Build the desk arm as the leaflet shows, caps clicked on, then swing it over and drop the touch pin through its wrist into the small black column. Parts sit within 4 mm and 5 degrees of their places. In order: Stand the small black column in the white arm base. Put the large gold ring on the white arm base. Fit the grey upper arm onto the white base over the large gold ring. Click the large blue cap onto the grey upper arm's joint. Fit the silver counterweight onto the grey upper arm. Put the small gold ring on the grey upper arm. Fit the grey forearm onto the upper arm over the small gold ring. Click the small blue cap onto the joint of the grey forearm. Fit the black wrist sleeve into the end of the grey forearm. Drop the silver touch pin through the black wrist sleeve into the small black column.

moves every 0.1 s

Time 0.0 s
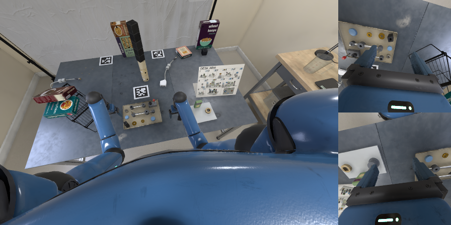C563 R515689346500600500402500478094e545646273 L403677336500600500402500478094e433642266

hold
B500500497
B501498489
B503496477
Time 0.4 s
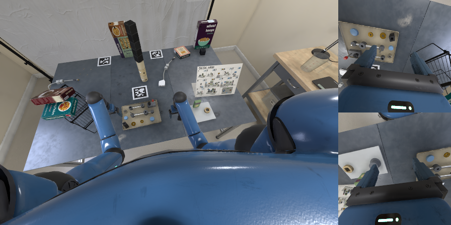C563 R515689346500600500402500478094e545646274 L403677337500600500402500478094e433642266

B504495466
B505494456
B505492447
B506491439
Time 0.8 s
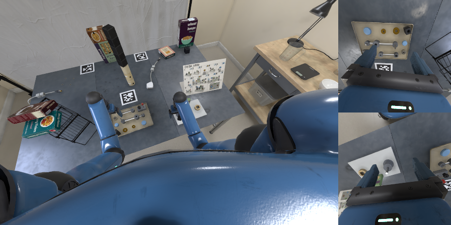C563 R515689346500600500402500478094e544646274 L403677336500600500402500478094e432642264

B507490433
B507489428
B507489424
B508489423
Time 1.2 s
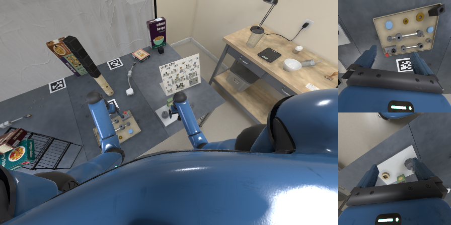C563 R515689346500600500402500478094e544646274 L403677336500600500402500478094e431642264

B508488423
B507488425
B507489429
B507491435
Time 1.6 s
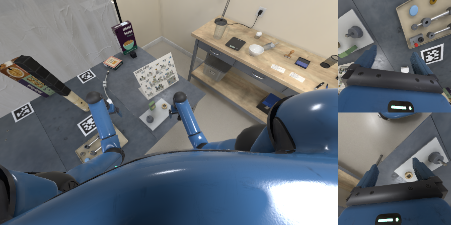C563 R515689346500600500402500478094e544646274 L402677336500600500402500478094e431642264

B506492442
B505493450
B504494460
B503496471
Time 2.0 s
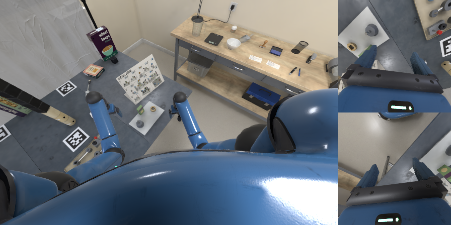C563 R515689346500600500402500478094e544646273 L402677336500600500402500478094e432642265

B502497481
hold
hold
hold
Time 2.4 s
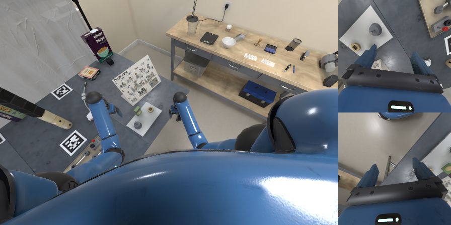C563 R515689346500600500402500478094e545646273 L402677336500600500402500478094e433642266

hold
hold
hold
R507500498 L496500496500498500460
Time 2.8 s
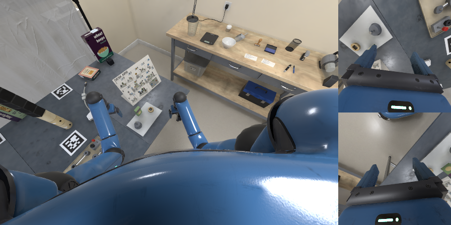C563 R515689346500600500402500478094e545646273 L402677336500600500402500478094e433642266

R514499494 L489500491501496500460
R524499489 L479500483501493500460
R531499486 L470500475501491501500
R527500487 L464501469502489501500
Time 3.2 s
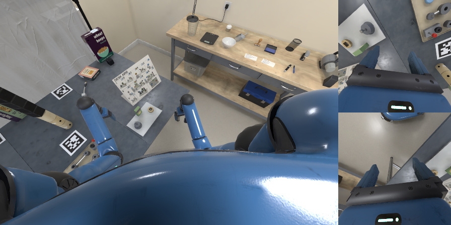C563 R526688341499600500402499478094e548646267 L392677328500600502406500467073e431643262

R518500492 L462503466502487501464
R509500496 L464505463501487501500
L466505461501487502500
L469507458501487502500
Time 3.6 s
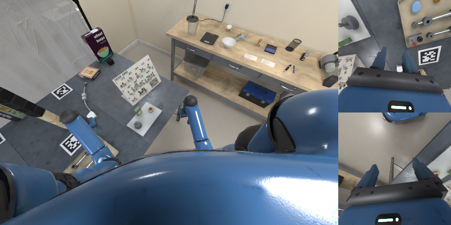C563 R530689340500600500402500478094e550647264 L376679311498600504414500448044e430644255

L472508457501487502500
L475508455501486501500
L476507453502486502500
L478508452501487502500
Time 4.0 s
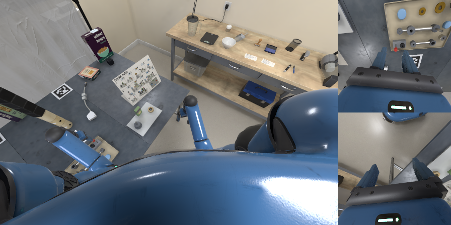C563 R530689340500600500402500478094e549647264 L365683291495600506427500432044e433646247

L481509452501487502500
L483510452501487502500
L485510452501487502500
L487510451500487502500
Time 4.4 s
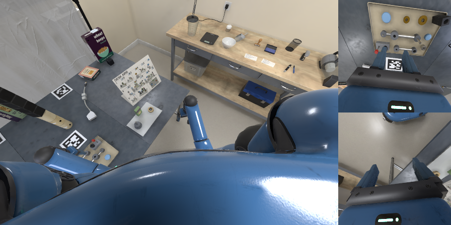C563 R530689340500600500402500478094e550647264 L358687270491599507442501419044e437646242

L489510449500487502500
L491511449500487502500
L493511449500486502500
L494510449500487502500
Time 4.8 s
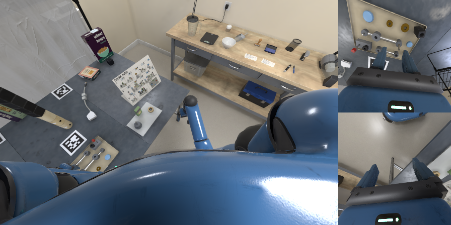C563 R530689340500600500402500478094e549647264 L354692247487599506459500409044e440647240

L494509450500487502500
L493508453500488502500
L492506458500489502500
L493504469500492501500
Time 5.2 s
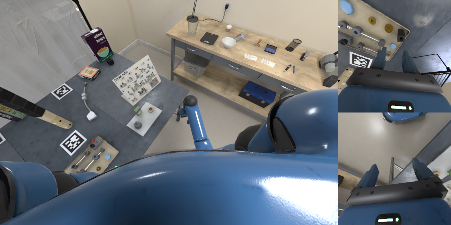C563 R530689340500600500402500478094e549647264 L352695228484599505476501403044e440646238

L494501481499495501500
L496500492
hold
L500499500
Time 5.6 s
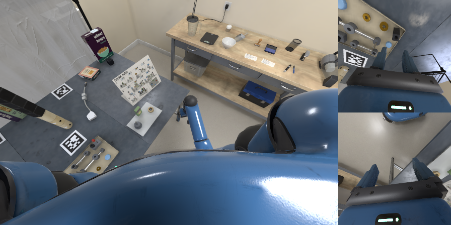C563 R530689340500600500402500478094e550647264 L350695224483598503479500402044e438646238

hold
hold
hold
R500502500 L500502500
R500509500e500509500 L500509500e500509500
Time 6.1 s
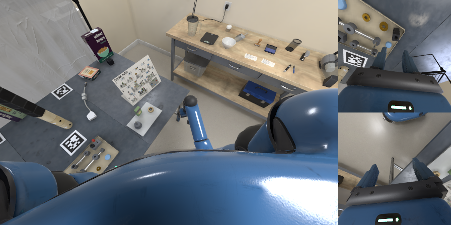C563 R530689340500600500402500478094e550646264 L350696224483598503479500402044e438646238

R500517500e500518500 L500517500e500518500
R500522500e500522500 L500522501e500522500
R500522501e500521500 L500523500e500521500
R500519500e500520500 L500520500e500520500
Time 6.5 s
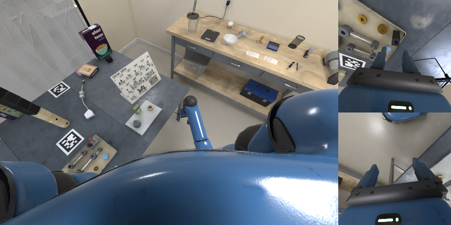C563 R530689340500600500402500478094e550646264 L350696224483598503479500402044e438645238

R500513500e500517501 L500512500e499517500
L500504500
hold
hold
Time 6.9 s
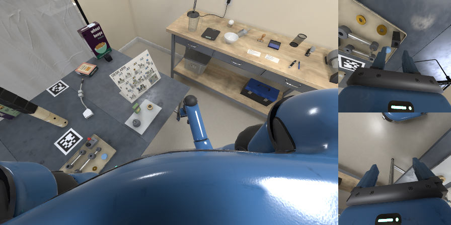C563 R530688340500600500402500478094e549647264 L350695225483598503479500402044e438646238

hold
hold
L500504500
L500509500
L500516499501499500500
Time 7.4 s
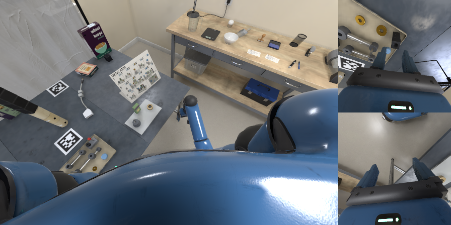C563 R530688340500600500402500478094e549647264 L350697224483598503479500402044e438646238

L500523498
L501525499500499500500
L501524500
L501518500
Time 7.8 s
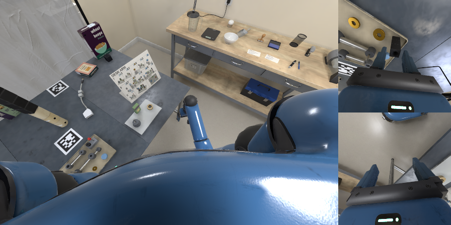C563 R530688340500600500402500478094e549647264 L350708224483599504480500402044e438646238

L500511500
L500505500
hold
hold
L500499500500500500460
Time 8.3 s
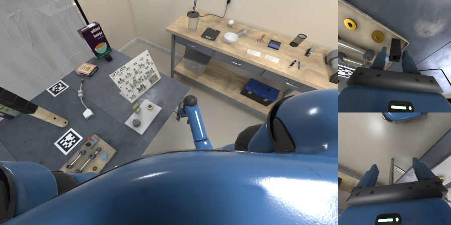C563 R530688340500600500402500478094e549647264 L350711224483598504480500402044e438646238

L500500500500500500460
L500500500500500500460
L500500500500500500460
hold
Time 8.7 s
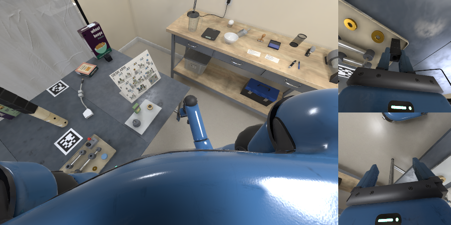C563 R530688340500600500402500478094e549647264 L350711224483599504480500402027e438646238

hold
L500496500
L500490500
L500480501
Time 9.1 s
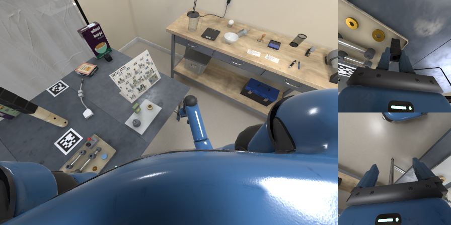C563 R530688340500600500402500478094e550647264 L351708224483599504480500402027e439646238

L501470503500502500500
L503464512500506500500
L506462525500510500500
L510466536500513499500
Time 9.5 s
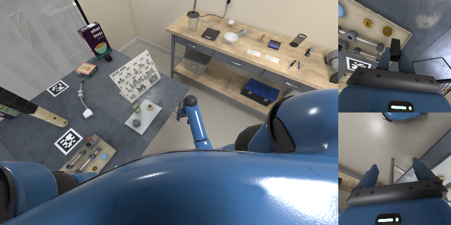C563 R530688340500600500402500478094e549647264 L352692232483598505469500405027e440647239

L514473543500515499500
L518480546500515500500
L520485548501515500500
L520490548501515500500
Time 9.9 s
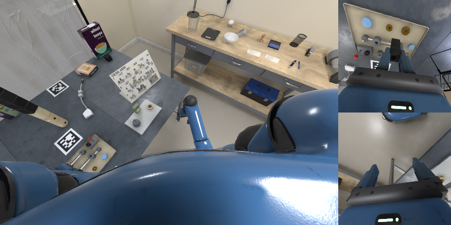C563 R530689340500600500402500478094e549647264 L360684252485599508449499414027e445647239

L521493548501514499500
L523495548501514499500
L524497548501515500500
L524498548501515500500
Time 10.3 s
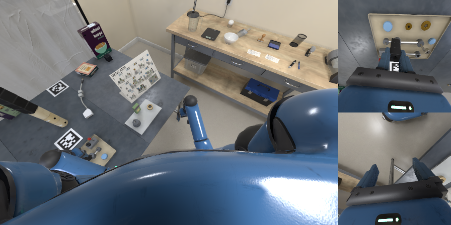C563 R530688340500600500402500478094e549647264 L370682273487599511431499427027e448647238

L525499548501515500500
L527500547500515499500
L527501546500515499500
L527502545501515500500
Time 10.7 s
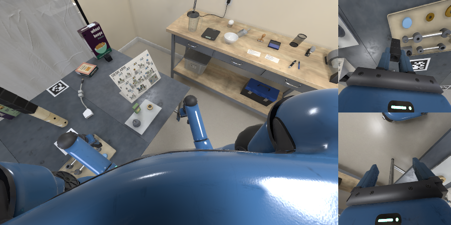C563 R530688340500600500402500478094e549647264 L381682293490599513417499445027e447647237

L528503546501515500500
L530504546501515499500
L531505544501515499500
L531505544501514499500
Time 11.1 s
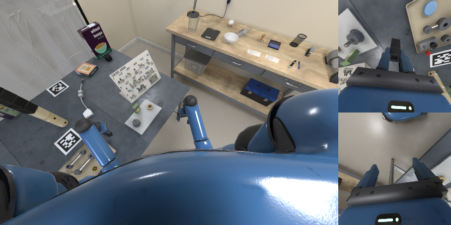C563 R530688340500600500402500478094e549647264 L394683313494599516407500464027e444647240

L532505544501514500500
L532506544500515500500
L533507543500515499500
L534508542501515499500
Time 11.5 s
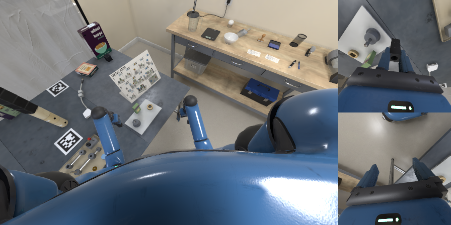C563 R530688340500600500402500478094e549647264 L408686331497599516401500486027e440646249

L535509541501515500500
L535509540500515500500
L535508540500515499500
L536509540501515499500
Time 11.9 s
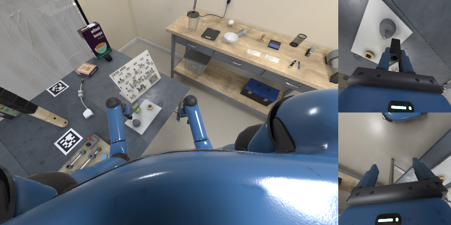C563 R530688340500600500402500478094e549647264 L424690349501599516400500508027e439644260

L537510539501514500500
L538510538501514500500
L538509537501515500500
L537508537500515499500
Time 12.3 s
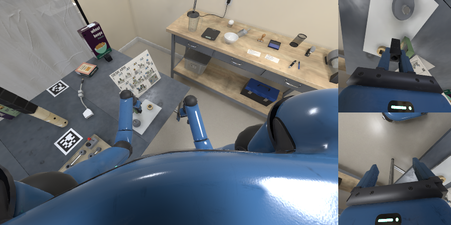C563 R530688340500600500402500478094e549647264 L440695365505599516405500530027e442640274

L537507537500515499500
L535505537501514500500
L532503536501513500500
L525501529501511500500
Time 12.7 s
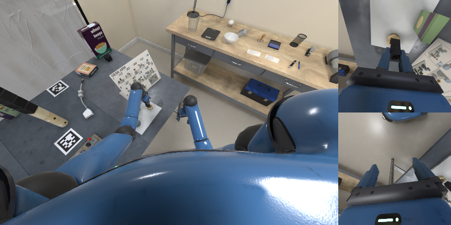C563 R530689340500600500402500478094e549647264 L454697381508599515413500549027e446630291

L516500519500507500500
R500499499 L508500510500504500500
L503499505
L501499502
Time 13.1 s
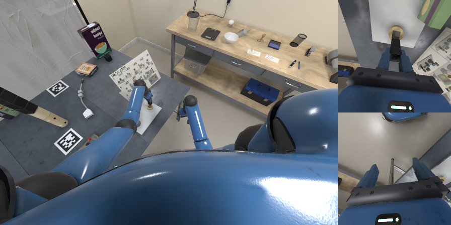C563 R530688340500600500402500478094e549647264 L457697385509599514415500553027e448625298

hold
hold
L498502496
L496505492500499500500
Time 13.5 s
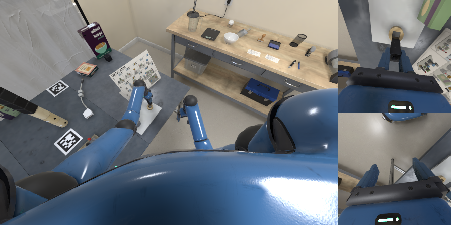C563 R529688340500600500402500478094e549647264 L457698384509599514415500553027e448625297

L495509491
L495511493
L496510496
L499508498500499500500
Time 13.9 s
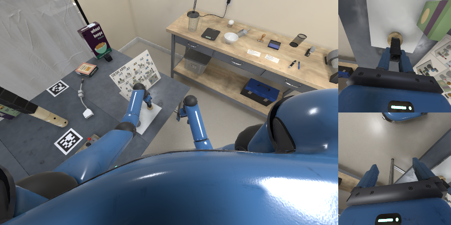C563 R530688340500600500402500478094e550647264 L455702382509599514415500552027e447627295

L500506499
L500506500
L500507500
L500509499
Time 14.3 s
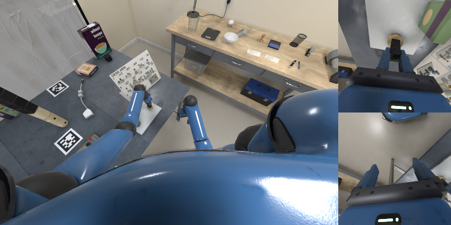C563 R529688340500600500402500478094e549647264 L455705382509599515414500552027e447627296

L499510499
L499509499
hold
L500501499
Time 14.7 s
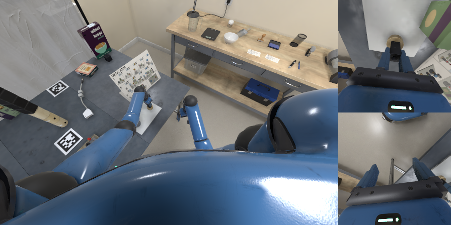C563 R530688340500600500402500478094e549647264 L455708381509598515414500552027e447626296

L500500499500500500500
hold
L499500500500500500529
hold
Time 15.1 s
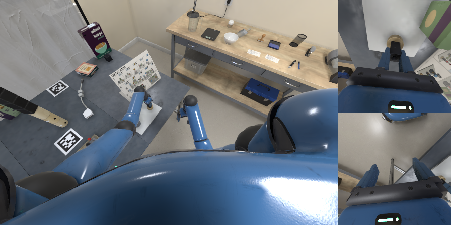C563 R530688340500600500402500478094e549647264 L455709382509598515415500552027e447626297

hold
hold
hold
L500499500
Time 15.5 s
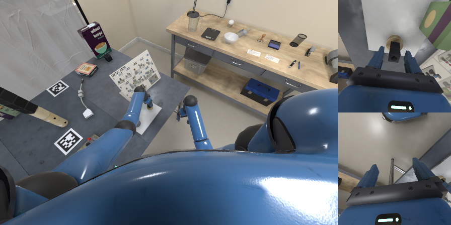C563 R530688340500600500402500478094e549647264 L455709381509598515414500552056e447626297

hold
hold
L501498500
L501493500
L501486500
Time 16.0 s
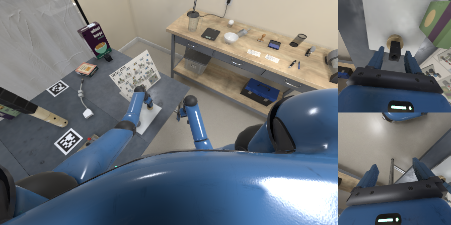C563 R530688340500600500402500478094e549647264 L455707382509598515414500552056e447627296

L500478500
L498473497
L491476487499497500500
L483482476499495500500
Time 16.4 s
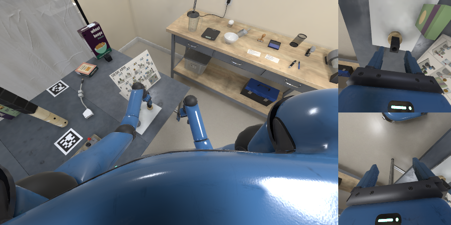C563 R529688340500600500402500478094e549647264 L454697379509598515414500550056e446630291

L476488466499492501500
L471493459498490501500
L468497456498489500500
L468499455498489500500
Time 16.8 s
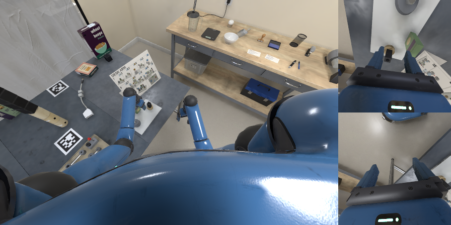C563 R530688340500600500402500478094e549647264 L442693363506599515408500538056e443639275

L468501454498489501500
L468502455498490501500
L469503455498490500500
L469505454498489500500
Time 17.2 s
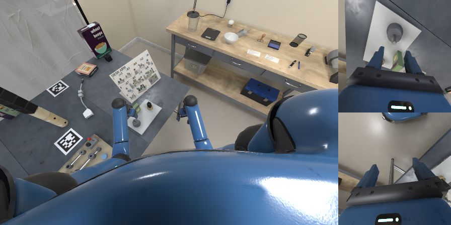C563 R530688340500600500402500478094e549647264 L428693343504599513403500523056e441645258

L469507454497489501500
L469507455498489501500
L469507456498489501500
L469508456498489500500
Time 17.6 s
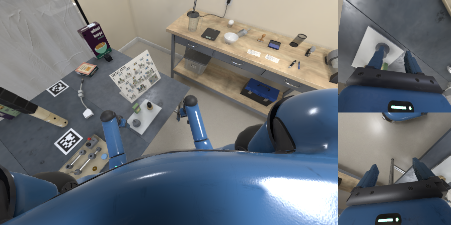C563 R530688340500600500402500478094e549647264 L415696323501599511400500507056e443647243

L468509455498489500500
L468509455498489501500
L469509456498490501500
L469510456498489500500
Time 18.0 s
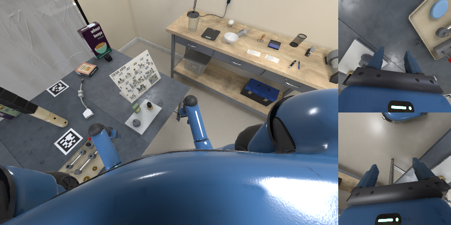C563 R530688340500600500402500478094e549647264 L401700304500600509400501490056e448646234

L469510455497489500500
L469510455497489501500
L469511456498489501500
L468512456498490500500
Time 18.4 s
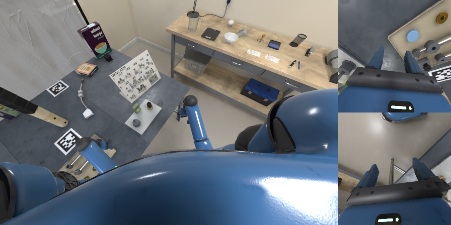C563 R530688340500600500402500478094e549647264 L388704284499600506404501474056e452646233

L469512456498490500500
L470511456498489500500
L469511456497489500500
L468510456497489500500
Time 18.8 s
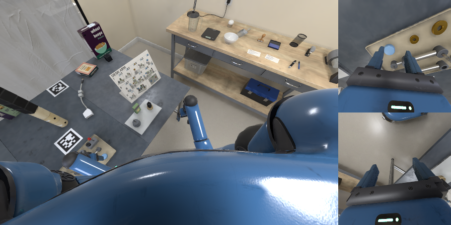C563 R530688340500600500402500478094e549647264 L375709265499600503409501459056e450646237

L469509456498489500500
L469509456498490500500
L470507458498490500500
L474505462498491500500
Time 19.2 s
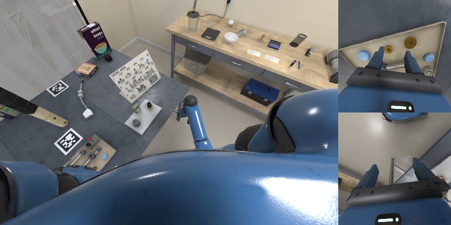C563 R530688340500600500402500478094e549647264 L362713246500600502417501445056e441647239

L481502472498494500500
L488500483499496500500
L494500492499498500500
hold
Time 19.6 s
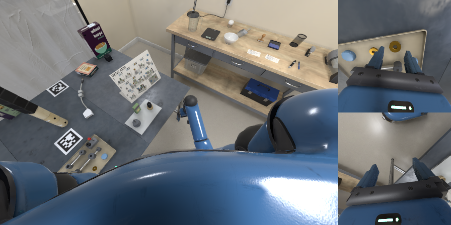C563 R530688340500600500402500478094e550647264 L356713238500600500421500439056e435646239

hold
L500505500
L500511500
L499519500
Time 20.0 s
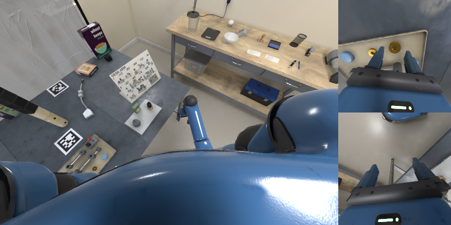C563 R530688340500600500402500478094e549647264 L356716238500600500421500439056e435646239

L499524500
L500520500
L500513500
L500506500
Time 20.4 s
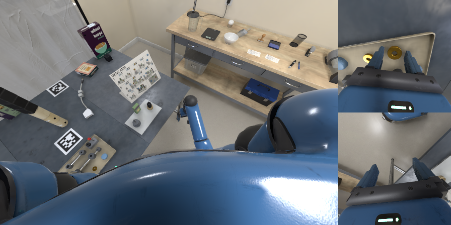C563 R530688340500600500402500478094e550647264 L356724238500600500421500439056e433646239

hold
hold
L501500500500500500460
L501500500500500500460
L500500500500500500460
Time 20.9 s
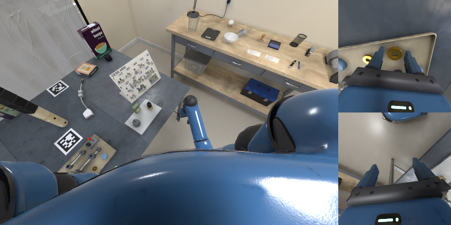C563 R530688340500600500402500478094e549647264 L356725238500600500421500439055e433646239

hold
L500500500500500500460
hold
L500498500
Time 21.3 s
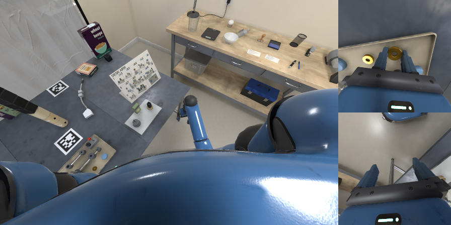C563 R530688340500600500402500478094e549647264 L356725238500600500421500439038e433646239

L500493500
L500485502
L504473507500501500500
L510464513500503500500
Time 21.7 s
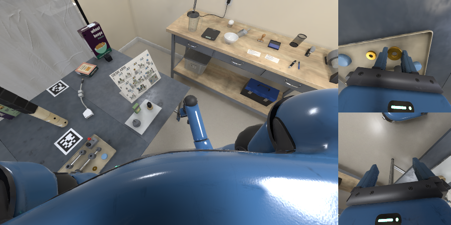C563 R530688340500600500402500478094e550647264 L357718239500600500420500440038e436646239

L516463523500505500500
L521466531500505499500
L525471536500506499500
L527476539501506500500
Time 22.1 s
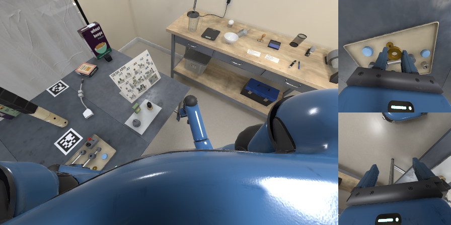C563 R530688340500600500402500478094e549647264 L365703251500600499416499446038e444647239

L528481541501506500500
L529484542501506499500
L530487543501506499500
L530489543500506499500
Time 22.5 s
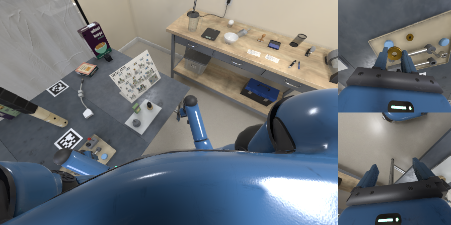C563 R530688340500600500402500478094e549647264 L377696270500600499411499454038e450646237

L530491544500505499500
L530492545501505500500
L531494545501506500500
L531495545501506499500
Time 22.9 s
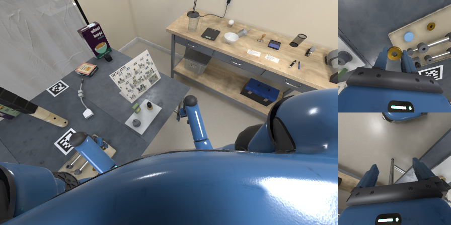C563 R530688340500600500402500478094e549647264 L391692289499600499408499462038e448646235

L531497545501506499500
L532498544501506499500
L532499545501506499500
L531500545500506499500
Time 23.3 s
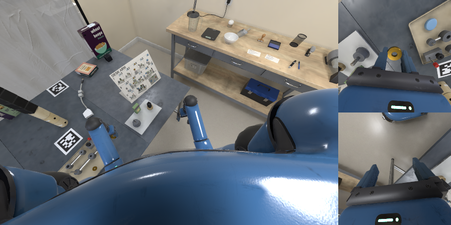C563 R530688340500600500402500478094e549647264 L404691308500600500405500470038e444647241

L530501545500505500500
L530501545501505500500
L531502545501506499500
L531502545501506499500
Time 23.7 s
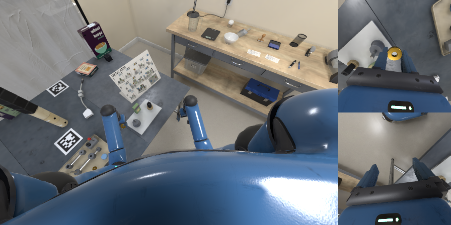C563 R530688340500600500402500478094e549647264 L417692328500600499402500478038e441646253

L529500543500506500500
L526499538500505500500
L518500526501503499500
L510500515501502499500
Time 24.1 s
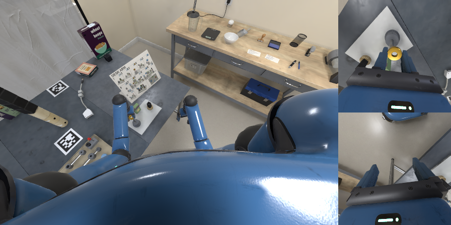C563 R529688340500600500402500478094e549647264 L428692343500600499401500485038e440643265

L505499507
L502499503
L501499501
hold
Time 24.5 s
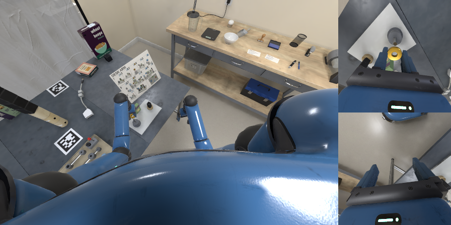C563 R530688340500600500402500478094e550647264 L430692346500600500401500486038e441642267

hold
hold
L501502496
L501505492
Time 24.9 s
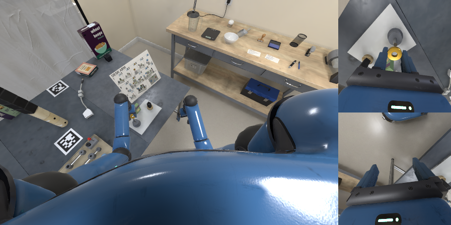C563 R530688340500600500402500478094e549647264 L430693344500600500401500486038e441642266

L502508490
L502510491
L501510494
L500508498
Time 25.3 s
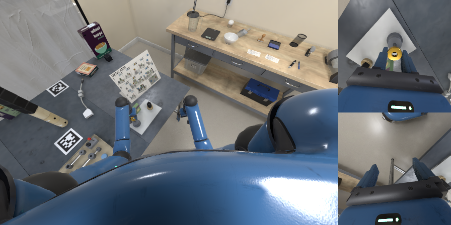C563 R530688340500600500402500478094e549647264 L430697342500600500401500486038e441643263

L500507499
L501506499
L501508500
L500513500
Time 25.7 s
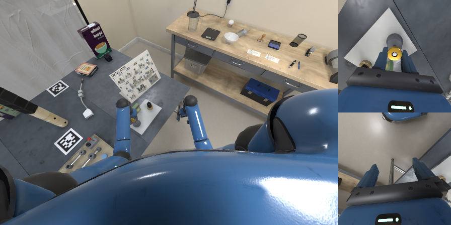C563 R530688340500600500402500478094e549647264 L431701341500600500401500486038e441644262

L500519500
L500523500
L500520500
L500514500
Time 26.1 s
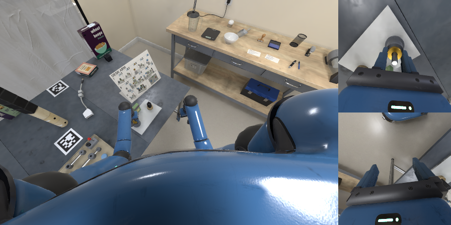C563 R530688340500600500402500478094e549647264 L430710341500600500401500486038e441643263

L500507500
hold
hold
L501500500500500500522
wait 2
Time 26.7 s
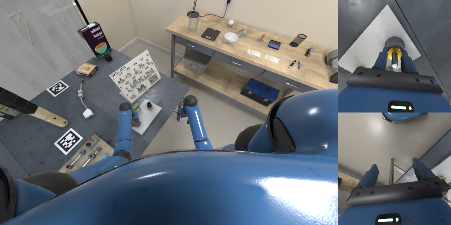C563 R530688340500600500402500478094e549647264 L431711341500600500401500486038e441643263

hold
hold
hold
L499498500
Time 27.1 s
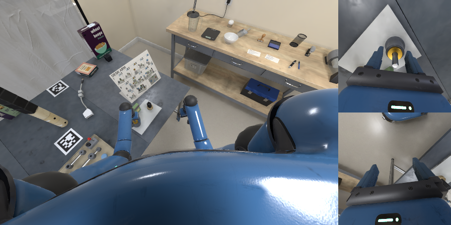C563 R530688340500600500402500478094e549647264 L431711341500600500401500486060e441643263

L499492500
L499485499
L500476499
L499470499
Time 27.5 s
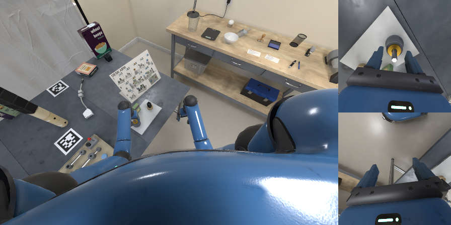C563 R530688340500600500402500478094e550647264 L430705341500600500401500486060e441644262

L492472494500502500500
L483478486499504500500
L473484476499507500500
L465490469500509500500
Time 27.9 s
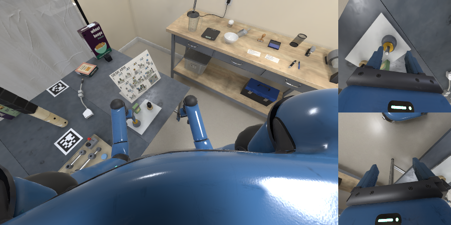C563 R529688340500600500402500478094e549647264 L423695335500600500400500492060e440644258

L461496465500510500500
L460500464500511501500
L459502464500511501500
L460504464499511500500
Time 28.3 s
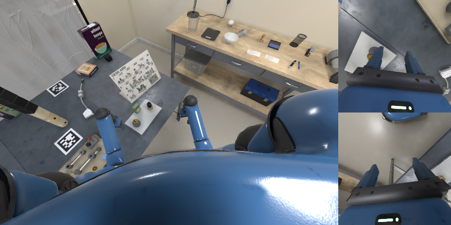C563 R530688340500600500402500478094e549647264 L406694320500600500400500508060e440646249

L460506465499511500500
L459509465500511501500
L459510465500511501500
L460510465499511501500
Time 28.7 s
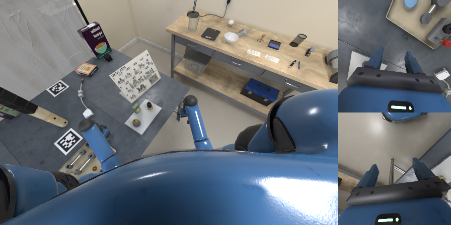C563 R530688340500600500402500478094e549647264 L388697304501600500403501525060e440646244

L460510466499511501500
L460510467500511501500
L460510466500511501500
L460509466500510501500
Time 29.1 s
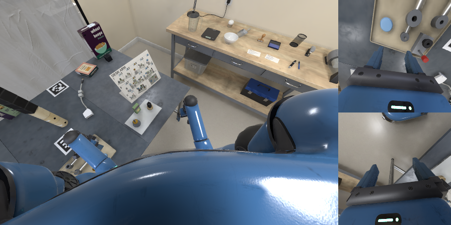C563 R530688340500600500402500478094e549647264 L371701290501600500409500541060e437646244

L462508467499510501500
L466506471499509501500
L476504478500506501500
L485502487500504501500
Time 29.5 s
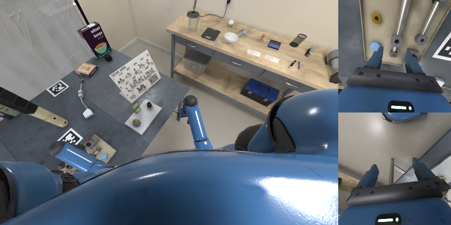C563 R530688340500600500402500478094e550647264 L357704277500600501414500552060e431645245

L493500494
L498499498
hold
L500500500
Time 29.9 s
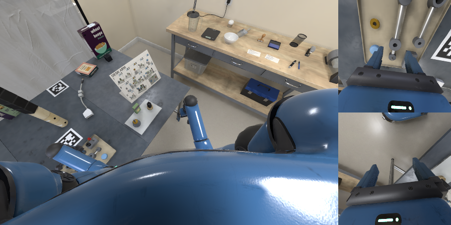C563 R530688340500600500402500478094e549647264 L355704276500600500415500553060e430645245

L500501500
L500505500
L500510500
L499520500500501499500
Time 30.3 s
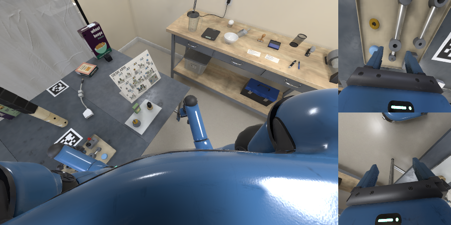C563 R530688340500600500402500478094e549647264 L356707276500600500415500553060e430645245

L499528499
L499530499
L500528500
L500521500500500501500
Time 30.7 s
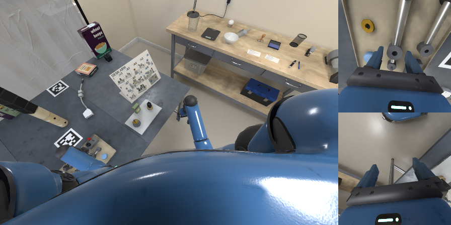C563 R530688340500600500402500478094e550647264 L355719275501600500416501554060e427645246

L500513500
L500506500
hold
hold
L500499500500500500460
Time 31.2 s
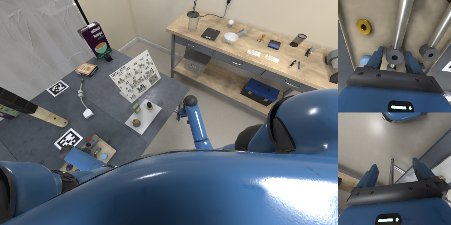C563 R530688340500600500402500478094e549647264 L355723276500600500416500554060e427645246

L500500500500500500460
L500500500500500500460
hold
L500499500500500500460
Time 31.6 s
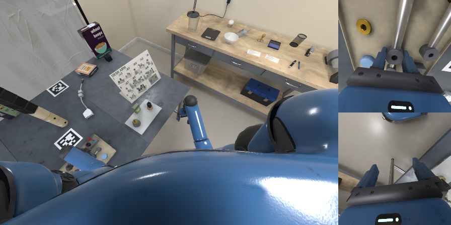C563 R530688340500600500402500478094e549647264 L355723276500600500416500554043e427645246

L500499500500500500490
L500498500500500500490
L500493500500500500490
L500487500
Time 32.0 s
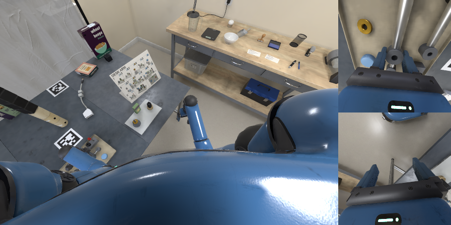C563 R530688340500600500402500478094e550647264 L355721276500600500416500554043e427645246

L502480501500495500500
L505474503500490500500
L508474505500486500500
L511476508500483500500
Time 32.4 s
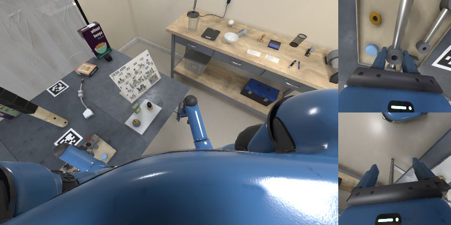C563 R530688340500600500402500478094e549647264 L358711277500600500408500539043e430645245

L513479510500482500500
L515481512500482500500
L516483513500482499500
L517484513500482499500
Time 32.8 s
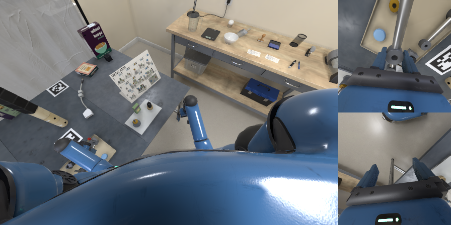C563 R530688340500600500402500478094e549647264 L364703283500600500401500512043e434646245

L518485514500482500500
L518486515500481500500
L519488515500481500500
L520489515500482500500
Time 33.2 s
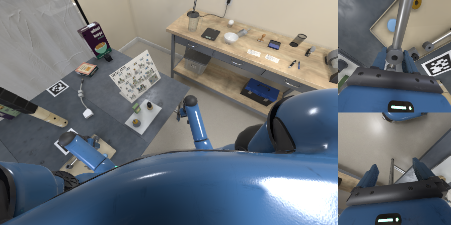C563 R530688340500600500402500478094e549647264 L373697289499600500401499483043e438646244

L520490516500482499500
L519491516500482499500
L520492516500482500500
L521493516500482500500
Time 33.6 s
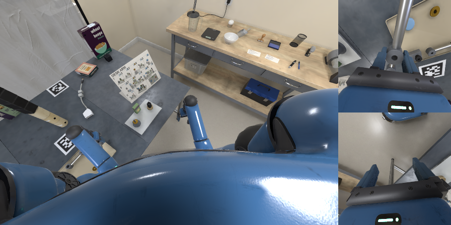C563 R530688340500600500402500478094e550647264 L382693297499600500410499456043e440646243

L522494516500482499500
L522495516500481499500
L521495516500481500500
L521496516500482500500
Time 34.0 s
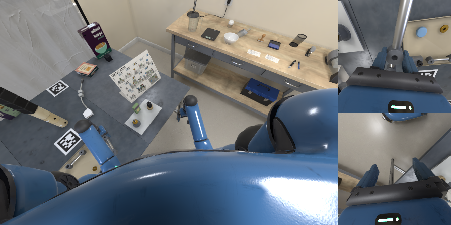C563 R530688340500600500402500478094e549647264 L391691304500600499426499433043e441646243

L521497517501482500500
L521497517501482500500
L521497516500481499500
L521498516500481499500
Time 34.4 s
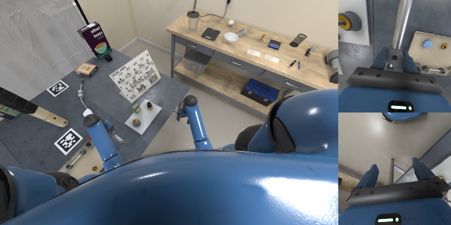C563 R530688340500600500402500478094e549647264 L400690311500600500448500414043e441646244

L521499517500482499500
L521499517500482500500
L521499516500482500500
L521499516501482499500
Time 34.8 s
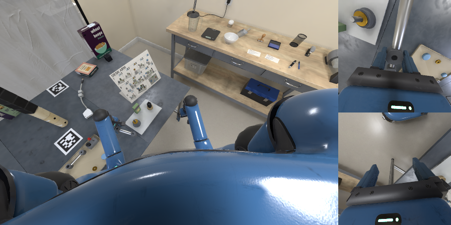C563 R530688340500600500402500478094e549647264 L410690319500600500474500403043e441646246

L521500517501481499500
L521500516500481500500
L521500516500482500500
L521500516500482499500
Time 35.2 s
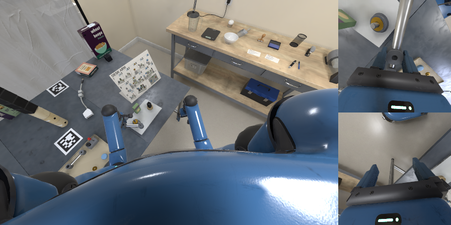C563 R530688340500600500402500478094e549647264 L419691326499600500502500400043e441646250

L522500517500482499500
L522500516500482500500
L519500515501483500500
L516500514501485499500
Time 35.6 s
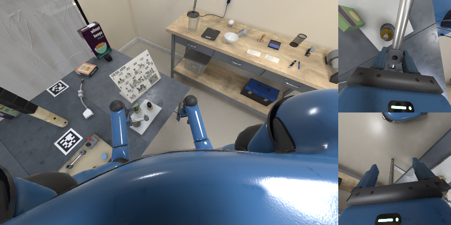C563 R530688340500600500402500478094e549647264 L428691333500600500529500404043e442645255

L511500509500489499500
L506499505500493500500
L504499502
L503499501
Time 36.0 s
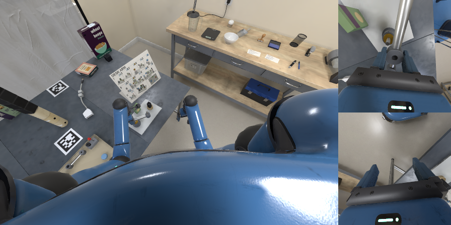C563 R530688340500600500402500478094e550647264 L431691335500600500537500407043e442645257

L501499500500500499500
hold
L500499500
hold
L500500501
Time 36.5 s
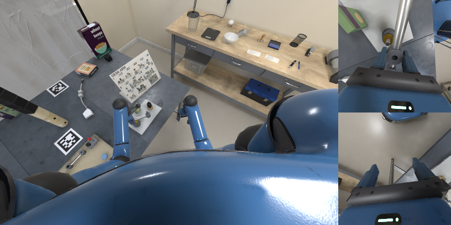C563 R530688340500600500402500478094e549647264 L431691336500600500537500407043e442645257

L500501506
L499503511
L499507513
L499510512501499500500
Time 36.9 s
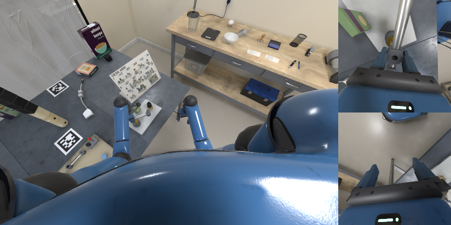C563 R530688340500600500402500478094e549647264 L430694340500600500537499407043e441644261

L499510508
L500508504
L500506501
L501505500
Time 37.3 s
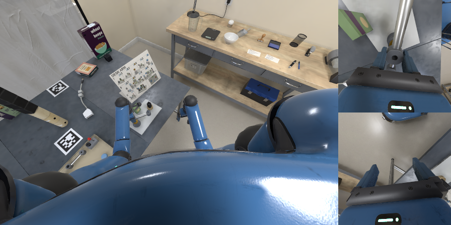C563 R530688340500600500402500478094e549647264 L430697342500600500538500408043e441643263

L500507499
L500512499
L499517499
L499519499
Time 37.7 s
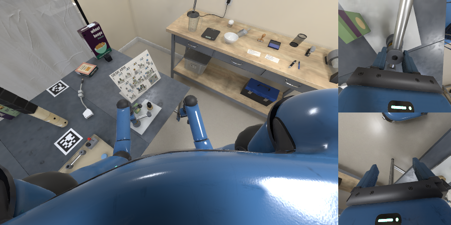C563 R530688340500600500402500478094e549647264 L431704342500600500538500408043e441644262

L499517499
L499512500
L499506500
hold
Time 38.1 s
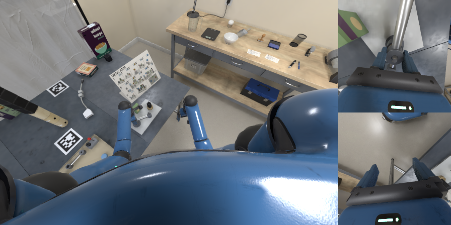C563 R529688340500600500402500478094e549647264 L430708342500600500538500408043e441643263

hold
hold
L499503499500500500517
hold
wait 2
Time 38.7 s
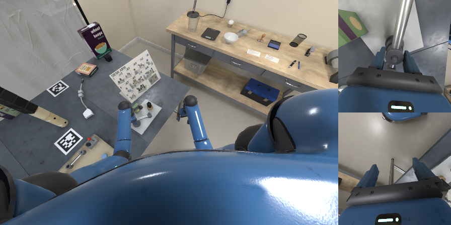C563 R529688340500600500402500478094e549647264 L430708342500600500538500408056e441643263

hold
hold
L501495500
L501488500
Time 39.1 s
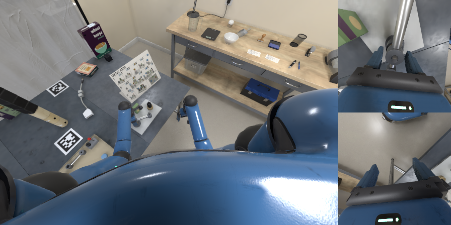C563 R530688340500600500402500478094e549647264 L430708342500600500538500408060e441643263

L500480500
L500472500
L496470496500501500500
L490474487500502500500
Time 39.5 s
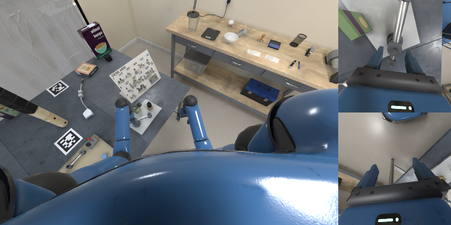C563 R530688340500600500402500478094e549647264 L430697341500600501537501407060e441644262

L482482476499504500500
L474490467499506500500
L469497461500507500500
L467503459500507500500
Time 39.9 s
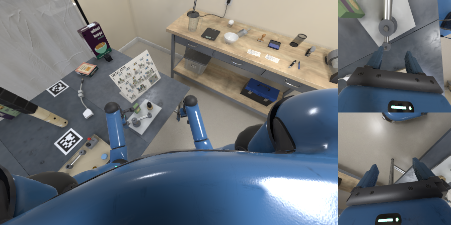C563 R530688340500600500402500478094e549647264 L419691328501600501530500405060e441646252

L467508459499508500500
L467511460499508501500
L468514460500507501500
L469517460500507501500
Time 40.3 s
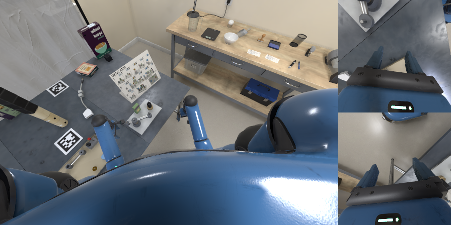C563 R530688340500600500402500478094e549647264 L405696310501600501519500402060e444647241

L469519460499508501500
L469520461499508500500
L469521462500507500500
L468521462500507501500
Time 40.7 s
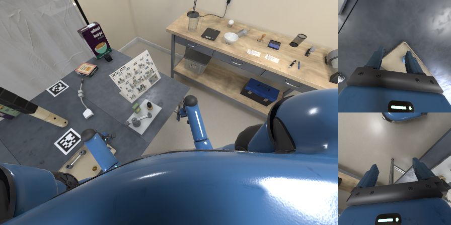C563 R530688340500600500402500478094e549647264 L392704293501600501507501400060e448647236

L469519463499507501500
L471516465499507501500
L476511471500506501500
L484506480500504501500
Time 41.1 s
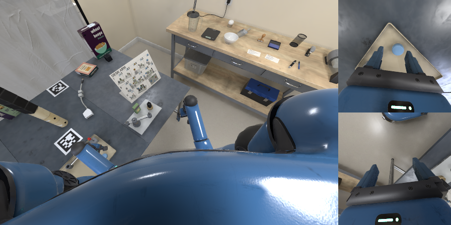C563 R530688340500600500402500478094e549647264 L380711278501600501497501400060e448647237

L491502489499502501500
hold
hold
hold
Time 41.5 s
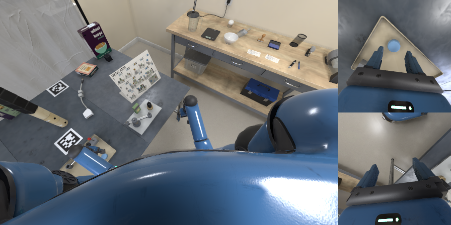C563 R530688340500600500402500478094e549647264 L378712275500600500496500400060e448647238

L500506501
L500513501
L499521501
L500527501
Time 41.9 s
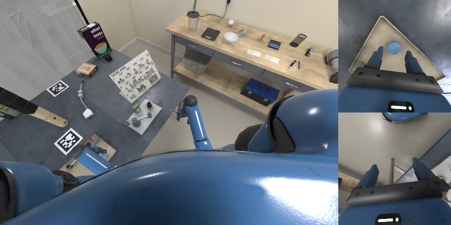C563 R530688340500600500402500478094e549647264 L377717276500600500496500400060e447647238

L500523500
L500515500
L500507500
hold
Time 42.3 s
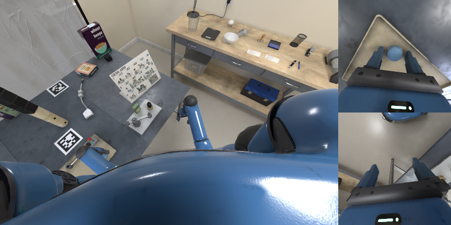C563 R530688340500600500402500478094e550647264 L378725276500600500496500400060e445647239

hold
L500500500500500500460
L500500500500500500460
L500500500500500500460
hold
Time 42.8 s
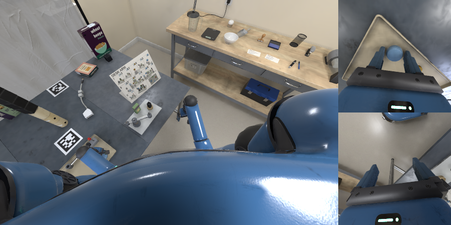C563 R530688340500600500402500478094e549647264 L378725276500600500496500400046e445647239

L500500500500500500460
L500499500500500500490
L500498500500500500490
L500494500500500500490
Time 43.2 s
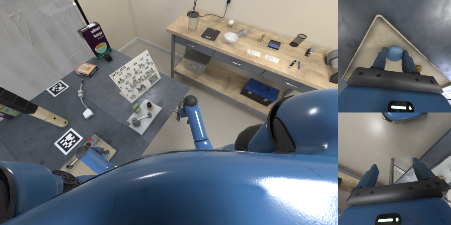C563 R530688340500600500402500478094e549647264 L377724276500600500496500400042e445647239

L500488500
L502477503
L505467507
L511462514
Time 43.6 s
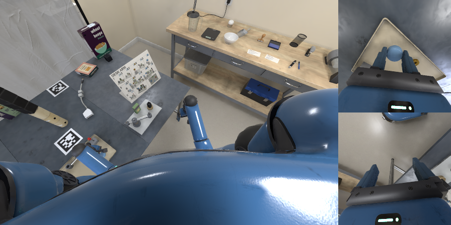C563 R530688340500600500402500478094e550647264 L379713278500600500496500400042e447647238

L517462521
L521466527
L523471531
L525476535
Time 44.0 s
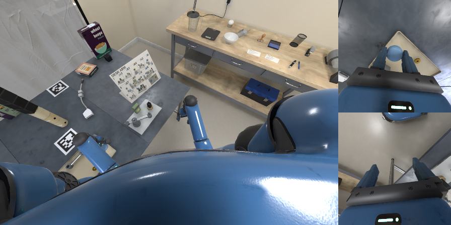C563 R530688340500600500402500478094e549647264 L388699290500600499496499400042e447647237

L526480537
L528484538
L530488538
L530491539
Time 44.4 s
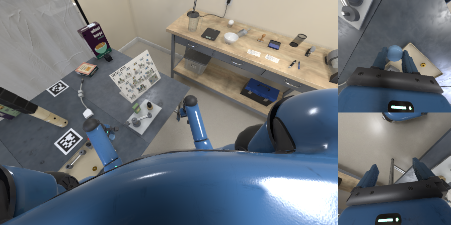C563 R530688340500600500402500478094e549647264 L401692307500600499496499400042e444647240

L529494540
L529497541501499500500
L530499541
L531500541
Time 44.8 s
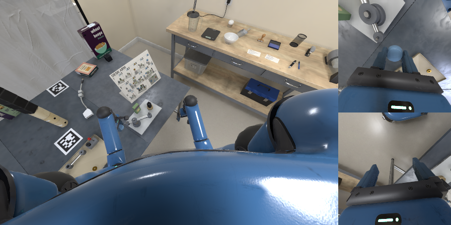C563 R530688340500600500402500478094e549647264 L413691324499600500496500400042e441646249

L531501540
L528502537
L524502533
L516501522
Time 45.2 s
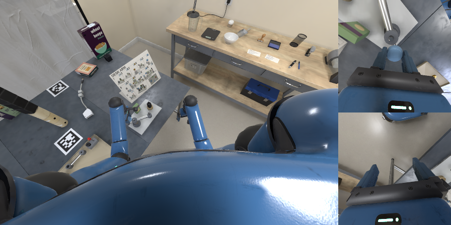C563 R530688340500600500402500478094e549647264 L425692339499600500496500400042e440644261

L508500512
L504500506
L502499503
hold
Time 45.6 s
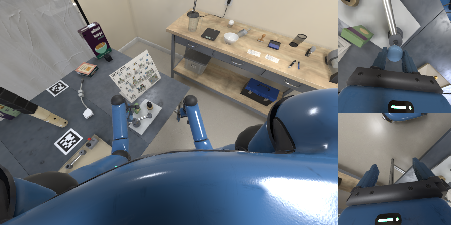C563 R530688340500600500402500478094e549647264 L426692342500600500496500400042e440643264

hold
hold
L504503500
L509506499
L510510499
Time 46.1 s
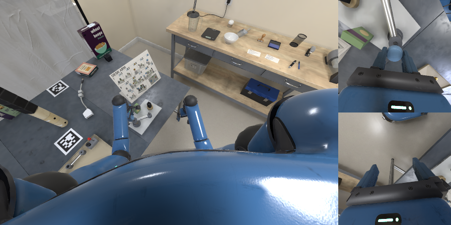C563 R530688340500600500402500478094e550647264 L428693342500600500496500400042e441643263

L508513499
L505512500500500499500
L502509500
L500506500
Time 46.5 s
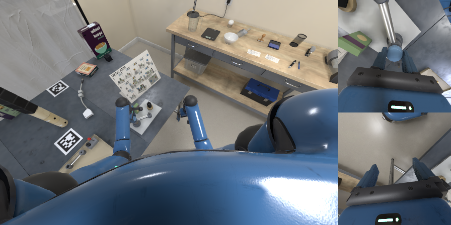C563 R530688340500600500402500478094e549647264 L431698342500600500496500400042e441643263

L500505500
L500506500
L500508499
L500509500
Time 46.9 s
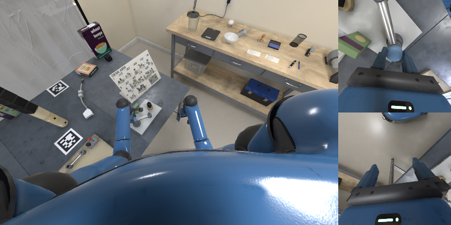C563 R530688340500600500402500478094e549647264 L430701342500600500496500400042e441643263

L500509500
L500509500
hold
hold
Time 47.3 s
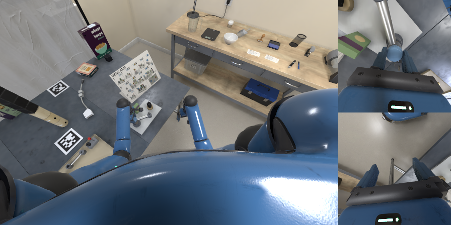C563 R529688340500600500402500478094e549647265 L430701343500600500496500400042e441643264

L500506500
L500503500
L500501500
L500500500
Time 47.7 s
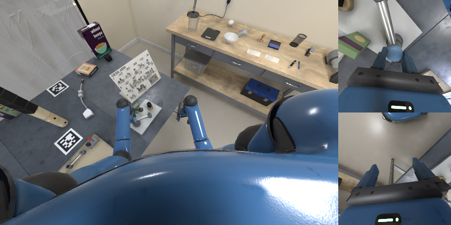C563 R530688340500600500402500478094e549647264 L430701342500600500496500400042e441643263

hold
hold
L500499500500500500514
hold
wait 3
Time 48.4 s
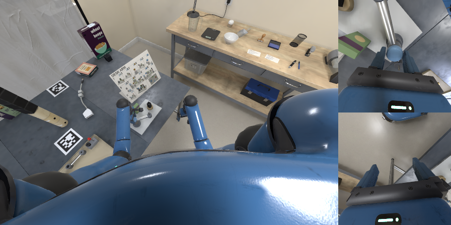C563 R530688340500600500402500478094e549647264 L431701342500600500496500400055e441643263

L500500500
L500497500
L500492500
L500484499
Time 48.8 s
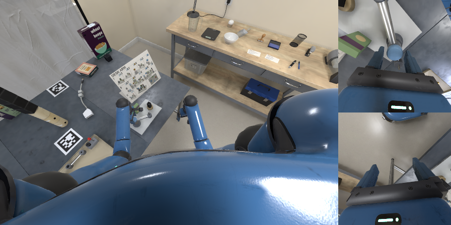C563 R530688340500600500402500478094e549647264 L431699342500600500496500400056e441643263

L499477498
L492475492
L480479483500500501500
L470486474
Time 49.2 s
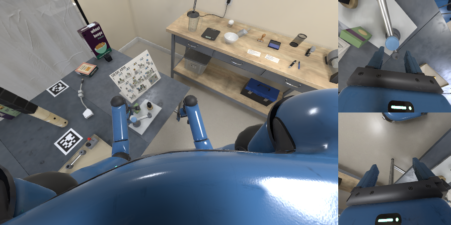C563 R529688340500600500402500478094e549647264 L426689338500600500496500400056e440644260

L463491469500500502500
L460496466
L460499465499500502500
L460501465499500502500
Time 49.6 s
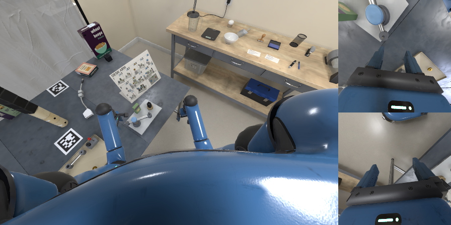C563 R530688340500600500402500478094e550647264 L410687324498600500496500400056e440646251

L460502465500500503500
L459504465
L459506466499500502500
L459507467499500503500
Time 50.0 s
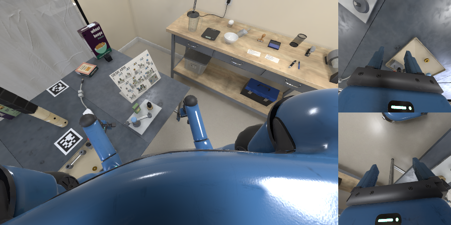C563 R530688340500600500402500478094e549647264 L392688308495600500496500400056e440646245

L459508466500500503500
L459508466500500503500
L460509466
L460510466499500502500
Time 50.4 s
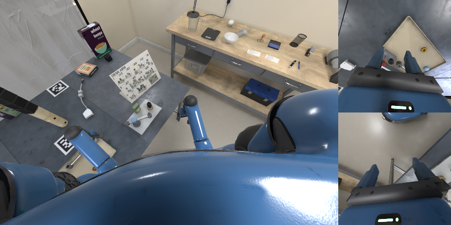C563 R530688340500600500402500478094e549647264 L374692293493600501496500400056e440646243

L459510466500500503500
L459511466500500503500
L459511466499500503500
L459512466
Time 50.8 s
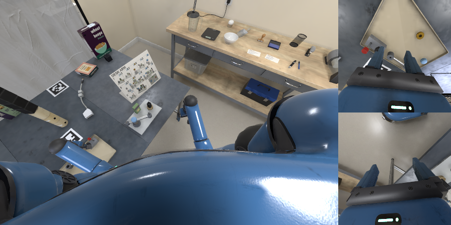C563 R530688340500600500402500478094e549647264 L357697278489599501496500400056e435646244

L460512466500500502500
L460512466500500503500
L459512466
L459511466499500503500
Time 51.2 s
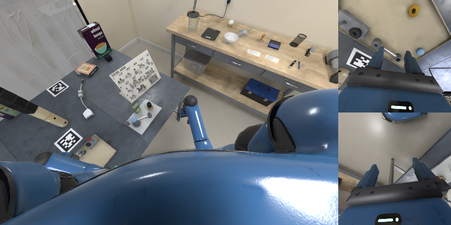C563 R530688340500600500402500478094e549647264 L339702263487599501496500400056e425644244

L459509466
L461508467500500503500
L464506470
L471503476
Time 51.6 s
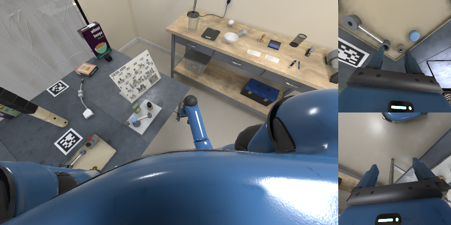C563 R530688340500600500402500478094e550647264 L323706249484599501496500400056e412640242

L480500484
L489500491500500502500
hold
hold
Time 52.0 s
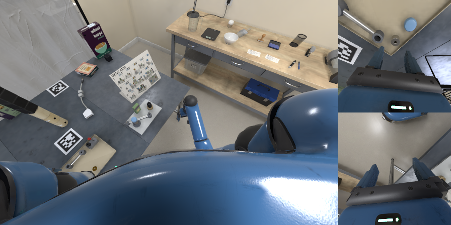C563 R530688340500600500402500478094e550647264 L317706244483598501496500400056e407638241

hold
hold
L499506500500500500485
L498514500
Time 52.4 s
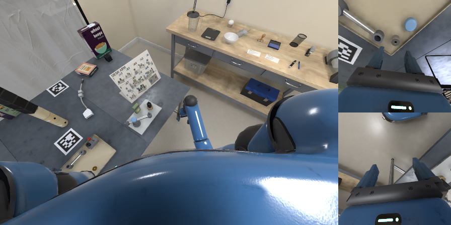C563 R530688340500600500402500478094e549647264 L317707244482598501496500400056e406638241

L498524501
L499530501
L500526500
L500517499500500500500
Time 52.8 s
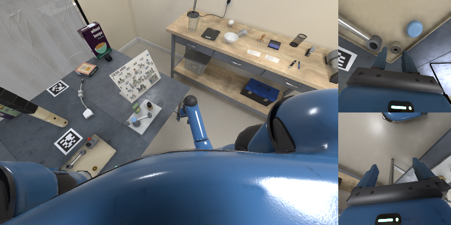C563 R530688340500600500402500478094e550647264 L317719244483598501496500400041e403636241

L501509499
hold
L500499500
hold
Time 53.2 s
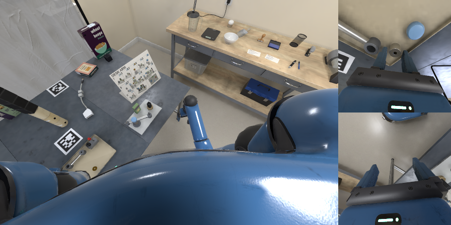C563 R530688340500600500402500478094e549647264 L317721244483599501496500400041e402636241

hold
hold
L500500500500500500460
hold
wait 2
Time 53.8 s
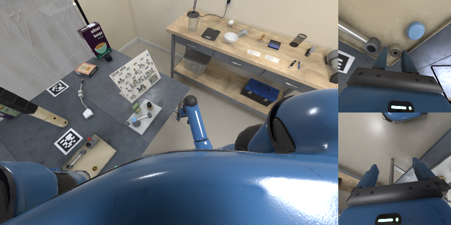C563 R530688340500600500402500478094e549647264 L317721244483599501496500400032e402636241

hold
hold
L500496500
L500491500
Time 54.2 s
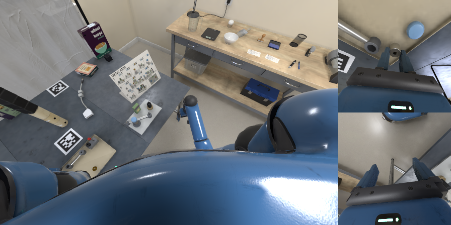C563 R530688340500600500402500478094e550647264 L317720244483598501496500400029e402636241

L503481502
L508470506500501500500
L514464513499503500500
L521464521500504500500
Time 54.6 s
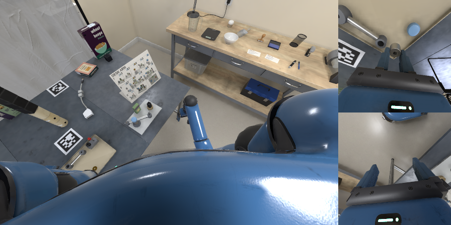C563 R530688340500600500402500478094e550647264 L321707248482598501493500400029e409639242

L527468527500503500500
L531473531500503499500
L533478533500504499500
L534481534500504500500
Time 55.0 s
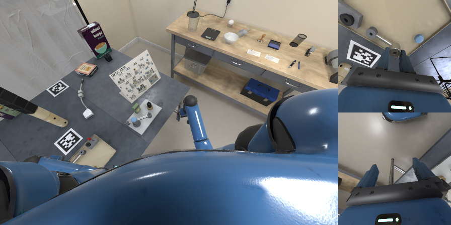C563 R530688340500600500402500478094e550647264 L335696262482598502488499401029e421643244

L535484534500504500500
L536487535500504499500
L537489535500504499500
L537491534501504500500
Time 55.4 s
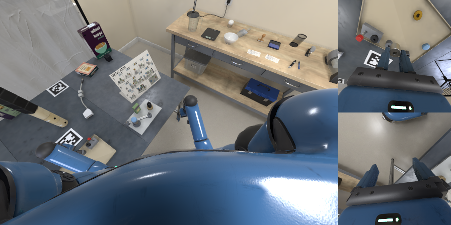C563 R530688340500600500402500478094e549647264 L350690277483598502482499402029e431646244

L537493535501504500500
L537494536500503499500
L537495536500503499500
L538496536500504499500
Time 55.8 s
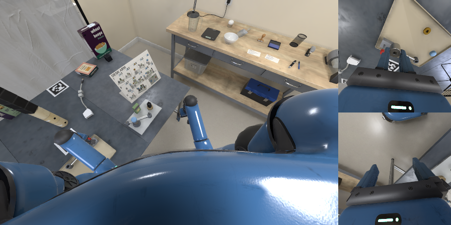C563 R530688340500600500402500478094e549647264 L366687292483598503478499403029e438646244

L538497536501504500500
L538498536501504500500
L538499536500504499500
L537499536500504499500
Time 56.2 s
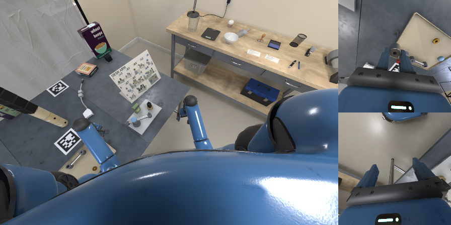C563 R530688340500600500402500478094e549647264 L383686308483598504472499404029e441646244

L537500536501504500500
L537501536501504500500
L537501536500504499500
L537501536500504499500
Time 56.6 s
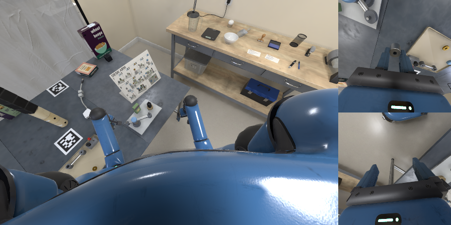C563 R530688340500600500402500478094e549647264 L399687323483598505466499406029e440646248

L536502534500503499500
L533501532500503499500
L526501526501503500500
L516501516501502500500
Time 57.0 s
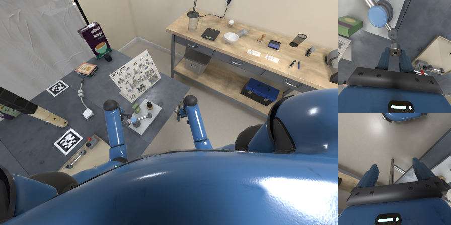C563 R530688340500600500402500478094e549647264 L411688336483598506463499407029e440645255

L509500508
L505499504
hold
L501500501
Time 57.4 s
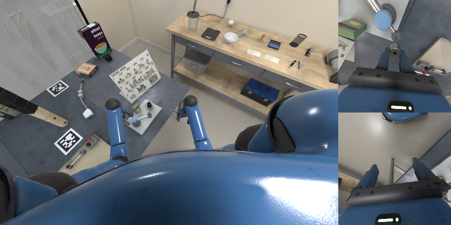C563 R530688340500600500402500478094e550647264 L413688337484599506462500407029e440645257

hold
L500499500
hold
L501501499
L504505498
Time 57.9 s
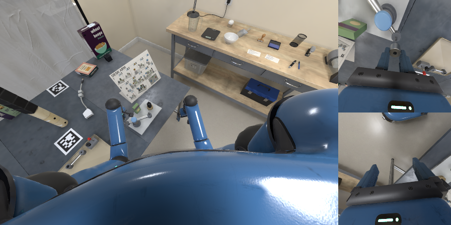C563 R530688340500600500402500478094e549647264 L413688337484599506462500407029e440645257

L505508498
L504511498
L503511498
L502508499
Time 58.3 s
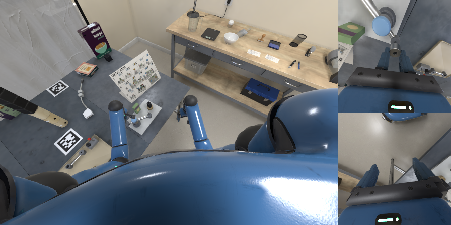C563 R530688340500600500402500478094e549647264 L415693337484599506462500407029e441645255

L500506500
L500505500
L500505500
L499507500
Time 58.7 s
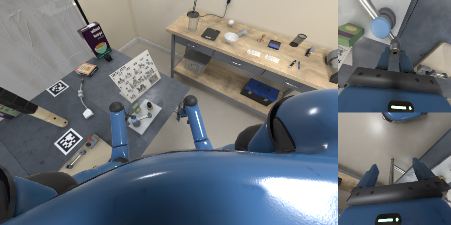C563 R530688340500600500402500478094e549647264 L415695337484599506462500407029e441645255

L499509500
L500508500
L500506500
hold
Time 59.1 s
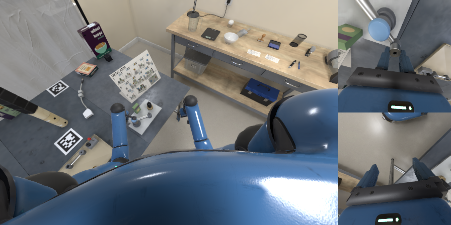C563 R530688340500600500402500478094e549647264 L415699337484599506462500407029e441645255

hold
hold
L500500499500500500517
hold
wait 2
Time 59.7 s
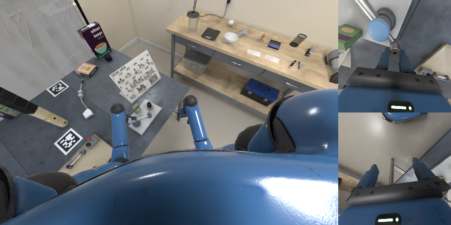C563 R530688340500600500402500478094e549647264 L415699337484599507462500407035e441645255

hold
L500499500
L500496500
L500490501
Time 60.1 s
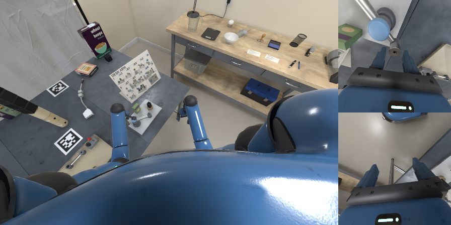C563 R530688340500600500402500478094e549647264 L415698337484599506462500407046e441645255

L497484496
L492480487
L485483475499500499500
L478490463499500498500
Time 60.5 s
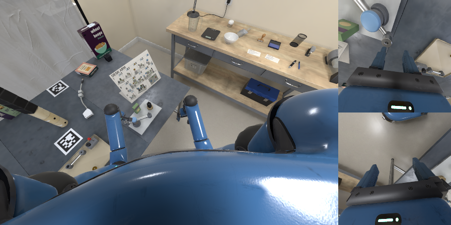C563 R529688340500600500402500478094e549647264 L410691329485599506462500407046e441646251

L474497457499500497500
L472503455499500497500
L472507456498500498500
L473510456498500498500
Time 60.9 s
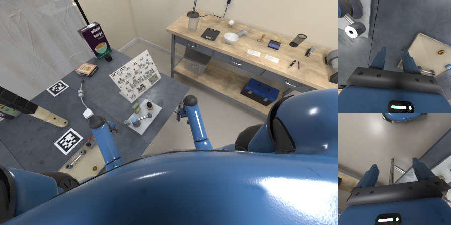C563 R530688340500600500402500478094e550647264 L398692310490599505462500407046e444647240

L473512456499500498500
L473514456499500498500
L474516457498500498500
L474518457498500498500
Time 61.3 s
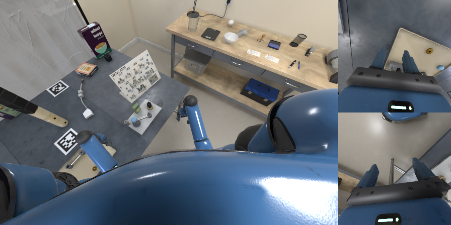C563 R530688340500600500402500478094e549647264 L387699290494600503462501408046e449646235

L474519457498500499500
L474520458498500499500
L474520458498500498500
L474520459498500498500
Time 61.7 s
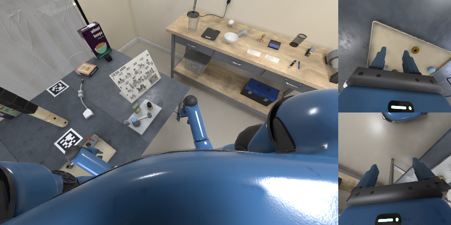C563 R530688340500600500402500478094e549647264 L375707272497600501462500408046e450646236

L474518461499500498500
L475515462499500498500
L479510468498500499500
L486505478
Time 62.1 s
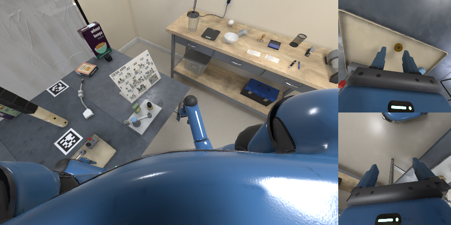C563 R530688340500600500402500478094e550647264 L366713257500600500462500408046e444647239

L492502488499500500500
hold
hold
hold
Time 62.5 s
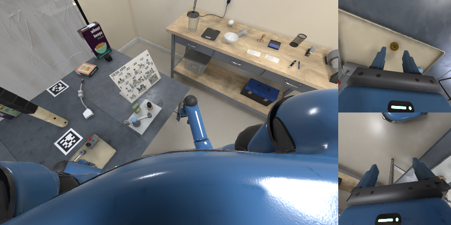C563 R530688340500600500402500478094e549647264 L365713255500600500462500408046e443647239

hold
L499505500
L499511500
L500519500
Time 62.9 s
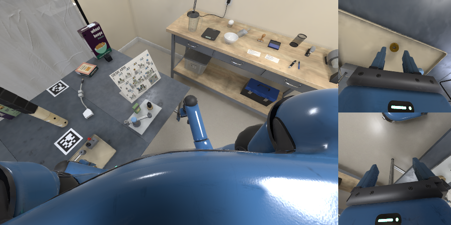C563 R530688340500600500402500478094e549647264 L365717255500600500462500408046e442647240

L500524500
L501521501
L501514501
L501507500
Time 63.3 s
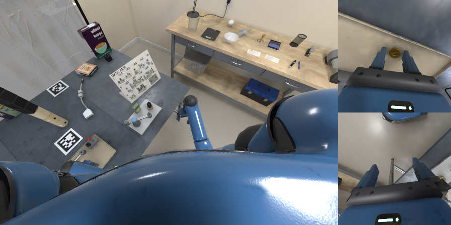C563 R530688340500600500402500478094e550647264 L365725255500600500462500408046e441647240

hold
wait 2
L500500500500500500460
L500500500500500500460
L500500500500500500460
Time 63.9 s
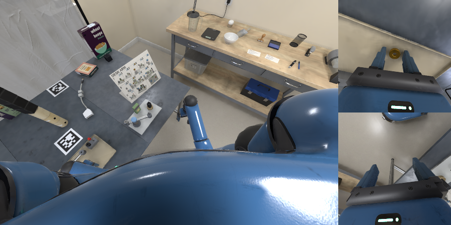C563 R530688340500600500402500478094e549647264 L365725255500600500462500408042e441647240

L500500500500500500460
L500500500500500500471
hold
L500498500
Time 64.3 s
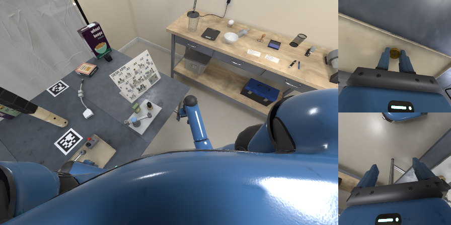C563 R530688340500600500402500478094e549647264 L365725255500600500462500408028e441647240

L500493500
L500486500
L503474504
L509464509
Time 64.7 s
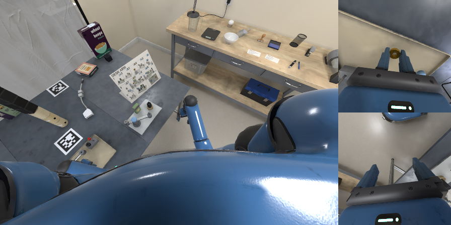C563 R530688340500600500402500478094e550647264 L366716256500600500462500408028e443647240

L516460516
L523461523
L527466529
L530471533
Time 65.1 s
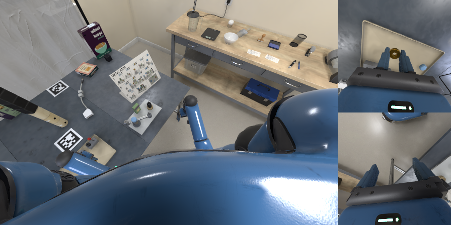C563 R529688340500600500402500478094e549647264 L376701267499600499462499408028e449646237

L532475534
L533478535
L534482536
L534484536
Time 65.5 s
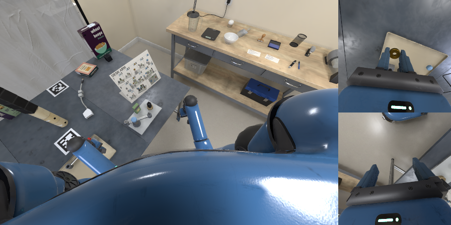C563 R530688340500600500402500478094e549647264 L390691282499600499462499408028e452646234

L535486537
L535488538
L535489539
L536491539
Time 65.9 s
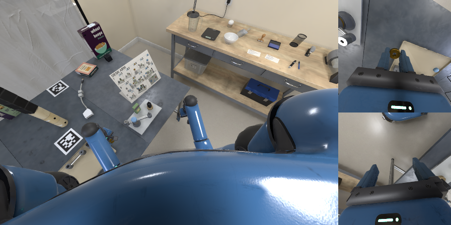C563 R530688340500600500402500478094e549647264 L406686299499600499462499408028e449646234

L537492540
L537493540
L537494540
L536496539
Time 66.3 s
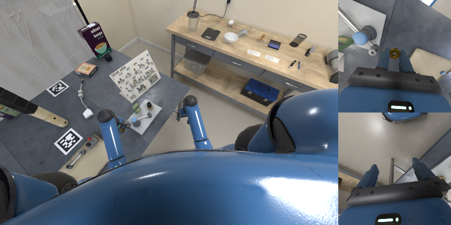C563 R530688340500600500402500478094e549647264 L422684316499600499462499408028e444647241

L536497539
L536498539
L536499540
L536500540
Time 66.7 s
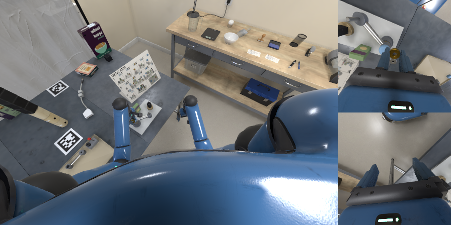C563 R530688340500600500402500478094e549647264 L437683333500600499462499408028e443645255

L537500539
L538500539
L536500536
L531500532
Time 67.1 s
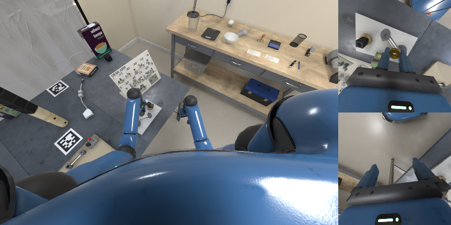C563 R530688340500600500402500478094e549647264 L452683349500600499462499408028e446641269

L521500523
L512499513
L506499506
L503500503
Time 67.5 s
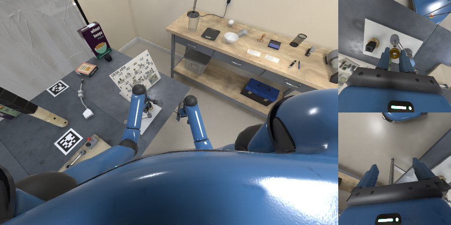C563 R530688340500600500402500478094e549647264 L457683354500600500462500408028e449639276

hold
hold
hold
L502502499
L504505497
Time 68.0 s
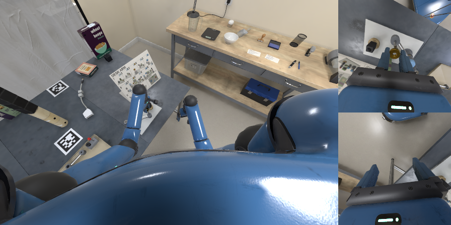C563 R530688340500600500402500478094e549647264 L458684354500600500462500408028e449639276

L505508497
L504509498
L502508499
L501506500
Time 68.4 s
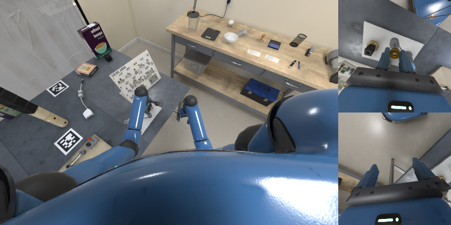C563 R530688340500600500402500478094e549647264 L459688354500600500462500408028e449639275

L500505500
L500505500
L500508500
L500513500501500500500
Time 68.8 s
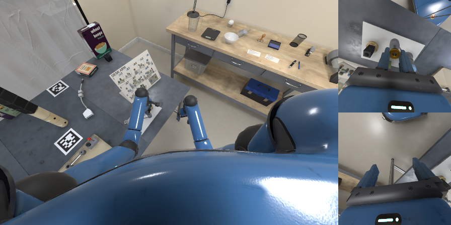C563 R530688340500600500402500478094e549647264 L460691354500600500462500408028e449639275

L500519500
L500523500
L500520500
L500514500
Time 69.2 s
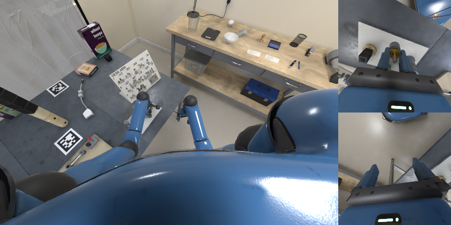C563 R530688340500600500402500478094e549647264 L460700354500600500462500408028e449639274

L500507500
hold
hold
L500500499500500500519
hold
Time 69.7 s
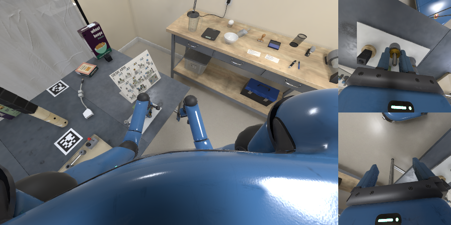C563 R530688340500600500402500478094e549647264 L459702354500600500462500408028e449639274

hold
hold
hold
hold
L500499500
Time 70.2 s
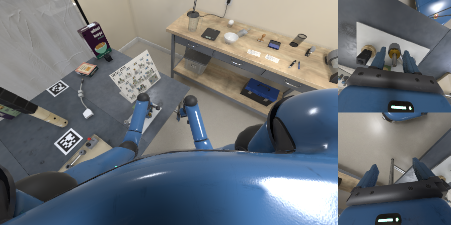C563 R530688340500600500402500478094e549647264 L460702353500600500462500408047e449640274

L500494501
L498489501
L488488500500498500500
L475488498500495500500
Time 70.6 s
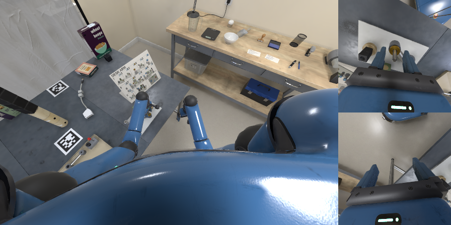C563 R529688340500600500402500478094e549647264 L457698354500600500463500407047e448640274

L462489495500491500500
L453490493500488500500
L449492490499486500500
L448494487499485500500
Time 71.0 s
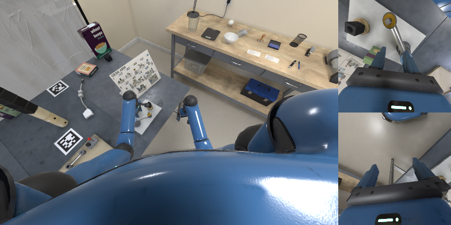C563 R530688340500600500402500478094e549647264 L438694351500600500479500402047e443641271

L448495485500485501500
L449495483500486501500
L450496481500486501500
L451497479500485500500
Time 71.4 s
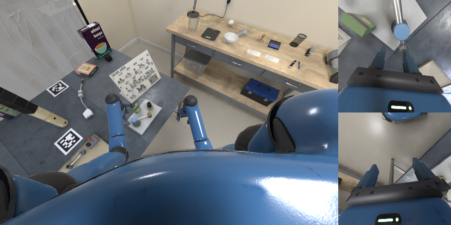C563 R530688340500600500402500478094e549647264 L415692343500600500501500400047e437642267

L452497478500485500500
L452498476499485501500
L453499474499486501500
L454500473500486501500
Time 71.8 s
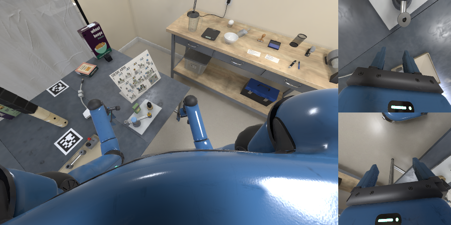C563 R530688340500600500402500478094e550647264 L394691333500600500524500403047e432642263

L455501471500485500500
L456503470500485500500
L457504468500486501500
L458505467499486501500
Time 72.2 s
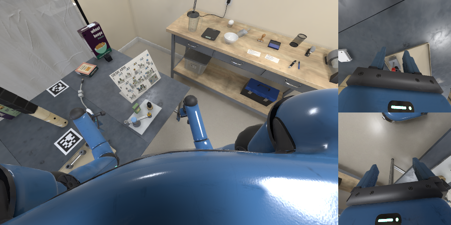C563 R530688340500600500402500478094e549647264 L375692319500600501545500411047e427643259

L460506466499485500500
L462508465500485501500
L463510464500486501500
L464512463500486500500
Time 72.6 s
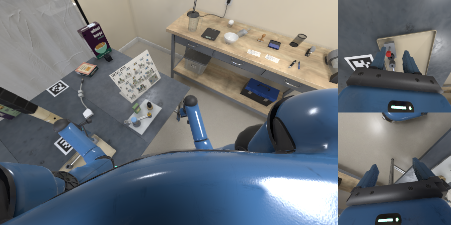C563 R530688340500600500402500478094e549647264 L358696304500600500564500423047e421642256

L464515463500485500500
L465518464499486501500
L466519468499487501500
L470519474500488501500
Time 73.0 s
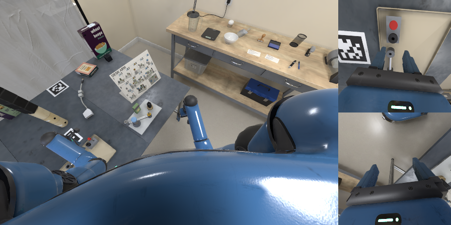C563 R530688340500600500402500478094e549647264 L342703288501600500579500438047e414640254

L477515483500491501500
L485509491500494501500
L493504496
hold
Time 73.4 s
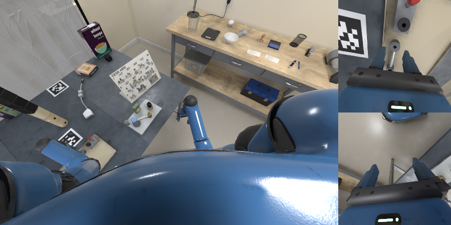C563 R530688340500600500402500478094e550647264 L335708283500600500585500447047e409638253

hold
hold
L500506500
L500514499
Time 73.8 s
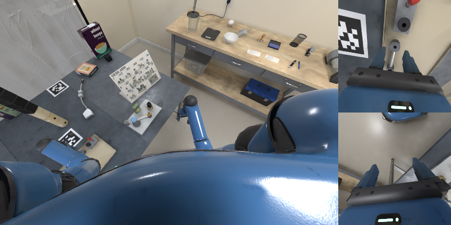C563 R530688340500600500402500478094e549647264 L335709283500600500584501447047e408638254

L501525499500501499500
L501531500
L501527501
L500518501
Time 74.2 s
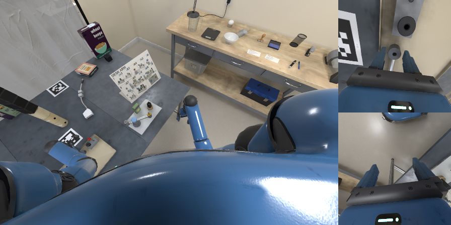C563 R530688340500600500402500478094e550647264 L335721283501600500584500446047e405636255

L500509500
hold
hold
hold
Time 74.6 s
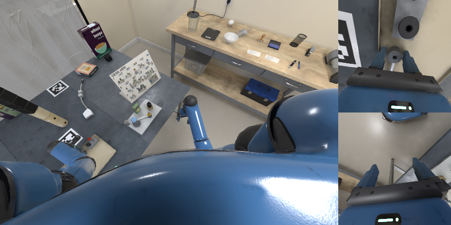C563 R530688340500600500402500478094e549647264 L335723283500600500584500446047e404635255

L500499500500500500460
L500500500500500500460
L500500500500500500460
hold
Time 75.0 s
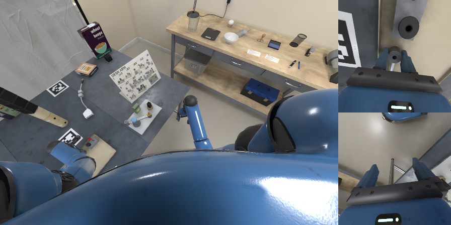C563 R530688340500600500402500478094e550647264 L335723283501600500584500446035e404635255

L500499500500500500464
hold
L500498500
L500493500
L500486500500501500500
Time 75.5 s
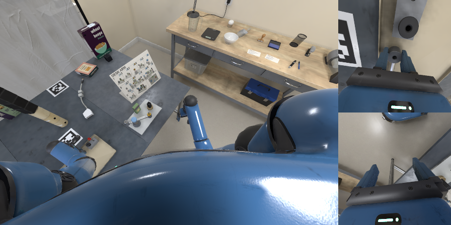C563 R530688340500600500402500478094e550647264 L335722283500600500584500446035e405636255

L503478502500505500500
L508472504500510500500
L513471507499514500500
L516472509499517500500
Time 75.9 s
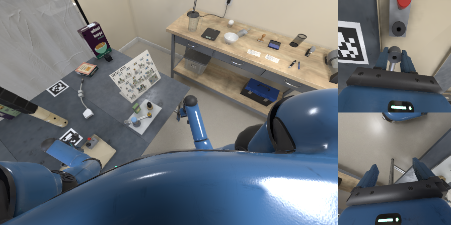C563 R530688340500600500402500478094e550647264 L338711285500600500576500435035e411639254

L519475512500518500500
L521478513500518499500
L523481514500519499500
L523482514500519500500
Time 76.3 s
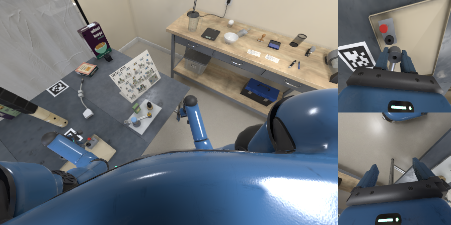C563 R530688340500600500402500478094e549647264 L347701291500600500555500416035e418641253

L524483514500518500500
L526485514500518499500
L526486515500518499500
L526487516500518500500
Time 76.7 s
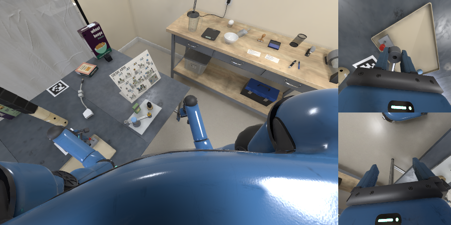C563 R530688340500600500402500478094e549647264 L358694297500600500529500404035e424643253

L527488516500518500500
L528490515500518500500
L527490516500518500500
L527491516500518499500
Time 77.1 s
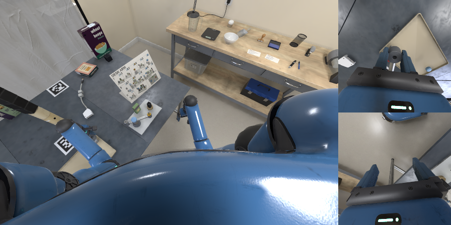C563 R530688340500600500402500478094e549647264 L370689304500600500502500400035e430644252

L528492516500519499500
L529492517500519500500
L529493517500518500500
L529494517500518500500
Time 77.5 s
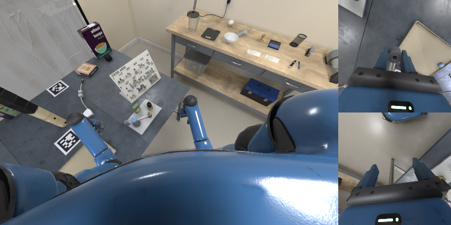C563 R530688340500600500402500478094e549647264 L383686311500600500473499404035e433645252

L528494517500518500500
L528494517500518499500
L528495517500518499500
L528495518500518500500
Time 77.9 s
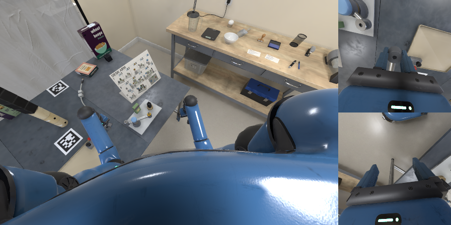C563 R530688340500600500402500478094e549647264 L395684319500600499447499415035e436645254

L528496517500518500500
L528496517501518499500
L529497517501518499500
L529497517500518500500
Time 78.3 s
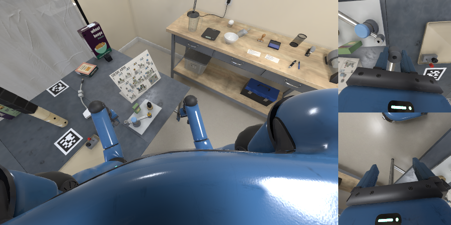C563 R530688340500600500402500478094e549647264 L408682327500600500426500433035e437645256

L529498516500518500500
L529499516500518500500
L528499517500518500500
L528499518500518499500
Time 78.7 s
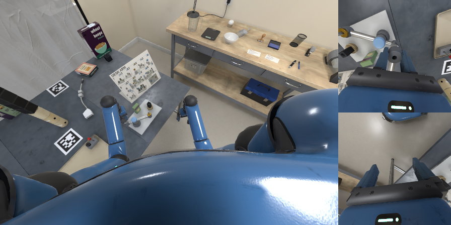C563 R530688340500600500402500478094e549647264 L420682334499600499410499456035e439644260

L528499517500518499500
L529500517501518500500
L529500517501519500500
L528500517500519499500
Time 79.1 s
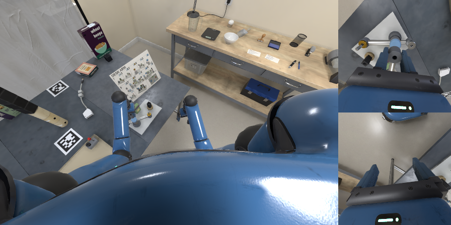C563 R530688340500600500402500478094e549647264 L433682342499600500401499483035e442643265

L528500517500518499500
L529500518501518500500
L529500517501518500500
L528500517500518500500
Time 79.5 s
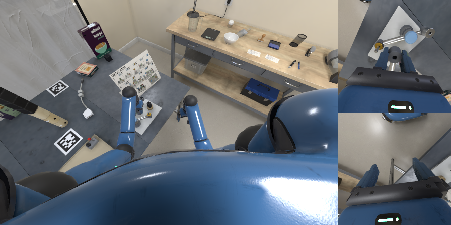C563 R530688340500600500402500478094e549647264 L446682349499600500401499511035e445641272

L526500516500517500500
L523499514500514499500
L516499509501510499500
L509499505501507500500
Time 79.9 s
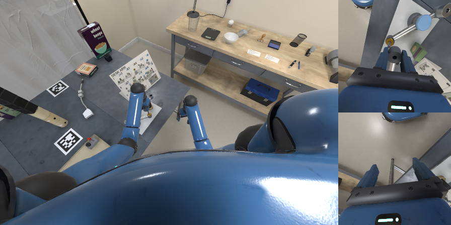C563 R529688340500600500402500478094e549647264 L455682355500600500405500532035e448638277

L505499502
L503499501
hold
hold
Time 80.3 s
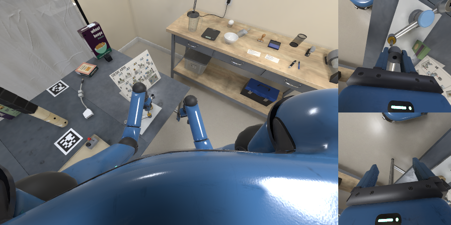C563 R530688340500600500402500478094e549647264 L457682356499600500406500535035e449638278

hold
L502502497
L504504494
L505506493
L504508493500501499500
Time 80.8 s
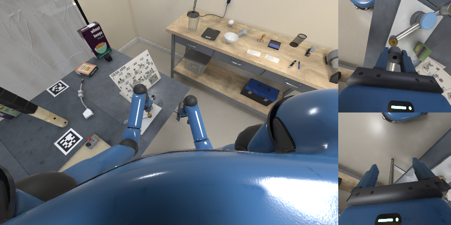C563 R530688340500600500402500478094e549647264 L458684354499600500406500535035e449639276

L503508496
L501507498
L500506499
L500505500
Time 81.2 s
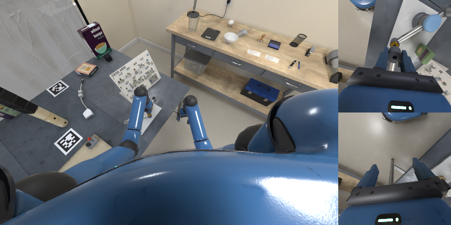C563 R530688340500600500402500478094e549647264 L459687353500600500407500536035e449639275

L500507500
L500510500
L500516500
L500519500
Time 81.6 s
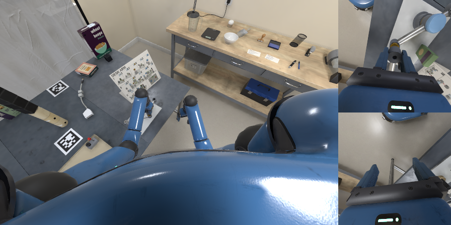C563 R530688340500600500402500478094e549647264 L459692353500600500407500536035e449639275

L500516500
L500511500
L500505500
hold
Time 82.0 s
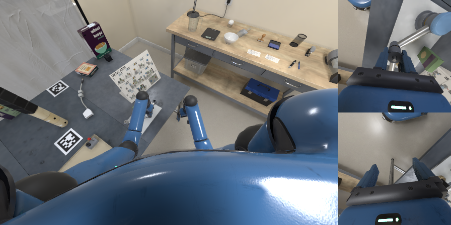C563 R530688340500600500402500478094e549647264 L459698353500600500407500536035e449639274

L500500499
hold
L500500500500500500517
hold
L500500500
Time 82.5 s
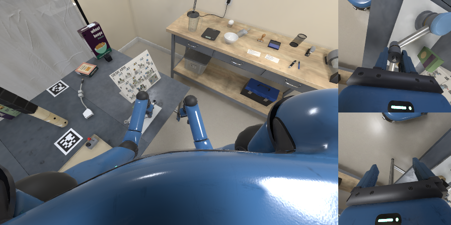C563 R530688340500600500402500478094e549647264 L459698353500600500407500536042e449639274

hold
L500499500
L500494500
L499487500
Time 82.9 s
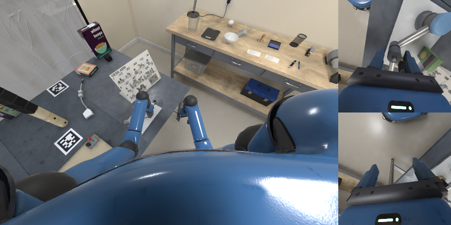C563 R530688340500600500402500478094e549647264 L459697353500600500407500536052e449639274

L499479500
L499473499
L492475493
L483481485
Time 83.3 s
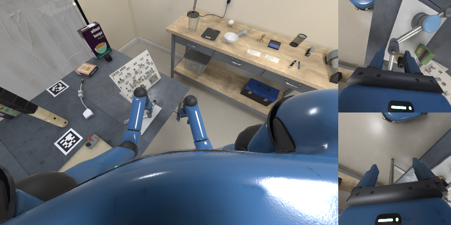C563 R529688340500600500402500478094e549647264 L457686352500600500407500536052e448640273

L473488475
L466493468
L462496465
L462498465
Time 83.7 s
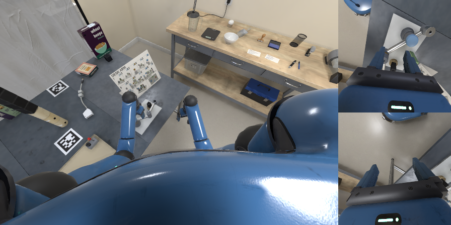C563 R530688340500600500402500478094e549647264 L444682340501600500407500536052e444644262

L462501464499501501500
L462503465
L462505465
L462506465
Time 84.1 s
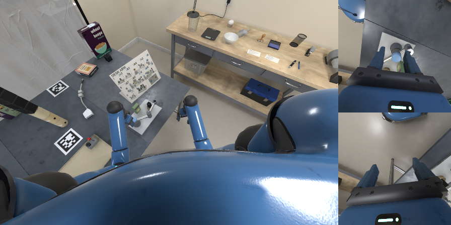C563 R530688340500600500402500478094e549647264 L427683324500600500407500537052e443646249

L462507465
L462508465500501500500
L462509465
L462509465
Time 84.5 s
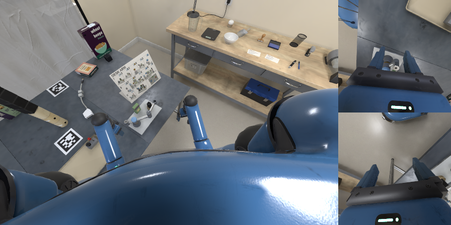C563 R530688340500600500402500478094e549647264 L411687309501600500407501537052e445647239

L463510465
L463511466
L463511466
L462512466
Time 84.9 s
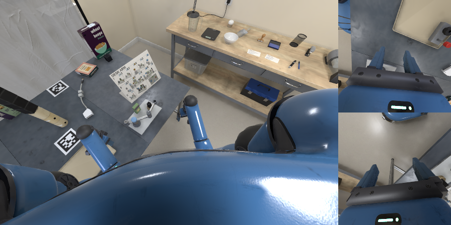C563 R530688340500600500402500478094e549647264 L394691294501600500407501537052e447647236

L462513465499501501500
L461513465
L461514465
L462514466
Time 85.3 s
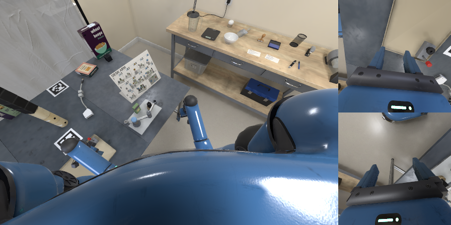C563 R530688340500600500402500478094e549647264 L378697278501600500408501538052e446647238

L462514466
L462514466500501501500
L462514466
L462514466
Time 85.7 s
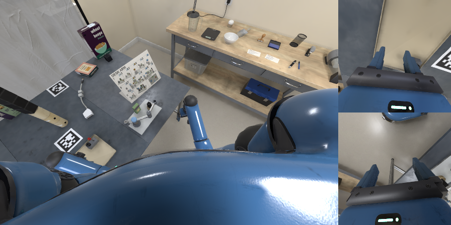C563 R530688340500600500402500478094e549647264 L362703263501600501408501539052e438646241

L463514466499500501500
L464514466
L463513466
L463511467
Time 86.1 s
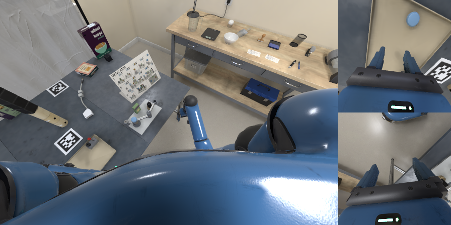C563 R530688340500600500402500478094e549647264 L346709249501600500408501539052e425644241

L464508468
L468505471499501501500
L477502479
L486501487
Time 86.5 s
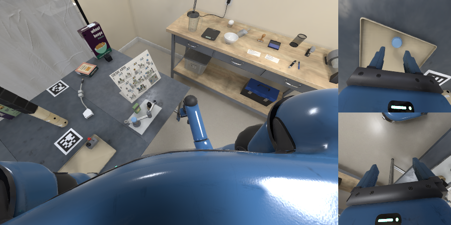C563 R530688340500600500402500478094e550647264 L333711237500600500408500540052e412641239

L493500493
hold
hold
hold
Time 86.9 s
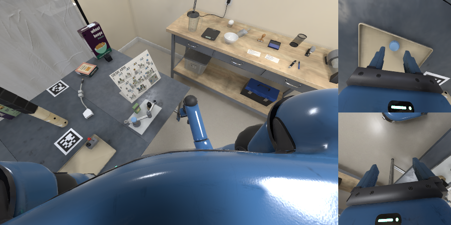C563 R530688340500600500402500478094e549647264 L331712235500600499408500540052e410640238

L501506500
L501513500
L500521501
L500527501501500500500
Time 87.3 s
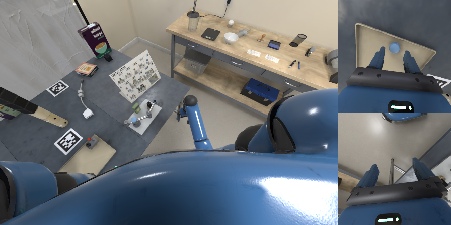C563 R530688340500600500402500478094e549647264 L331717235500600499408500540052e409639238

L500523500
L501515499
L501507500
L500502500
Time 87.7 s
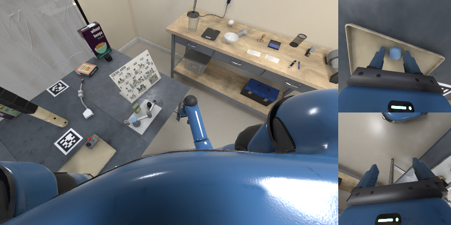C563 R530688340500600500402500478094e550647264 L332725235500600500408500540052e407638238

hold
hold
L500500500500500500460
L500500500500500500460
L500499500500500500460
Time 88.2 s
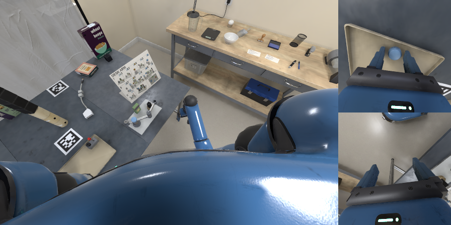C563 R530688340500600500402500478094e550647264 L331725235500600500408500540048e407638238

hold
L501500500500500500460
hold
L500497500
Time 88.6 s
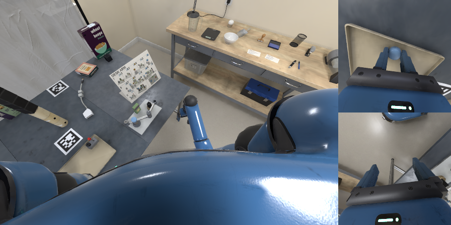C563 R530688340500600500402500478094e549647264 L332725235500600500408500540035e407638238

L500490500
L503480503
L510470509
L518466517500499500500
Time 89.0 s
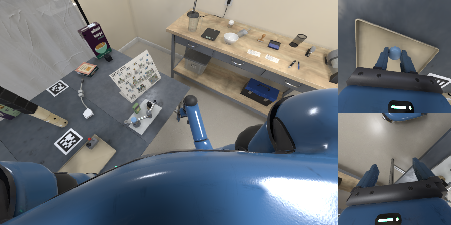C563 R530688340500600500402500478094e550647264 L334714238499600500408499540035e412641239

L526468524500498499500
L531471529500498499500
L533475531
L535479533500499499500
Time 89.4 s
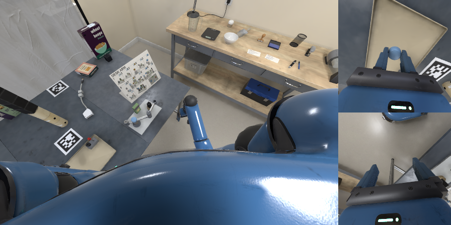C563 R530688340500600500402500478094e549647264 L348702250499600500407500537035e426645241

L536481534500498499500
L536483535
L537485535501498500500
L537486535
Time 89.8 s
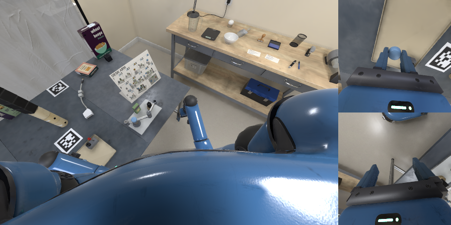C563 R530688340500600500402500478094e549647264 L363695266499600500406499535035e438646241

L537487535501498499500
L537488536
L538490536500499499500
L538491537500498499500
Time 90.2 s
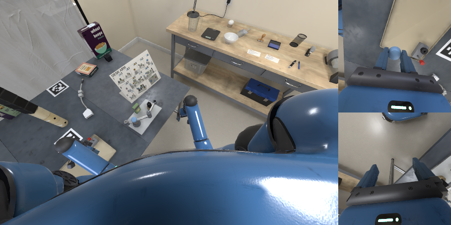C563 R530688340500600500402500478094e549647264 L380690281500600499406500533035e445647239

L538492537
L538492537501498500500
L539492536
L539494537500499499500
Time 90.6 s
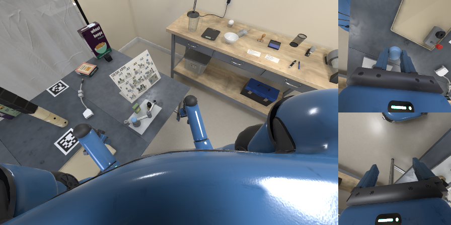C563 R530688340500600500402500478094e549647264 L396686297499600499405499530035e446647237

L538495538500498499500
L538495538501498499500
L538495538501498499500
L538497537
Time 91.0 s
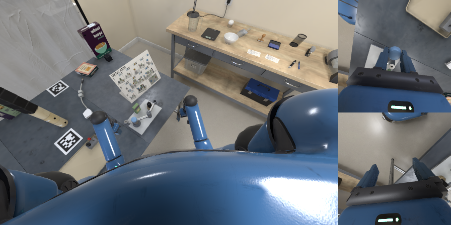C563 R530688340500600500402500478094e549647264 L413684314499600499404500528035e443647242

L539497537500499499500
L539498537500498499500
L538498537
L538499537501498500500
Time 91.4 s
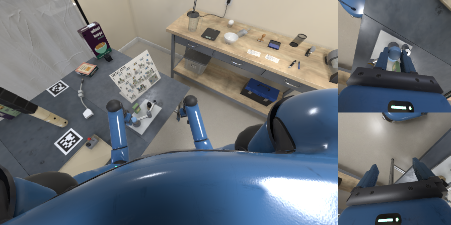C563 R530688340500600500402500478094e549647264 L429683330500600499403500526035e442646253

L539499537
L539500537501499499500
L539499538500498499500
L537499536
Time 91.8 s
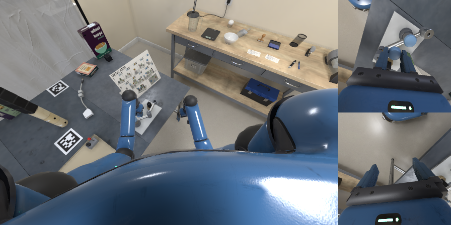C563 R530688340500600500402500478094e549647264 L446683346500600499403500523035e445642267

L534499533501499500500
L527499526501499499500
L517499516
L509499508
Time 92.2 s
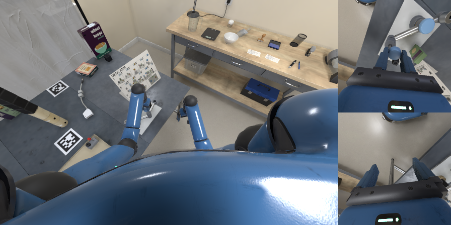C563 R529688340500600500402500478094e549647264 L456683355500600499402500522035e448638277

L504499504
L502499502
hold
hold
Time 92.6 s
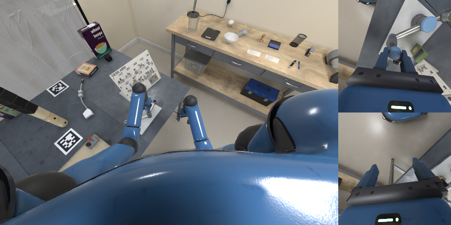C563 R530688340500600500402500478094e549647264 L457683356500600500402500522035e449638278

hold
L502503497
L505506494500499501500
L506508494
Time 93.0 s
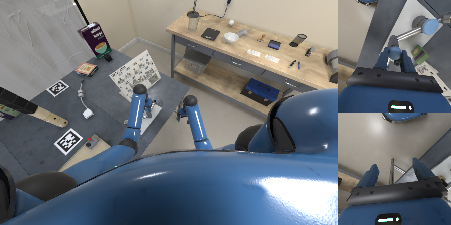C563 R530688340500600500402500478094e550647264 L459685355500600500402500521035e449638277

L505510495
L503510497
L501508499
L500506500
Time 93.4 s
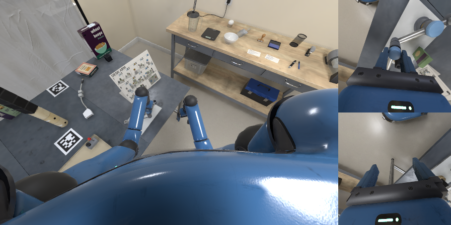C563 R530688340500600500402500478094e549647264 L460689354499600500402500521035e449639275

L500505499
L500506499
L500509499
L500510500
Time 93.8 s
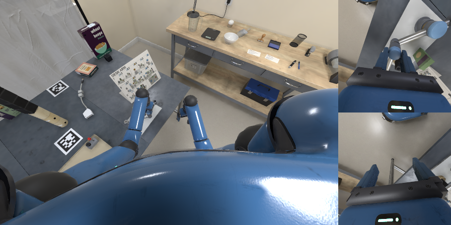C563 R530688340500600500402500478094e549647264 L460691354499600500402499521035e449639275

L500511500
hold
hold
hold
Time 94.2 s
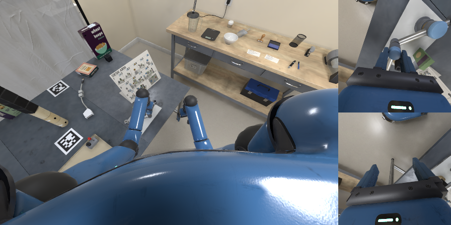C563 R529688340500600500402500478094e549647265 L459692355499600500402499521035e449639276

L500505499
L500500499
L500497500
L500496500
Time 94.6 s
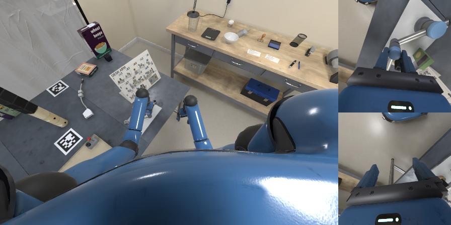C563 R530688340500600500402500478094e550647264 L459691353499600500402499521035e450639274

hold
hold
L501497500
hold
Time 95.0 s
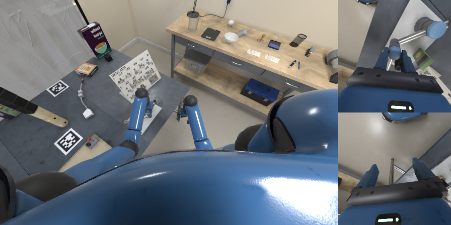C563 R530688340500600500402500478094e550647264 L459691353500600500402500521035e449639275

hold
L501498500500500500515
L501498500500500500513
hold
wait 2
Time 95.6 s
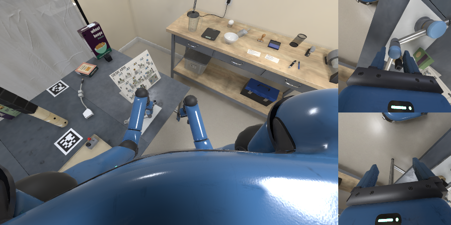C563 R530688340500600500402500478094e549647264 L460690354500600500402500521048e449639275

hold
L500499500
L499494500
L499488499
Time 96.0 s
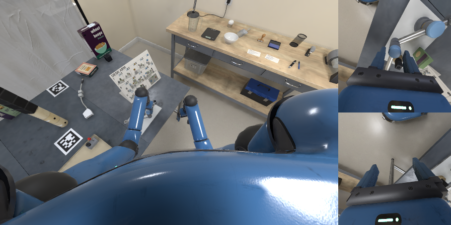C563 R530688340500600500402500478094e549647264 L459689354500600500402500521048e449639275

L498482498
L495480496
L484484491500499500500
L471490485500498500500
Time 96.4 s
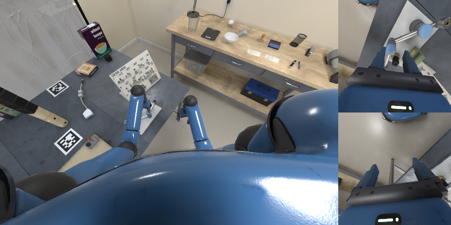C563 R529688340500600500402500478094e549647264 L454681351500600500402500520048e448640274

L460495481500497500500
L454497477499496500500
L453499475499496500500
L453501476500496501500
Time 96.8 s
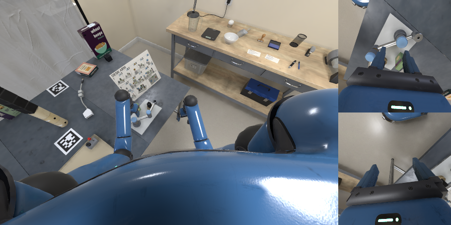C563 R530688340500600500402500478094e550647264 L435680341501600500401501515048e443643266

L452503476500495501500
L452504476500495501500
L452506476499496501500
L451507476499496500500
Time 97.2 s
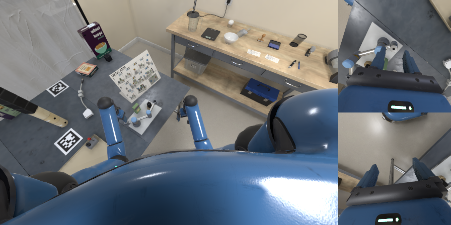C563 R530688340500600500402500478094e549647264 L413682330500600500400500508048e439644258

L451507476500496500500
L452508476500496501500
L453510476500496501500
L453511476500496501500
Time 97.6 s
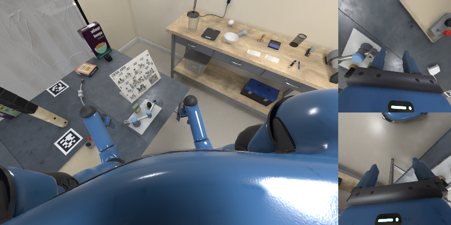C563 R530688340500600500402500478094e549647264 L392686319501600500400501502048e435645254

L453512476500496501500
L453514477499495501500
L453515477499495501500
L453515477500496501500
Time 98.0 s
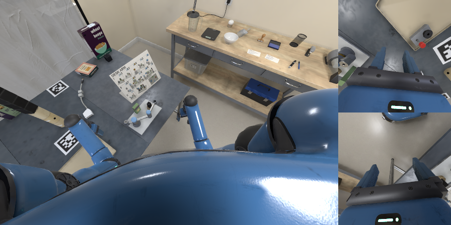C563 R530688340500600500402500478094e549647264 L372692309500600500400500495048e430644254

L453515476500496501500
L453515477500496501500
L456514479500496500500
L461512482500497501500
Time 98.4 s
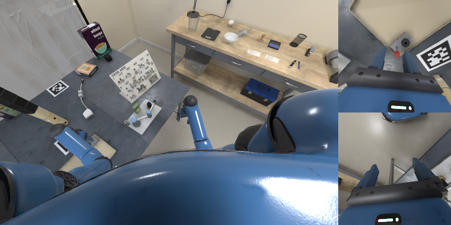C563 R530688340500600500402500478094e549647264 L352699299501600500401501489048e420642255

L471508487500498501500
L483504492500498501500
L492501496
hold
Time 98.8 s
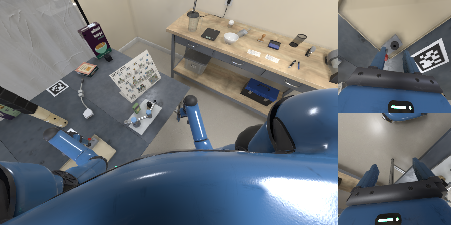C563 R530688340500600500402500478094e550647264 L346701296500600500401500487048e415640256

hold
hold
L500507500500500500503
L500515500
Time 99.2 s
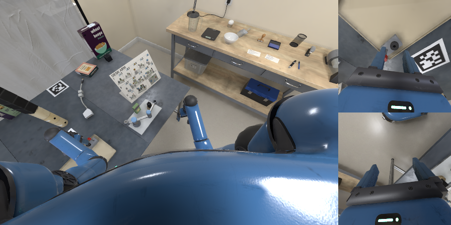C563 R530688340500600500402500478094e549647264 L346703296500600500401500487048e415640256

L501524500
L501530501
L501526501500500500495
L500517500
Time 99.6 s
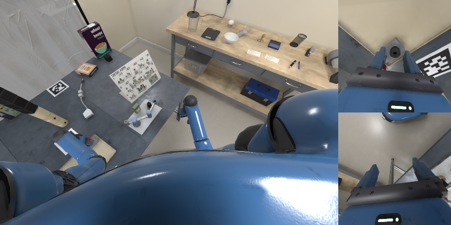C563 R530688340500600500402500478094e550647264 L346714296500600500401500487051e414639257

L500508500
L500502500500500500505
hold
hold
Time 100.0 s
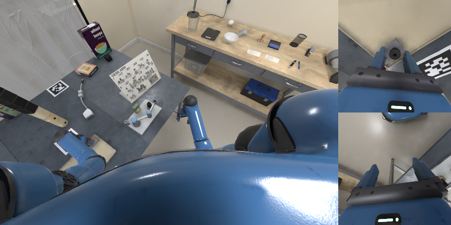C563 R530688340500600500402500478094e549647264 L346715296500600500401500487051e413639257

hold
hold
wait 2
L500499500500500500460
L500499500500500500460
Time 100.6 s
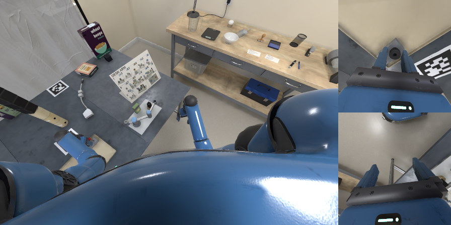C563 R530688340500600500402500478094e549647264 L346715296500600500401500487032e414639257

L500500500500500500468
hold
L500497500
L500491500
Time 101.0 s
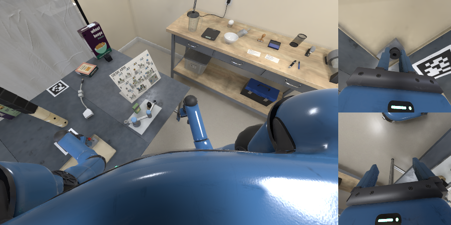C563 R530688340500600500402500478094e549647264 L346715296500600500401500487028e414639257

L500482500
L500473499
L500467499
L501465499
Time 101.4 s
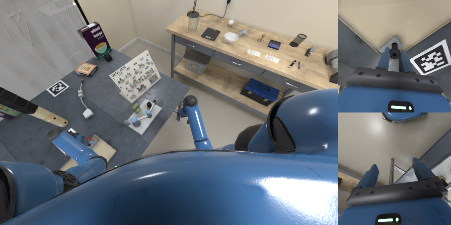C563 R530688340500600500402500478094e549647264 L346704296500600500401500487028e415640256

L501466500
L501469501
L509472506
L521476515
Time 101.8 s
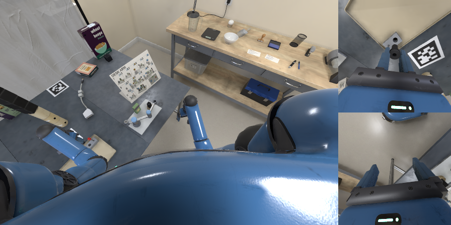C563 R530688340500600500402500478094e550647264 L348690297500600500401500487028e416640256

L532481522
L539485527
L542488530500500500500
L542490531
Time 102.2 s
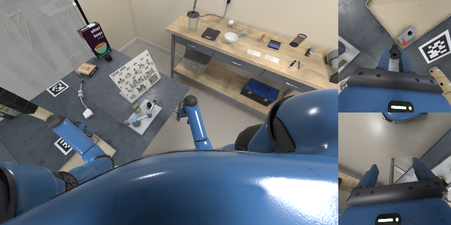C563 R529688340500600500402500478094e549647264 L363683308499600500401499487028e423642258

L543492530
L543494531
L543495531
L543496531
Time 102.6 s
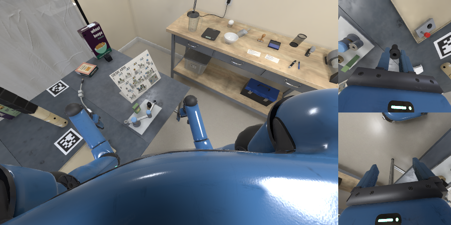C563 R530688340500600500402500478094e550647264 L382680322499600499401499487028e429643261

L543497531
L543498531
L543498531
L543498531
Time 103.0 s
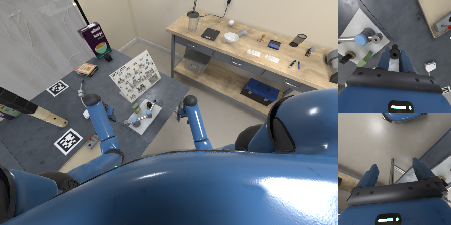C563 R530688340500600500402500478094e549647264 L401678336499600499401499487028e433642266

L543498531
L543498531
L543499530
L543499530
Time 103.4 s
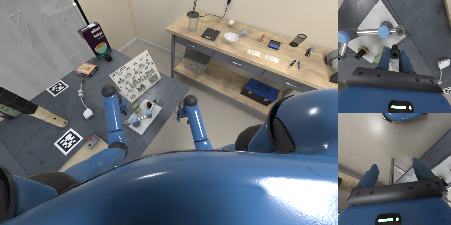C563 R530688340500600500402500478094e549647264 L421678349499600499401499487028e437639274

L543499530
L542500530
L542501530
L543501530
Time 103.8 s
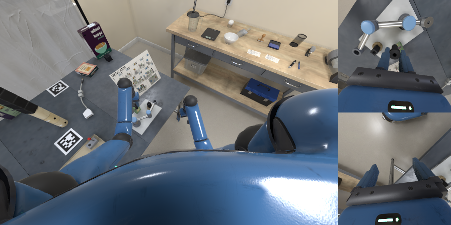C563 R530688340500600500402500478094e549647264 L439678362499600499401499487028e443634285

L543501531
L542501531
L541500530
L538500527
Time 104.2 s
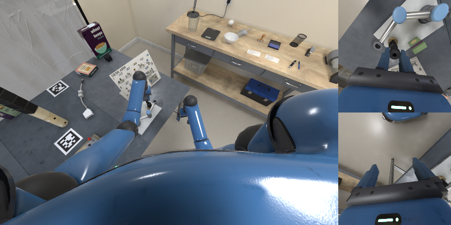C563 R530688340500600500402500478094e549647264 L458679376499600499401499487028e450625297

L530499521
L519499513
L509499507
L504499503
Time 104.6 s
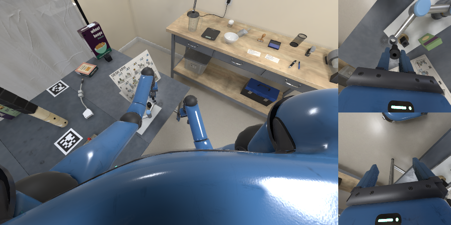C563 R529688340500600500402500478094e549647264 L467679383500600500401499487028e455618304

L502499502
hold
L500500500
hold
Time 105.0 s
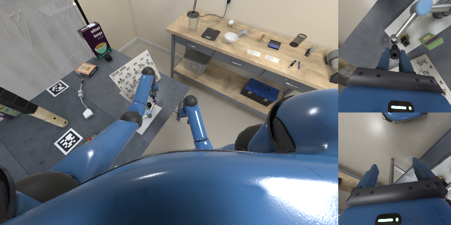C563 R530688340500600500402500478094e549647264 L468679383500600500401500487028e455618305

hold
L501501497
L503503495
L504505494
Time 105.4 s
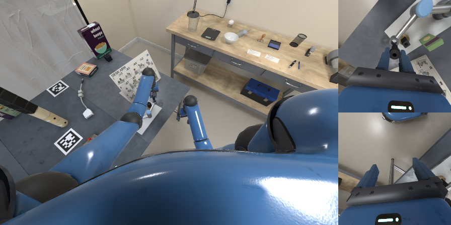C563 R530688340500600500402500478094e549647264 L469680382500600500401500487028e456619303

L503506494
L502507496
L501506498
L501505499
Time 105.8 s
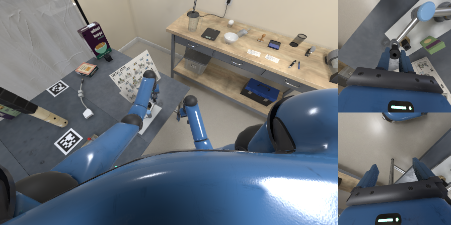C563 R530688340500600500402500478094e549647264 L470682380500600500401500487028e456620302

L500505500
L500507500
L500510500
L500515500
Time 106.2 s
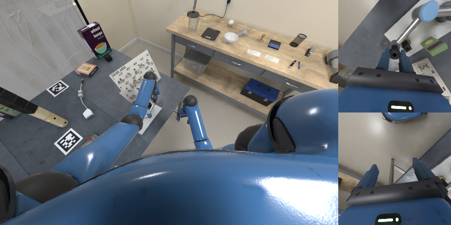C563 R530688340500600500402500478094e549647264 L470686380500600500401500487028e456620302

L500518500
L500516499
L500512499
L500506500
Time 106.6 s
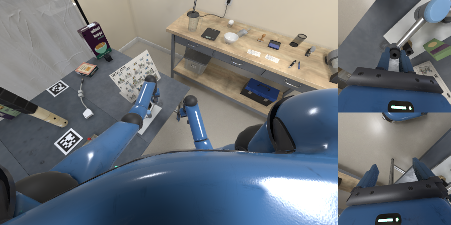C563 R530688340500600500402500478094e549647264 L470693380500600500401500487028e456619303

hold
hold
L498500501
L496500502
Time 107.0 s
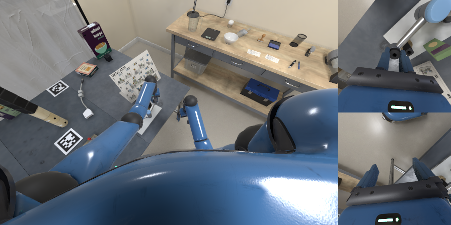C563 R530688340500600500402500478094e549647264 L470693381500600500401500487028e456619304

L492500503
L489499503
L486499503
L485499503
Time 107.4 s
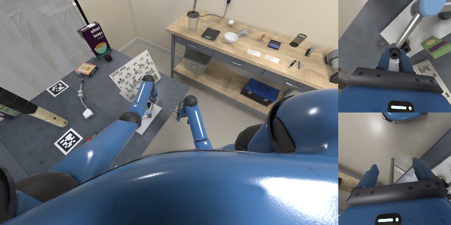C563 R530688340500600500402500478094e549647264 L465693382500600500401500487028e454618305

L485499502
L485499501
L486500500
L487500499
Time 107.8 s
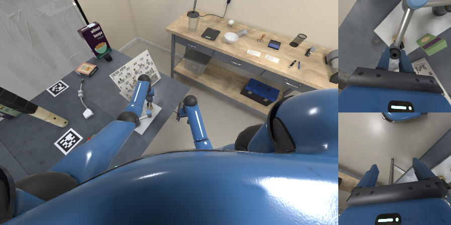C563 R530688340500600500402500478094e549647264 L459693382500600500401500487028e451618305

L490501499
L494502499
hold
hold
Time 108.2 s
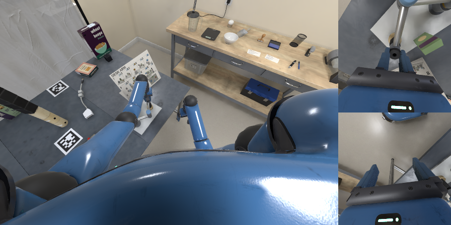C563 R529688340500600500402500478094e549647264 L456693382500600500401500487028e450619304

hold
L500501499500500500515
L500501499500500500514
hold
hold
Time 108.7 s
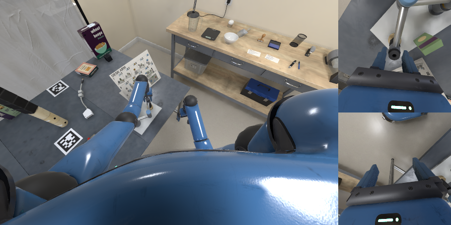C563 R530688340500600500402500478094e549647264 L456693382500600500401500487042e450619304

hold
hold
L500496500
L500490501
L499483501
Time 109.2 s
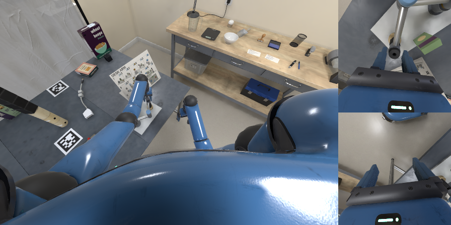C563 R530688340500600500402500478094e549647264 L456691382500600500401500487042e450619304

L497476499
L488476492
L476480482
L465486473
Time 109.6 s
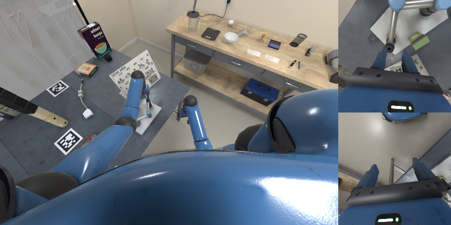C563 R529688340500600500402500478094e549647264 L450682379500600500401500487042e447624299

L459492469
L457497467
L456499467
L456501468
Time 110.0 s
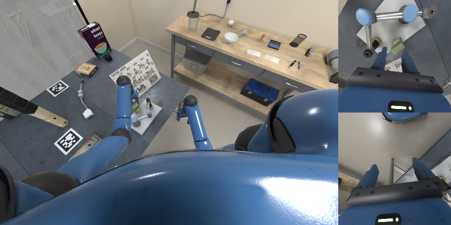C563 R530688340500600500402500478094e550647264 L432679365500600500401500487042e440633286

L457504468
L457505467
L457506467
L457507468
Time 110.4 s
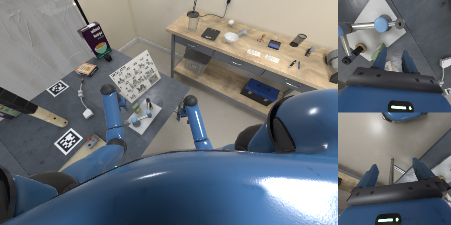C563 R530688340500600500402500478094e549647264 L413681350500600500401500487042e434638275

L457507468
L458507467
L458508467
L458509469
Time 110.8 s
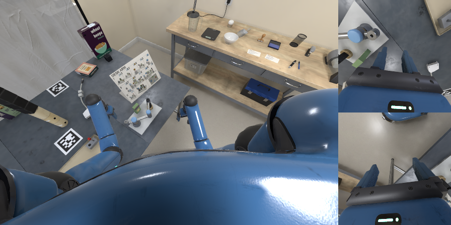C563 R530688340500600500402500478094e549647264 L394684336500600500401500487042e430641267

L458510469
L458510469
L457510468
L457510468
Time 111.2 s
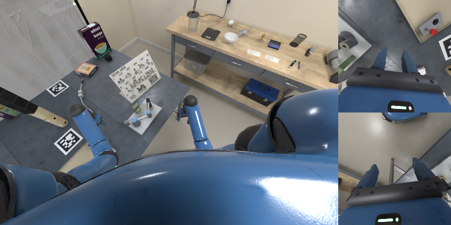C563 R530688340500600500402500478094e549647264 L375689322500600500401500487042e426642262

L458509468
L460507470
L462505472
L468503477
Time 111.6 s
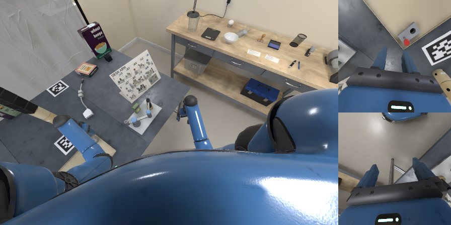C563 R530688340500600500402500478094e549647264 L358692309500600500401500487042e420641259

L479501484
L489499492
L496499497
hold
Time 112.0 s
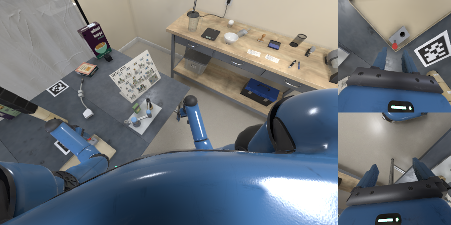C563 R530688340500600500402500478094e550647264 L352693304500600500401500487042e417640259

hold
L500506500500500500492
L499513500
L499522499
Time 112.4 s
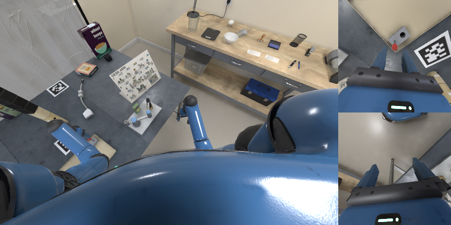C563 R530688340500600500402500478094e549647264 L351696304500600500401500487042e417640259

L499528499
L500525499
L500516500
L500508500
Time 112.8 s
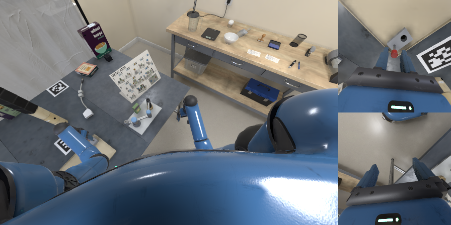C563 R530688340500600500402500478094e550647264 L351706304500600500401500487034e416640259

hold
hold
hold
L501500500500500500466
hold
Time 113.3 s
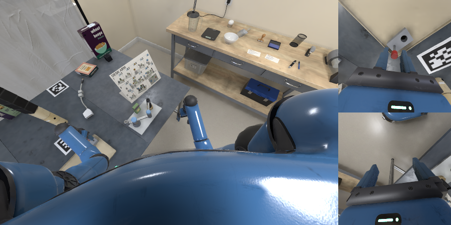C563 R530688340500600500402500478094e549647264 L351707304500600500401500487034e416640259

hold
hold
hold
hold
L500498500
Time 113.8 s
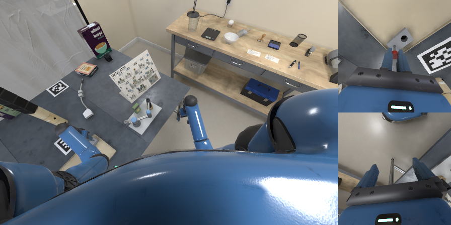C563 R530688340500600500402500478094e549647264 L351707304500600500401500487016e416640259

L499493500
L499486500
L500477501
L503469503
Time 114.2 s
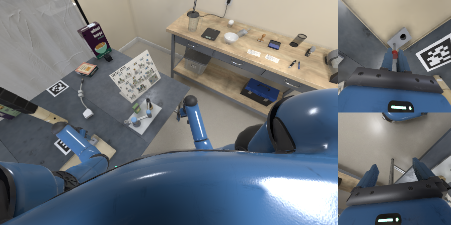C563 R530688340500600500402500478094e550647264 L351701304500600500401500487016e417640259

L512465509502500500500
L522465516503500500500
L530468522503500500500
L535472526504500500500
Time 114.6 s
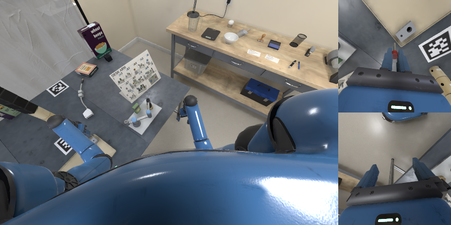C563 R530688340500600500402500478094e550647264 L360686311499600504401500486016e421641259

L538478528504500500500
L539481530503500500500
L540484531503500500500
L540486531503501500500
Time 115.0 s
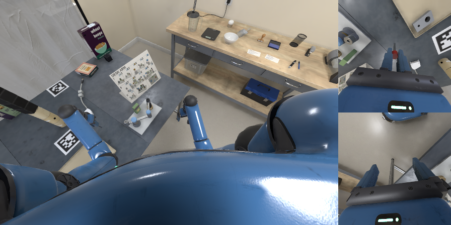C563 R530688340500600500402500478094e549647264 L376677323498600508401499486016e427642260

L540487531503501500500
L541487531
L541489531
L541491531501500499500
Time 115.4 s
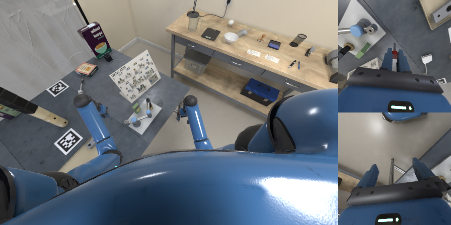C563 R530688340500600500402500478094e549647264 L394671337498599511401499487016e431642265

L541493531
L541493530
L542495530500500500500
L542496531499500500500
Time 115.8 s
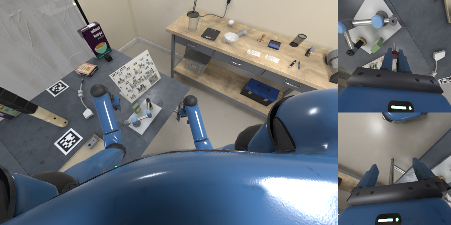C563 R530688340500600500402500478094e550647264 L413669351498599511401499487016e435640273

L541497530498500499500
L541497529498500499500
L541498529498500499500
L542499529497500499500
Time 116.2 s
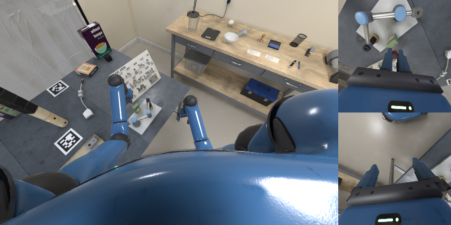C563 R530688340500600500402500478094e549647264 L431668364499600507401500487016e440634284

L542499529497500499500
L541498529497500499500
L538498526497500499500
L533499523497500500500
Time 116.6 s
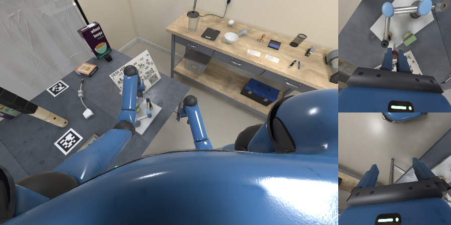C563 R530688340500600500402500478094e549647264 L449668376500600502401500487016e446625297

L523499516
L513499509499500499500
L506499504
L502499501
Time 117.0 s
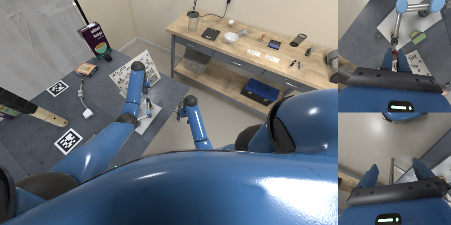C563 R529688340500600500402500478094e549647264 L456668381500600499401500487016e450620303

L501499500
hold
hold
hold
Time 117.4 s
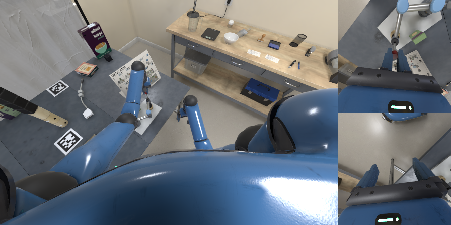C563 R530688340500600500402500478094e549647264 L456667382500600499401500487016e450620303

L499503499
L499506498
L499507498
L500505499
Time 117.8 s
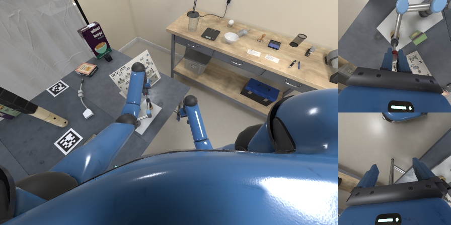C563 R530688340500600500402500478094e550647264 L456670381500600499401500487016e450621303

L500504500
L500505500
L500509500
L499513500
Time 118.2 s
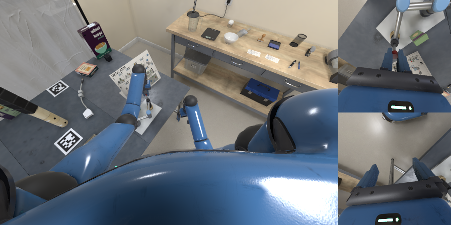C563 R530688340500600500402500478094e549647264 L456673381500600499401500487016e450621302

L499519499
L499524500
L499527500
L499526500
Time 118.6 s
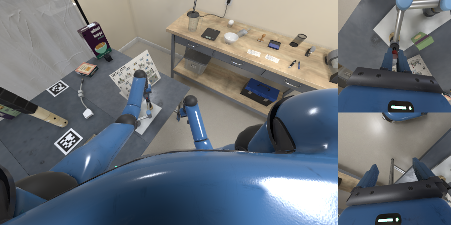C563 R530688340500600500402500478094e549647264 L456684381500600499401500487016e449621302

L500521500501500500500
L500514500
L500507500
hold
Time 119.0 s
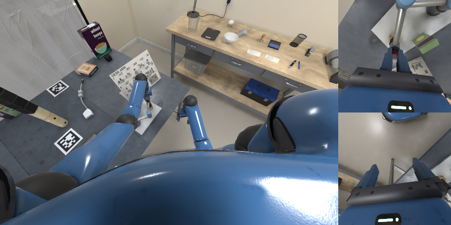C563 R530688340500600500402500478094e549647264 L456690381500600500401500487016e449621302

hold
L500500500500500500533
hold
hold
hold
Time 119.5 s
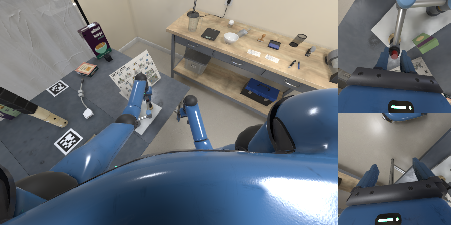C563 R530688340500600500402500478094e549647264 L456690381500600500401500487041e449621303

hold
hold
L500498500
L500494500
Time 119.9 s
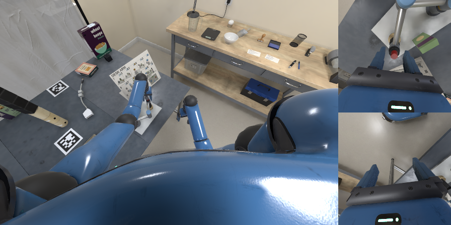C563 R530688340500600500402500478094e549647264 L456689381500600500401500487049e449621303

L500487500
L500474499
L499463497
L499461491
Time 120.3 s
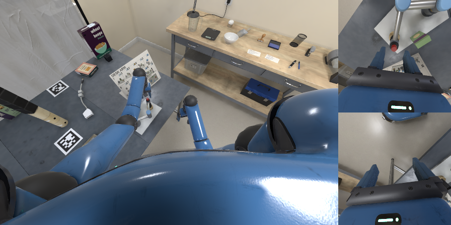C563 R530688340500600500402500478094e549647264 L455677381500600500401500487049e449622301

L499467485
L499483479
L498499476
L498506480
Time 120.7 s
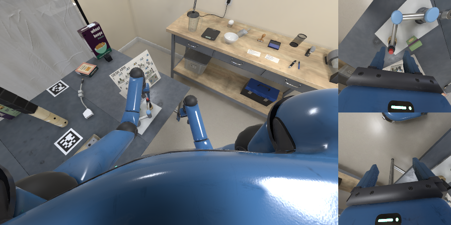C563 R530688340500600500402500478094e549647264 L455671372500600500401500487049e449628295

L498506486
L499504492
hold
hold
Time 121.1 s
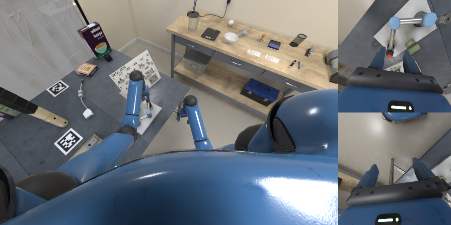C563 R530688340500600500402500478094e549647264 L454672369500600500401500487049e448630291

hold
hold
hold
hold
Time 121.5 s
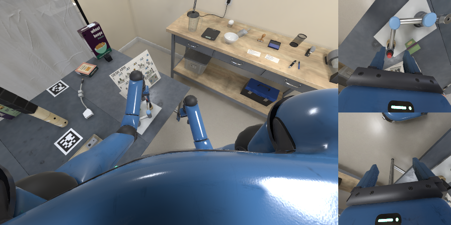C563 R530688340500600500402500478094e549647264 L454672369500600500401500487049e448630291

hold
hold
hold
hold
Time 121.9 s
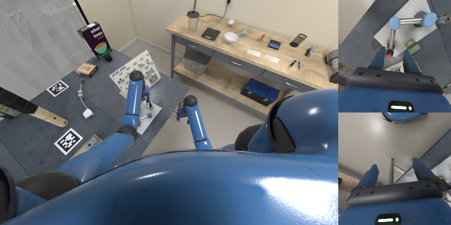C563 R530688340500600500402500478094e549647264 L454672369500600500401500487049e448630291

done
